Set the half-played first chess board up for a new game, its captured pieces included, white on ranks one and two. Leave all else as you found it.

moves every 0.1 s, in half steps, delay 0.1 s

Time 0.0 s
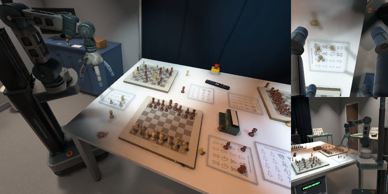C538 R428606431500600500455500589160t500407658i593500658m500593658r407500658e358526423

hold
R500494500
R500480500e500482500
R500464500e500464500
R500452500e500454500
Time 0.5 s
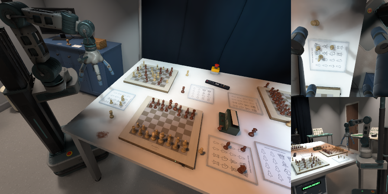C538 R428603431500600500455500589160t500407658i593500658m500593658r407500658e358525423

R500448500e498456501
R500452500e500456500
R500460500e502456499
R500472500e504458500
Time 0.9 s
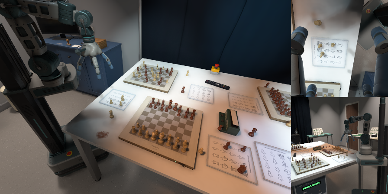C538 R428592431500600500455500589160t500407658i593500658m500593658r407500658e358515423

hold
hold
hold
hold
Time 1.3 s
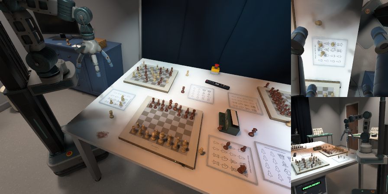C538 R428590431500600500455500589160t500407658i593500658m500593658r407500658e358510423

hold
hold
B506500507
B520500522
B535501538
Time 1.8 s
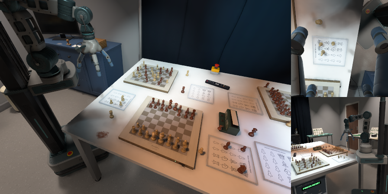C538 R431590434500600500452500588160t500407658i593500658m500593658r407500658e362510425

R506502506 B543502549
R502500503 B543502548
B534501536
B518500518
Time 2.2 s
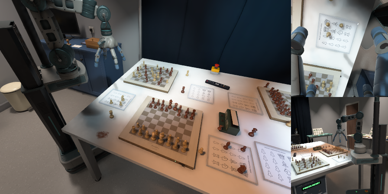C538 R448590455500600500442500581160t500407658i593500658m500593658r407500658e378510435

B510500501
B517500487
B532499477
R507502503 B545499469
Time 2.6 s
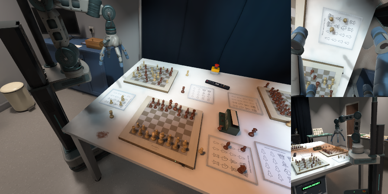C538 R455590459500600500443500582160t500407658i593500658m500593658r407500658e387510442

B552499465
B556498463
B555498463
B549499469
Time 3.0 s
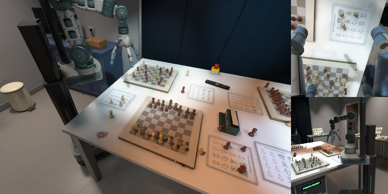C538 R471590461500600500451500587160t500407658i593500658m500593658r407500658e399510449

B538499477
B524500484
R497500499 B510500494
hold
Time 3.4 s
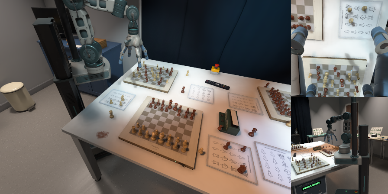C538 R483590462500600500457500590160t500407658i593500658m500593658r407500658e412510455

hold
hold
hold
hold
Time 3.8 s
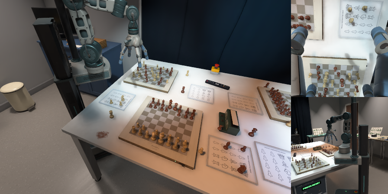C538 R483590462500600500457500590160t500407658i593500658m500593658r407500658e412510456

R498502515500506500500
R495502531500514500500
R495504545500520500500
R493504551500524500500
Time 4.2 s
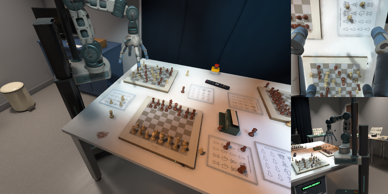C538 R482590466500600500463500593160t500407658i593500658m500593658r407500658e412510456

R492506561500526500500
R491506566501530502500
R490506572501532502500
R490506576500534500500
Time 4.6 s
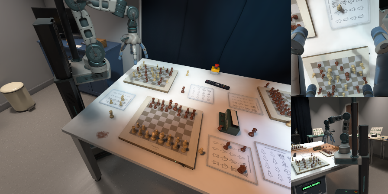C538 R480592481500600499486501599160t500407658i593500658m500593658r407500658e415510455

R490506581502536499500
R489508582503538501500
R488508584501538502500
R489506586501538502500
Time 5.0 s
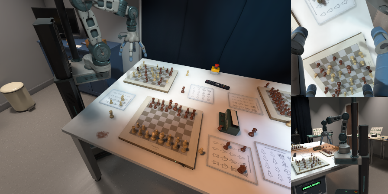C538 R478593496500600499510501600160t500407658i593500658m500593658r407500658e419511456

R489506586503538501500
R490508583502538499500
R490508581502538499500
R491508578501536502500
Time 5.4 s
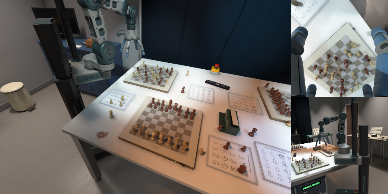C538 R475594513501600499537501593160t500407658i593500658m500593658r407500658e428510461

R491506573503534501500
R490506569503530501500
R491504562500528500500
R492504556500526500500
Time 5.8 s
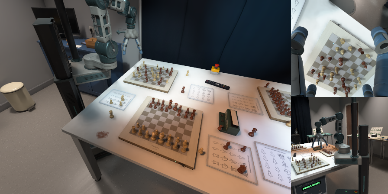C538 R473596530500600499560501580160t500407658i593500658m500593658r407500658e438510471

R494504548502522499500
R495504538503516501500
R498502520
R500500507500502500500
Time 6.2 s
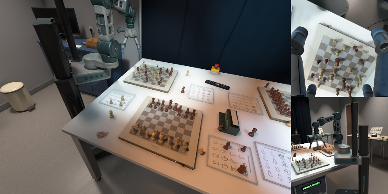C538 R472597538500600500570500572160t500407658i593500658m500593658r407500658e440510476

hold
hold
hold
R503528493t500512500i488500500m500488500r512500500
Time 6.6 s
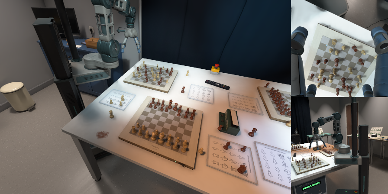C538 R472597538500600500570500572160t500407658i593500658m500593658r407500658e441510477

R504558488
R507584484t500511499i489500499m500489499r511500499
R507598481t500510499i490500499m500490499r510500499
R508604479t500512500i489500500m500489500r511500500e523512535
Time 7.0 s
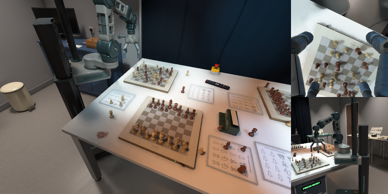C538 R473613535500600499570501572138t500422657i579500657m500579657r421500657e444510482

R509602480t500513500i488500500m500488500r512500500
R507590481t500513500i488500500m500488500r512500500
R506570487t500512500i488500500m500488500r512500500
R504540491t500512500i488500500m500488500r512500500
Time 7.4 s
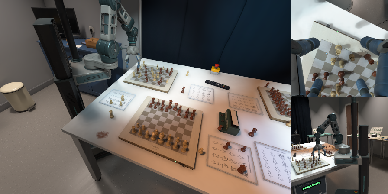C538 R475630532500600499570501572111t500436657i567500658m500567658r433500658e448512489

R501514497502500499500t500512500i488500500m500488500r512500500
R500500500t500512500i488500500m500488500r512500500
Rt500512500i488500500m500488500r512500500
Rt500512500i488500500m500488500r512500500
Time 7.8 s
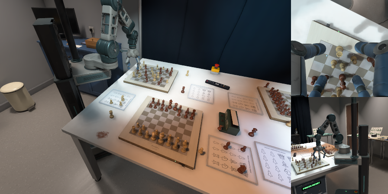C538 R475633531500600500570500572082t500452657i553500658m500553658r447500658e450513492

R500500500t500512500i488500500m500488500r512500500
Rt500512500i488500500m500488500r512500500
Rt500512500i487500500m500487500r513500500
Rt500512500i487500500m500487500r513500500e501500497
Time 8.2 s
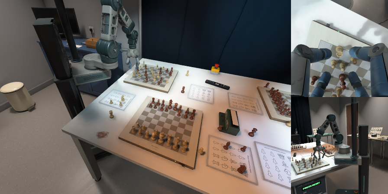C538 R475633531500600500570500572049t500469658i537500658m500537658r463500658e450513491

Rt500505500i487500500m500487500r513500500
Rt500505500i494500500m500494500r506500500
Ri494500500m500494500r506500500
Rt500506498i492500497m500492497r508500497
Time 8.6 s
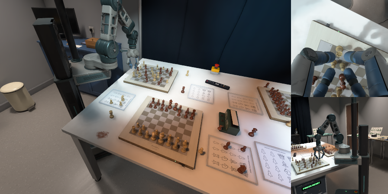C538 R475633531500600500570500572030t500477658i526500658m500526658r474500658e450514491

R500510500t500502499i496500498m500496498r504500498
R500534500t500499500i499500500m500499500r501500500
R502554499t500498501
R502562499
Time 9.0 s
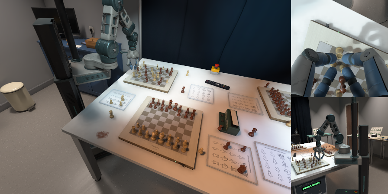C538 R475640531500600500570500572025t500478657i522500657m500522657r478500657e453516496

R500556500
R500540500
R500522500
R499510498
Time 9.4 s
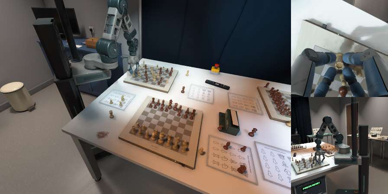C538 R475648531500600500570500572026t500477657i522500657m500522657r478500657e457519502

hold
hold
hold
Rt500509500i491500500m500491500r509500500
Rt500502499i497500499m500497499r503500499
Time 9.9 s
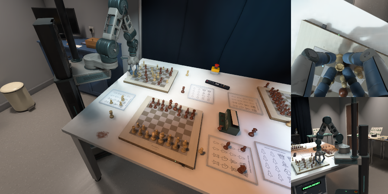C538 R475649531500600500570500572025t500478657i522500657m500522657r478500657e457520503

Rt500502500i498500500m500498500r502500500
Rt500505500i495500500m500495500r505500500
Rt500504501i496500501m500496501r504500501
Rt500505500i495500500m500495500r505500500
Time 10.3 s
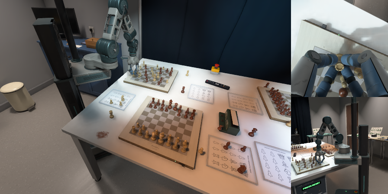C538 R475649531500600500570500572015t500483658i517500658m500517658r483500658e457520503

R500494500t500502498i496500497m500496497r504500497
R500482500t500505497i492500495m500492495r508500495
R500466493
R499450471i493500496r507500496
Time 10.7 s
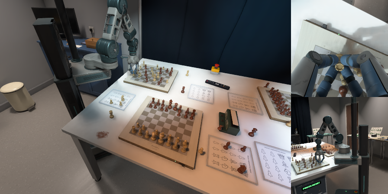C538 R475646531500600500570500572013t500484658i516500657m500516657r484500657e457519502

R496450451
R495468442
R496488451
R498496473
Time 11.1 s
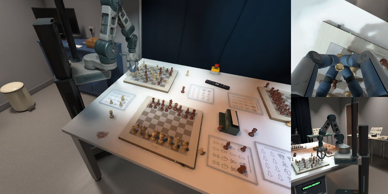C538 R474638520500600500570499572013t500484658i516500657m500516657r484500657e450513488

hold
hold
hold
R500520500
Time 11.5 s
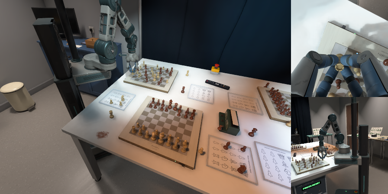C538 R474638519500600500570500572013t500484658i516500657m500516657r484500657e449513487

R500540500e523518526
R500550500
R500544500
R500530500
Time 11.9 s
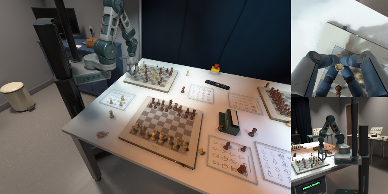C538 R474646519500600500570500572013t500484658i516500657m500516657r484500657e453516492

R501516502
R500506500
hold
hold
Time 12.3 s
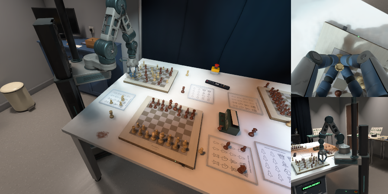C538 R474649519500600500570500572013t500484658i516500657m500516657r484500657e456518495

hold
Rt500502499i497500499m500496499r503500499
Rt500501500i500500501m500501500r499500500
Rt500498500i502500500m500502500r498500500
Rt500496500i504500500m500504500r496500500
Rt500494499i506500499m500505499r495500499
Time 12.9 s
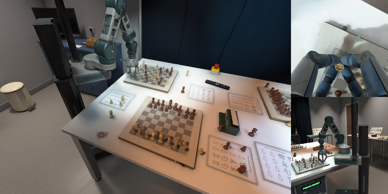C538 R474649519500600500570500572016t500483658i517500658m500518658r482500657e456518495

Rt500495500i504500500m500504500r496500500
hold
hold
R500492500
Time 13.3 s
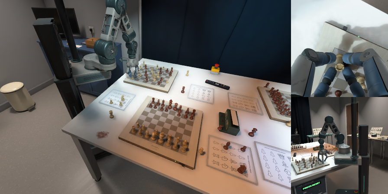C538 R474649519500600500570500572026t500477658i522500657m500522657r478500657e456518495

R500478500e484490477
R496460489e465486453
R489444470500502500500e443480425
R479442445e430480411
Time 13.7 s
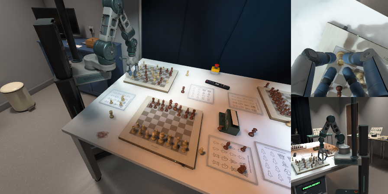C538 R474643518500600500570500572026t500477658i522500657m500522658r478500657e452517490

R467454422e426482412
R460472407501502502500e422488417
R457484402e419494428
R455492399e418496442
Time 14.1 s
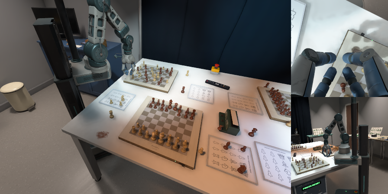C538 R467635501500600501571499570026t500477658i522500657m500522658r478500657e437513472

R458498399498502501500e421498454
R458500399e422500463
R458500399e424500471
R458500399500502500500e427500479
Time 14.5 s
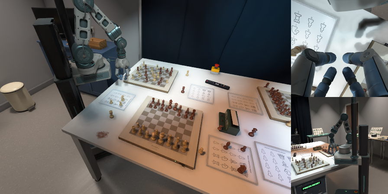C538 R457634477500600501571500570026t500477658i522500657m500522658r478500657e416512460

R458500399500504500500e436500483
R457500398e450496479
R459500405498502501500e464494480
R475500440
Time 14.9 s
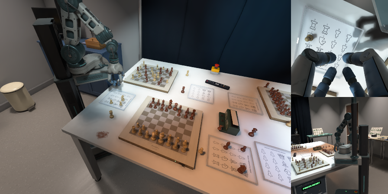C538 R449634458500600501573499569026t500477658i522500657m500522658r478500657e406512456

R489500478
hold
hold
hold
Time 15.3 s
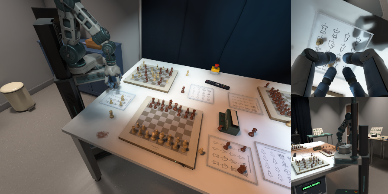C538 R447634453500600501573500569026t500477658i522500657m500522658r478500657e403511455

R504504479
R500500500
hold
hold
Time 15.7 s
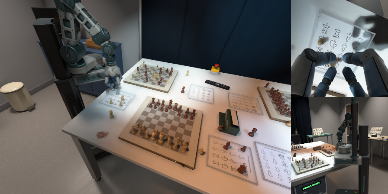C538 R447634453500600501573500569026t500477658i522500657m500522658r478500657e404512454

hold
hold
R504500500
R529502499
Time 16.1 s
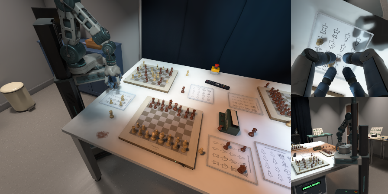C538 R447634453500600500573500569026t500477658i522500657m500522658r478500657e404511455

R554506489
R561510458
R550512428
R524512408
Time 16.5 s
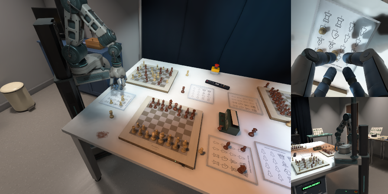C538 R457636448499600500573500569026t500477658i522500657m500522658r478500657e412513453

R503510409
R495506442
R496502479
hold
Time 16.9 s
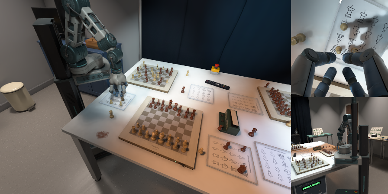C538 R459637433499600501573500569026t500477658i522500657m500522658r478500657e417515447

hold
hold
R500530500
R500560500
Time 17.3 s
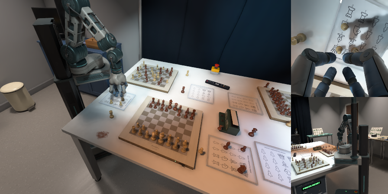C538 R459638433500600500573500569026t500477658i522500657m500522658r478500657e417515447

R500576500
R500572500499500498500
R498554501
R500534500e519522493
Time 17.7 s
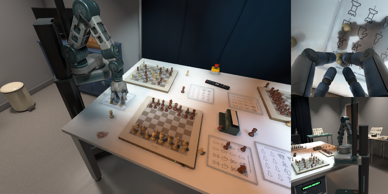C538 R459654433500600500573500569026t500477658i522500657m500522658r478500657e431523442

R500514500
hold
R500500500
hold
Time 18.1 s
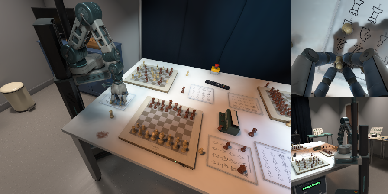C538 R459656433500600500573500569026t500477658i522500657m500522658r478500657e431524442

hold
Rt500505500i495500500m500495500r504500500
hold
Rt500506500i495500500m500495500r504500500
Rt500505500i495500500m500495500r504500500
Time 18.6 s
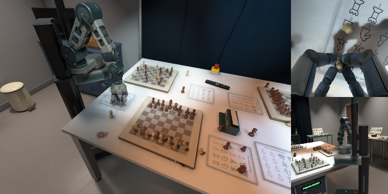C538 R459656433500600500573500569018t500481658i518500657m500519658r481500657e431524442

Rt500505500i495500500m500495500r504500500
Rt500506500i495500500m500495500r504500500
Rt500501500i497500500m500499500r505500500
Rt500502499i498500499m500497499r501500500
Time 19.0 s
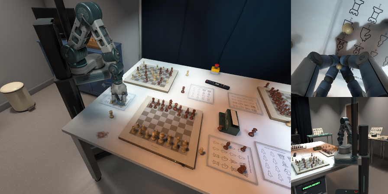C538 R459656433500600500573500569010t500486659i514500658m500515659r484500658e431524442

Rt500505497i493500496m500492496r505500497
Rt500507497i491500495m500490495r507500496
Rt500506497
hold
R500492500
R500476500r507500496
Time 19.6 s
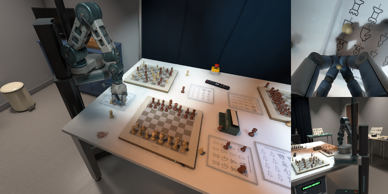C538 R459655433500600500573500569008t500487658i513500657m500514658r485500657e431524442

R502454508
R506432517
R514424538
R522426564
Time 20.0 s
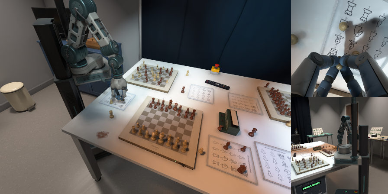C538 R459645435501600500573500568008t500487658i513500657m500514658r485500657e425519445

R530440585
R535456596
R537470604
R536482607
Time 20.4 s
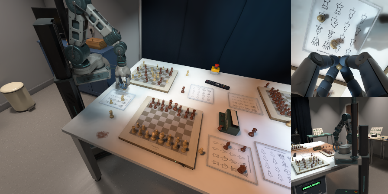C538 R466633456501600499573500568008t500487658i513500657m500514658r485500657e419513454

R537490608
R537496608e541508533
R537498608e544512539
R535500608e548512541
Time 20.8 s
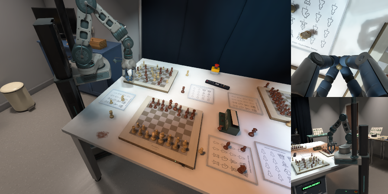C538 R474631478500600499573500568008t500487658i513500657m500514658r485500657e427514461

R537500608e552514543
R539500607
R537500608
R536500607
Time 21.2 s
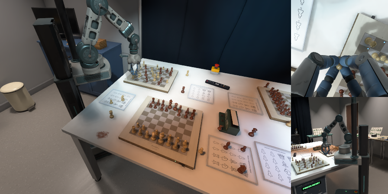C538 R481631498500600499573500568008t500487658i513500657m500514658r485500657e435516469

R539500607
R538500606
R537500608
R537500608
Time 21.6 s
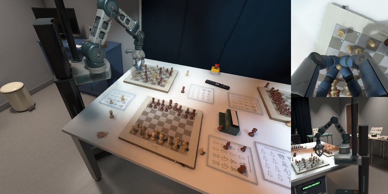C538 R488631521500600499573500568008t500487658i513500657m500514658r485500657e446520481

R536500607e545534566
R536500607e539538565
R532500595
R528500577t500504498i494500497m500492496r506500497
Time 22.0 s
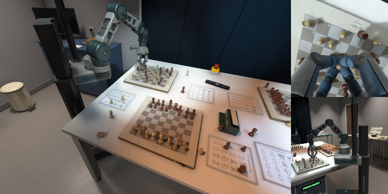C538 R497631546500600499573500568008t500487658i513500657m500514658r485500657e458529498

R518500550t500505498m500491496
R508500521t500504498i495501498m500493497r505501498
hold
hold
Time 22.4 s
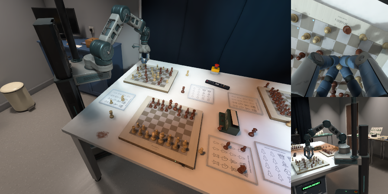C538 R499631552500600500573500568009t500487658i513500658m500514658r485500657e461531502

Rm500493496
R500504500
R497522499
R497544499
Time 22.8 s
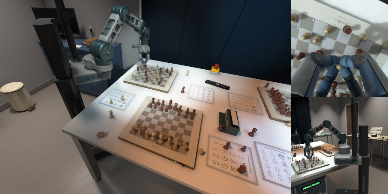C538 R499632552500600500573500568009t500487658i513500658m500515658r485500657e461531502

R498564501
R500574500
R500568500
R500554500i494501497m499492496r506501497
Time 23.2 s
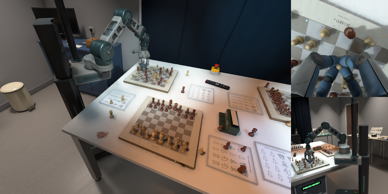C538 R499647552500600500573500568009t500487658i513500658m500515658r485500657e464537507

R500534500t500505498i493501497m499491496r507501497
R500518500i493501496r508501496
Ri493501496r508501496
Ri493501496r507501496
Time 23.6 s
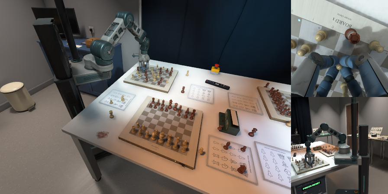C538 R499652552500600500573500569008t500487658i513500657m500514658r485500657e466539509

Ri493501497m499491496
Rt500504498i494501497m499492496r506501497
Ri496501498m499493497r505501498
R500502500t500502499i498500499m500497498r503500499
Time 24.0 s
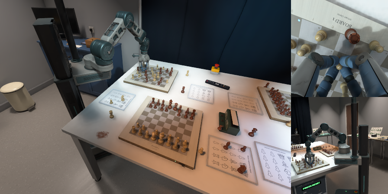C538 R499652552500600500573500569008t500487658i513500657m500514658r485500657e465539509

Rt500501500i499500500m500499500r501500500
Rt500498500i502500500m500502500r498500500
Rt500496500i504500500m500504500r496500500
Rt500490499i509500499m500508499r491500499
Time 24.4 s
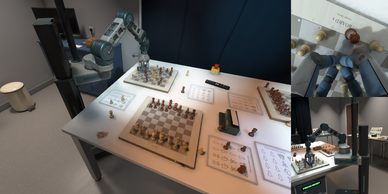C538 R499652552500600500573500569012t500485658i514500658m500516658r483500657e465539509

Ri508500500r492500500
Rt500495500i505500500m500504500r497500500
hold
R500492500
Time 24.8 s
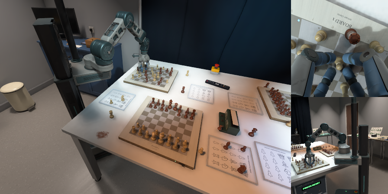C538 R499652552500600500573500569027t500477657i522500657m500523658r477500657e466539509

R500478500t500501500
R496458498500494500500e485482483
R489440493498486501500e475472473
R478434487500476500500
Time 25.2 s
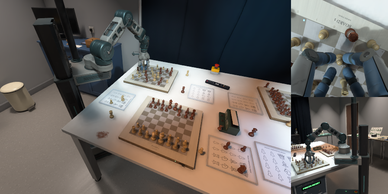C538 R498646552500600500571500571026t500478657i522500657m500523658r477500657e464537507

R469442484500470500500
R459458478499466503500
R451472473499464503500
R451484473498468501500
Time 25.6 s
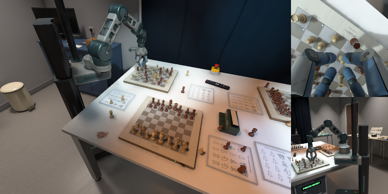C538 R489635547500600500550500586026t500478657i522500657m500523658r477500657e455528499

R460492477500474500500
R475496485500484500500
R489500493498492501500
R497500499
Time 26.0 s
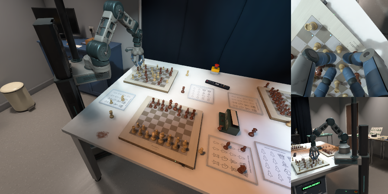C538 R484633544500600500538500592026t500478657i522500657m500523658r477500657e451525496

hold
hold
R500530500
R500562500
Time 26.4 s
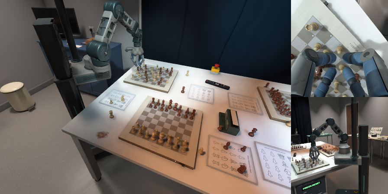C538 R484634544500600500538500592026t500478657i522500657m500523658r477500657e451525496

R502578499
R501572497
R499554498e510530517
R500532500
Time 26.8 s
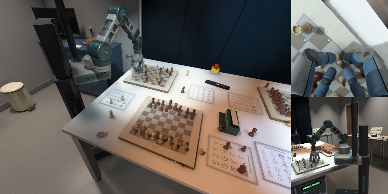C538 R484649543500600499538501592026t500478657i522500657m500523658r477500657e456531502

R500514500
hold
hold
hold
Rt500505500i495500500m500495500r504500500
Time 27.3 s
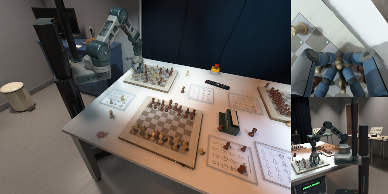C538 R484652544500600500538500592026t500478657i522500657m500523658r477500657e456534503

hold
Rt500505500i495500500m500494500r504500500
Rt500505500i495500500m500494500r504500500
Rt500505500i495500500m500494500r504500500
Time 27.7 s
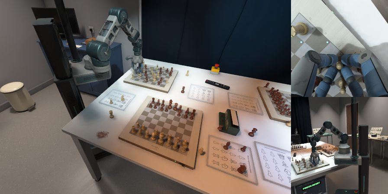C538 R484652544500600500538500592015t500483658i517500657m500518658r481500657e456534503

Rt500505500i495500500m500494500r504500500
Rt500500499i499500500m500499500r504500501
Rt500500499m500500499r502500500
Rt500505498i494500497m500492496r504500498
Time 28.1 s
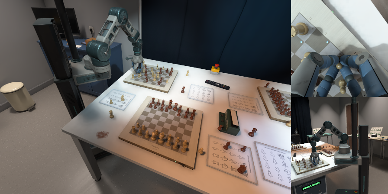C538 R484652544500600500538500592011t500485658i515500658m500515659r485500658e456534503

Rt500507498i491500496m500490495r506500496
R500492500t500506498i493500497m500492497r504500497
R500478500
R503460501500492500500
R507448500500480500500r505500497
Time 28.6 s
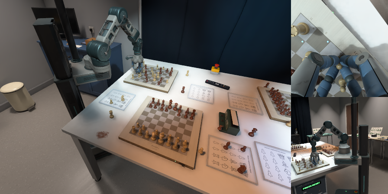C538 R484649544500600500538500593009t500486658i514500658m500514658r485500657e455531501

R511448498500470500500
R513456499500464500500i493500497m500491496
R518466499500462500500t500506497i492500496m500490495r506500497
R523472500500462500500r507500497
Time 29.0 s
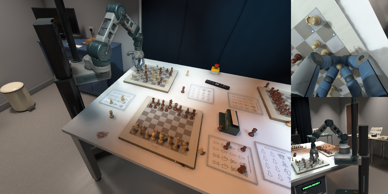C538 R486640543500600500520500598009t500486658i514500658m500514658r485500657e454528498

R529478499500462500500
R532484499500460500500i492500496
R531490497500464500500
R525496499500472500500
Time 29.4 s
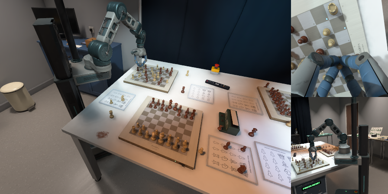C538 R491635543500600500491500600008t500487658i514500658m500514658r485500657e456526497

R516498500500482500500
hold
R502500499
hold
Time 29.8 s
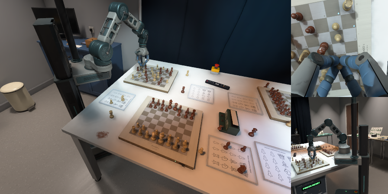C538 R495634543500600500477500597008t500487658i514500658m500514658r485500657e458527497

hold
R500532500e505520509
R500564500
R502578499
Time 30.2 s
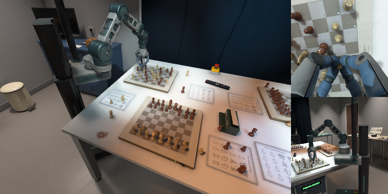C538 R495639543500600500477500597008t500487658i514500658m500514658r485500657e459528498

R500570500
R500550500
R500528500
R500510500
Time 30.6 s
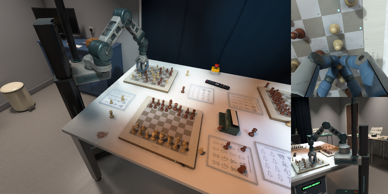C538 R495651543499600500477500597008t500487658i514500658m500514658r485500657e463535503

hold
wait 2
Rt500503499i496500498m500495498r503500499
Rt500499500i501500500m500499500r501500500
Rt500498500i502500500m500502500r498500500
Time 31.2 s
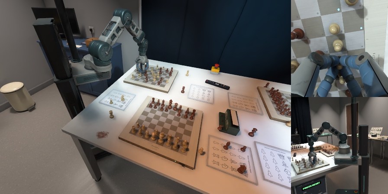C538 R495652543500600500477500597009t500486658i514500658m500514658r485500657e463535503

Rt500496500i504500500m500504500r496500500
Rt500491500i508500500m500509499r491500500
hold
Rt500496500m500505499r497500500
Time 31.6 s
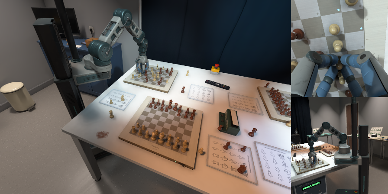C538 R495652543500600500477500597022t500479658i519500658m500520658r479500657e463536503

Rm500501500
R500492500r501500500
R500480500m500499500
R502464496500506500500
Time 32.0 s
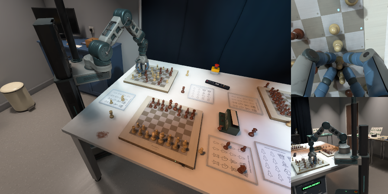C538 R495651543500600500477500597027t500477658i523500658m500523658r478500657e463534503

R505448490500516500500
R506446482498526501500
R508456479498532501500
R511470475500534500500
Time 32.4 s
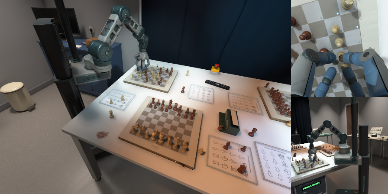C538 R496642541500600500487500599026t500477658i523500658m500523658r478500657e460530499

R513476471500536500500e492494475
R512480469500536500500
R512484469500534500500
R514488468500534500500
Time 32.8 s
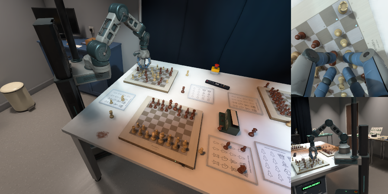C538 R498636535500600500513500599026t500477658i523500658m500523658r478500657e458528493

R514490466498536501500
R513492464498536501500
R513494464500534500500
R513496464500534500500
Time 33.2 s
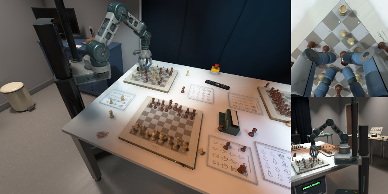C538 R501634528500600500538500592026t500477658i523500658m500523658r478500657e458526489

R513496464500534500500
R512498469500532500500
R509498476500526500500
R507500484500516500500
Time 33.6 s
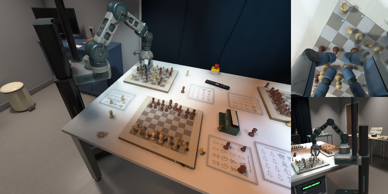C538 R504633521500600500560500580026t500477658i523500658m500523658r478500657e458525485

hold
hold
hold
R500530500e506518506
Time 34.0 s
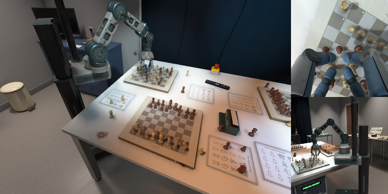C538 R505633519500600500565500576026t500477658i523500658m500523658r478500657e458525484

R500560500
R500576500
R500572500499500498500
R498556501
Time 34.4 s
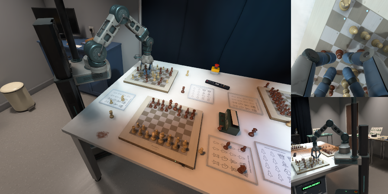C538 R505644519500600500565500576026t500477658i523500658m500523658r478500657e462530487

R498534501
R500514500
hold
hold
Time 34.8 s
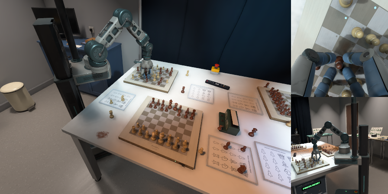C538 R505652519500600499565500576026t500477658i523500658m500523658r478500657e465534490

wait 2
Rt500506500i494500500m500494500r505500500
hold
Rt500506500i494500500m500494500r505500500
Rt500506500i494500500m500494500r505500500
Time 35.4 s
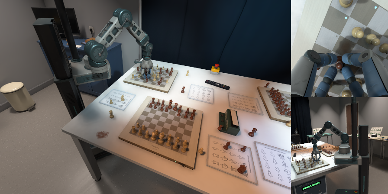C538 R505652519500600500565500576018t500482658i519500658m500519658r481500657e465534489

Rt500506500i494500500m500494500r505500500
Rt500504499i494500499m500497499r505500500
Ri497500499m500497499r501500500
Rt500506497i493500496m500492496r506500497
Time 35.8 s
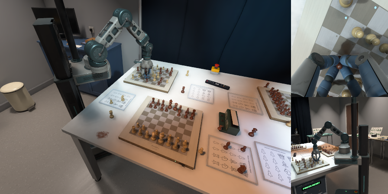C538 R505652519500600500565500576010t500486659i514500659m500515659r485500658e465534489

Rt500507496i490500494m500489494r508500495
Ri491500495
Rm500490495
Rt500506497
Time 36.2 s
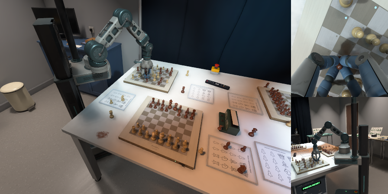C538 R505652519500600500565500576008t500487658i514500658m500514658r486500657e465534489

R500492500
R500478500
R508458502
R520438506500496500500
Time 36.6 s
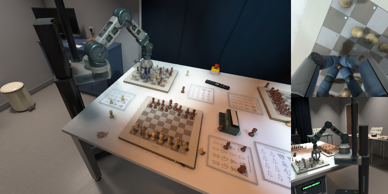C538 R505649519500600500565500576008t500487658i514500658m500514658r486500657e463532488

R544432515500492500500
R571438525500490500500
R589452531499488503500e548520518
R598468534499486503500e560532527
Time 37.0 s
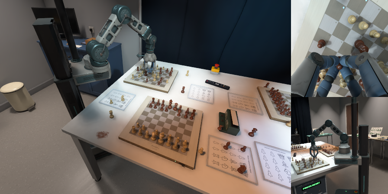C538 R513637522501600500561500579008t500487658i514500658m500514658r486500657e465530488

R601480535500484500500e563540530
R603488536499484498500
R593494530499488498500
R574498525501490497500
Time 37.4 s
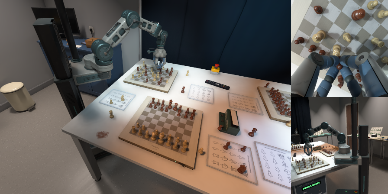C538 R534631529499600500552501585008t500487658i513500658m500514658r486500657e478537494

R547500516501494497500
R520500506
hold
R500500500
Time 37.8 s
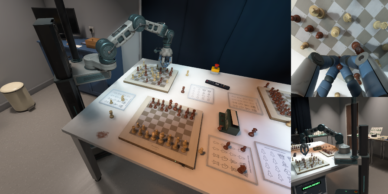C538 R545631533500600500548500588008t500487658i513500658m500514658r486500657e486542499

hold
R500504500
R500522500
R500544500
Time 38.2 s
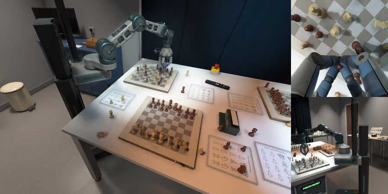C538 R545631533500600500548500587008t500487658i513500658m500514658r486500657e486542499

R500566500
R500574500
R500566500
R500554500e509534504
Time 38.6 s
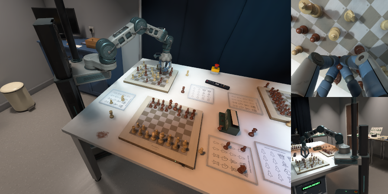C538 R545645533500600500548500587008t500487658i513500658m500514658r486500657e489549501

R500534500
R499518498
R498506501
hold
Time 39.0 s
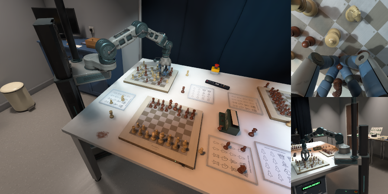C538 R545652533500600500548500587008t500487658i513500658m500514658r486500657e490552501

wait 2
Rt500503499i496500498m500495498r504500498
Rt500500501i501500500m500501500r499500500
Rt500498500i502500500m500502500r498500500
Rt500496500i504500500m500504500r496500500
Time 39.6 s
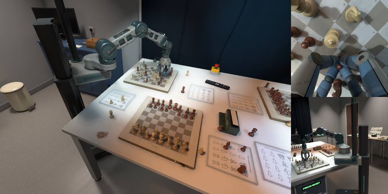C538 R545652533500600500548500587010t500486658i514500658m500515658r485500657e490552501

Rt500491499i509500500m500508500r491500500
Ri507500500m500507499r493500500
Rm500504499r497500500
hold
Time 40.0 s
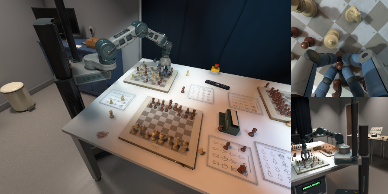C538 R545652533500600500548500587024t500479658i521500658m500522658r478500657e490552501

R500492500
R500478500
R491456494
R476438484
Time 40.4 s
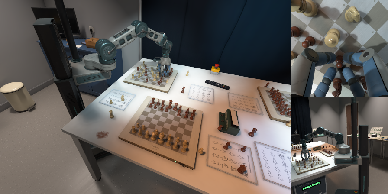C538 R545649533500600500548500588027t500477658i523500658m500523657r478500657e488549500

R454432470
R431442455501498502500
R415458444
R407474439
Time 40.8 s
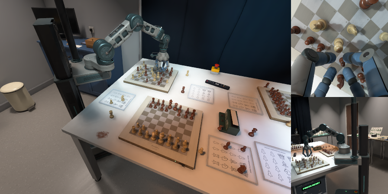C538 R536637527501600500548500588027t500477658i523500658m500523657r478500657e480540494

R403486440e424456448
R402492438e426462451
R412496443e432466457
R431500455
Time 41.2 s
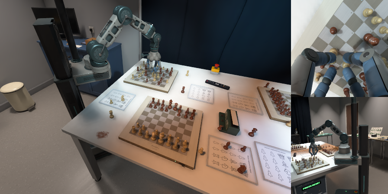C538 R516633514501600500548499588027t500477658i523500658m500523657r478500657e464529483

R455502471
R480500486
hold
hold
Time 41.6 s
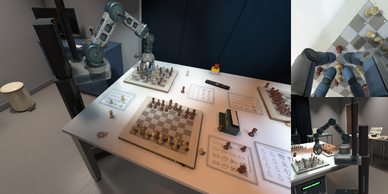C538 R506633507500600500548499588027t500477658i523500658m500523657r478500657e456525478

R500532500
R500562500
R500578500
R500572500
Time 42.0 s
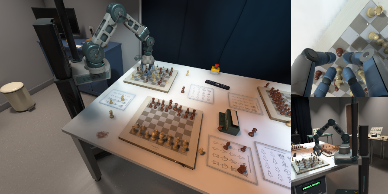C538 R506642507500600500548500588027t500477658i523500658m500523657r478500657e461529481

R500554500
R500534500
R500514500
R500504500
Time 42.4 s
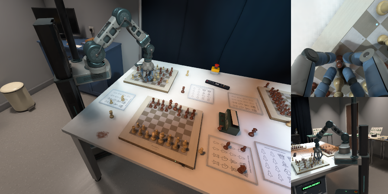C538 R506652507499600500548500588027t500477658i523500658m500523657r478500657e465533483

hold
hold
Rt500505500i494500500m500495500r505500500
hold
Rt500505500i494500500r505500500
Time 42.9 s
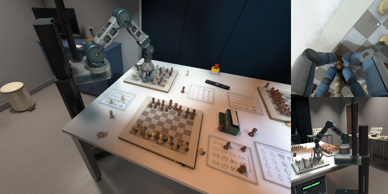C538 R506652507500600500548500588022t500479658i520500658m500521657r480500657e465533483

Rt500505500i494500500m500495500r505500500
Rt500505500i494500500m500495500r505500500
Rt500505500i494500499m500495500r505500500
Rt500501500i499500499m500495500r500500499
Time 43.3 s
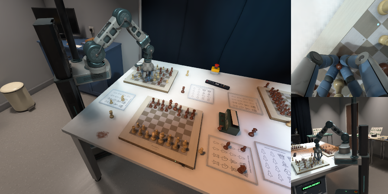C538 R506652507500600500548500588011t500485658i514500659m500516658r485500658e465533483

Rt500503498i494500497m500497498r505500497
Rt500506497i490500495m500493496r509500495
Rt500506497
Rm500493496
hold
R500492500
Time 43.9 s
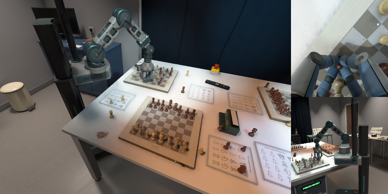C538 R506652507500600500548500588009t500486657i513500658m500514657r485500657e465533483

R500478500
R506458506500504500500e480486491
R518438515498508501500
R537430531500516500500
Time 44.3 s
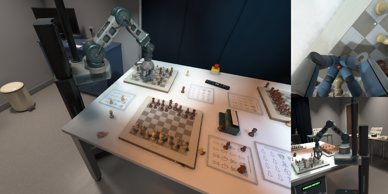C538 R507648508500600500549500587009t500486657i513500658m500514657r485500657e463531482

R558438546500524500500
R575452558500530500500
R583468564498532501500
R586480569500532500500
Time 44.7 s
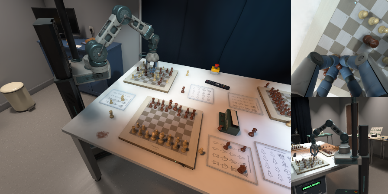C538 R518634516500600500562500579009t500486657i513500658m500514657r485500657e466530485

R586488569500532500500e563542551
R586494569500532500500e565548554
R586498569499532498500e564550559
R578500563501528497500
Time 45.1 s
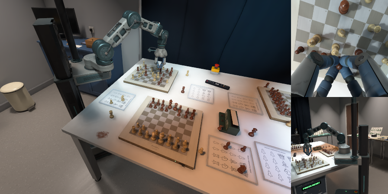C538 R535631531499600500579501562009t500486657i513500658m500514657r485500657e480538496

R561502550501522497500
R539500530501514497500
R518500515
hold
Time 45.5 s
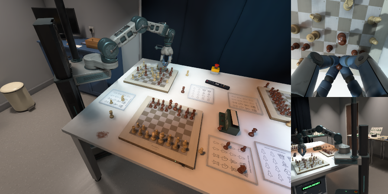C538 R548631542499600500588501548009t500486657i513500658m500514657r485500657e490546505

hold
hold
hold
hold
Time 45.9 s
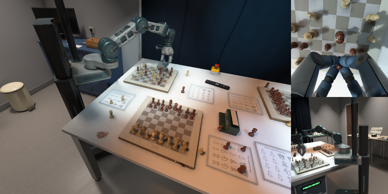C538 R549631542500600500588500548009t500487657i513500658m500514657r485500657e490546506

hold
hold
hold
hold
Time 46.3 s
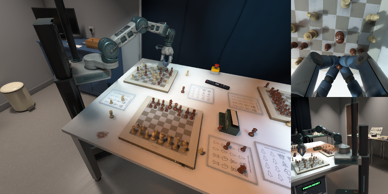C538 R549631542500600500588500548009t500487657i513500658m500514657r485500657e490546506

hold
hold
hold
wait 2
R498522501
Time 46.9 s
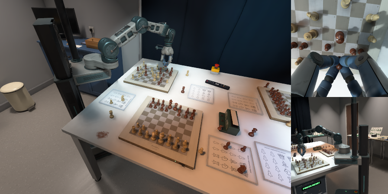C538 R549631542500600500588500548009t500487657i513500658m500514657r485500657e490546506

R498546501
R498568501
R500574500
R500566500
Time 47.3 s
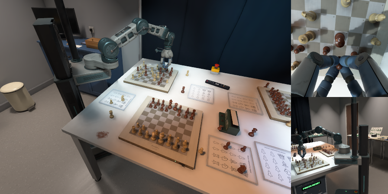C538 R549640542500600500588500548009t500487657i513500658m500514657r485500657e491549507

R500554500i492500496m499493496e507530503
R500534500m499493496e502524499
R499518498m499493496
R500506500m499493497
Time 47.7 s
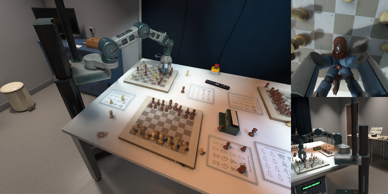C538 R549651542500600500588500548009t500487657i513500658m500514657r485500657e493556508

Rm499493497
Rm499493497
Rm499493497
Rm499493497
Rt500502499i496500498m499496498r504500498
Rt500501500i499500500m500500499r501500500
Rt500498500i502500500m500502500r498500500
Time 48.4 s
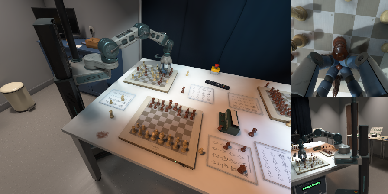C538 R549652542500600500588500548009t500487657i513500658m500514657r485500657e493556508

Rt500496500i504500500m500504500r496500500
Rt500491499i510500499m500508500r492500499
Rt500492500m500507500r492500500
R500500500500502500500t500495500i506500500m500504500r496500500
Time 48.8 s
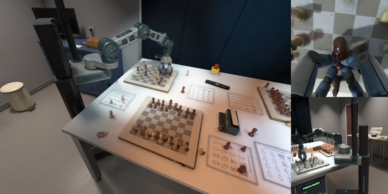C538 R549652542500600500588500548018t500482657i517500658m500519657r481500657e493556508

Ri502500500
R500492500r501500500
R500480500
R503460498
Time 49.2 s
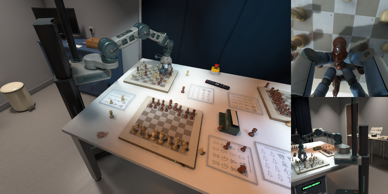C538 R549652542500600500588500547027t500477657i523500657m500523657r477500657e493556508

R509442495
R523430488500504500500
R544432480500506500500
R555450476498506501500
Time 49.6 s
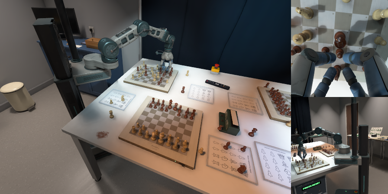C538 R551641541500600500589500546027t500477657i523500657m500523657r478500657e493551506

R555474476498506501500
R539492483500504500500
hold
R503500498
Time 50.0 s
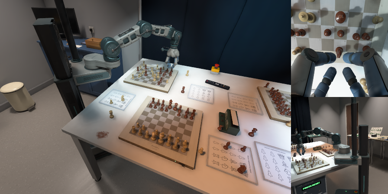C538 R562634537500600500590500543027t500477657i523500657m500523657r478500657e498553506

hold
hold
R500530500t500498500i502500500m500502500r498500500
R498558501
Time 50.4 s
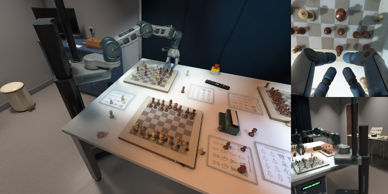C538 R562634536500600500590500543027t500477657i523500657m500523657r478500657e498554507

R497576499e507540500
R499572498
R499554498
R499532503
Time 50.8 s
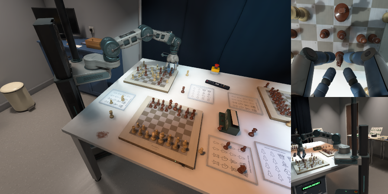C538 R562649536500600500591500543030t500475657i525500657m500525657r476500657e500561507

R499514503
hold
hold
hold
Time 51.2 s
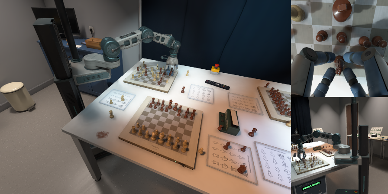C538 R562652536500600500590500543031t500475657i525500657m500525657r476500657e500562507

Rt500505500i494500500m500495500r506500500
Rt500503500i498500500m500498500r502500500
Rt500504499i493500498m500494498r506500498
Rt500504500i495500500m500496500r505500500
hold
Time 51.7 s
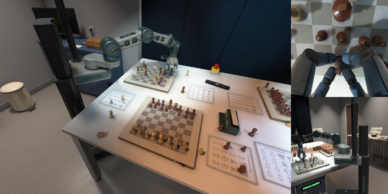C538 R562652536500600500590500543022t500479657i520500657m500521656r480500657e500562507

Rt500503501i500500501m500498501r500500501
Rt500504500i502500500m500497501r498500500
Rt500504500m500496500
Rt500501500i498500500m500499500r502500500
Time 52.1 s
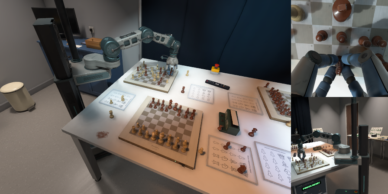C538 R562652536500600500590500543014t500484657i520500658m500517658r480500658e500562507

Rt500503498i492500497m500496497r508500497
Rt500504497i490500496m500493496r510500496
hold
Rm500495498
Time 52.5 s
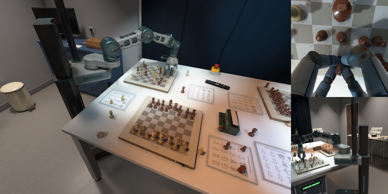C538 R562652536500600500590500543011t500486656i518500657m500515656r483500657e500562507

Rr507500497
R500498500
R500488500
R500474500500502500500
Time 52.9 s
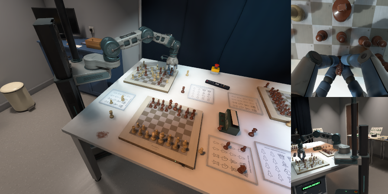C538 R562651536500600500590500543011t500486656i518500657m500516657r483500657e500562507

R500456507500510500500
R501446518500518500500
R502450534500524500500
R504464542500528500500
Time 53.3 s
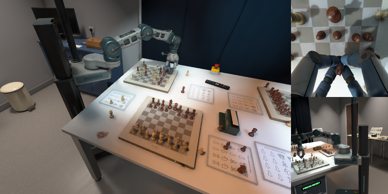C538 R562642539500600500594500534010t500486656i518500657m500515657r483500657e499558508

R504482542501526502500
R502492534500520500500
R500498519500510500500
hold
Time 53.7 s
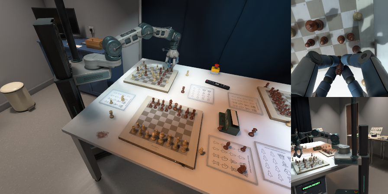C538 R562638547500600500598500518010t500486656i518500657m500515657r483500657e500557514

hold
R503522498506500506500t500502500r508500497
R502542496513500511500
R504556495
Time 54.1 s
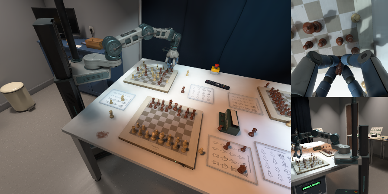C538 R562641547497600503598502518011t500486657i518500657m500515657r483500657e501559514

R501554497507500503500e513538490
R498540501e506532494
R499524498e502516496
Re503500501
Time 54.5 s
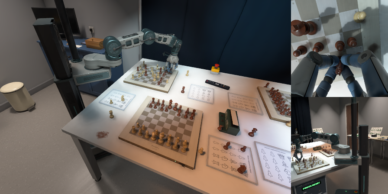C538 R563651547495600507598504518011t500486657i518500657m500515657r483500657e504566512

R500502500
hold
hold
hold
R500500500t500501499i496500498m500498499r504500498
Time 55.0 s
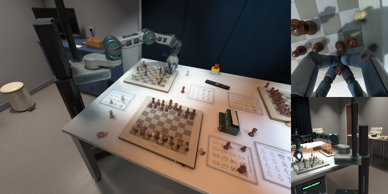C538 R563651547495600507598504518011t500486657i518500657m500515657r483500657e504566512

Rt500500499i501500500m500499500r501500500
Rt500498500i502500500m500502500r498500500
Rt500496500i504500500m500504500r496500500
Rt500491501i507500500m500508500r492500500
Ri506500500r494500500
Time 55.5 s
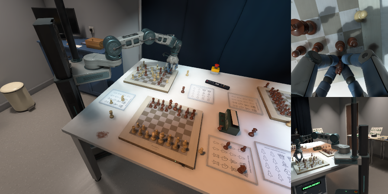C538 R563651547495600507598504518016t500483657i521500657m500518657r480500658e504566512

Ri502500500
Rr499500500
R500494500
R500480500
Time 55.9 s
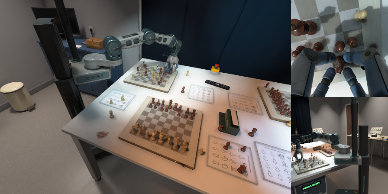C538 R563651547495600507598504518029t500476657i524500657m500524657r475500658e504566512

R496462505
R491444512497498499500
R481436530496496498500
R468440552495492496500
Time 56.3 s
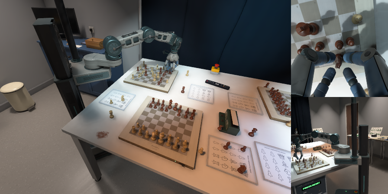C538 R562644548495600506598503519029t500476658i524500657m500524657r475500658e503561512

R458454570493490497500e468476540
R453470577493490497500e471488548
R457484573495492496500
R462492558495492496500
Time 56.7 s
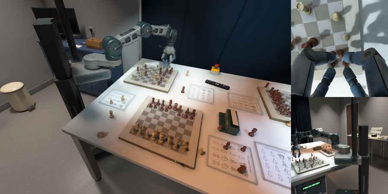C538 R553634563498600502597501525029t500476658i524500657m500524657r475500658e495555522

R476498538
R490500518
hold
hold
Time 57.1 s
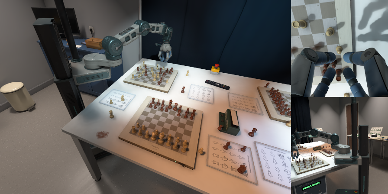C538 R549633569500600500596500528029t500476658i524500657m500524657r475500658e493554525

hold
R498530501r501500500
R497562499t500503499i495500498m500496499r506500498
R499578498t500502500i498500500m500498501r502500500
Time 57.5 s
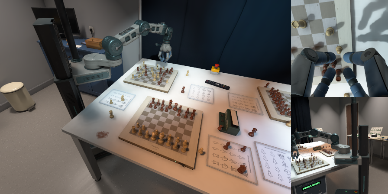C538 R549635569500600500596500528029t500476657i524500657m500524657r475500658e494555525

R500572500t500503499i496500498m500497499r504500498e508538505
R500554500t500499501i501500501m500501501r499500501e504534502
R500534500e504520502
R500516500499500498500t500499501m500501501
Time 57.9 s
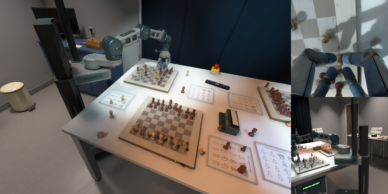C538 R548650569499600500596501528024t500478657i521500656m500521657r479500657e495562527

hold
hold
hold
hold
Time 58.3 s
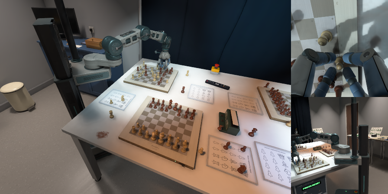C538 R548652569500600500596500528026t500477658i523500658m500523658r477500658e495563527

Rt500506500i495500500m500494500r506500500
hold
Rt500506500i495500500m500494500r506500500
Rt500506500i495500500m500494500r506500500
Rt500506500i495500500m500494500r506500500
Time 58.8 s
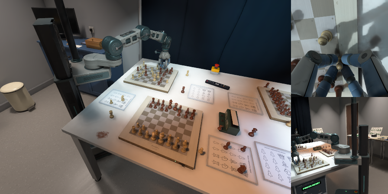C538 R548652569500600500596500528014t500484658i518500658m500517658r483500658e495563527

Ri495500500m500494500r506500500
Rt500501499i497500500m500499499r501500499
Rt500506497i495500497m500493496r507500496
R500494500t500508496i492500495m500489494r510500494
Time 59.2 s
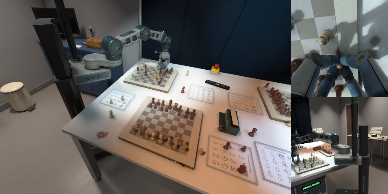C538 R548652569500600500596500528010t500486659i515500659m500515659r485500659e495563527

R500480500
R497458499m500490495
R490436503r509500496
R468432510
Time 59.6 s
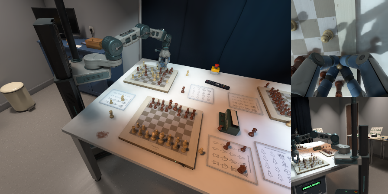C538 R548646569500600500596500528008t500487658i514500657m500514658r487500658e494561526

R437446519
R412466525e450460491
R403482528e446468493
R400492528e448466499
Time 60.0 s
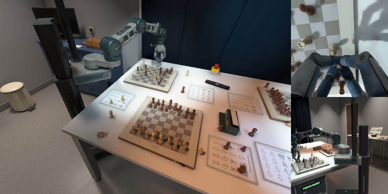C538 R534636573501600500596499528008t500487658i514500657m500514658r487500658e487551524

R401496529e450468502
R411498526
R430498519
R456500512
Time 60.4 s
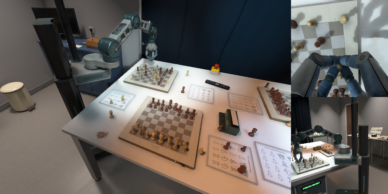C538 R513635579501600500596499528008t500487658i514500657m500514658r487500658e474543524

R479502508
hold
R500500500
R502498499501500502500
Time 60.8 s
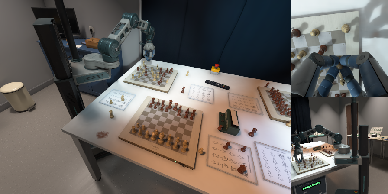C538 R511635580500600500596500528008t500487658i514500657m500514658r487500658e473543525

hold
hold
R500532500
R498562501
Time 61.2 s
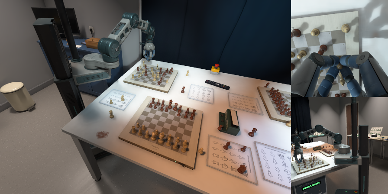C538 R511637580500600500596500528008t500487658i514500657m500514658r487500658e474544525

R498574501
R500564500
R501546497
R502526499
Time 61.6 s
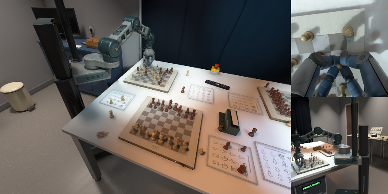C538 R510650580499600500596501528008t500487658i514500657m500514658r487500658e475549528

R500510500
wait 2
Rt500503499i496500499m500495498r504500498
Rt500500501i499500500m500501500r499500500
Rt500498500i502500500m500502500r498500500
Rt500496500i504500500m500504500r496500500
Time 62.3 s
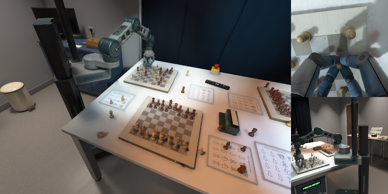C538 R511652580500600500596500528011t500486659i515500658m500516659r485500658e476550528

Rt500490498i510500499m500509499r491500499
hold
Rt500495499i504500499m500504499r495500499
Ri500500501r499500500
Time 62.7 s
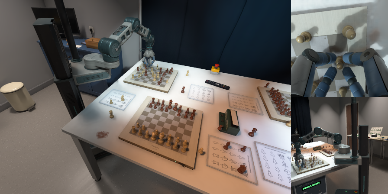C538 R511652580500600500596500528027t500477657i523500657m500523658r478500657e476550528

R500494500t500501500i499500500m500499500e497500495
R500482500e495496491
R499462498e493486488
R496442493
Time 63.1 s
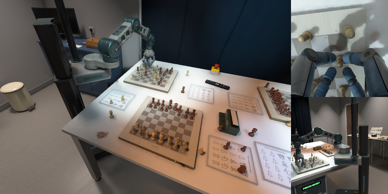C538 R511648580500600500596500528026t500478657i523500657m500523658r477500658e475549527

R487432482
R477432465
R469446456
R469470456
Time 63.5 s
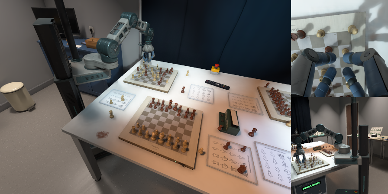C538 R507636575500600500596500528026t500478657i523500657m500523658r478500658e471542521

R476490468
hold
R498500497
hold
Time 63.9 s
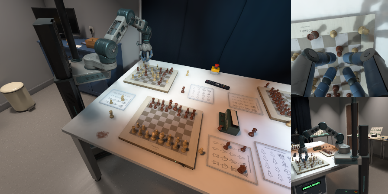C538 R503633569500600500596500528026t500478657i523500657m500523658r478500658e467536515

R500500500
R500504500
R500524500
R498548501499500498500
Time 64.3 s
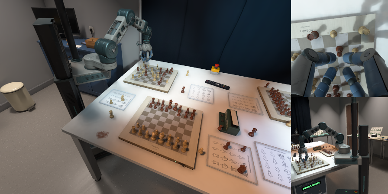C538 R503635569500600500596500528026t500478657i523500657m500523658r478500658e468537516

R498562501
R498560501
R502544499
R502526499
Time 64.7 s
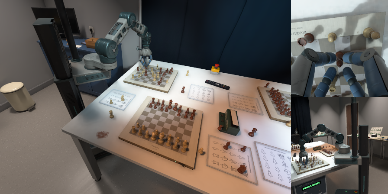C538 R503646569500600499596500528026t500478657i523500657m500523658r478500658e469541519

R500512500
hold
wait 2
Rt500504500i496500500m500495500r505500500
hold
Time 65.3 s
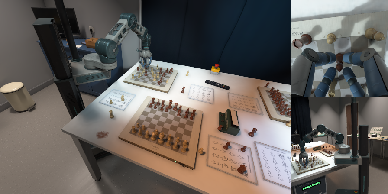C538 R503649569500600500596500528026t500478657i523500657m500523658r478500658e470543520

Rt500505500m500495500r505500500
Rt500505500i496500500m500495500r505500500
Rt500505500i496500500m500495500r505500500
Rt500505500i496500500m500495500r505500500
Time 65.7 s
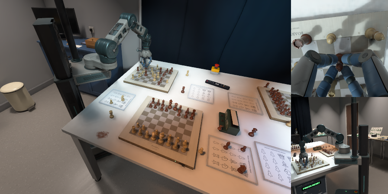C538 R503649569500600500596500528015t500483657i519500657m500517658r483500658e470543520

Rt500499500i496500501m500499500r501500500
Rt500502499i499500499m500497498r503500498
Rt500505498i494500497m500492496r508500496
Rt500506497
Rt500504498i495500497m500493497r506500497
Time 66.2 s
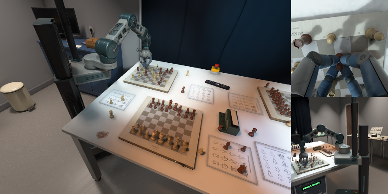C538 R503649569500600500596500528010t500486658i516500657m500515658r486500658e470543520

hold
R500492500e497502495
R500478500i496500498e492494491
R507458496e496484486
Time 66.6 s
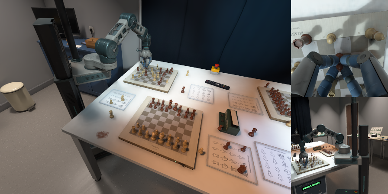C538 R503648569500600500596500528010t500486657i516500657m500515658r486500658e470543519

R519438489500498500500e499474479
R539434479e505476474
R561438465500496500500e517484471
R576452456t500504498i494500497m500493496r507500497
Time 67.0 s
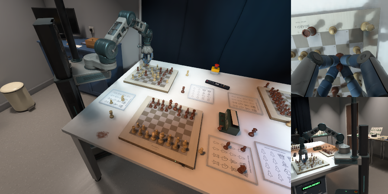C538 R509635566501600500596499529010t500486657i516500657m500515658r486500658e470538513

R585466451498496501500t500505498m500492496
R589478451500494500500i493500497m500491496r508500496
R591486450500494500500
R592492447500496500500
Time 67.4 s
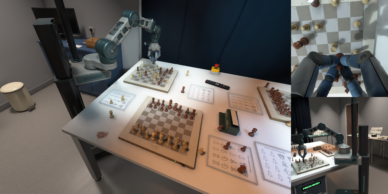C538 R524629558500600500595500532010t500486657i515500657m500515658r486500658e476538510

R592496447500496500500
R590498448500494500500
R593500449e548538487
R583502455499496498500
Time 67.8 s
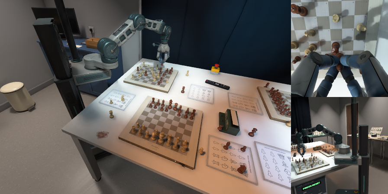C538 R544627547499600500593501536010t500486657i515500657m500515658r486500657e487543507

R566502462
R540500478499498498500
R517500490
Rt500503498i496500498m500494497r505500498
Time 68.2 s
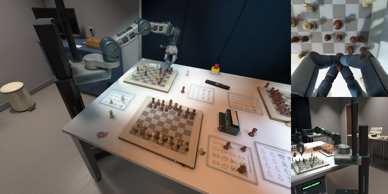C538 R558628539499600500593501538009t500486657i515500657m500515658r486500657e495549506

hold
hold
R501520495509500499500
R502544492514500501500
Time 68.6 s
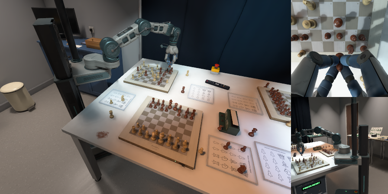C538 R558628539500600500593500538010t500486657i516500657m500515658r486500658e495550505

R500564488518500503500
R500574496515500502500t500504498i494500497m500493496r507500497
R501568497510500501500t500505498i493500497m500492496r507500496
R501556497m500491496r508500496e510534494
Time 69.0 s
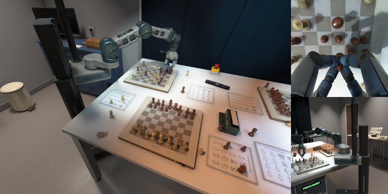C538 R558640537499600510593497538010t500486657i516500657m500515658r486500658e498554500

R500536500
R498520501
hold
hold
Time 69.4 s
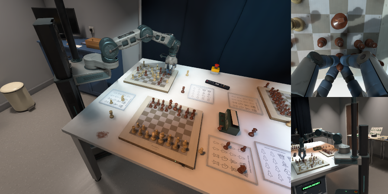C538 R558648537499599512593497538010t500486657i515500657m500515658r486500657e499558500

hold
Rt500502499i496500498m500496498r504500498
R500500500t500501500i501500500m500500499r501500500
Rt500498500i502500500m500502500r498500500
Rt500496500i504500500m500504500r496500500
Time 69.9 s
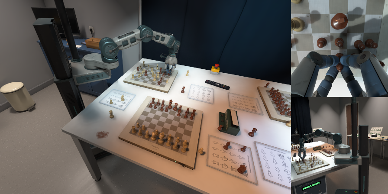C538 R558648537499599512593497538011t500485657i516500657m500516658r485500658e499558500

Rt500492500i507500500m500507500r492500500
Ri505500500r493500500
Rt500496500
Rm500501500
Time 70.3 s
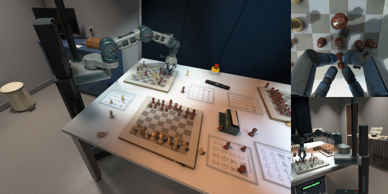C538 R558648537499599512593497538024t500479657i522500657m500521658r479500658e499558500

R500492500
R500478500
R490460503
R476442510496500500500
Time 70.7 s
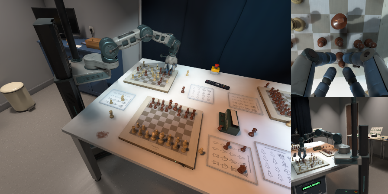C538 R559646537499599512593497538026t500478657i523500657m500523658r477500658e499557500

R452438522490500499500
R427450535487500498500
R418470535486500499500
R431486530488500500500
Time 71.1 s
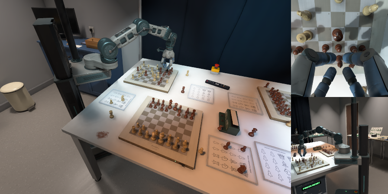C538 R547634542500600506593498538026t500478657i523500657m500522658r477500658e488545503

R456496520491500501500
R480498510
hold
R500500500
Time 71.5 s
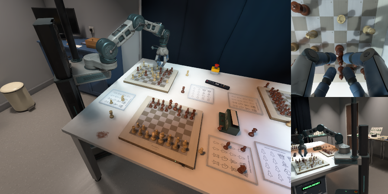C538 R539633545500600500593500538026t500478657i523500657m500522658r477500658e484543505

hold
R500504500t500498500i502500500m500502500r498500500
R500520500e502518499
R500538500e507524503
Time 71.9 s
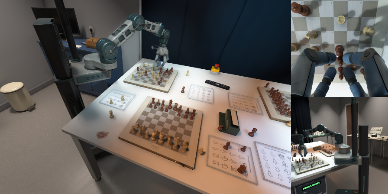C538 R539634545500600500593500538028t500477657i523500657m500523658r477500658e484544505

R500550500
R501548502
R498538501
R499522498
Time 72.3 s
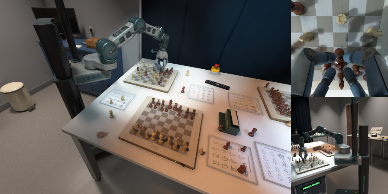C538 R539643546500600500593500538030t500476657i524500657m500524658r475500658e486548507

hold
R500502500
hold
hold
Rt500512500i489500500m500487500r513500500
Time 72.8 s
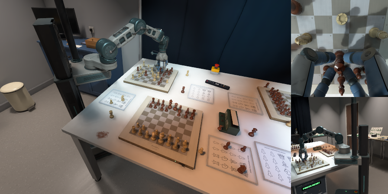C538 R539646545500600500593500538030t500476657i524500657m500524658r475500658e486549507

hold
Rt500510500i489500500m500492500r508500500
Rt500502498i496500498m500495497r504500497
Rt500504496i494500495m500491494r508500494
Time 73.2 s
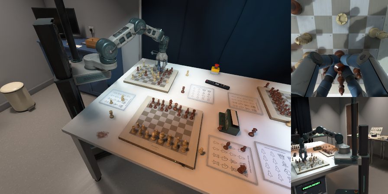C538 R539645545500600500593500538013t500485658i516500658m500516659r484500659e486549507

Ri495500496r508500495
Rt500502499i497500498m500496497r504500498
hold
R500492500m500496498
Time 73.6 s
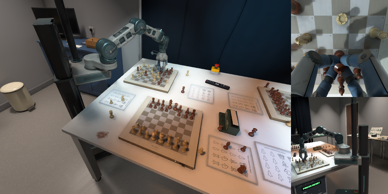C538 R539645545500600500593500538012t500484657i516500657m500515657r485500657e486549507

R500480500
R503462493
R509442483
R518436464
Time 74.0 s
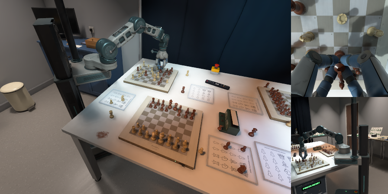C538 R540638544500600500593500538012t500484657i516500657m500516657r485500657e485545505

R525442441
R533458424m500495498e503488454
R539472413e509496453
R536486420e509502457
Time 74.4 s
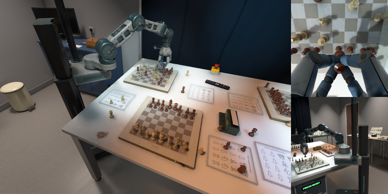C538 R545629532500600501593500538012t500484657i516500657m500515657r485500657e485542499

R529494436
R518498461
R507500481
hold
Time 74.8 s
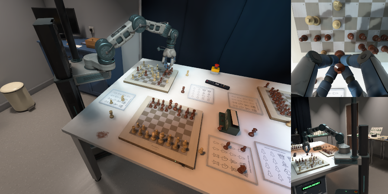C538 R551628520500600501593500538012t500484657i516500657m500515657r485500657e487542492

hold
hold
R499532503t500503498i496499498
R499564503499500498500
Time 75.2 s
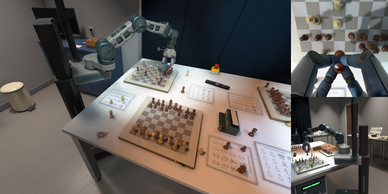C538 R551628520500600500593500538012t500484657i516500657m500515657r485500657e487542491

R500580500i495499498r505499498
R499572498t500504498i495499497m500494497
R499548498500500500500i495499497
R500526500i495499497r506499497
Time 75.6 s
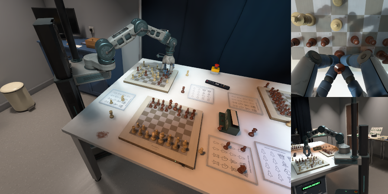C538 R550643520500600500593500538012t500485656i516500656m500515657r485500657e490548493

R501510502
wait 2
Rt500503499i496499498m500496498r504499498
Rt500501500i499500500m500499500r501500500
Rt500499500i501500500m500501500r499500500
Rt500497500i503500500m500503500r497500500
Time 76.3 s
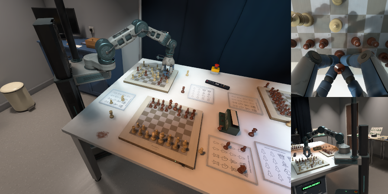C538 R550645520500600500593500538013t500484657i517500656m500516657r484500657e491549494

Rt500495500i505500500m500505500r495500500
Rt500492500i508500500m500508500r492500500
Rt500494501i506500501
Ri503500501
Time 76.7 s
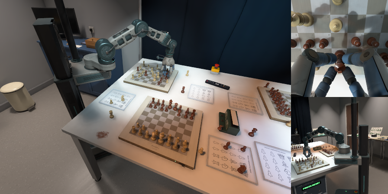C538 R550646520500600500593500538025t500478657i522500656m500522657r478500657e491549493

R500498500
R500488500
R501476497e494496494
R499458491500496500500
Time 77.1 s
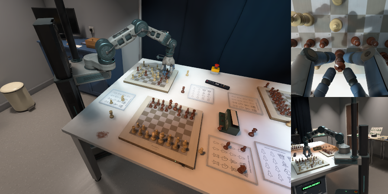C538 R550644520500600500593500538030t500476657i524500657m500525657r476500657e491549493

R499446479500494500500
R499454456500486500500
R498470436500480500500
R498484436500482500500
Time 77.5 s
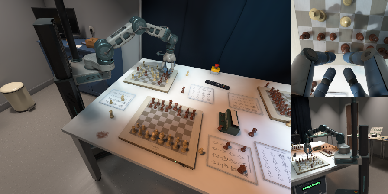C538 R550634511501600500589499546030t500476657i524500657m500525657r476500657e487543487

R499492452500486500500
R501498474
hold
hold
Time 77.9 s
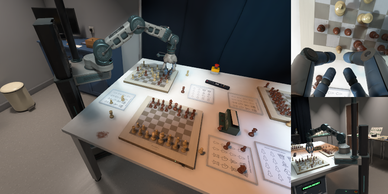C538 R550633505501600500585499552030t500476657i524500657m500525657r476500657e486542483

hold
R498530501
R498562501499500503500t500503498i495500498m500496498r505500498
R500578500t500502500i498500500m500498500r502500500e516542504
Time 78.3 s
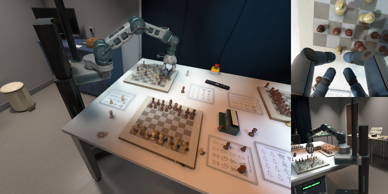C538 R550639505500600500585500552029t500476657i523500657m500524657r476500657e488545484

R501574502500500500500t500502499i496500499m500497499r503500499
R497554499t500503499i495500498m500495498r505500498
R500532500t500499501i501500501m500502501r498500501
R502514499t500501500i498500500m500498500r502500500
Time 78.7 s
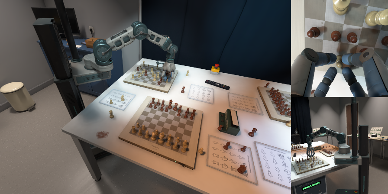C538 R550651505499600500585501552022t500479656i519500656m500520656r480500656e490551485

Rt500503499i496500499m500496499r504500499
R500500500t500499501i503500501m500501501r498500501
Rt500498501i504500501
hold
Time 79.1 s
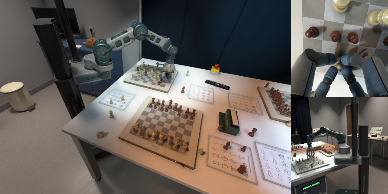C538 R550652505500600500585500552023t500478657i520500657m500521657r479500657e491552485

Rt500504500i497500501m500497501r503500501
hold
Rt500505500i495500500m500495500r505500500
Rt500505500i495500500m500495500r505500500
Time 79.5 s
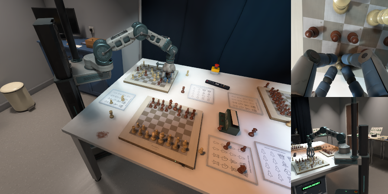C538 R550652505500600500585500552018t500482657i519500658m500519658r481500658e491552485

Rt500505500i495500500m500495500r505500500
Rt500505500i495500500m500495500r505500500
Rt500500499i497500500m500499500r501500500
Rt500503498i495500497m500495497r505500497
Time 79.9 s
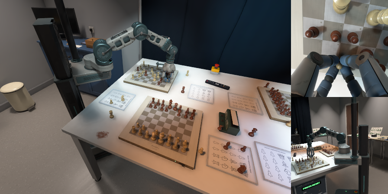C538 R550652505500600500585500552010t500486658i515500658m500515658r485500658e491552485

Rt500505497i492500495m500491495r509500495
hold
Rm500493496r507500496
hold
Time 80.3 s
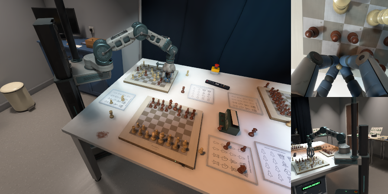C538 R550652505500600500585500552009t500486657i514500657m500514657r486500657e491552485

R500492500
R500480500
R494460506
R487440517500502500500
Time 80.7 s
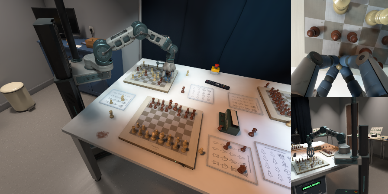C538 R550648505500600500586500552009t500486657i514500657m500514657r486500657e489549484

R471432534
R456436555500504500500
R444450569500506500500e458466523
R439466577498506501500
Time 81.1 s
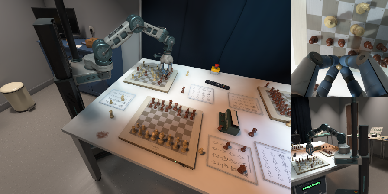C538 R541635515501600500587499549009t500486657i514500657m500514657r486500657e481540488

R434478577499506503500
R435484582501506502500
R435490582500506500500
R435496582500506500500
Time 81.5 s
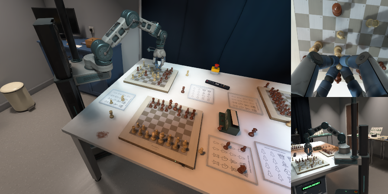C538 R528631532501600500589500545009t500486657i514500657m500514657r486500657e474535495

R433500583501506502500
R432500581501506502500e474498534
R432500581500506500500e472502538
R434500580500506500500
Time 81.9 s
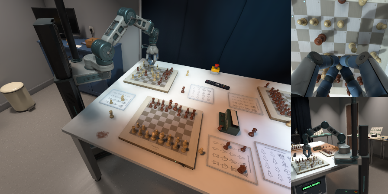C538 R513631549500600499591500541009t500486657i514500657m500514657r486500657e468534503

R441500573501506502500
R454500558
R469500537
hold
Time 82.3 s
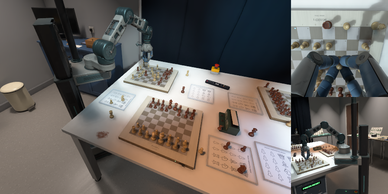C538 R504631561500600500592500538009t500486657i514500657m500514657r486500657e466534508

R498500504
hold
hold
R500522500500502500500
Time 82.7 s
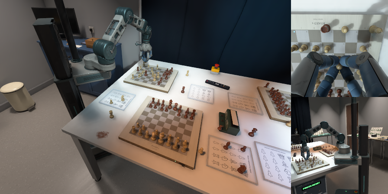C538 R503631562500600500592500538009t500486657i514500657m500514657r486500657e465534509

R500546500
R500566500500500500500
R500572500
R499568498
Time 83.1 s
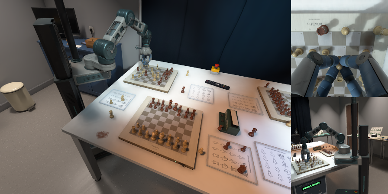C538 R503643562500600500592501538009t500486657i514500657m500514657r486500657e468539513

R501554497
R500534500
R500518500
R500508500e495512496
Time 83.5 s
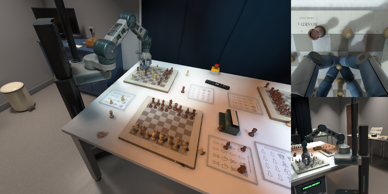C538 R503651562500600500593500538009t500486657i514500657m500514657r486500657e469542515

Re498508497
hold
hold
hold
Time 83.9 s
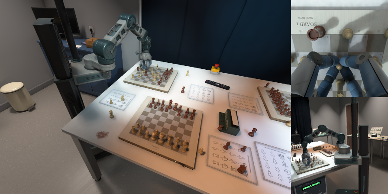C538 R503652562500600500592500538009t500486657i514500657m500514657r486500657e469543515

Rt500502499i497500498m500496498r504500498
Rt500499500i499500500m500499500r501500500
Rt500498500i502500500m500502500r498500500
Rt500496500i504500500m500504500r496500500
Rt500493500i508500500m500507500r493500500
hold
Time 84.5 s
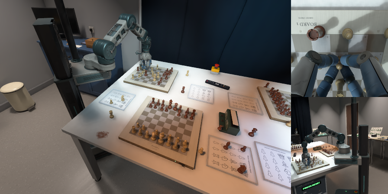C538 R503652562500600500592500538015t500483657i517500657m500517657r483500657e469543515

hold
hold
R500492500
R500480500
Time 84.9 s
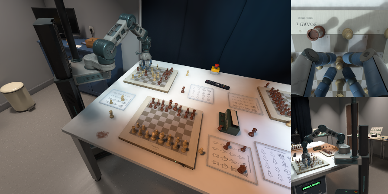C538 R503652562500600500592500538025t500478657i523500657m500522657r478500657e469543515

R495458503
R491436508
R475428520
R455434534
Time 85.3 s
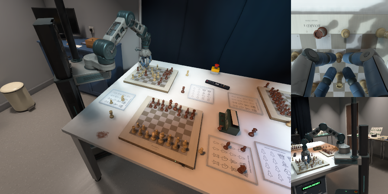C538 R501642563500600500593500538025t500478657i523500657m500522657r478500657e467539513

R444452543
R449474540e475492513
R465492528e483506510
R484500512e494502506
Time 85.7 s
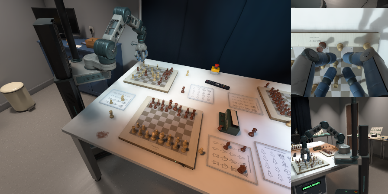C538 R491633571500600500592500538025t500478657i523500657m500522657r478500657e461534514

R497500502500500500500e499498503
hold
hold
R500530500
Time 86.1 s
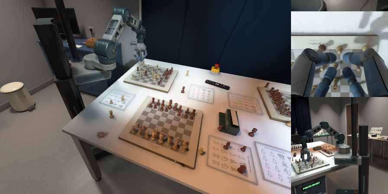C538 R490633571500600500593500538025t500478657i523500657m500522657r478500657e460534515

R501562502
R500578500
R500572500
R499554498
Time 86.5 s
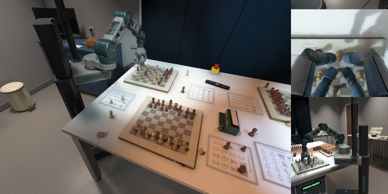C538 R490647571500600499593500538025t500478657i523500657m500522657r478500657e463540520

R500534500
R500514500
R500504500
hold
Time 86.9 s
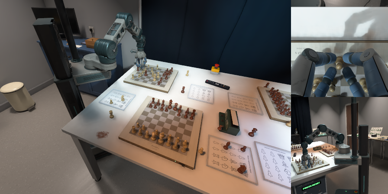C538 R490652571500600500592500538025t500478657i523500657m500522657r478500657e463542521

hold
Rt500504500i495500500m500495500r505500500
hold
Rt500504500i495500500m500495500r505500500
Rt500504500i495500500m500495500r505500500
Rt500504500i495500500m500495500r505500500
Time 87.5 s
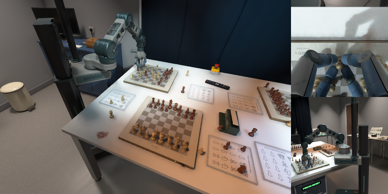C538 R490652571500600500592500538015t500483657i517500658m500517658r483500658e463542521

Rt500504500i495500500m500495500r505500500
Rt500504500i497500500m500497500r503500500
Rt500502499i496500498m500496498r504500498
Rt500504497i491500495m500491495r509500495
hold
Ri492500496m500493496r508500496
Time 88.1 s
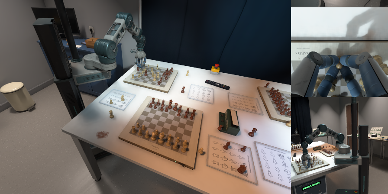C538 R490652571500600500592500538009t500485657i514500658m500514658r486500658e463542521

Ri493500496r507500496
R500494500
R500482500
R506466499e496488486
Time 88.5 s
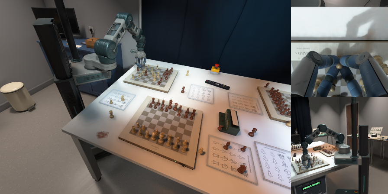C538 R490651571500600500592500538009t500486657i514500657m500513657r486500657e463541521

R518450499e498486480
R540446497
R563454497
R571476497
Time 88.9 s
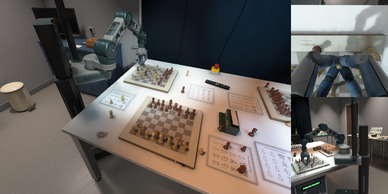C538 R494642571500600500592500538009t500486657i514500657m500513657r486500657e463539518

R562488498
R540496497
R518498499
hold
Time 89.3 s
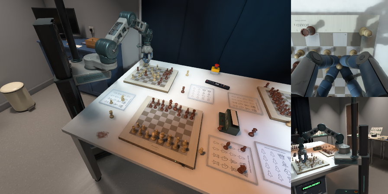C538 R506639571500600500592500538009t500486657i514500657m500513657r486500657e470541518

hold
hold
R500526500
R501550502
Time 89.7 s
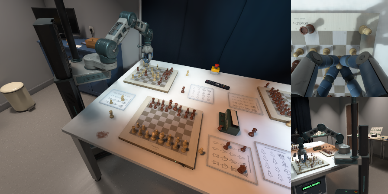C538 R507639571500600500592500538009t500486657i514500657m500513657r486500657e470541518

R501560502
R500552500
R497536499502500499500
R500520500
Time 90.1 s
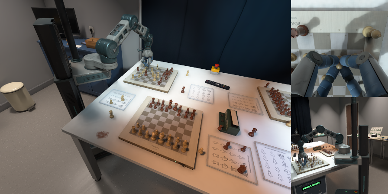C538 R507650571500600500592500538009t500486657i514500657m500513657r486500657e472546521

R500508500
hold
hold
Rt500503499i495500498m500495498r505500498
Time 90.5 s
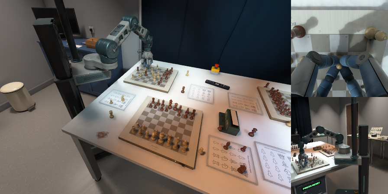C538 R507652571500600500592500538010t500485657i515500657m500514657r485500657e472547521

Rt500501499i498500499m500498499r502500499
Rt500499500i501500500m500501500r499500500
Rt500497500i503500500m500503500r497500500
Rt500495500i505500500m500505500r495500500
Rt500493500i508500500m500508500r492500500
Rt500495501i506500500r494500500
Ri503500500m500504500
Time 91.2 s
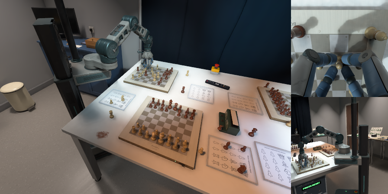C538 R507652571500600500592500538024t500478657i522500657m500521657r479500657e472547521

R500498500
R500488500
R498474501
R497454507e491486489
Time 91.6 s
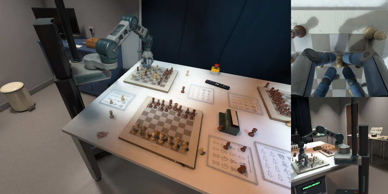C538 R507649571500600500592499538026t500477658i522500657m500522657r477500657e472545521

R493440516
R487436533
R480444552
R473458568
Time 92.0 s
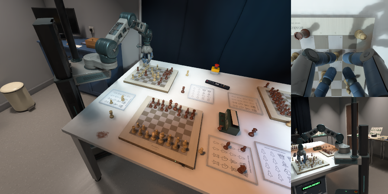C538 R505638576501600501593499538026t500477658i522500657m500522657r477500657e470542520

R469474572
R474488565
R481496549
R489498525
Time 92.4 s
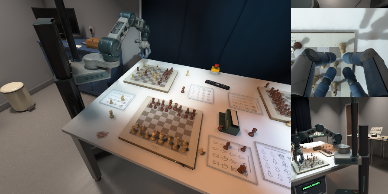C538 R498633590500600500593500538026t500477658i522500657m500522657r477500657e468542530

R496498509
hold
hold
hold
R500526500
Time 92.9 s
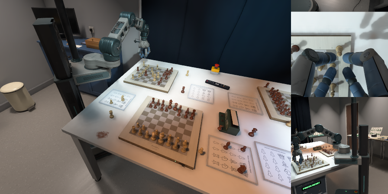C538 R498633592500600500593500538026t500477658i522500657m500522657r477500657e468542531

R500550500
R500564500
R500560500e506536510
R499546498
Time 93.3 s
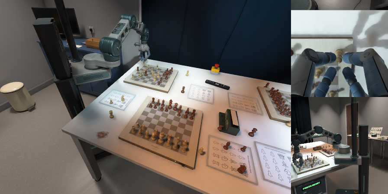C538 R498643592500600500593500538026t500477658i522500657m500522657r477500657e469546533

R499528498500500500500
R498512501
hold
R500500500
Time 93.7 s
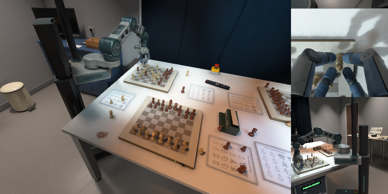C538 R498649592500600500592500538026t500477658i522500657m500522657r477500657e469550534

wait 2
Rt500506500i495500500m500495500r505500500
hold
Rt500506500i495500500m500495500r505500500
Rt500506500i495500500m500495500r505500500
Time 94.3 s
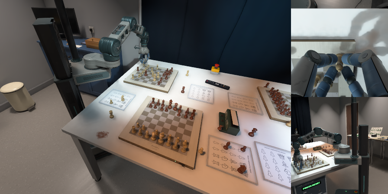C538 R498649592500600500592500538017t500482658i519500657m500519657r481500657e469550534

Rt500506500i495500500m500495500r505500500
Rt500506500i495500500m500495500r505500500
Rt500502499i499500499m500498499r502500499
Rt500505497i494500497m500493496r506500497
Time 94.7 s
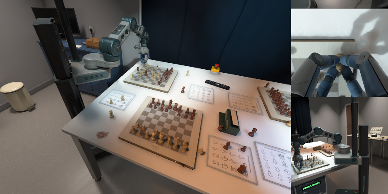C538 R498648592500600500592500538011t500486659i515500658m500516659r484500658e469550534

R500496500t500507496i492500495m500490495r509500495
R500482500
R499466491500502500500t500506497r508500496
R496452479500508500500i493500497m500491496
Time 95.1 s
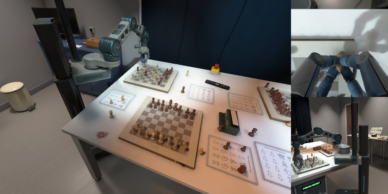C538 R498645591500600500593500538010t500487658i514500657m500516658r485500657e469548533

R493450457500514500500
R488460435500518500500
R486472419500522500500
R486482415499524503500
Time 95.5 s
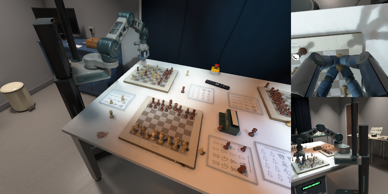C538 R496637581501600500596499528009t500487658i514500657m500516658r485500657e466541526

R487490424499522503500
R489496439498518501500e481484453
R492500460498510501500
R496500481498504501500
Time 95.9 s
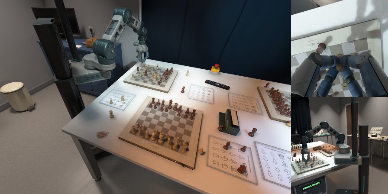C538 R494635566500600500599500514009t500487658i514500657m500516658r485500657e462535513

R501500497
hold
hold
R500524500
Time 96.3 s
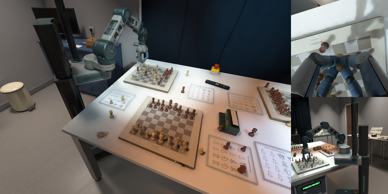C538 R493635565500600500599500513009t500487658i514500657m500516658r485500657e461534512

R498548501
R498558501
R500552500
R500536500
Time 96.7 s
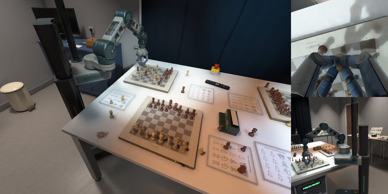C538 R493645565500600500599500513009t500487658i514500657m500516658r485500657e463538514

R500520500
R500508500
hold
hold
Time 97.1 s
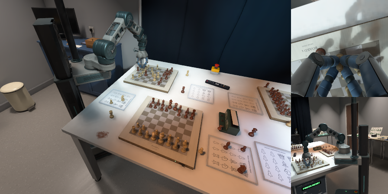C538 R493649566500600500599500513009t500487658i514500657m500516658r485500657e464540516

Rt500504498i495501497m500493496r506501497
Rt500501499i498500499m500498499r502500499
Rt500499500i501500500m500501500r499500500
Rt500497500i503500500m500503500r497500500
Rt500495500i505500500m500505500r495500500
Rt500490500i509500500m500508500r491500500
Rt500493500i506500500m500505500r495500500
Ri503500500m500502500
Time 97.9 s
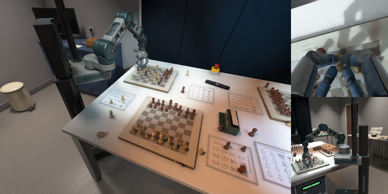C538 R493649565500600500599500513024t500479658i521500657m500522658r478500658e464540516

R500498500
R500488500
R500476500
R496458498500502500500
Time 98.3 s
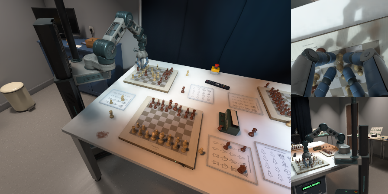C538 R493648565500600500599500513027t500477658i523500657m500523658r477500658e464540516

R489446493500506500500
R474442483500510500500
R460450473500512500500
R458468469500512500500
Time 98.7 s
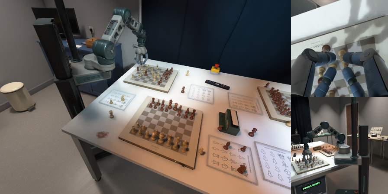C538 R491638564500600500600500509027t500477658i523500657m500523658r477500658e460533511

R464486475500510500500e470488474
R480496486e485494486
Re495500496
hold
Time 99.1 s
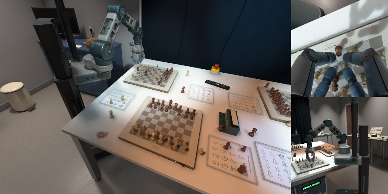C538 R484633558501600501600499502027t500477658i523500657m500523658r477500658e454529505

R500500500
hold
R500514500
R498538501
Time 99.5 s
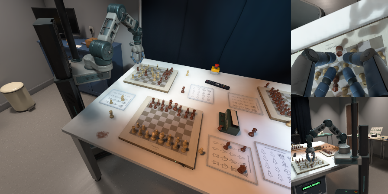C538 R484633559500600500600500502027t500477658i523500657m500523658r477500658e454529505

R498558501
R500564500
R499554498
R499538498500500500500
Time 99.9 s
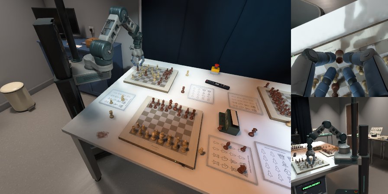C538 R483644559500600500600500502027t500477658i523500657m500523658r477500658e456533509

R500520500
hold
hold
hold
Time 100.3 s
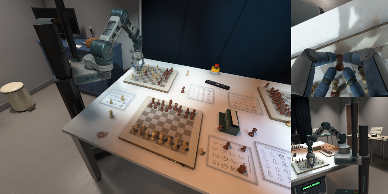C538 R483649559500600500600500502027t500477658i523500657m500523658r477500658e457536511

Rt500506500i490500500m500494500r505500500
hold
Rt500506500i495500500m500494500r505500500
Rt500506500i496500500m500494500r506500500
Rt500503499i496500498m500496498r504500498
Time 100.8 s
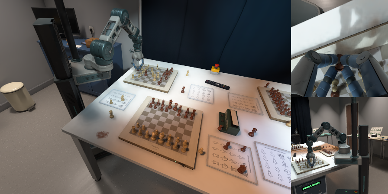C538 R483649559500600500600500502016t500483658i516500658m500518658r481500658e457536511

Rt500504497i491500496m500491495r508500496
Ri491500495r508500495
Ri492500496
R500492500
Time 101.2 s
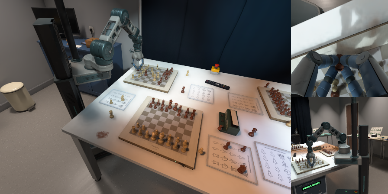C538 R483649559500600500600500502013t500485657i515500658m500517658r483500658e457536511

R500480500t500502499i495500498m500495498r505500498
R505460492
R515438482500498500500
R530430465500494500500
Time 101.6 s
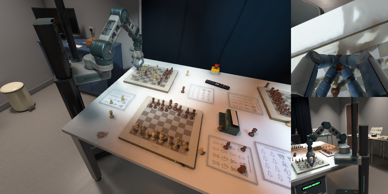C538 R484643558500600500600500502014t500484657i515500658m500517658r482500657e456532507

R545438447500492500500
R556452431498490501500t500503499i493500497m500493497r506500497e502484445
R563466422498490501500i492500496m500492496r507500497
R565478418498488501500
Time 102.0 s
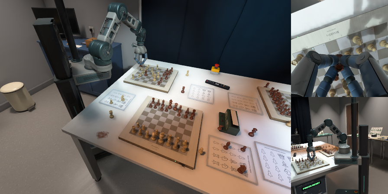C538 R492632548500600500600500508014t500484657i515500658m500517658r482500657e456527499

R568486419500488500500t500503498
R568492419500490500500
R567496417500490500500
R567500417500490500500
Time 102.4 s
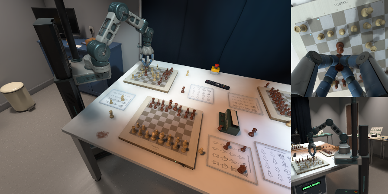C538 R508628529500600501599500517013t500485657i514500657m500517658r482500657e461527488

R567500417499490498500
R568500419499490498500e527520467
R568500419499490498500
R569500416500490500500
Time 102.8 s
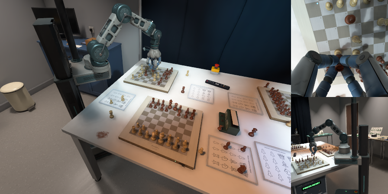C538 R523628512500600500597500524013t500485657i514500657m500517658r482500657e467530480

R569500416500488500500
R560502426499490498500
R547500443499492498500
R531500463
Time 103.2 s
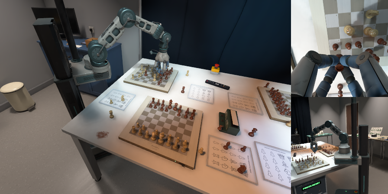C538 R535628497499600501595500531013t500485657i514500657m500517658r482500657e473532476

hold
R502500496t500501500i494500497m499495497r505500497
hold
hold
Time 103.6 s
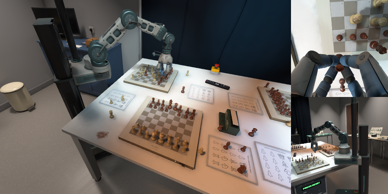C538 R539628492500600500594500533014t500484657i515500657m500517657r482500657e475534474

R499522503r505500498
R499546503m499495498
R499568503m499495498
R500574500m499494498r506500498e519536505
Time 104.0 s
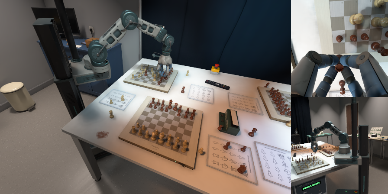C538 R539633492500600500594500533014t500484657i514500657m500517657r482500657e477535475

R500568500m499494498e519536505
R500554500t500502499i493500496m499493497r507500497e514526503
R498534501t500503499i492500496m499493497e508518502
R498518501m499492497r508500497
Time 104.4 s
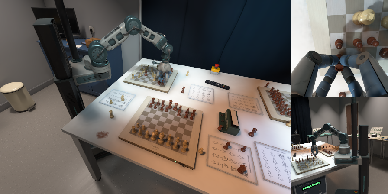C538 R539647492500600500595500533014t500484657i515500657m500517658r482500657e481542476

R500506500t500501499i494500497m499495497r505500497
Rm499495497
Rm499495497
Rm499495498
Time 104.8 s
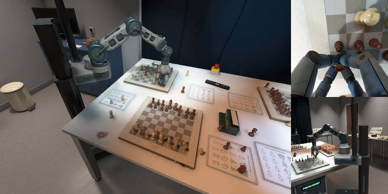C538 R539649493500600500595500533014t500484657i515500657m500517657r482500657e481544476

Rm499495498
Rt500501500i497500499m500497499r503500499
Rt500500501i500500501m500500499r500500501
Rt500498500i502500500m500502500r498500500
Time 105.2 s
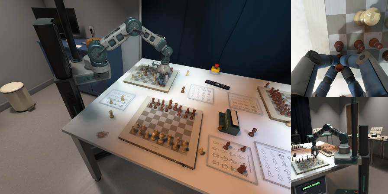C538 R539649492500600500595500533014t500484657i515500657m500517657r482500657e481544476

Rt500496500i504500500m500504500r496500500
Rt500496499i504500499
Rt500497500i505500500
Rt500498500i504500500
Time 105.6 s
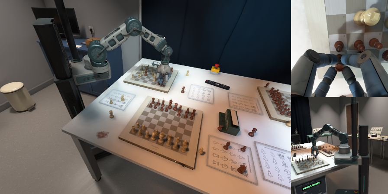C538 R539649492500600500595500533022t500480657i519500657m500521657r478500657e481544476

Rt500498501m500501500
R500494500
R500482500i501500500
R496466505
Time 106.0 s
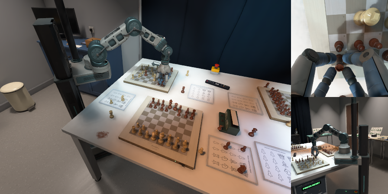C538 R539649492500600500595500533025t500478657i522500658m500522658r478500657e481543476

R489448513
R477444528
R464450545
R454462558
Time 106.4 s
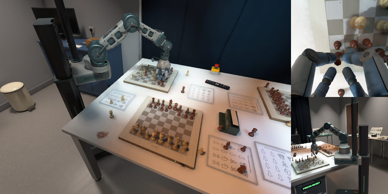C538 R536638496500600500595500533025t500478658i522500658m500522658r478500657e475536477

R449476566
R453488561
R460494550e478496518
R475498532e486498511
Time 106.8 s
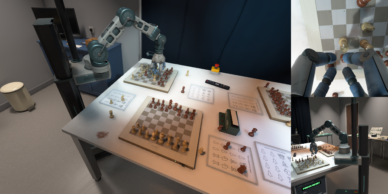C538 R526634508501600500595499533025t500478658i522500658m500522658r478500657e470532481

R489498513
R498500504
R500500500
hold
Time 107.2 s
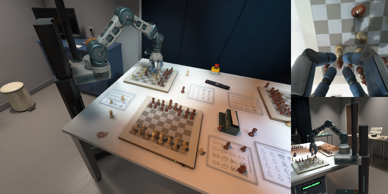C538 R523633512500600500595500533025t500478658i522500658m500522658r478500657e468531483

R500504500t500498500i502500500m500502500r498500500
R500520500
R498538501t500498500m500502500
R500548500
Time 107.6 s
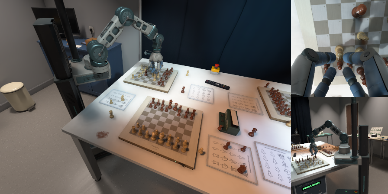C538 R523635512500600500595500533028t500477658i524500658m500523658r476500657e469532483

R500548500
R500536500
R500522500
hold
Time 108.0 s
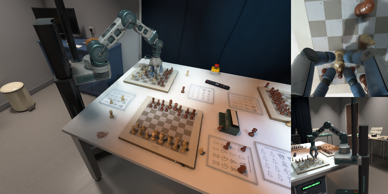C538 R523645512500600500595500533030t500476658i524500658m500524658r476500657e473536485

R500502500
hold
hold
Rt500512500i488500500m500488500r512500500
hold
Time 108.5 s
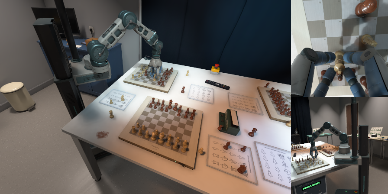C538 R523645512500600500595500533029t500476658i524500658m500524658r476500657e473536485

Rt500507500i493500500m500493500r506500500
Rt500503498i494500497m500494497r505500497
Rt500505496i492500495m500492495r507500495
hold
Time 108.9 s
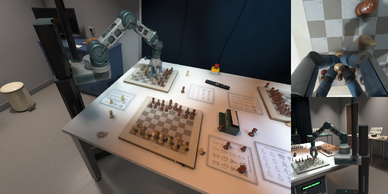C538 R523645512500600500595500533012t500485658i516500658m500516658r484500657e472536485

Rt500504498r506500497
Ri494500497
R500492500
R500480500
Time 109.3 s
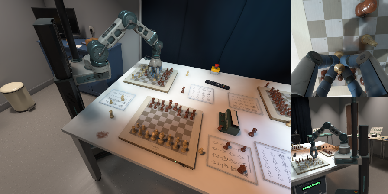C538 R523645512500600500595500533011t500485657i515500657m500516657r484500657e473536485

R494462506
R483444515498500501500
R466438532e462470502
R448446550e457472510
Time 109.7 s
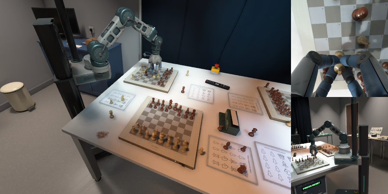C538 R519635515500600500595500533011t500485657i515500657m500516657r484500657e467531484

R436460560e454472514
R431472567e461478521
R428484570e465484523
R428490570e468488524
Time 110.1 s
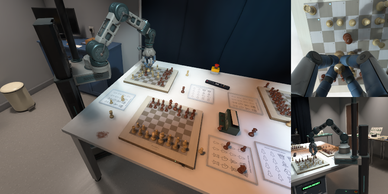C538 R505628529500600500595500533011t500485657i515500657m500516657r484500657e458526488

R428496570
R428498570
R433500564
R448500550
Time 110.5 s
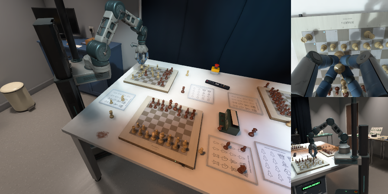C538 R490628543500600499595500533011t500485657i515500657m500516657r484500657e453524494

R468500531
R485500514
hold
hold
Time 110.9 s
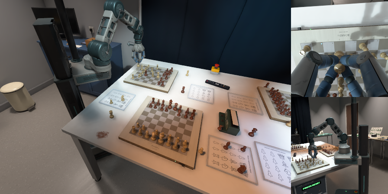C538 R486628547500600500595500533011t500485657i515500657m500516657r484500657e452524496

hold
R502532499
R502564499
R500580500
R501570502e514536524
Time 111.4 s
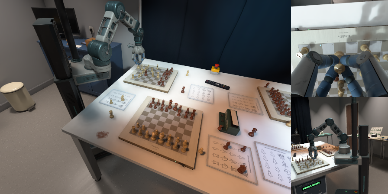C538 R486636547499600499595501533011t500485657i515500657m500516657r484500657e455528500

R500548500
R499526498
R500510500
R500504500
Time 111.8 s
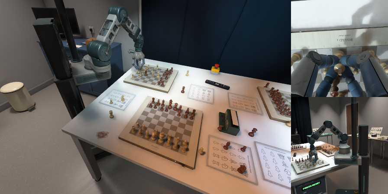C538 R486645547500600499595501533011t500485657i515500657m500516657r484500657e456532503

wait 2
Rt500502499i497500498m500497498r503500498
Rt500501500i501500500m500501500r501500500
Rt500498500i502500500m500502500r498500500
Rt500495500i504500500m500504500r496500500
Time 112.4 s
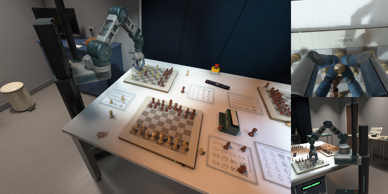C538 R486645547500600500595500533013t500484657i516500657m500517657r484500657e456532503

Rt500491500i508500500m500507500r492500500
Rt500492500m500507500r492500500
Rr495500500
Rt500499500
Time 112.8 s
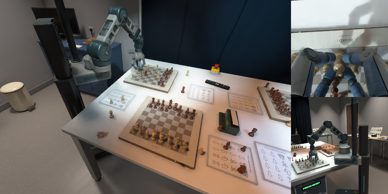C538 R486646547500600500595500533028t500476657i523500657m500523657r476500657e456532503

R500492500
R500478500r500500501
R509462495
R523446484
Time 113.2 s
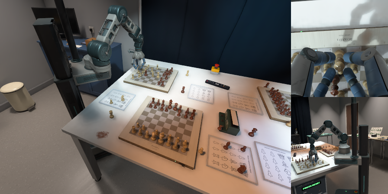C538 R486643547500600500594500533030t500476657i524500657m500525657r475500657e456531502

R544448469
R567466452500500500500
R574484448
R563494457
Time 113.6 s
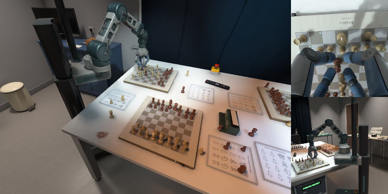C538 R499634538500600500594500533030t500476657i524500657m500525657r475500658e458527494

R539498472
R519500489
hold
hold
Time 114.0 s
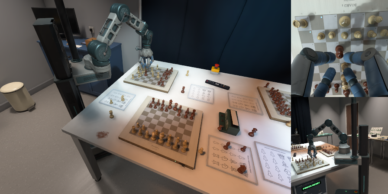C538 R504633534500600500594500533030t500476657i524500657m500525657r475500658e461528493

hold
R498522501
R498544501
R497556499e509526511
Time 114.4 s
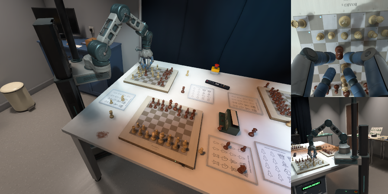C538 R504636535500600500594500533030t500476657i524500657m500525657r475500658e461529494

R500552500
R499538498
R501524502
R500512500
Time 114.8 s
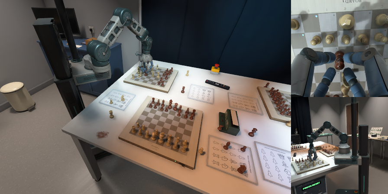C538 R504646535500600500594500533030t500476657i524500657m500525657r475500658e464534496

hold
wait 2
Rt500504500i496500500m500496500r506500499
Rr506500499
Rt500504500i496500500m500496500r505500500
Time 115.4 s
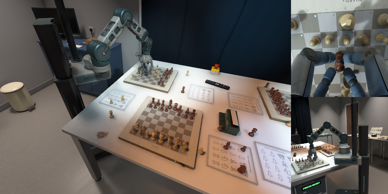C538 R504647535500600500594500533028t500477657i524500657m500524657r476500658e464534497

Rt500504500i496500500m500496500r504500500
Rt500504500i496500500m500496500r504500500
Rt500504500i496500500m500496500r505500500
Rt500504500i496500500m500496500r504500500
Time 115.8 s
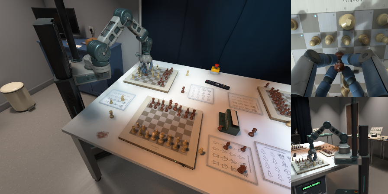C538 R504647535500600500594500533017t500483657i518500657m500518657r483500657e464534497

Rt500504500i495500500m500496500r499500500
Rt500500499i498500499m500499499r502500499
Rt500503498i494500497m500495497r507500497
Ri494500496m500494496r508500496
Ri495500497m500495498r506500497
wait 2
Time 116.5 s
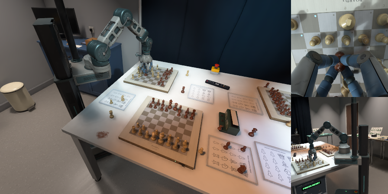C538 R504647535500600500594500533012t500485657i516500657m500516657r485500657e464534497

R500492500
R500480500
R507460500
R520440498
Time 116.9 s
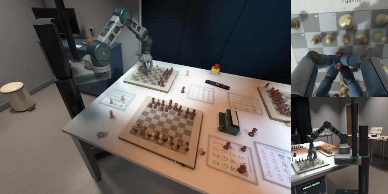C538 R504644535500600500594500533012t500485657i516500657m500516657r485500657e464533496

R542432496i494500497m500495497r507500497
R566438493m500494497
R585452490500500500500t500504498i493500497
R596464489r507500497
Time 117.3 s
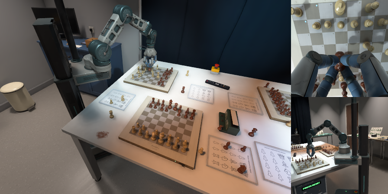C538 R514631534500600500594500533012t500485657i516500657m500516657r485500657e465530493

R600476488e555528506
R603486489e559540509
R603492489
R603496489
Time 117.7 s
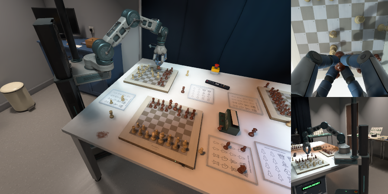C538 R538626531499600500594500533012t500485657i516500657m500516657r486500657e480538495

R593498491
R572500492
R546500495
hold
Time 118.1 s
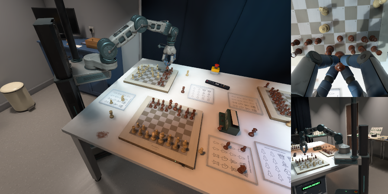C538 R554626529499600500594501533012t500485657i516500657m500516657r486500657e491544498

R504500500
hold
R500500500499500498500
hold
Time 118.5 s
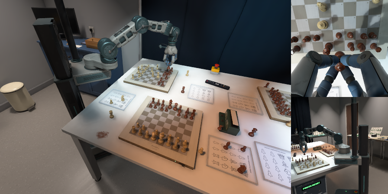C538 R554626529500600500594500533012t500485657i516500657m500516657r486500657e491544498

hold
R499522498
R501546497
R499566498
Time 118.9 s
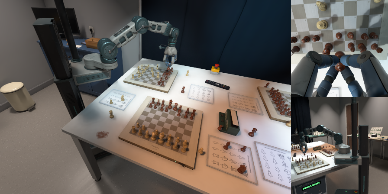C538 R554629529500600500594500533012t500485657i516500657m500516657r486500657e491545499

R500574500
R500568500e511538503
R500554500502500499500e509532499
R499534498
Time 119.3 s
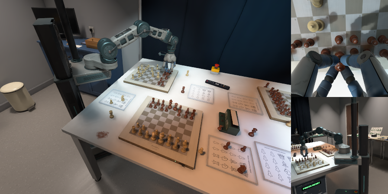C538 R554644529500600500594500533012t500485657i516500657m500516657r486500657e494553500

R500518500
R500508500
hold
hold
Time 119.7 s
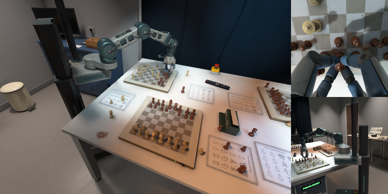C538 R554647529500600500594500533012t500485657i516500657m500516657r486500657e494554500

Rt500503499i495500498m500496498r505500498
Rt500501499i498500499m500498499r502500499
Rt500499500i501500500m500501500r499500500
Rt500497500i503500500m500503500r497500500
Rt500495500i505500500m500505500r495500500
Rt500492500i508500500m500508500r491500500
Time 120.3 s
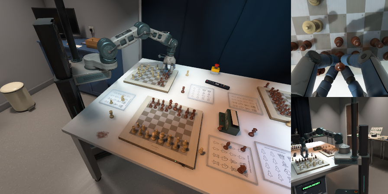C538 R554647529501600500594499533016t500483657i518500657m500518657r484500657e494554499

Ri506500500m500505500
Rr495500500
R500498500i501500500
R500488500
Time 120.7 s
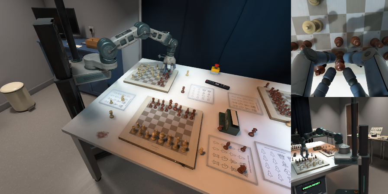C538 R554647529501600500594499533029t500476657i524500657m500524657r476500657e494554499

R500474500
R500454500
R493440500m500501500
R467448496
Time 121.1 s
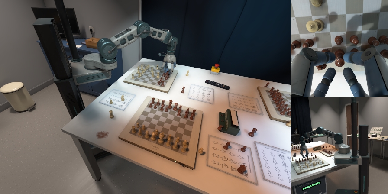C538 R554641529501600500594499533029t500475657i525500657m500524657r475500657e493551499

R437466492
R419484490
R417494490
R428500492e450474479
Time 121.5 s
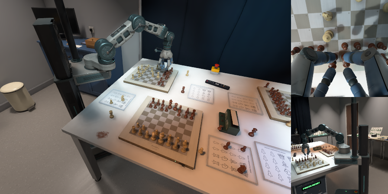C538 R543633528501600500594499533030t500476657i525500657m500524657r475500657e484541495

R445498494499500503500
R470500497
hold
R500502500
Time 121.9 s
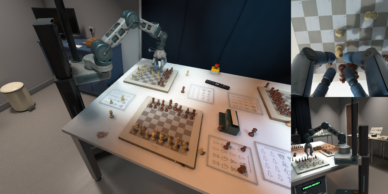C538 R532633526501600500594499533030t500475657i525500657m500525657r475500657e476537492

hold
hold
R500522500
R500544500
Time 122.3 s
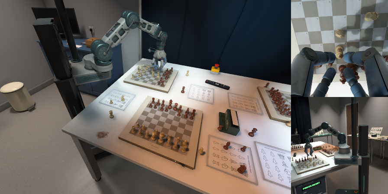C538 R532634526500600500594500533030t500475657i525500657m500525657r475500657e477537492

R500556500
R500552500
R500538500
R500524500
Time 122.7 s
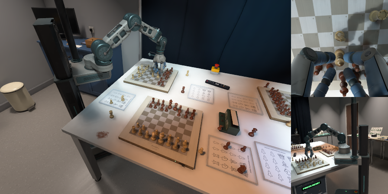C538 R532643526500600500594500533030t500475657i525500657m500525657r475500657e479541494

R500510500
hold
hold
Rt500503500i496500500m500496500r504500500
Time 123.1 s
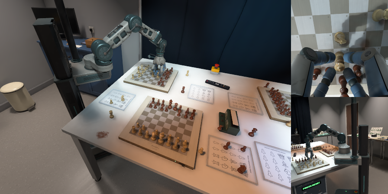C538 R532647526500600500594500533030t500475657i525500657m500525657r475500657e480542494

hold
Rt500503500i496500500r504500500
Rt500504500i496500500m500496500r504500500
Ri496500500r504500500
Rt500504500i496500500m500496500r504500500
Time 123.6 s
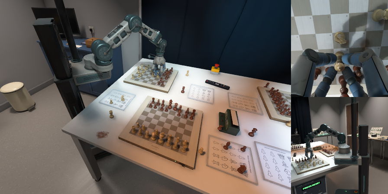C538 R532647526500600500594500533020t500480657i519500657m500520657r481500657e480542494

Rt500504500i495500500m500496500r504500500
Ri495500500r504500500
Rt500504500i498500500m500496500r502500500
Rt500501499i497500498m500497498r503500498
Rt500504498i492500496m500493497r508500496
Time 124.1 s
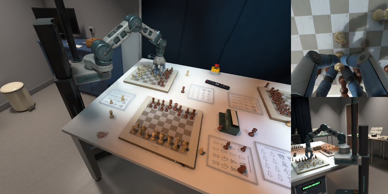C538 R532647526500600500594500533013t500484657i516500658m500516657r484500658e480542494

Rm500493496
hold
hold
R500498500
R500486500
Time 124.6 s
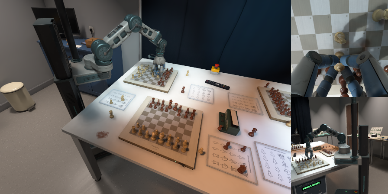C538 R532647526500600500594500533012t500484657i515500657m500515657r484500657e480542494

R498470501
R489448509
R476434519500498500500
R454434532e457468498
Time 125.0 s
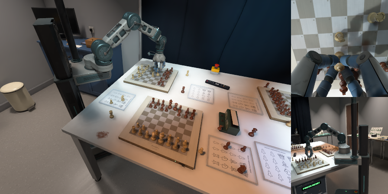C538 R529637528500600500594500533012t500484657i515500657m500515657r484500657e476537493

R436444545500498500500e452470506
R424458555500498500500
R420472560501496502500
R418482561499496503500
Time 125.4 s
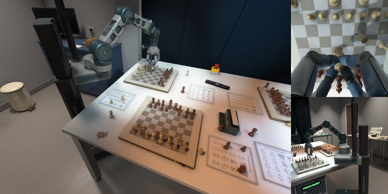C538 R516628537501600500594499535012t500485657i515500657m500515657r484500657e468532494

R417488560
R415492561500498500500
R417496560500496500500
R431498549
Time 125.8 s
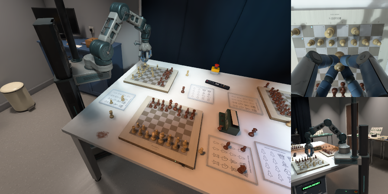C538 R499626550501600500593499537012t500485657i515500657m500515657r484500657e460527499

R451500539
R473502521
R490500506501498502500
hold
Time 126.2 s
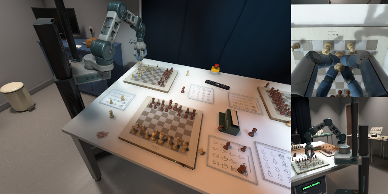C538 R490626556501600500593500537012t500485657i515500657m500515657r484500657e456526502

hold
hold
R501524502e504514507
R501548502e509522515
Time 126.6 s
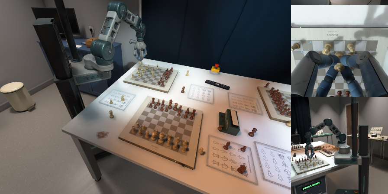C538 R490627556500600500592500538012t500485657i515500657m500515657r484500657e456527503

R500566500e512528521
R500572500e513532522
R499568498
R502554499
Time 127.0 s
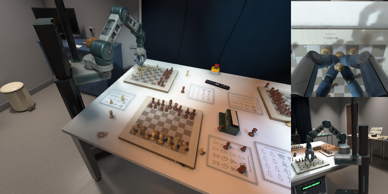C538 R490640556500600500592500538012t500485657i515500657m500515657r484500657e458532506

R502534499
R500518500
R500508500
hold
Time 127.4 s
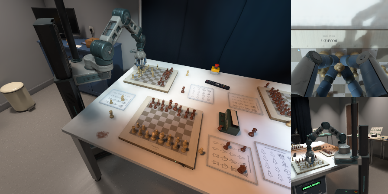C538 R490647556500600500592500538012t500485657i515500657m500515657r485500657e460536509

hold
Rt500502498i495500497m500496498r505500497
Rt500501499i498500499m500499499r502500499
Rt500499500i501500500m500501500r499500500
Rt500497500i503500500m500503500r497500500
Rt500495500i505500500m500505500r495500500
Rt500492501i509500500m500508500r491500500
Rt500494501i507500500m500506500r494500500
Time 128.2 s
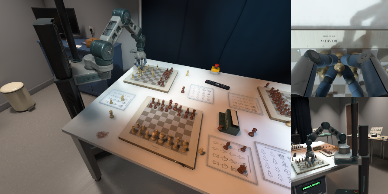C538 R490647556500600500592500538018t500481656i518500657m500518657r482500657e460536509

hold
R500496500
R500486500m500501501
R500470500
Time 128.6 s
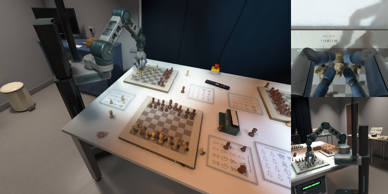C538 R490647556500600500592500538030t500476657i525500657m500524657r476500657e460535509

R502448499
R509432492500502500500
R536448471498504501500
R562474448498506501500
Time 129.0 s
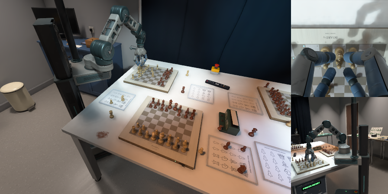C538 R491637556500600501593500538030t500476657i525500657m500525658r476500657e458531505

R578492436500508500500e526506466
R581496433500508500500e528510465
R579500434500508500500e534514470
R578502436500508500500
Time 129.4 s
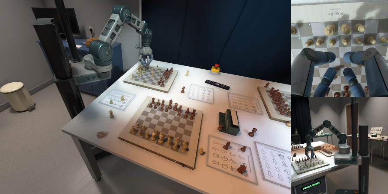C538 R505633544500600500594500533030t500476657i525500657m500525658r476500657e463531498

R566502446499506498500
R547500462499504498500
R524500481
R509500495500502500500
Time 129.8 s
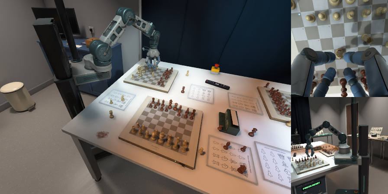C538 R520633532500600500596500529030t500476657i525500657m500525658r476500657e470533493

hold
R500500500
hold
R500516500
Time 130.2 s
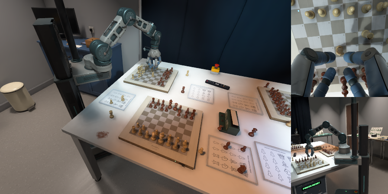C538 R520633532500600500596500528030t500476657i525500657m500525658r476500657e470533493

R498544501
R498566501
R500574500
R500564500
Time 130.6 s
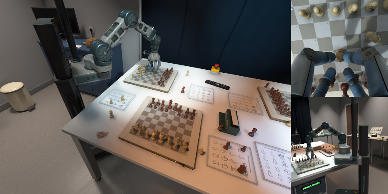C538 R520645532499600500596501528030t500476657i525500657m500525658r476500657e474538496

R500544500
R500522500
hold
R500502500e495506496
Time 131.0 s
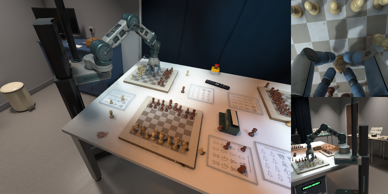C538 R520651532500600500596500528030t500476657i525500657m500525658r476500657e476541498

hold
hold
hold
hold
Rt500511500i489500500m500489500r511500500
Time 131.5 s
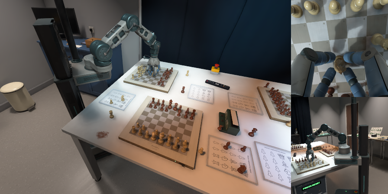C538 R520652532500600500596500528030t500476657i525500657m500525658r476500657e475542497

Rt500503499i496500499m500495498r504500499
Rt500504500i497500500m500496500r503500500
Rt500505500i495500500m500495500r504500500
Rt500504501i496500501m500496501r503500501
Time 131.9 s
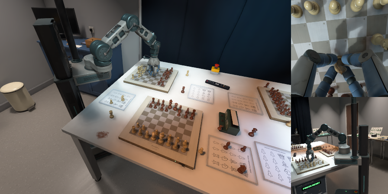C538 R520652532500600500596500528019t500481657i520500657m500519657r481500657e475542497

Rt500501500i495500500m500499500r504500500
Rt500503498i498500498m500496497r503500498
Rt500507496i494500496m500491495r507500496
R500494500
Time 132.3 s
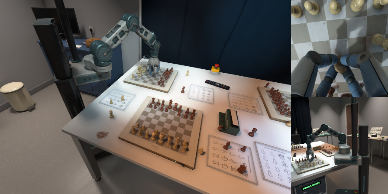C538 R520652532500600500596500528016t500483658i516500657m500518658r483500658e475542497

R500480500
R495462508t500505498i496500498
R491446520m500491496
R482440539
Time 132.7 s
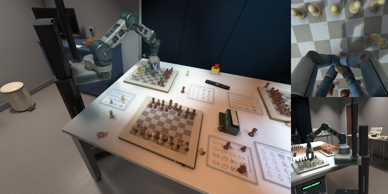C538 R519646533500600500596500528015t500484657i515500656m500517657r484500657e474540497

R470446558
R461460575
R458472581
R456482585
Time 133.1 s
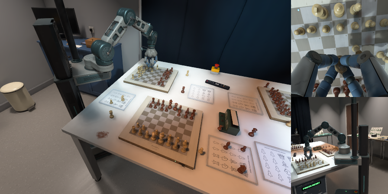C538 R513636545500600500596500528015t500484657i515500656m500517657r484500657e469534500

R456490585
R457494587
R457498587
R460500578
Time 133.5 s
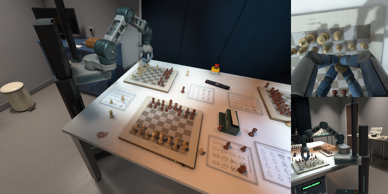C538 R502634566500600500596500528015t500484657i515500656m500517657r484500657e466534513

R467502562
R479500538
Re492516507
Re495514496
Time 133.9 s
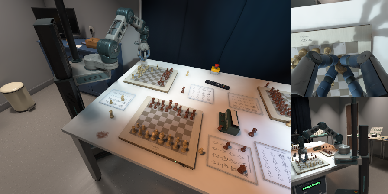C538 R497634575500600500596500528015t500484657i515500656m500517657r484500657e465536519

hold
R500500500i497500499r507500497
R498506501
R499534498
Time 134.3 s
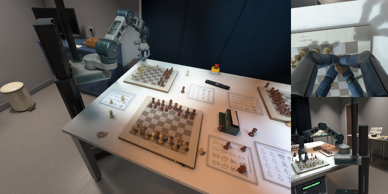C538 R497634575500600500596500528015t500484657i515500657m500517657r484500657e465537518

R498562497
R499576498
R498570501
R500550500
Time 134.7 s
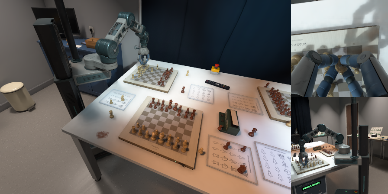C538 R497648574500600500596501528014t500484657i516500657m500517657r484500657e467543522

R500528500
hold
R499502498
R500502500
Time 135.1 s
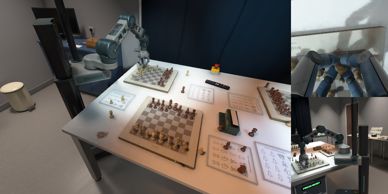C538 R497651574500600500596500528014t500484658i515500657m500517657r484500657e468545523

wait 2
Rt500503498i498500499m500496498r503500498
Rt500501500i501500500m500501500r501500500
Rt500498500i502500500m500502500r498500500
Rt500496500i504500500m500504500r496500500
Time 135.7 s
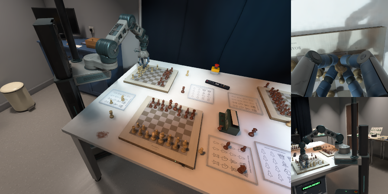C538 R497652574500600500596500528015t500483657i516500657m500518657r483500657e468545523

Rt500492500i508500500m500507500r492500500
R500500500499500498500t500493500m500507500
Rt500496500m500504500r496500500
Rm500501500
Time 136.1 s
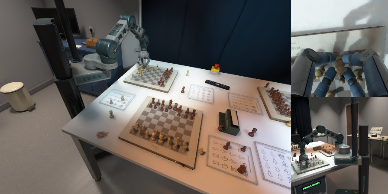C538 R497652574500600500596500528030t500475658i523500657m500525657r476500657e468545523

R500492500
R500480500
R504462495i500500501
R513442487
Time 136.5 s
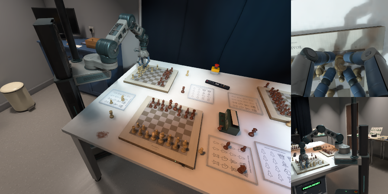C538 R497649574501600500596499528031t500475658i524500657m500525657r476500657e467542522

R532434471
R550440456e511480456
R564456443e517490455
R571472436e526498461
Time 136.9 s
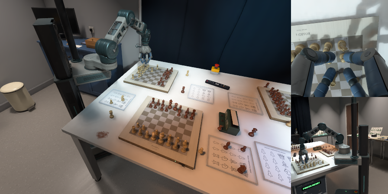C538 R505637567501600500596499528031t500475658i525500658m500525657r476500657e468538514

R567484441
R555494452
R535498469
R515500486
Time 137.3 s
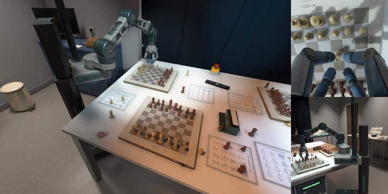C538 R518633556500600500596500528031t500475658i524500658m500525657r476500657e473538508

hold
hold
hold
hold
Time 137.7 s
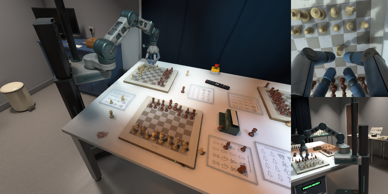C538 R519633555500600500596500528031t500475658i524500658m500525657r476500657e473538508

R498524501t500502499i496500498m500497499r502500499
R498550501t500505498i491500496m500493497r507500497
R500566500t500501499i497500499m500498499r502500499
R500562500t500503499i496500498m500496498r504500498
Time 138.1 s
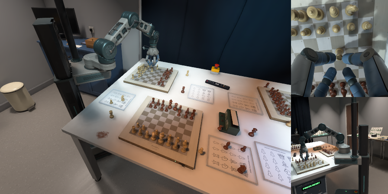C538 R519640556500600499596500528024t500478656i519500656m500521656r479500656e474540510

R499546498t500503499i497500499m500496499r504500499
R499528498t500503499
R500512500i497500499
Rt500501500
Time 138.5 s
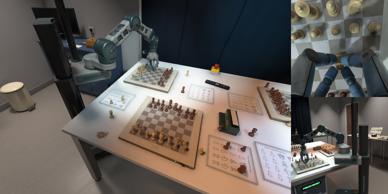C538 R518649555500600499596500528018t500481655i517500655m500518655r482500655e476544512

hold
Rt500497502i506500503m500505503r495500503
Ri507500504r494500503
Rt500507501i506500502m500495502r495500502
Rt500501500i497500499m500498499r503500499
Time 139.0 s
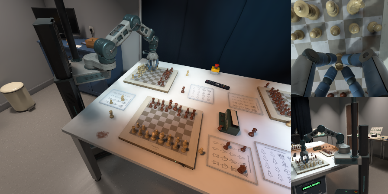C538 R518649555501600500596500528022t500479657i520500657m500520657r479500657e476544512

Rt500503500i495500500m500496500r505500500
Rm500499500r507500500
Rt500499501i496500501m500501501r504500501
Rt500499500i495500500r505500500
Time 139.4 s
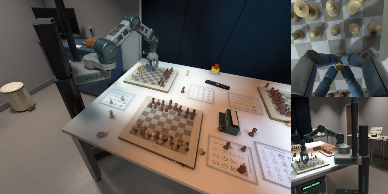C538 R519649555501600500596500528016t500482657i518500657m500517657r482500657e476544512

R500492500t500501499i498500499m500498499r502500499
R500478500t500505498i494500497m500493497r506500497
R494460509t500506498i492500495m500491496r508500495e486488492
R484442524501498502500
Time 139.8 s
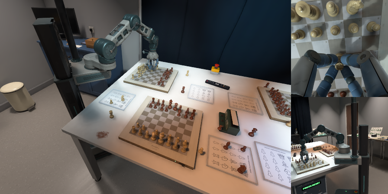C538 R518646556501600500596500528014t500483657i517500658m500516657r484500658e475543511

R472438547501494502500
R461450570498492501500
R450468587498490501500i493500497
R445480591500490500500r507500497
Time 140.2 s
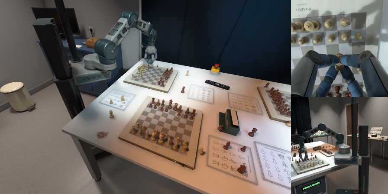C538 R513635564500600500595500531013t500484657i516500657m500516657r484500657e472539514

R449488582500492500500
R460496566500494500500
R475500543500496500500
R488500519
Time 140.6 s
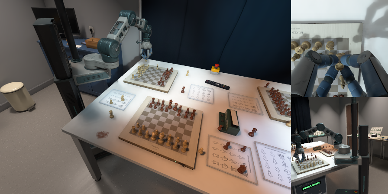C538 R503632581500600500593500537013t500484657i516500657m500516657r484500657e469539524

hold
hold
hold
R502530499e505520504
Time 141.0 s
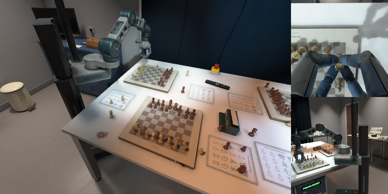C538 R501633584500600500593500538013t500484657i516500657m500516657r484500657e468540526

R502560499e507536508
R500574500e508538514
R500566500
R500546500
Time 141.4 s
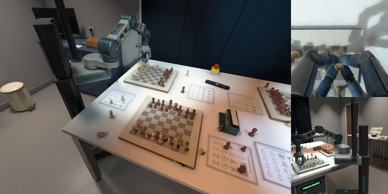C538 R501644584500600500593500538013t500484657i516500657m500516657r484500657e470545528

R500524500
R500508500
hold
hold
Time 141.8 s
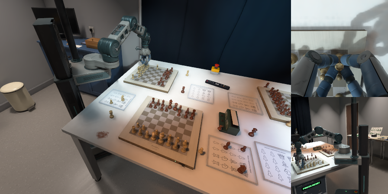C538 R501649584500600500593500538013t500484657i516500657m500516657r484500657e470548529

R500500500i495500498m500495498r505500498
Rt500501499i498500499m500498499r502500499
Rt500499500i501500500m500501500r499500500
Rt500497500i503500500m500503500r497500500
Rt500495500i504500500m500504500r496500500
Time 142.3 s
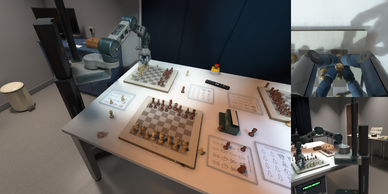C538 R501649584500600500593500538016t500482657i518500658m500517657r482500657e470548529

Rt500496500
Ri503500500m500503500r497500500
Rm500502500r498500500
R500498500m500502500
R500484500i501500500r499500500
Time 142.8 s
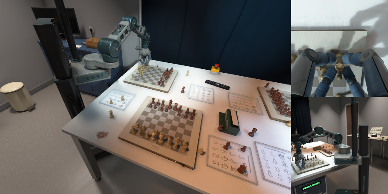C538 R501649584500600500593500538024t500478657i522500657m500521657r478500657e470548529

R503468498
R520450490t500499500
R541440482
R567446471
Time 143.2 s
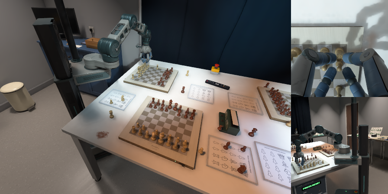C538 R506640582500600500593500538026t500478657i522500657m500522657r478500657e471544526

R585460463
R598478457
R598488457e546524484
R582496465500500500500e539522488
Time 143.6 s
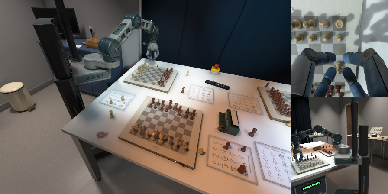C538 R522634575500600500593500538026t500477657i522500658m500522657r478500657e477544523

R561498473e531516493
R531500486
R511500496
hold
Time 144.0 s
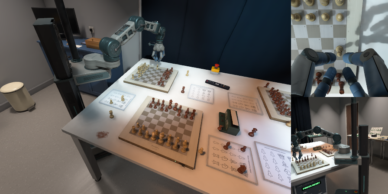C538 R533633570500600500593500538026t500477657i522500657m500522657r478500657e484547521

hold
hold
R499524498
R497550499
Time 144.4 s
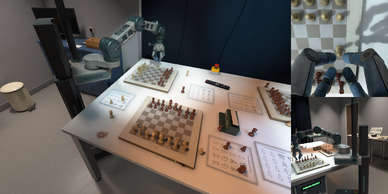C538 R533635570500600500593500538026t500477657i522500657m500522657r478500657e484548522

R498564501
R501560502
R500546500
R500528500
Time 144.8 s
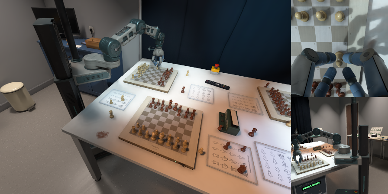C538 R533647570500600500593500538026t500477657i522500657m500522657r478500657e486553524

R500512500
hold
hold
hold
Rt500504500i495500500m500496500r505500500
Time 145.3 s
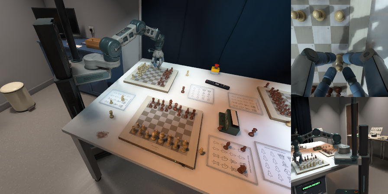C538 R533649570500600500593500538026t500477657i522500657m500522657r478500657e486554524

hold
Rt500504500i495500500m500496500r505500500
Rt500504500i495500500m500496500r505500500
Rt500504500i495500500m500496500r505500500
Rt500504500i495500500m500496500r505500500
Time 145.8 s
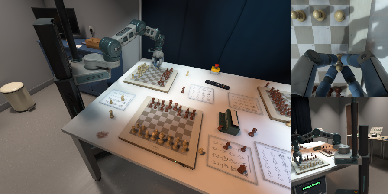C538 R533649570500600500593500538015t500483657i516500658m500517657r484500658e486554524

Rt500504500i500500499m500495500r500500499
Rt500501500i497500499m500499500r503500499
Rt500503498i492500496m500494497r508500496
Rt500504497i490500495m500492495r510500495
Ri491500496r509500496
Rm500493496
R500492500
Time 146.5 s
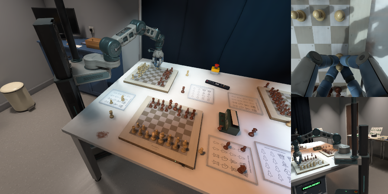C538 R533649570500600500593500538010t500485657i514500658m500515657r486500658e486554524

R500480500
R494460494
R484440489e478466476
R466432479e468458466
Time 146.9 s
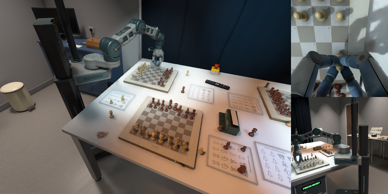C538 R532643570500600500593500538010t500486657i514500658m500515657r486500658e484549521

R446438465
R430450454
R421462450
R417476447
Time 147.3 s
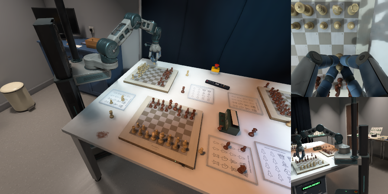C538 R522632563501600500593499538010t500486657i514500658m500515657r486500658e476541514

R414484447
R413490445
R413494445
R415498444e439470450
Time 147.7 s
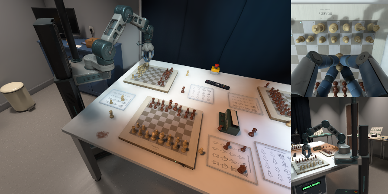C538 R502628551501600500593499538010t500486657i514500658m500515657r486500658e460528500

R415500444
R421500450
R438500463
R462500476
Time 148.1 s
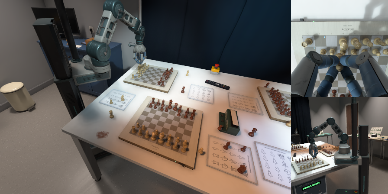C538 R487628541501600501593499538010t500486657i514500658m500515657r486500658e451523492

R483500487
hold
hold
R501500502
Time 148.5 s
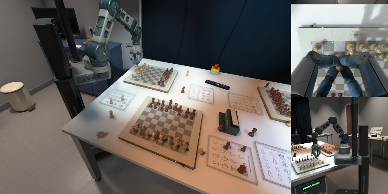C538 R482628537500600500593500538010t500486657i514500658m500515657r486500658e447521489

R501504502
R500522500
R500546500
R500566500
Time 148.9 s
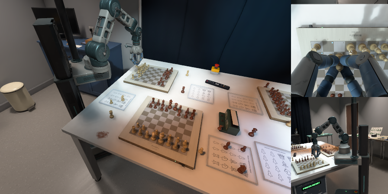C538 R482631537500600500593500538010t500486657i514500658m500515657r486500658e449523491

R500572500
R498566501e516532526
R498554501
R500534500
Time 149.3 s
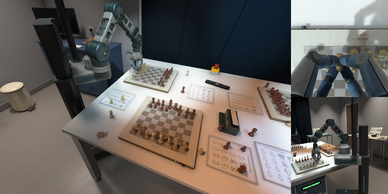C538 R482645538500600500593501538010t500486657i514500658m500515657r486500658e453529497

R500518500
R500508500
hold
hold
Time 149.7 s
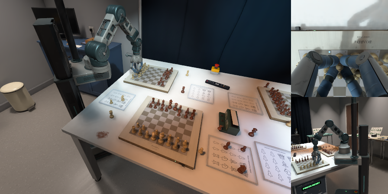C538 R482649538500600500593500538010t500486657i514500658m500515657r486500658e454530498

Rt500502499i494500497m500495497r506500497
Rt500501500i498500499m500498499r502500499
Rt500499500i501500500m500501500r499500500
Rt500497500i503500500m500503500r497500500
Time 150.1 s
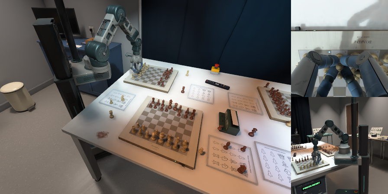C538 R482649538500600500593500538013t500484657i516500658m500516657r484500658e454530498

Rt500495500i505500500m500505500r495500500
Rt500493500i508500499m500507500r492500499
Rt500496501i506500500m500505501r494500500
Ri503500500r497500500
R500496500t500499500m500501500
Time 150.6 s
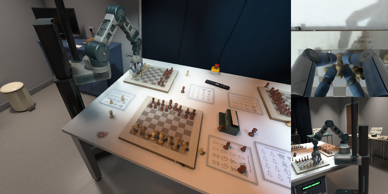C538 R482649538500600500593500538025t500478657i523500657m500522658r478500657e454530498

R500484500
R499468494
R494450475500502500500
R489440451500504500500
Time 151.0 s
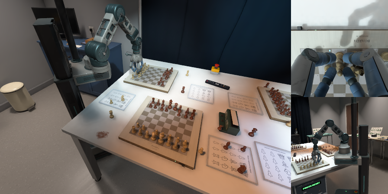C538 R482644537500600500593500538026t500477657i523500658m500523657r477500658e451526494

R481450423500506500500
R476466402500508500500
R474480392498510501500
R474490387498510501500
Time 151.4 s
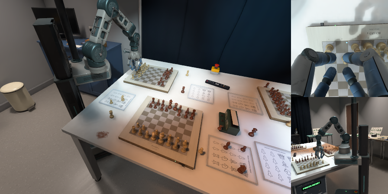C538 R478635520501600501594499533026t500477657i523500658m500523657r477500658e441518479

R474498387498508501500
R474500387498508501500e451488446
R472500388498510501500
R472500388500510500500
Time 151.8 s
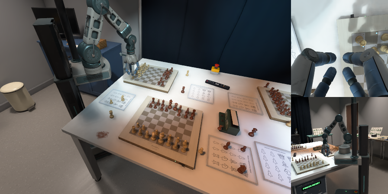C538 R473634499500600500596500528026t500477657i523500658m500523657r477500658e434516470

R474500387500510500500
R474500387498510501500
R472500388498508501500e454500467
R472500388498508501500e456502470
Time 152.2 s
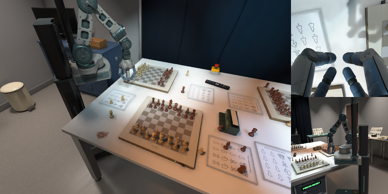C538 R467634472500600501598499520026t500477657i523500658m500523657r477500658e421513458

R472500388498510501500e462500472
R475502393498510501500
R483514422
R491522454500504500500
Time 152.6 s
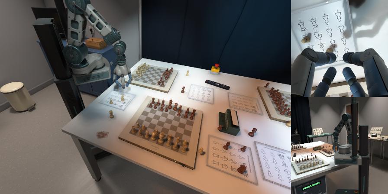C538 R462634450500600501599500514026t500477657i523500658m500523657r477500658e416514452

R496518481
hold
hold
hold
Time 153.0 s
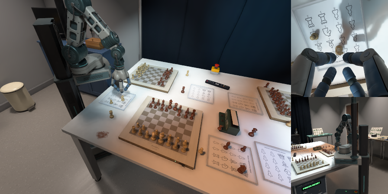C538 R461637446500600501599500513026t500477657i523500658m500523657r477500658e418515451

hold
R500530500t500498500i502500500m500502500r498500500
R498560501
R498574501
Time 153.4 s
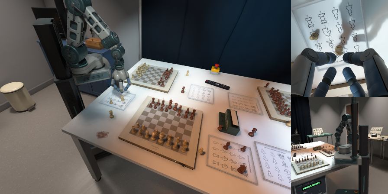C538 R461641446500600501599500513028t500476657i524500658m500523657r477500658e423517450

R498570501497500499500
R498552501
R500532500
R500514500
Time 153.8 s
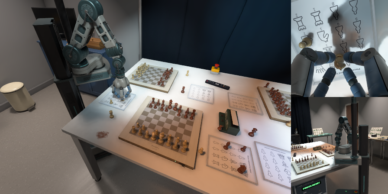C538 R461654446500600500599501513030t500475657i525500658m500525657r476500658e434523449

hold
hold
hold
Rt500505500i494500500m500494500r506500500
Rt500503500i498500499m500498499r502500499
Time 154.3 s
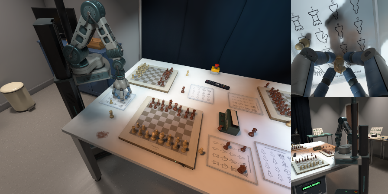C538 R460655446500600499599500513030t500476657i525500658m500524657r476500658e434523449

Rt500504498i493500497m500493497r507500497
Rt500504500i495500500m500495500r505500500
Ri497500501m500497501r503500501
Ri498500501r502500501
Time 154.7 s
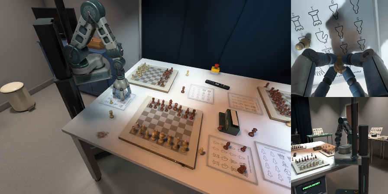C538 R460655446500600499599500513018t500481657i518500657m500518656r482500657e434523449

Rt500504501i496500501m500497501r504500501
Rt500501499i498500499m500499499r502500499
Rt500503498i494500497m500494497r506500497
Rt500504497i493500496m500493496r507500496
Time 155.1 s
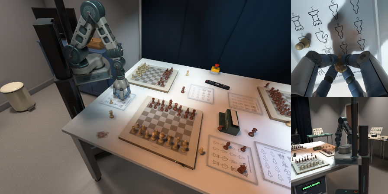C538 R460655446500600499599500513015t500483658i517500658m500517658r483500658e434523449

R500498500
R500486500
R501470502e468482505
R503446510e444472513
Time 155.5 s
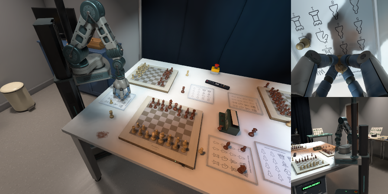C538 R460654446500600499599500513014t500483657i516500657m500516657r484500657e433522450

R505428523500498500500e432470520
R510424548500494500500e437470527
R516432570501492502500e454476528
R522446587501492502500
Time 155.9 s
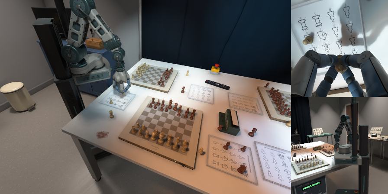C538 R462639453500600499599500515014t500483657i516500657m500516657r484500657e418515455

R523462596501492502500
R523476603500490500500
R524484605500490500500
R524490605503490501500
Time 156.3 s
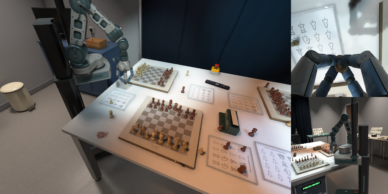C538 R466632470500600499598500521014t500483657i516500657m500516657r484500657e419514459

R522494606503490501500
R524498605500490500500
R524500605500490500500
R524500605502490499500
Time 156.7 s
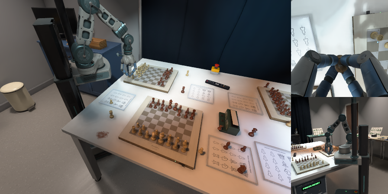C538 R471630492500600499596500528014t500483657i516500657m500516657r484500657e427515466

R524500605502492499500
R524500605502492499500
R523500603503490501500
R518500585503492501500
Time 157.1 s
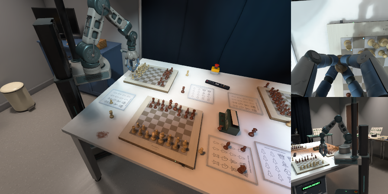C538 R475631515500600499594500534014t500483656i516500657m500516657r484500657e437518477

R514500562500494500500
R508500533
hold
R500500500502500499500
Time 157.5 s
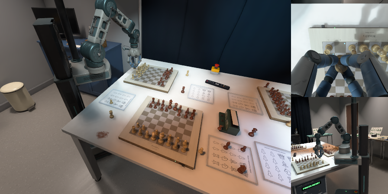C538 R478631528500600499592501538014t500483656i516500657m500516657r484500657e443521485

hold
hold
R499522498
R499546498
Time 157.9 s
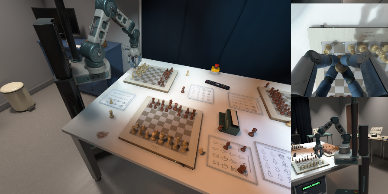C538 R478631528500600500593500538014t500483656i516500657m500516657r484500657e443521485

R500566500
R500572500e519534528
R499568498
R499554498
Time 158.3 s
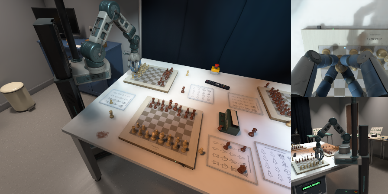C538 R478645528500600500592501538014t500483656i516500657m500516657r484500657e448528491

R500534500
R500518500t500503499m500495498r507500496
R500506500
hold
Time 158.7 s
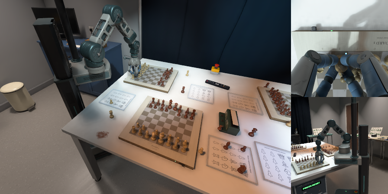C538 R478651528500600500592500538014t500484656i516500657m500516657r484500657e449530493

R500502500
hold
hold
Rt500501499i497500498m500498499r503500498
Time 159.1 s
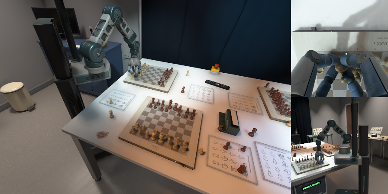C538 R478651528500600500592500538014t500483657i516500657m500516657r484500657e449530493

Rt500501500i501500500m500501500r501500500
Rt500498500i502500500m500502500r498500500
Rt500496500i504500500m500504500r496500500
Rt500493500i507500500m500506500r493500500
Ri507500500m500506500
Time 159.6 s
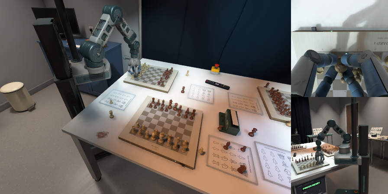C538 R478652528500600500593500538018t500481657i518500657m500518657r482500657e449530493

Rm500504501
hold
R500492500
R500478500
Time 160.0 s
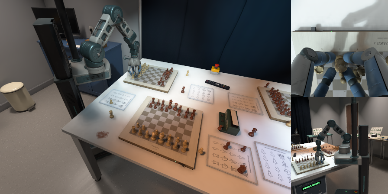C538 R478652528500600500592500538029t500476657i525500657m500524657r476500657e449530493

R498454504500496500500
R494430509500488500500
R485420518500476500500
R479428527500468500500
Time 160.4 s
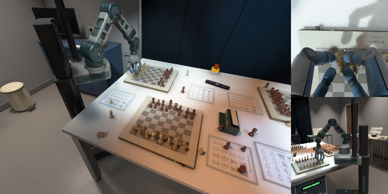C538 R477640529500600500590499543030t500476657i525500657m500524658r476500657e445523488

R475442536498462501500
R473454540498462501500
R471464541500462500500
R468470543500462500500
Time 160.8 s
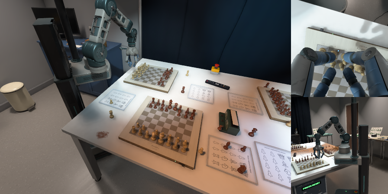C538 R472629537500600500576500565030t500476657i525500657m500524658r476500657e441519488

R467476546500460500500
R466480548498460501500e508490521
R466484548500462500500
R464488550500462500500
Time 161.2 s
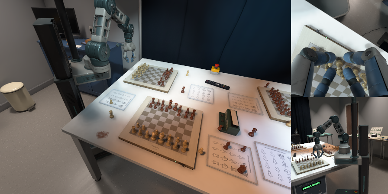C538 R465624545500600500557500582030t500476657i525500657m500524658r476500657e441518491

R462490549500462500500
R463492551500462500500
R466496551500462500500
R464498550500462500500
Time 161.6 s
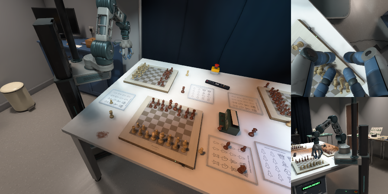C538 R457622557501600500529500596030t500476657i525500657m500524658r476500657e442518498

R464500550500462500500
R464500550501462502500
R469500545501466502500
R475500536500472500500
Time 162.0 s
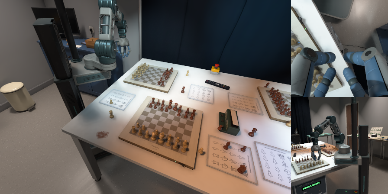C538 R449622567500600500501500600030t500476657i525500657m500524658r476500657e442520506

R483500522500482500500
R492500510
hold
R500500500
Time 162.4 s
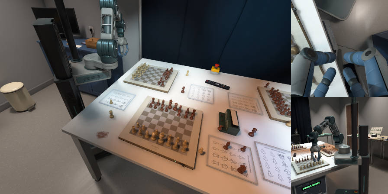C538 R446622571500600500490500600030t500476657i525500657m500524658r476500657e442521509

hold
hold
B497500496
B492500489
B485500481
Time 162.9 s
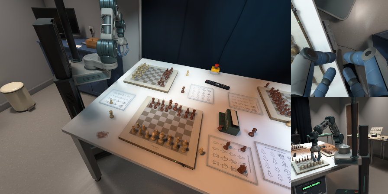C538 R446622570500600500491500600030t500476657i525500657m500524658r476500657e441521508

B479500473
B474501466
B468501459
R501500497 B463502453
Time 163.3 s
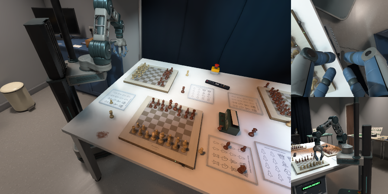C538 R444622559500600500502500600030t500476657i525500657m500524658r476500657e432521498

R499498498 B458502447
B454502441
R500500500 B450503436
B446504429
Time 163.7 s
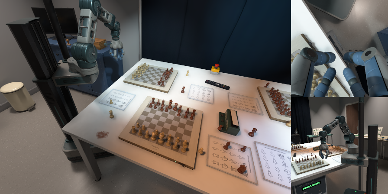C538 R438622544500600500517500599030t500476657i525500657m500524658r476500657e419520487

B443504427
B440504425
B438504422
B437505419
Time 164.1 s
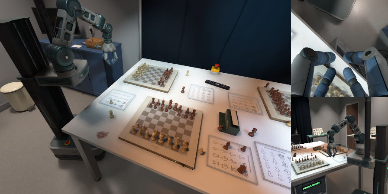C538 R423622520500600500542500591030t500476657i525500657m500524658r476500657e387520469

B437505418
R500500500 B436505418
B436505419
B437505420
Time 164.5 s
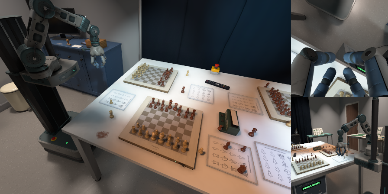C538 R403622502500600500564500577030t500476657i525500657m500524658r476500657e356520461

B439505422
B441505425
B444505428
B447504433
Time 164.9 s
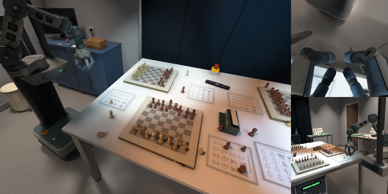C538 R381622489500600500580500560030t500476657i525500657m500524658r476500657e326520461

B450504439
B454503443
B459503448
B464502455
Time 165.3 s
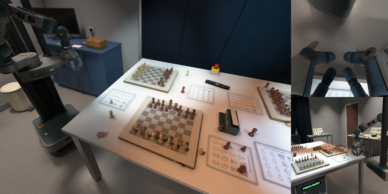C538 R364622485500600500589500546030t500476657i525500657m500524658r476500657e307520465

R503500501 B469502462
B474502470
B480501477
B487501486
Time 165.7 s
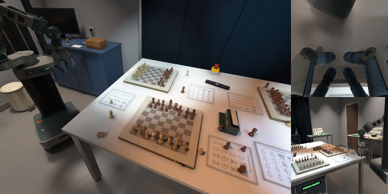C538 R352622482500600500594500535030t500476657i525500657m500524658r476500657e292520470

R501500502 B493501492
B499501495
B506501491
B515501480
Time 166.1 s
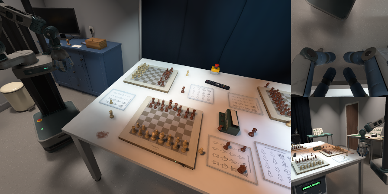C538 R350621483500600500594500534030t500476657i525500657m500524658r476500657e288520472

R501502497 B525500467
B533499454
R500502496 B541498444
B548497437
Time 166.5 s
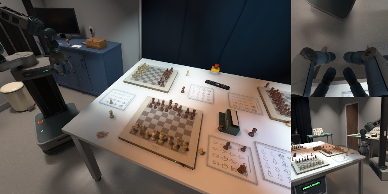C538 R355622462500600500597500524030t500476657i525500657m500524658r476500657e292520458

B554496431
R501500497 B559495426
B564495423
B567494421
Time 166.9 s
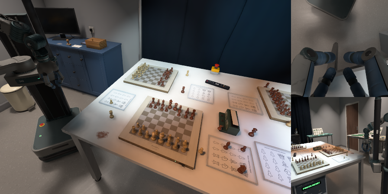C538 R356622428500600500600500506030t500476657i525500657m500524658r476500657e294520438

R499500498 B569493419
B570493419
B570493423
B568494426
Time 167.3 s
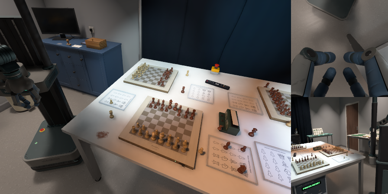C538 R348622381500600500598500482030t500476657i525500657m500524658r476500657e291520407

B565494430
B561495434
B556495440
B550496448
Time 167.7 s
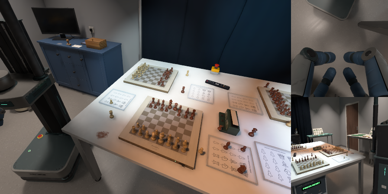C538 R332622341500600500592500461030t500476657i525500657m500524658r476500657e281520378

B543497456
B535497465
B527498473
R501498502 B518498484
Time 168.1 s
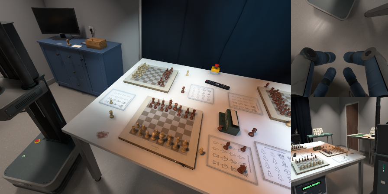C538 R316622316500600500585500448030t500476657i525500657m500524658r476500657e269520358

R504498502 B509498494
hold
hold
hold
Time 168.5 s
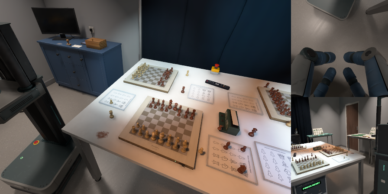C538 R315621314500600500585500447030t500476657i525500657m500524658r476500657e268520356

hold
B500500500
B502500503
B504500507
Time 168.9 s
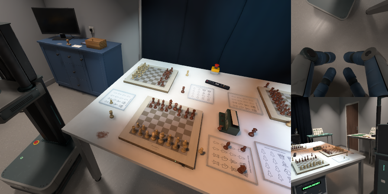C538 R315621314500600500585500447030t500476657i525500657m500524658r476500657e268520356

B507500512
B510500517
B513500522
B516500527
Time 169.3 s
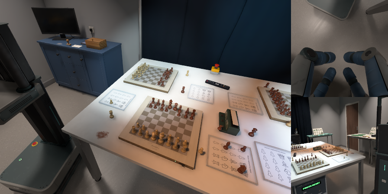C538 R318621311500600500587500451030t500476657i525500657m500524658r476500657e269520351

B519501532
R502500499 B521501537
B524501541
B527502545
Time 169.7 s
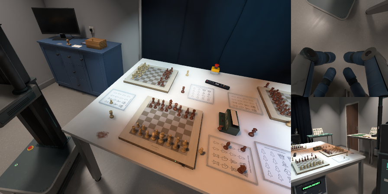C538 R324621306500600500590500457030t500476657i525500657m500524658r476500657e272520344

R500500500 B530502550
B532502553
B534503555
B537503559
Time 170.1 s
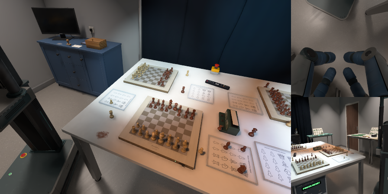C538 R335621300500600500595500469030t500476657i525500657m500524658r476500657e278520330

B540503560
B542504562
B543504566
B545504566
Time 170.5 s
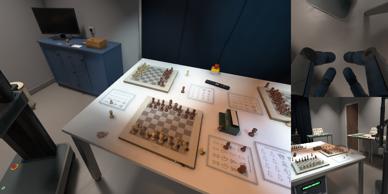C538 R354621293500600500599500490030t500476657i525500657m500524658r476500657e294520310

B547505567
B549505570
B551505570
B552505570
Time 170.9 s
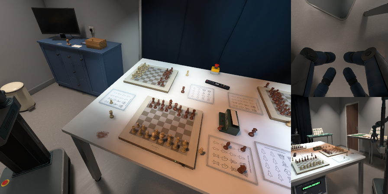C538 R373621290500600500600500509030t500476657i525500657m500524658r476500657e308520297

B554505573
R501500502 B555505575
B556505577
B557505579
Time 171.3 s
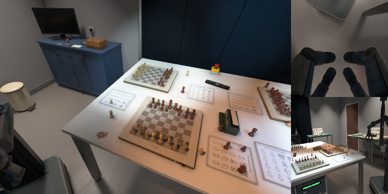C538 R396621290500600500595500532030t500476657i525500657m500524658r476500657e331520282

B558506580
B558506582
B559506581
B559506581
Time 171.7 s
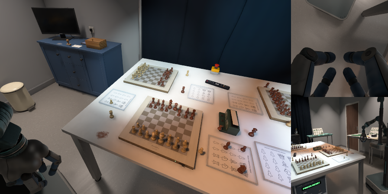C538 R424621299500600500582500558030t500476657i525500657m500524658r476500657e367520272

B560506582
B560506582
B560506581
B560505581
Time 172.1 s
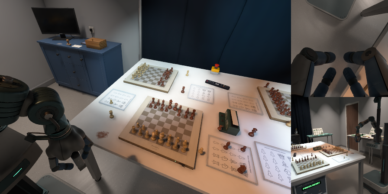C538 R444621312500600500566500575030t500476657i525500657m500524658r476500657e391520272

B560505580
B559505580
B559505580
B558505579
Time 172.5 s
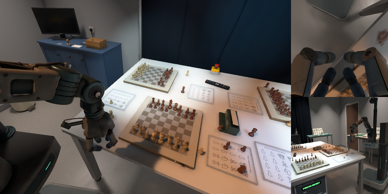C538 R464621333500600500541500591030t500476657i525500657m500524658r476500657e429520281

B558505578
B557504576
B556504574
B554504575
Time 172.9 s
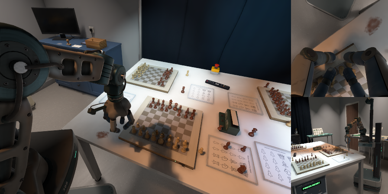C538 R475621356500600500517500599030t500476657i525500657m500524658r476500657e455520296

B553504574
B552504571
B551503568
B550503566
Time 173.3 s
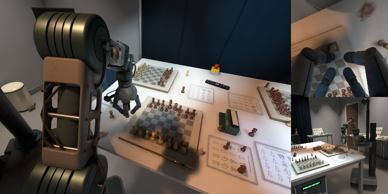C538 R480621379500600500493500600030t500476657i525500657m500524658r476500657e474520316

B548503565
R500500500 B546503564
B544502560
B542502557
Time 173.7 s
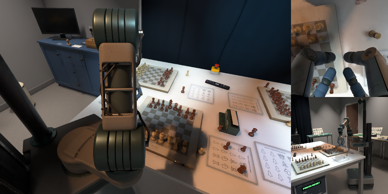C538 R480621399500600500473500596030t500476657i525500657m500524658r476500657e487520337

B540502555
B538502552
R500500500 B536502548
B534501545
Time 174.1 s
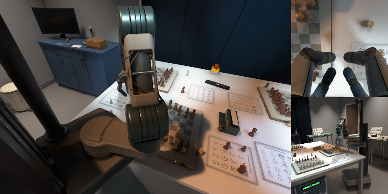C538 R477621416500600500457500590030t500476657i525500657m500524658r476500657e495520355

B531501542
B528501539
B526501536
B524501531
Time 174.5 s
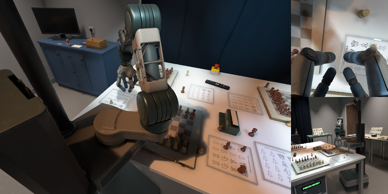C538 R474621427500600500447500585030t500476657i525500657m500524658r476500657e497520367

B521500528
B518500524
B515500522
B513500520
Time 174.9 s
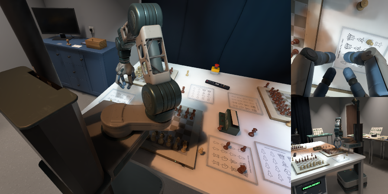C538 R470622435500600500439500580030t500476657i525500657m500524658r476500657e499520380

B510500516
R502500499 B507500512
B504500507
B503500506
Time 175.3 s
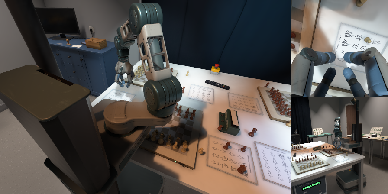C538 R469622438500600500437500578030t500476657i525500657m500524658r476500657e500520384

B508500515
B518501531
B526501541
B526501537
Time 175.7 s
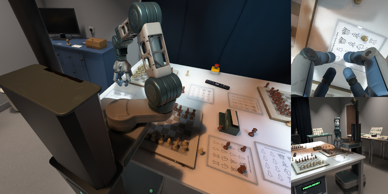C538 R464622444500600500430500572030t500476657i525500657m500524658r476500657e499520392

B518500524
hold
hold
hold
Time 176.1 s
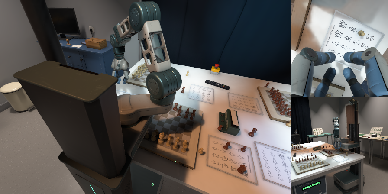C538 R462622448500600500428500569030t500476657i525500657m500524658r476500657e499520398

hold
R477518488t500502501i498500501m500498500r501500501 B500500500
R451536476t500502499i497500499m500495498r503500499
R430552465t500502500i498500500m500499500r501500500e455512522
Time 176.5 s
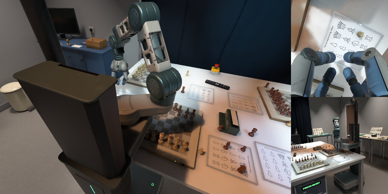C538 R459624446500600500428500569028t500476658i524500657m500523658r476500657e498521398

R422558463i499500500e448512529
R427554465t500500501e447512528
R440544471
R466524483
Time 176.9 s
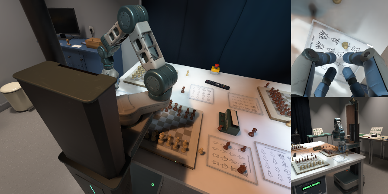C538 R444635439500600500428500569026t500478658i523500657m500522657r477500657e488524403

R489508493
hold
hold
hold
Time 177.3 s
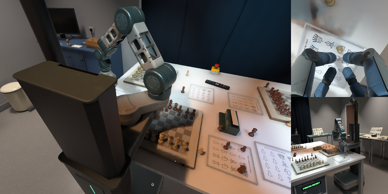C538 R441637437500600500428500569026t500478658i523500657m500522657r477500657e484525404

R500530500
R500560500
R500576500
R500572500
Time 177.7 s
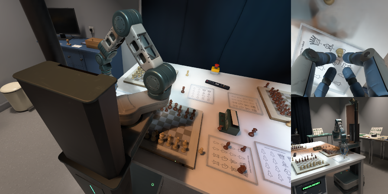C538 R441647437500600500428500569026t500478658i523500657m500523657r477500657e480529408

R500554500
R500534500
R500514500
hold
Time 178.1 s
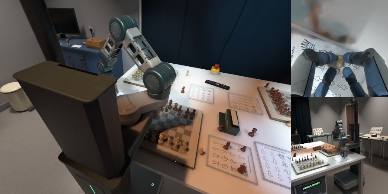C538 R441656437500600500428500569026t500478658i523500657m500523657r477500657e476534411

hold
Rt500506500i495500500m500495500r504500500
hold
Rt500506500i495500500m500495500r504500500
Rt500506500i495500500m500495500r504500500
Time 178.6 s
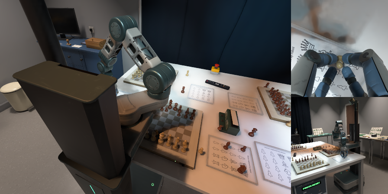C538 R441656437500600500428500569017t500483658i519500657m500519658r480500657e476534411

Rt500506500i495500500m500495500r504500501
Rt500506499i495500500m500495500r504500500
Rt500501499i499500500m500500499r505500500
Rm500500499r505500500
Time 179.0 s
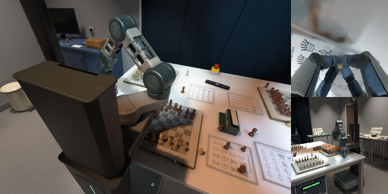C538 R441656437500600500428500569010t500487658i515500658m500516658r484500658e476534411

Rt500502499i498500499m500496499r501500500
R500486500t500506498i492500497m500491497r504500497
R501468502
R506442510r505500497
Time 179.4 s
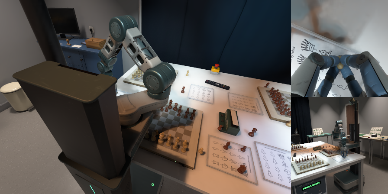C538 R441654437500600500428500569009t500488658i514500658m500516658r486500658e478532410

R514426524499502498500i494500497
R528424546499504498500r506500497
R539432568500504500500t500505497m500491495r507500496e543484505
R548446583500506500500t500506497i493500496m500490495r508500496e538494517
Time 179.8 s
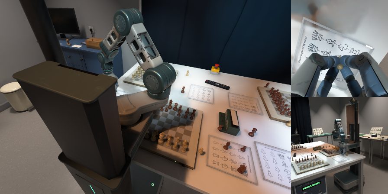C538 R445639444500600500429500570009t500488658i514500658m500516659r486500657e486526408

R554462589500506500500e531504528
R555476595500506500500
R556486597499506498500
R556492597
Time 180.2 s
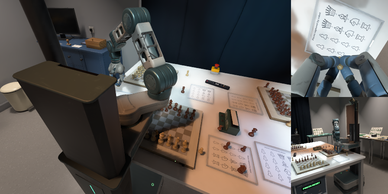C538 R454632461499600500432500573008t500489658i513500657m500516658r486500657e491527413

R556498597502504499500
R558500596502506499500
R556500597502506499500
R557500599500506500500e518536557
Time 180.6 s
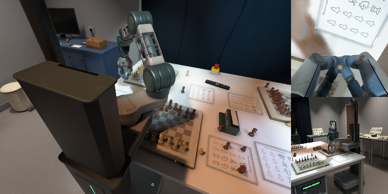C538 R468631484500600499435501576008t500489657i513500657m500516658r486500657e495533428

R556500597501506502500e518542561
R558500596503506501500e516540561
R554502593502506499500e511542561
R545502578
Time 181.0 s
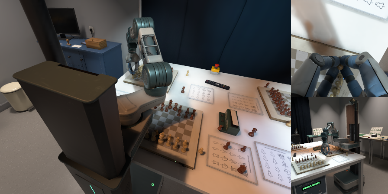C538 R478631502499600499437500578008t500489657i513500657m500516658r486500657e498539438

R533500559502504499500
R517500532
hold
hold
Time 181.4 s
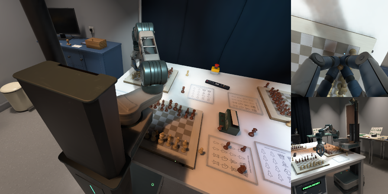C538 R485631515500600499440501580008t500489657i513500657m500516658r486500657e499546447

R502498499
hold
hold
R501510497504500507500t500505498i493501497m499489495r508501496
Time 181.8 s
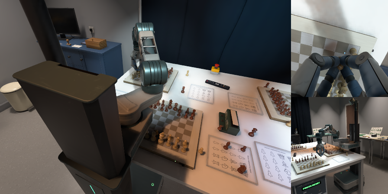C538 R485631515500600500440500580008t500489657i513500657m500516658r486500657e499545447

R502522496507500515500
R504530495511500522500
R503536498511500526500
R501550497511500526500
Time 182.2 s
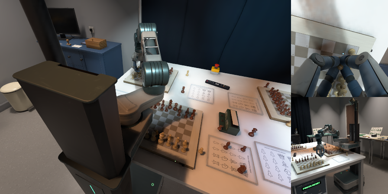C538 R485636514490599505440490579008t500489658i514500658m500516658r486500657e506546445

R502562496509500523500
R501562497507498515500
R500554500502498508500
R500536500i493501496m499489494r508501496
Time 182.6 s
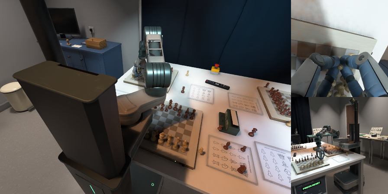C538 R485648514477597510442478578008t500489658i514500658m500516658r486500657e510552446

R500520500t500503498i496501498m499491496r506501497
Ri496501498m499491496r506501497
Ri496501498m499491496r506501497
Ri496501498m499491496r506501498
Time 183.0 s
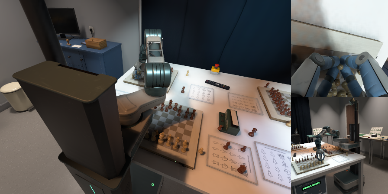C538 R485651514476597510442478578009t500488657i514500657m500516658r486500657e511553447

Ri496501498m499491496r506501497
Ri495501498m499491496r506501497
Rt500502499i498501499m500495498r503501498
Rt500501500i499500500m500499500r499500500
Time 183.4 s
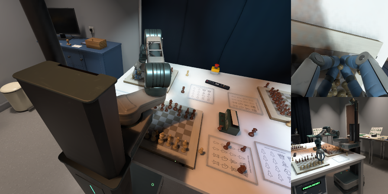C538 R485651514476597510442478578009t500488657i514500658m500516658r486500657e511553447

Rt500498500i502500500m500502500r498500500
Rt500496500i504500500m500504500r496500500
Rt500489500i509500500m500508499r491500500
Ri507500500r493500500
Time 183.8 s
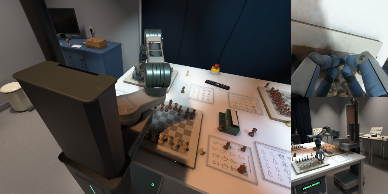C538 R485652514476597510442478578013t500486658i516500658m500518659r484500657e511553447

Rt500494500m500503499r496500500
hold
R500492500m500499500
R500478500m500499500
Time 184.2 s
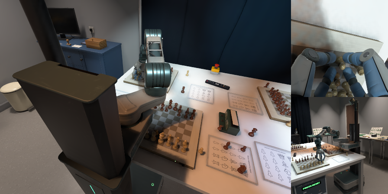C538 R485652514476597510442478578027t500477658i523500658m500524658r477500657e511553447

R506458491500502500500
R516438476500504500500e515462463
R529436452497506499500
R544446429496508498500
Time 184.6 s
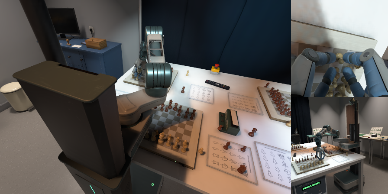C538 R487644512476597510443478579027t500477658i523500658m500523658r477500657e512548443

R554462416495510499500
R559476408495510499500
R561486404495510499500
R560494405493510497500
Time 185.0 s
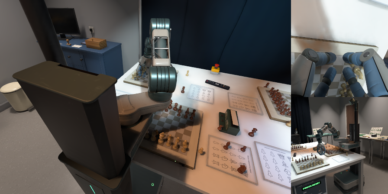C538 R499635493479597510449481584027t500477658i523500658m500523658r477500657e520534423

R561498404493510497500
R560500405496510498500
R561500404496510498500
R560500405495510499500e523478425
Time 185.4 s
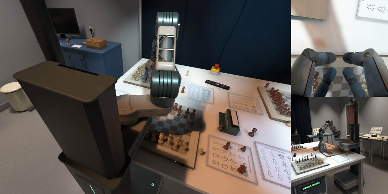C538 R511634476481598509455483587027t500477658i523500658m500523658r477500657e524529412

R560500405493510497500e519484428
R561500404495510496500
R562500406496512498500
R561500407496512498500
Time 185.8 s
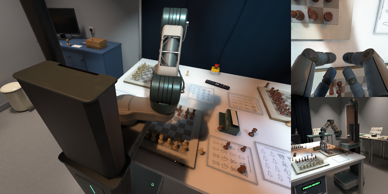C538 R525634453484598508462487591027t500477658i523500658m500523658r477500657e529523392

R560500405495510499500
R560500405496510498500
R560500405495510496500
R560500405495510496500
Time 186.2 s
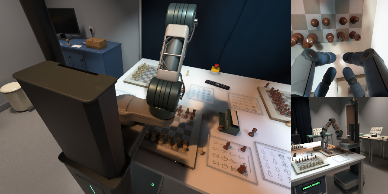C538 R536634436485599507468489594027t500477658i523500658m500523658r477500657e531520382

R561500407496512498500
R562500406496512498500
R561500404496510498500
R560500405496510498500e505502443
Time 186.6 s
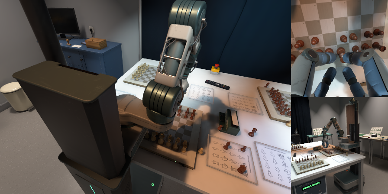C538 R551634414488599506477492597027t500477658i523500658m500523658r477500657e533517366

R560500405495512496500
R560500405495512496500
R561500407496510498500
R561500407496510498500
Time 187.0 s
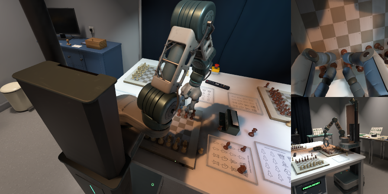C538 R564634394491599504484494599027t500477658i523500658m500523658r477500657e535517355

R560500405498510497500
R561500407497512495500
R562500406497512495500
R560500405498512497500
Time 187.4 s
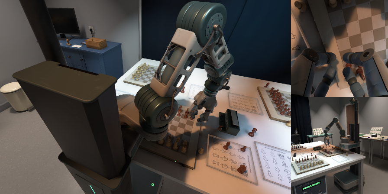C538 R575634377493600503491496599027t500477658i523500658m500523658r477500657e537518349

R560500405498510497500
R560500405495510496500
R560500405495512496500
R561500407498512497500e519522458
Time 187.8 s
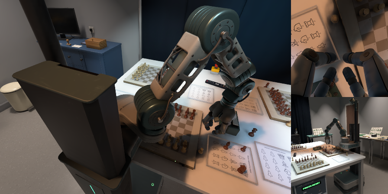C538 R590634354495600502499498600027t500477658i523500658m500523658r477500657e542521339

R561500404498512497500
R561500404497510495500
R561500407497510495500
R559500408497510495500
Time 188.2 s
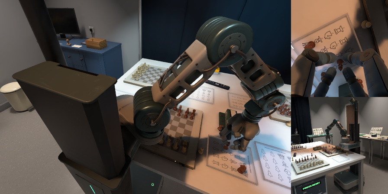C538 R601634337497600501507499600027t500477658i523500658m500523658r477500657e546525332

R550506421498510497500
R533518450
R517522478499504498500
R505512492
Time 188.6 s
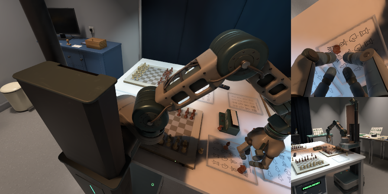C538 R612637321499600500513500599027t500477658i523500658m500523658r477500657e554531326

R501502497
R500500500499500498500
hold
hold
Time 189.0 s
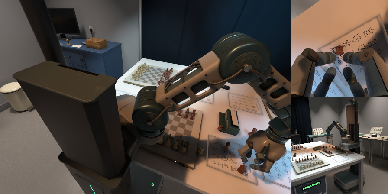C538 R613638320500600500514500599027t500477658i523500658m500523658r477500657e554531326

R498528501t500498500i502500500m500502500r498500500
R497558499
R500574500
R500572500
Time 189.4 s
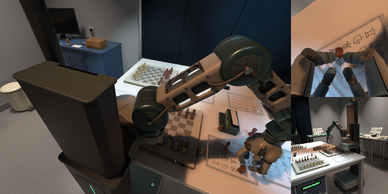C538 R612645320500600500514500599030t500476658i524500658m500524658r476500657e558536325

R498554501
R498532501
R500514500
R500504500
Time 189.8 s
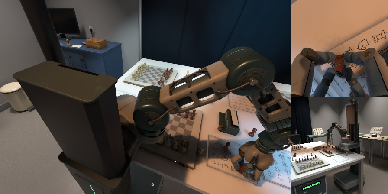C538 R612655320500600500514500599030t500475658i525500658m500525658r475500657e561539325

hold
hold
Rt500506500i493500500m500493500r505500500
Rt500503500i497500499m500497499r502500500
Rt500505498i492500497m500492497r507500498
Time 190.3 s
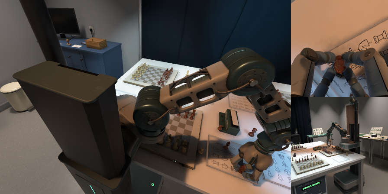C538 R612656320500600500514500599025t500478658i522500658m500522658r477500657e561540325

Rt500506500i494500500m500494500r505500500
Rt500504501i496500501m500496501
Rt500503501i498500501m500498501r503500501
Rt500501499i498500499m500498499r501500499
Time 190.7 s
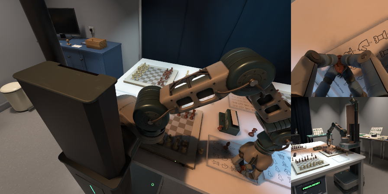C538 R612655320500600500514500599015t500483658i517500657m500517657r482500657e561540325

Rt500504497i494500496m500494496r506500497
Ri493500496m500493496r507500496
Rt500504498r506500497
Ri495500497m500495497
hold
R500498500
R500484500i495500498m500495498
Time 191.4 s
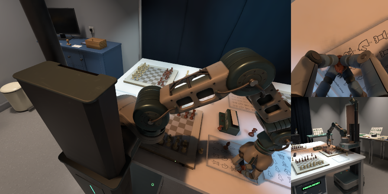C538 R612655320500600500514500599013t500484657i515500656m500515656r483500657e561540325

R499468503t500503499i496500499m500496499r505500498e480486498
R496442509
R493424519500498500500t500502499i497500499m500497499r504500498
R483422545500496500500
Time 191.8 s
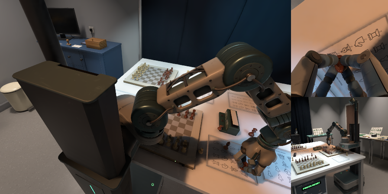C538 R612647321500600500514500599013t500484657i515500657m500516657r482500657e558536325

R472432570500494500500i496500498m500496498r505500498
R467446588501494502500t500503498m500495497r506500497
R464462599501494502500t500504498i495500497
R463478604501494502500
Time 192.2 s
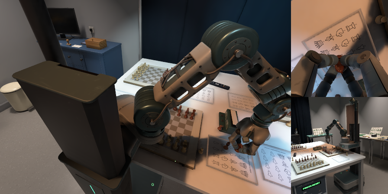C538 R605633339501600500509500600012t500484656i515500656m500515656r483500657e547524334

R461486605501494502500t500503499
R460492604501494502500
R461496605500494500500
R461498605500494500500
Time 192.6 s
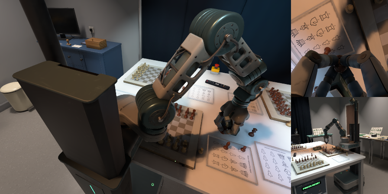C538 R597631361501600500505500600012t500484657i515500656m500515656r483500657e543520344

R461500605501494502500e489498544
R461500605501494502500e492502545
R460500604501494502500
R461500605500494500500
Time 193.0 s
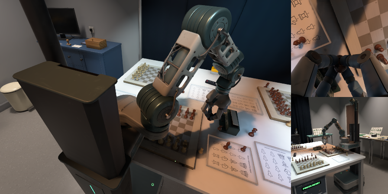C538 R588631383500600500501500600012t500484657i515500656m500515656r483500657e540519354

R461500605500494500500
R461500605500494500500
R461500605501494502500
R461500605501494502500
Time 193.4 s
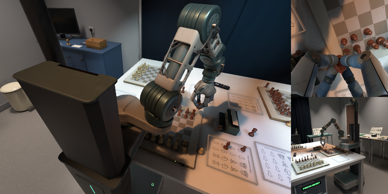C538 R581631402501600500497500600012t500484657i515500656m500515656r483500657e540519363

R463500604500492500500
R461500605502492499500i497500499m499496499
R461500605502494499500t500502499i498500499m499498499r504500498
R461500605501494502500m499498499e498520562
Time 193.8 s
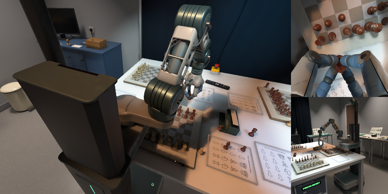C538 R572631424500600500492500600013t500484657i515500656m500516656r483500657e539521376

R461500605501494502500m499497499
R463500604502494499500m499497499r505500498
R461500605502494499500
R461500605500494500500
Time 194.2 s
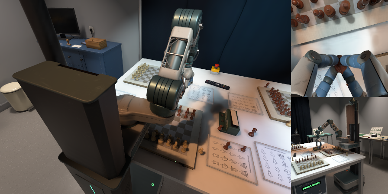C538 R563631449500600500487500599013t500484657i515500656m500516657r482500657e538526394

R461500605500494500500
R461500605502494499500
R460500604502494499500
R462500603502494499500
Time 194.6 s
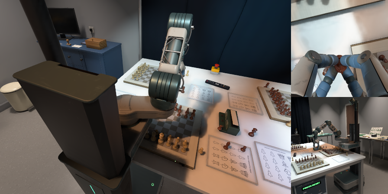C538 R556631469500600500484500599013t500484657i515500656m500516657r482500657e536530407

R461500605500494500500
R461500605500494500500
R462500603502494499500e478542576
R469500584502494499500i497500499m499496498r506500497e482540562
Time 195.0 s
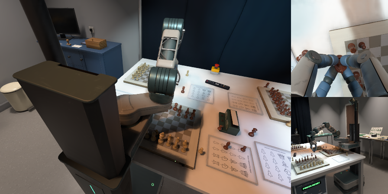C538 R546631493500600499479501598013t500484657i515500656m500516657r482500657e531539428

R476500561
R487500533i498500499m499497498r505500497
hold
hold
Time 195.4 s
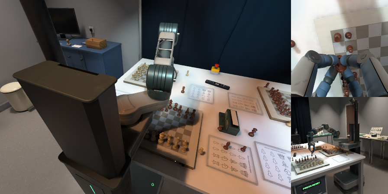C538 R543631502500600499477501597013t500484657i516500656m500516656r483500656e529543434

R502500499
hold
R502512499499500503500
R503532498501500509500
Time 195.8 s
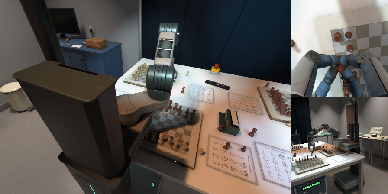C538 R543631502500600500477500597013t500484657i516500656m500516656r483500656e529543434

R504556500500500512500
R504572500498500513500
R500572500
R500562500500500504500
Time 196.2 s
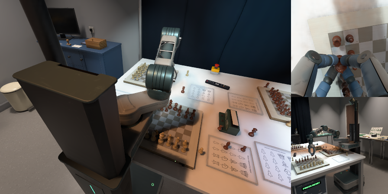C538 R544645501492600499477500597013t500484657i516500656m500516656r483500656e534551438

R502544499i496500498m499496498r506500497
R502526499t500503499i495500498m499495498r507500497
R500512500t500501499i498500499m499497499r504500498
Rm499497499
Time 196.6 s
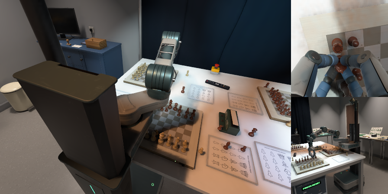C538 R544651501491600499477499597012t500484657i515500656m500515656r483500656e534554439

Rt500502499i497500499m499497499r505500498
Rt500502500i497500499m499497499r504500499
Rm499497499
Rm499497499
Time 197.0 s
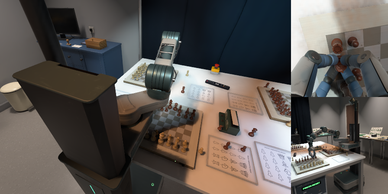C538 R544651501491600499477499597013t500484657i516500657m500516656r483500656e534554439

Rt500501499i499500499m500499499r501500499
Rt500499500i501500500m500501500r499500500
Rt500496500i503500500m500503500r497500500
Rt500495500i505500500m500505500r495500500
hold
Rt500497500i505500500m500504500
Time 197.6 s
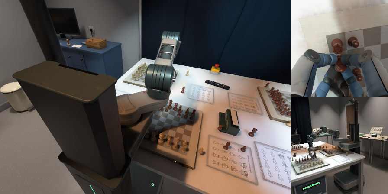C538 R544652501491600499477499597019t500480657i519500657m500518656r480500656e534554439

Rt500497501m500503501r498500501
R500498500i503500501m500503501r498500501
R500484500t500498500
R502468496
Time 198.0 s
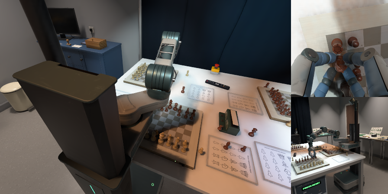C538 R544651501491600499477499597027t500477658i523500657m500522657r477500657e534554439

R507446481e504468472
R517434459499502498500m500501500e508458451
R529440431e512444434
R538454412499502498500e516444422
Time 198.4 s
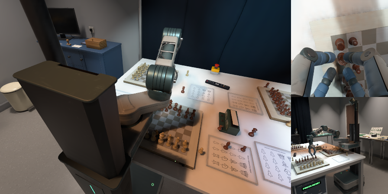C538 R546640496492600499478499598029t500475657i524500658m500524657r476500657e536544430

R542472400500502500500
R545482393500504500500
R545492393499504498500
R545496396
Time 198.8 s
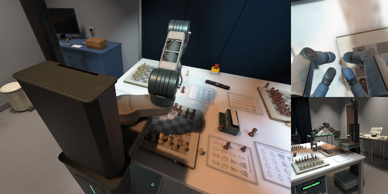C538 R554635477493600500480498598030t500475657i524500658m500524657r476500657e539537416

R544498394497502499500
R545500393497504499500
R545500393499504498500
R545500393
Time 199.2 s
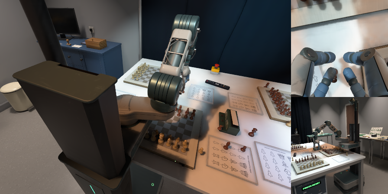C538 R564634455494600500482499598030t500475657i524500658m500524657r476500657e542530400

R545500393499504498500
R544500394e507490426
R544498394499504498500
R545498393
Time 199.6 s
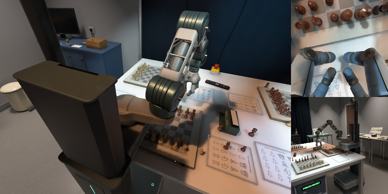C538 R575634430496600500484499599030t500475657i524500658m500524657r476500657e544526381

R546500395499502498500
R545502396499504498500
R545500393499504498500
R545498393499504498500
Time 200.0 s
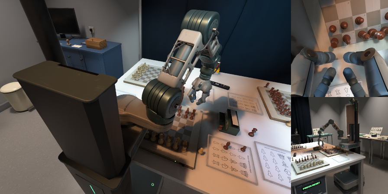C538 R583634411497600500486499599030t500475657i524500658m500524657r476500657e545524371

R545500393
R545500393499504498500
R544500394
R544500394499504498500
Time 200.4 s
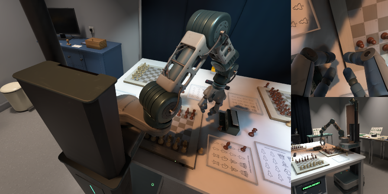C538 R593634388498600500489500599030t500475657i524500658m500524657r476500657e547523359

R545500396
R546500395501504497500e509512445
R545500393e511514444
R541500398498504497500e510516452
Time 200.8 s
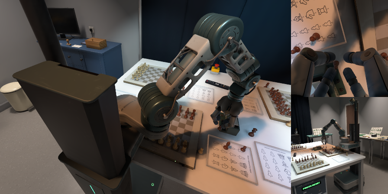C538 R602634366498600500491499600030t500475657i524500658m500524657r476500657e549524348

R531512428e514516468
R517522459e514514485
R509518483
hold
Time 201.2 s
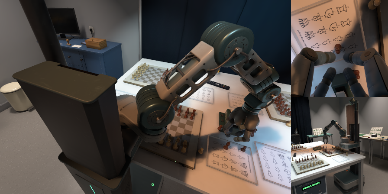C538 R609637350500600500492500600030t500475657i524500658m500524657r476500657e553528340

R500500500
hold
hold
R500524500502500499500t500501500i497500499m500498500r502500500
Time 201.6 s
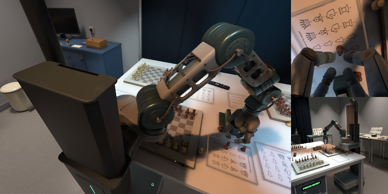C538 R610637350500600500492500600030t500475657i524500658m500524657r476500657e553528340

R497550499t500504499i492500497m500493498r507500498
R497564499t500501500i498500499m500499500r501500500
R498560501t500503499i494500498m500495498r505500498
R500544500t500500501i503500502m500502501r497500501
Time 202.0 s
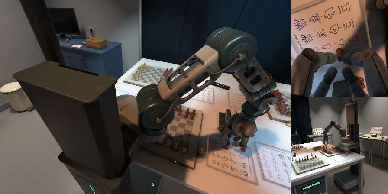C538 R609647349500600500492500600024t500478657i520500656m500521656r480500656e558533341

R500526500
R500512500t500499501
hold
Ri501500500
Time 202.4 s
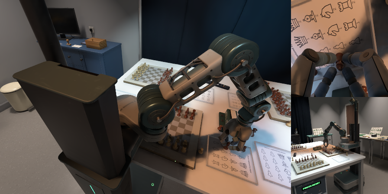C538 R609653350500600500492500600025t500478658i522500658m500522657r478500657e560535341

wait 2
Rt500505500i495500500m500496500r504500500
hold
Rt500505500i495500500m500496500r504500500
Rt500505500i495500500m500496500r504500500
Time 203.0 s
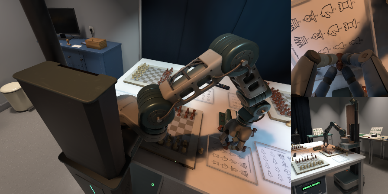C538 R609652349500600500492500600018t500482658i519500658m500519657r480500657e560535341

Rt500505500i495500500m500496500r504500500
Rt500506500i495500500m500496500r504500500
Rt500501500m500501500r505500500
Rt500503498i496500498m500497498r503500499
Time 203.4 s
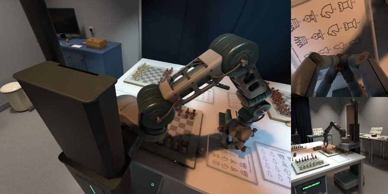C538 R609652349500600500492500600011t500487658i515500658m500517658r484500658e560535341

R500500500t500505496i492500495m500491495r507500496
Rt500506497i491500495
Rt500505498r507500496
hold
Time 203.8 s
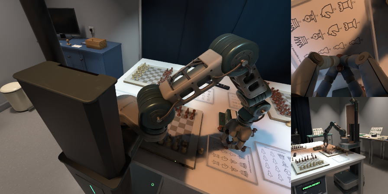C538 R609652349500600500492500600010t500487657i514500657m500516657r485500657e560535341

R500492500m500492497
R500478500
R497454507
R494432518
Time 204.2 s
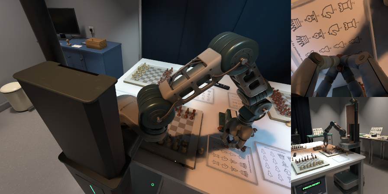C538 R609648350500600500493500600010t500488657i514500657m500516657r485500657e557532341

R486422539500496500500
R474426562
R469438584498494501500
R465454596499494503500e468478536
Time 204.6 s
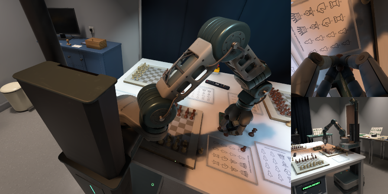C538 R605634359501600500491500600010t500488657i514500657m500516657r485500657e551526344

R462470603499494503500
R461482601501494502500
R461490605500494500500
R462494607500494500500t500504498i493501496m500492496r507501496
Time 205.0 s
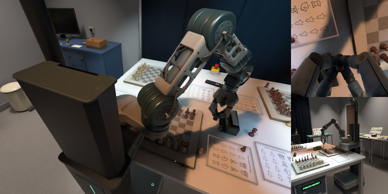C538 R597628380500600500486500599010t500488657i514500657m500516657r485500657e545522352

R459498606501494502500i493501496r507501496
R459500606501494502500i493501496r507501496
R459500606500494500500i493501496r507501497
R459500606500494500500i493501497r507501497
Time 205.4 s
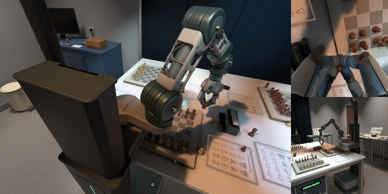C538 R588628405500600500481500598009t500488657i514500657m500516657r485500657e543521367

R459500606503494501500i493501497r507501497
R460500604501494502500i493501497r507501497e496514556
R461500605500494500500i493501496r507501496
R459500606500494500500i493502496r507502496
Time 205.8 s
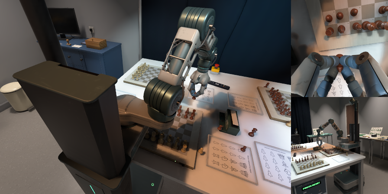C538 R579628427500600500477500597009t500488657i514500657m500516657r485500657e542523379

R459500606502494499500i493502496r507502496
R461500605502494499500i493502497r507502497
R461500605502494499500i493502497r507502497
R461502605500494500500i493502497r507502497
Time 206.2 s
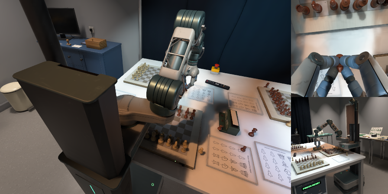C538 R571628447500600500474500596009t500488657i514500657m500516657r485500657e541526391

R461500605500494500500t500503498i494502497r506502497
R461500605500494500500t500503499i494502497m500493497r506502497
R459500606503494501500t500502499i495502498m500494497r505502498e489534574
R459500606503494501500i495502498r505502498e487538576
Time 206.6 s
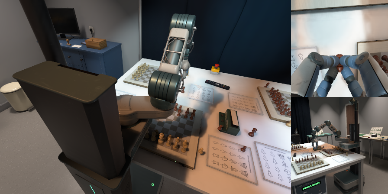C538 R563628469500600499469501595010t500487657i514500657m500516657r485500657e539531407

R460500604502494499500i495502498m500493497r505502498e483536580
R459500606502494499500i495502498r505502498e480538580
R459500606502494499500i495502497m500492496r506502497
R461500605502494499500t500503499i494502497m500491496r507502497
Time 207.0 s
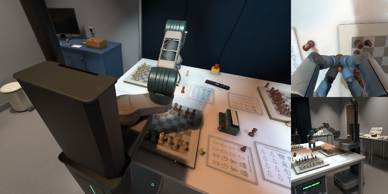C538 R554628491500600500465500594010t500487657i514500658m500516657r484500657e536539424

R464502594502494499500t500504498i493502496r507502496
R471502576i493502497r507502496
R482500548502498499500i493502497r507502496
R492498521t500502499i496502498m500494497r505502498
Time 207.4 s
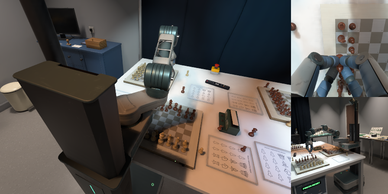C538 R547628510500600500462500593010t500487657i513500657m500516657r485500657e530548442

Ri496502498r505502498
Ri496502498r505502498
R502500499i495502498m500493497r505502498
R500504500i495502498r505502498
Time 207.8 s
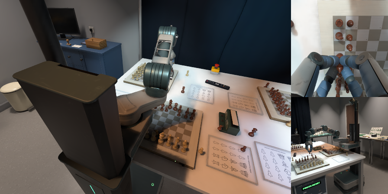C538 R547628511500600500462500593010t500487657i514500657m500516657r484500657e529549442

R500522500i496502498r505502498
R500546500i496502498r505502498
R500566500i496502498r505502498
R499574498i495502498r505502498
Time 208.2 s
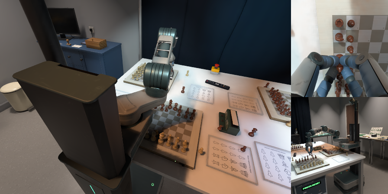C538 R547636511500600500462500593010t500487657i514500657m500516657r484500657e530552443

R501568497500500500500i495502497m500492496r506502497
R500554500i494502497r507502497e503530505
R500534500t500503499i494502497m500491496r507502496
R500518500t500502499i496502498m500493497r505502497
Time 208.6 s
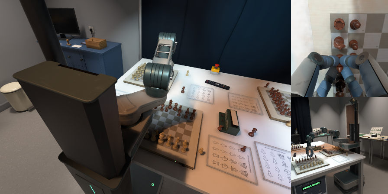C538 R547648511500600500462500593010t500487657i514500657m500516657r485500657e530558445

R500506500i496502498r505502497
Ri496502498r505502497
R500500500i496502498r505502498
Ri496502498r505502498
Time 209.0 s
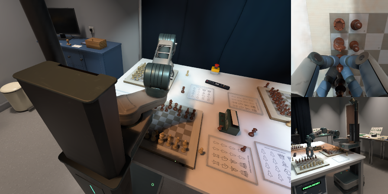C538 R547649511500600500462500593010t500487657i514500657m500516657r484500657e530558445

Ri496502498r505502498
Rt500501500i498501499m500497499r503501499
Rt500501500i500500501m500499500r500500499
Rt500498500i502500500m500502500r498500500
Rt500496500i504500500m500504500r496500500
Rt500491499i508500499m500507499r492500500
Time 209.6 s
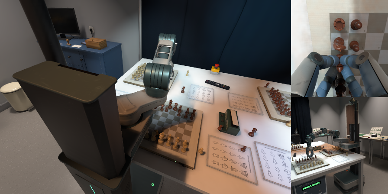C538 R547649511500600500462500593013t500486658i515500658m500518658r483500657e530558445

Rt500492500m500506500r494500500
Rt500495500i505500500m500502500r498500500
hold
R500492500
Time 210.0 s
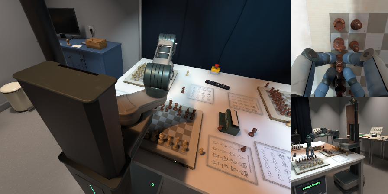C538 R547649511500600500462500593026t500478657i522500657m500523657r478500657e530558445

R500478500
R504458491
R512440477
R525438452500502500500
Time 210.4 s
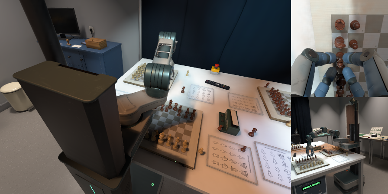C538 R547643509500600500462500592026t500477657i522500657m500522657r478500657e530555444

R539454425
R546474407498502501500
R549488400498502501500e531464420
R549496400498504501500
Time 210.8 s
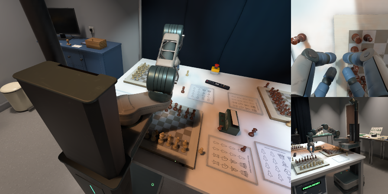C538 R557634491501600501464500593026t500477657i522500657m500522657r478500657e536542427

R551498399
R549500400498502501500
R549500400498502501500
R551500399498504501500
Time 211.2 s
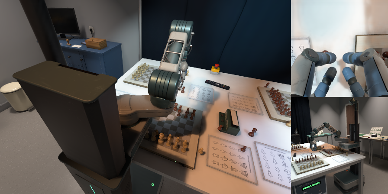C538 R567634470500600500465500594026t500477657i522500657m500522657r478500657e542536411

R551498399
R549500400500502500500
R549500400500504500500
R549500400
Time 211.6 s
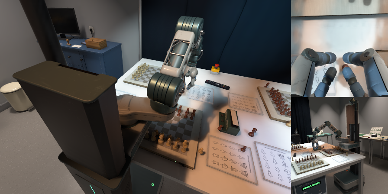C538 R578634449500600500468500595026t500477657i522500657m500522657r478500657e546531396

R552498401e516492434
R549498400498502501500
R549498400498504501500
R550500402
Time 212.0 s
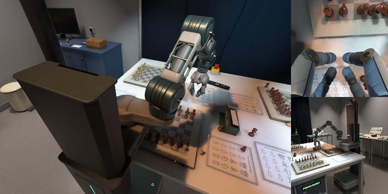C538 R587634431500600500469500595026t500477657i522500657m500522657r478500657e548529386

R552500401499504498500
R551500399
R549500400500502500500
R549500400500502500500
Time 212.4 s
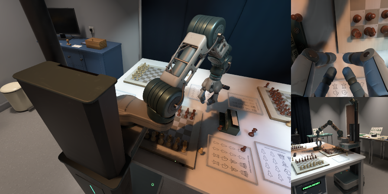C538 R600634407500600500471500596026t500477657i522500657m500522657r478500657e552528371

R549500400500504500500
R549500400e516508446
R549500400498504501500e517512447
R551500399e518514449
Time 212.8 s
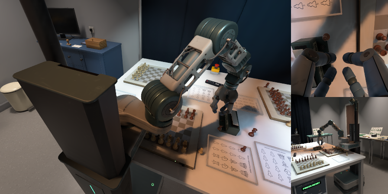C538 R609634389500600500473500596026t500477657i522500657m500522657r478500657e555528363

R551500399499502498500
R549500400499502498500
R549498400499504498500
R550498402500504500500
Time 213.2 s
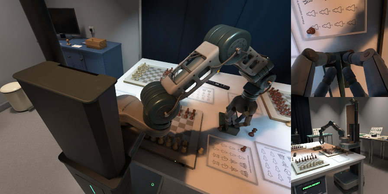C538 R620634368500600500475500597026t500477657i522500657m500522657r478500657e559531352

R552500401500504500500
R543506416
R529516443
R515518470
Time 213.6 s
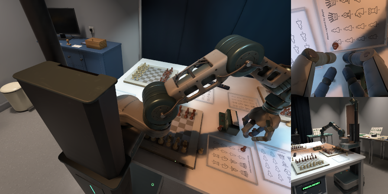C538 R630635348499600500477500597026t500477657i522500657m500522657r478500657e566538342

hold
hold
hold
hold
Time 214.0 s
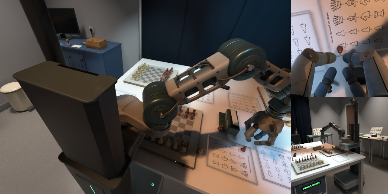C538 R631636346500600500477500597026t500477657i522500657m500522657r478500657e567538342

R499532503
R499564503
R499580503e521542499
R498576501
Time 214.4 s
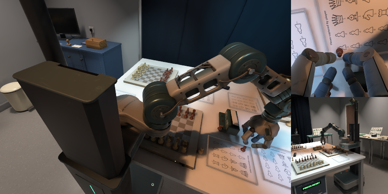C538 R631647347499600500477500597026t500477657i522500657m500522657r478500657e570544342

R497556499
R501536502
R501516502
hold
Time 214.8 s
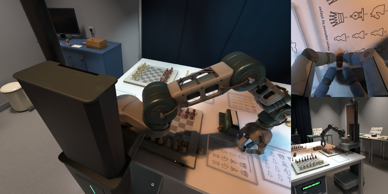C538 R631656347499600500477500597026t500477657i522500657m500522657r478500657e572548342

hold
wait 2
Rt500505500i495500500m500495500r504500500
hold
Rt500505500i495500500m500495500
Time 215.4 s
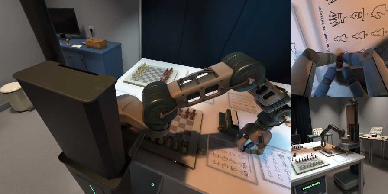C538 R631656347500600500477500597019t500481657i519500657m500519657r481500657e572548342

Rt500505500i495500500m500495500r504500500
Rt500505500i495500500m500495500r504500500
Rt500505500i495500500m500495500r504500501
Rt500501500i497500500m500499500r504500501
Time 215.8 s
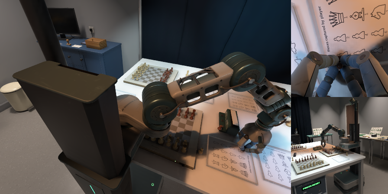C538 R631656347500600500477500597010t500486658i515500658m500515658r484500657e572548342

Rt500502499i498500499m500498499r501500500
R500500500t500505497i494500496m500493496r505500496
Rt500506497i491500495m500490495r507500495
hold
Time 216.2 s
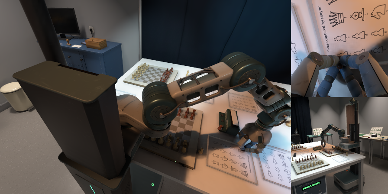C538 R631656347500600500477500597009t500486657i514500657m500515658r485500657e572548342

hold
R500492500
R500476500
R497454507
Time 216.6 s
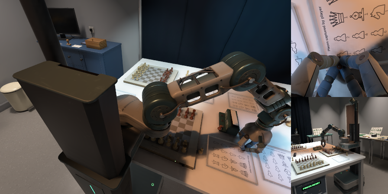C538 R631654347500600500477500597009t500487657i514500657m500514658r486500657e572547342

R490432518
R481422537500498500500
R469424561
R460438580500496500500
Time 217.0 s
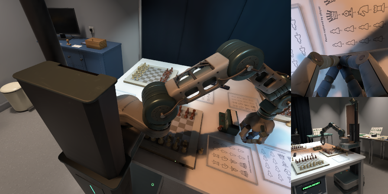C538 R628641352500600500476500597009t500487657i514500657m500514658r486500657e567540344

R454456593
R451472600501496502500e468474540
R451482600501496502500e474482542
R449490601499494503500e476486545
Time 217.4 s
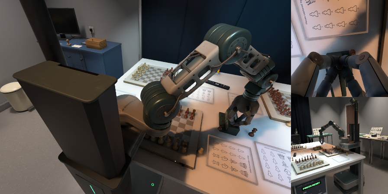C538 R617632374501600500473500596009t500487657i514500657m500514658r486500657e557530354

R448494604
R448498604500496500500
R449500601500496500500
R450500603501494502500
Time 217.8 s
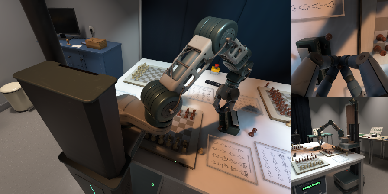C538 R607631393501600499471501596009t500487657i514500657m500514658r486500657e554528362

R449500605501494502500
R448500604
R447500602500496500500
R449500601500494500500
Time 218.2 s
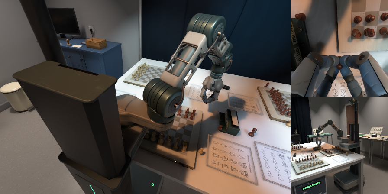C538 R595631417500600499467501594009t500487657i514500657m500514658r486500657e550527377

R450500603e485510556
R450500603503496501500e486512555
R450500603503496501500e489516558
R450500603500496500500
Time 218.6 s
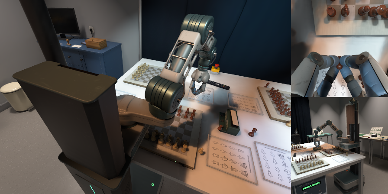C538 R584631439500600500464500593009t500487657i514500657m500514658r485500657e547529389

R447502602500496500500
R448502604502494499500
R449500601
R450498603500496500500
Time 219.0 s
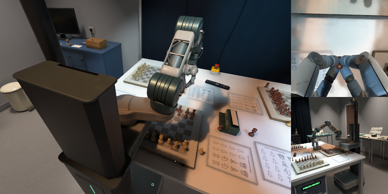C538 R573631460500600500461500592009t500487657i514500657m500514658r485500657e543533403

R450500603500496500500
R448502604500496500500i493500497
R449500601502496499500
R449500601502494499500
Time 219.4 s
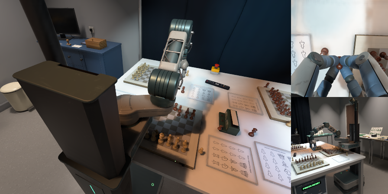C538 R563631479500600499459501591009t500487657i514500657m500514658r485500657e540537416

R450500603e474542577
R448502604500496500500
R448500604502496499500
R448500604502494499500
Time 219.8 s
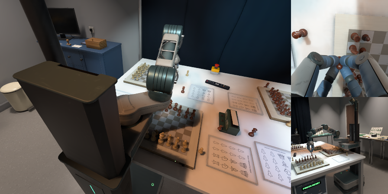C538 R552631501500600499456501590009t500487657i513500657m500514658r485500657e534545432

R449500601
R454502591502496499500
R463502574
R477500547502498499500
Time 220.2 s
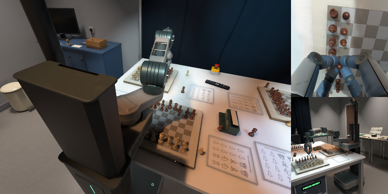C538 R542631520500600500453501588009t500487657i513500657m500514658r485500657e526555450

R489500521
hold
hold
hold
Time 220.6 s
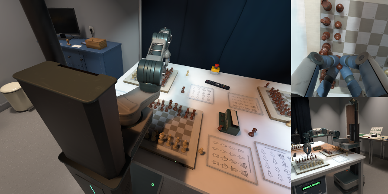C538 R540631525501600500453500588009t500487657i513500657m500514658r485500657e522559455

R499514503497500490500
R498530504492500479500
R493544504489500474500
R493544500489500474500e405534562
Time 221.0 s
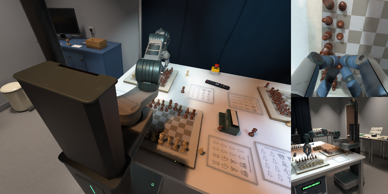C538 R540637526511599496453509588009t500487657i513500657m500514658r485500657e513562461

R496532493490500480500e414544547
R493516492e452526525
Re481508507
hold
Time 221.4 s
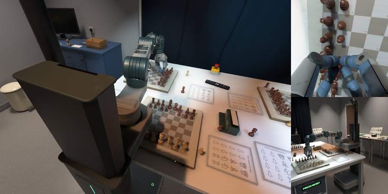C538 R540641525519598492454516587009t500487657i513500657m500514658r485500657e503568467

hold
hold
hold
hold
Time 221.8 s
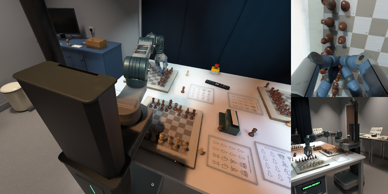C538 R540641525519598492454516587009t500487657i513500657m500514658r485500657e502568467

hold
hold
R501512497504494495500
R500530496506490491500
R497550490506492494500i494501497m499491496r508501496e508586486
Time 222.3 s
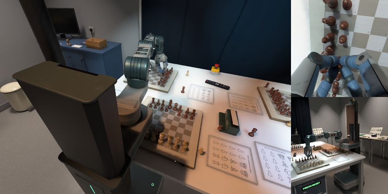C538 R540643525522597496451515586009t500487657i513500657m500514658r485500657e501579467

R499550494502496496500e514552480
R501538495t500504498i495501497m499492496r507501496e512528486
R498522501i496501498m499492496r507501497e506512494
R498508501t500503499m499493497r506501498
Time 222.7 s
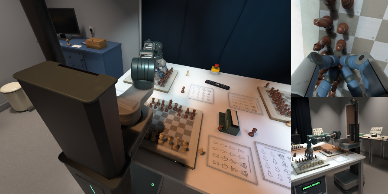C538 R539651524524597497450515585009t500487657i513500657m500514658r485500657e504587464

Rm499493497
Ri497501499m499493497r506501497
Ri497501499m499493497
Rm499493496
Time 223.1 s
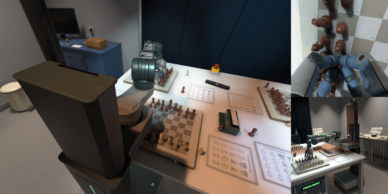C538 R540651524524597497450515585009t500486658i514500658m500515658r485500657e504587464

Ri496501498m499493496
Ri496501498m499493496r506501497
R498502501i496501498m499493497r506501497
hold
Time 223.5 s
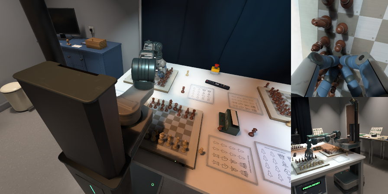C538 R540651524524597497450515585009t500487658i514500657m500515657r485500657e504587464

hold
Rt500504498i496501498m499492496r507501496
Ri495501498m499491496r508501496
Rt500505498m499491496r509501496
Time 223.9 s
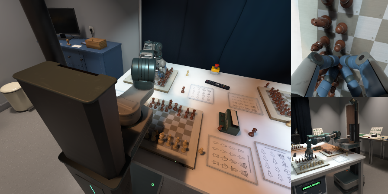C538 R539651524524597497450515585009t500487657i513500657m500514658r485500657e504587464

Rt500502499i497500499m499495498r504500498
Rt500499500i501500500m500501500r499500500
Rt500498500i502500500m500502500r498500500
Rt500496500i505500500m500504500r496500500
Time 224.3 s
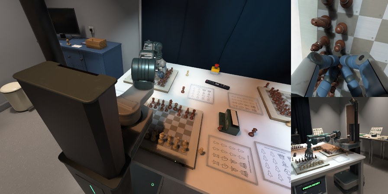C538 R539651524524597497450515585011t500486658i514500658m500515658r484500657e504587464

Rt500491500i508500500m500508500r492500500
Rm500507500r492500500
Rt500496500m500504500r497500500
hold
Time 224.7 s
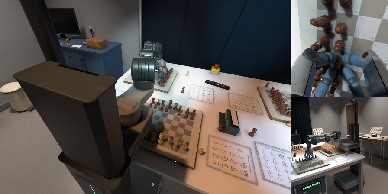C538 R539652524524597497450515585026t500477658i522500658m500523658r476500657e504587464

R501492502
R500480500e507476496
R499462498499500503500
R500440496500500507500
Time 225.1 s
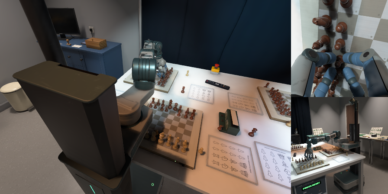C538 R539648524523597497450515585026t500477658i522500658m500523658r477500657e505583463

R493426492502500515500
R486418488505500523500
R475430478503500528500
R465452472502500527500
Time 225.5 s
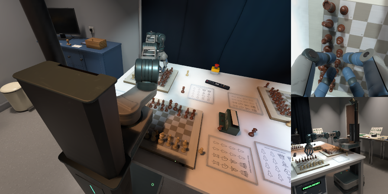C538 R536632521509600499448505586026t500477658i522500658m500523658r477500657e509573461

R467474476501500521500
R482490485
hold
hold
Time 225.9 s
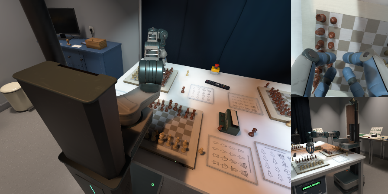C538 R531629518501600500448500585026t500477658i522500658m500523658r477500657e511573459

R500500500
R498496497t500494500i506500500m500506500r494500501
R484484489500502500500t500482500i518500500m500518500r482500501
R469470476500504500500t500474500i529500500m500528500r471500500
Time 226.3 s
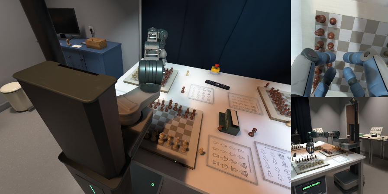C538 R530628517500600500449500586039t500470658i528500658m500529658r471500658e510571458

R453456465500508500500t500469500i536500499m500535499r465500499e490456460
R442446458500510500500t500463499i538500499m500538499r462500499e487444444
R435436450498510501500t500463499i539500499m500539499r461500499e483434440
R432434450498510501500t500471500i529500500m500530500r470500500e479434442
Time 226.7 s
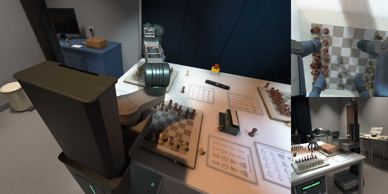C538 R521619510501600501453500589114t500433658i566500658m500566658r434500658e509564451

R433436452498510501500i520500500m500521500r479500500e479434442
R437440454498510501500t500490499i511500499m500511499r489500499e477438451
R446450460498508501500t500495499e479448461
R456460470498506501500i502500500e484460470
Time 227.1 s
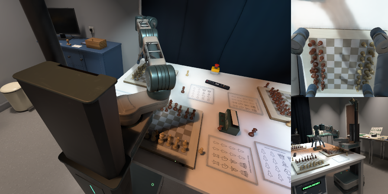C538 R506605499500600501460500592160t500407657i593500657m500593658r407500658e503549437

R478478483498504501500t500499500e494476483
R493492492
R500500500
hold
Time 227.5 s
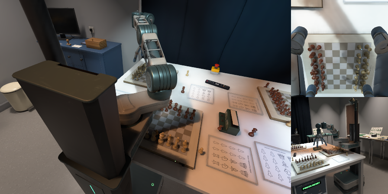C538 R503602497500600500462500593160t500406657i594500658m500593657r406500657e502545435

hold
hold
hold
hold
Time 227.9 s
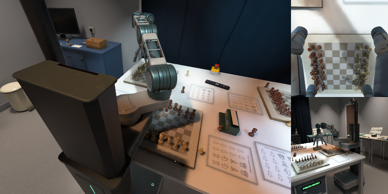C538 R503602497500600500462500593160t500406657i594500658m500593657r406500657e502545435

hold
hold
hold
hold
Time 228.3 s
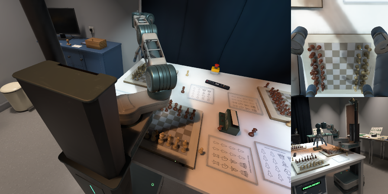C538 R503602497500600500462500593160t500406657i594500658m500593657r406500657e502545435

done
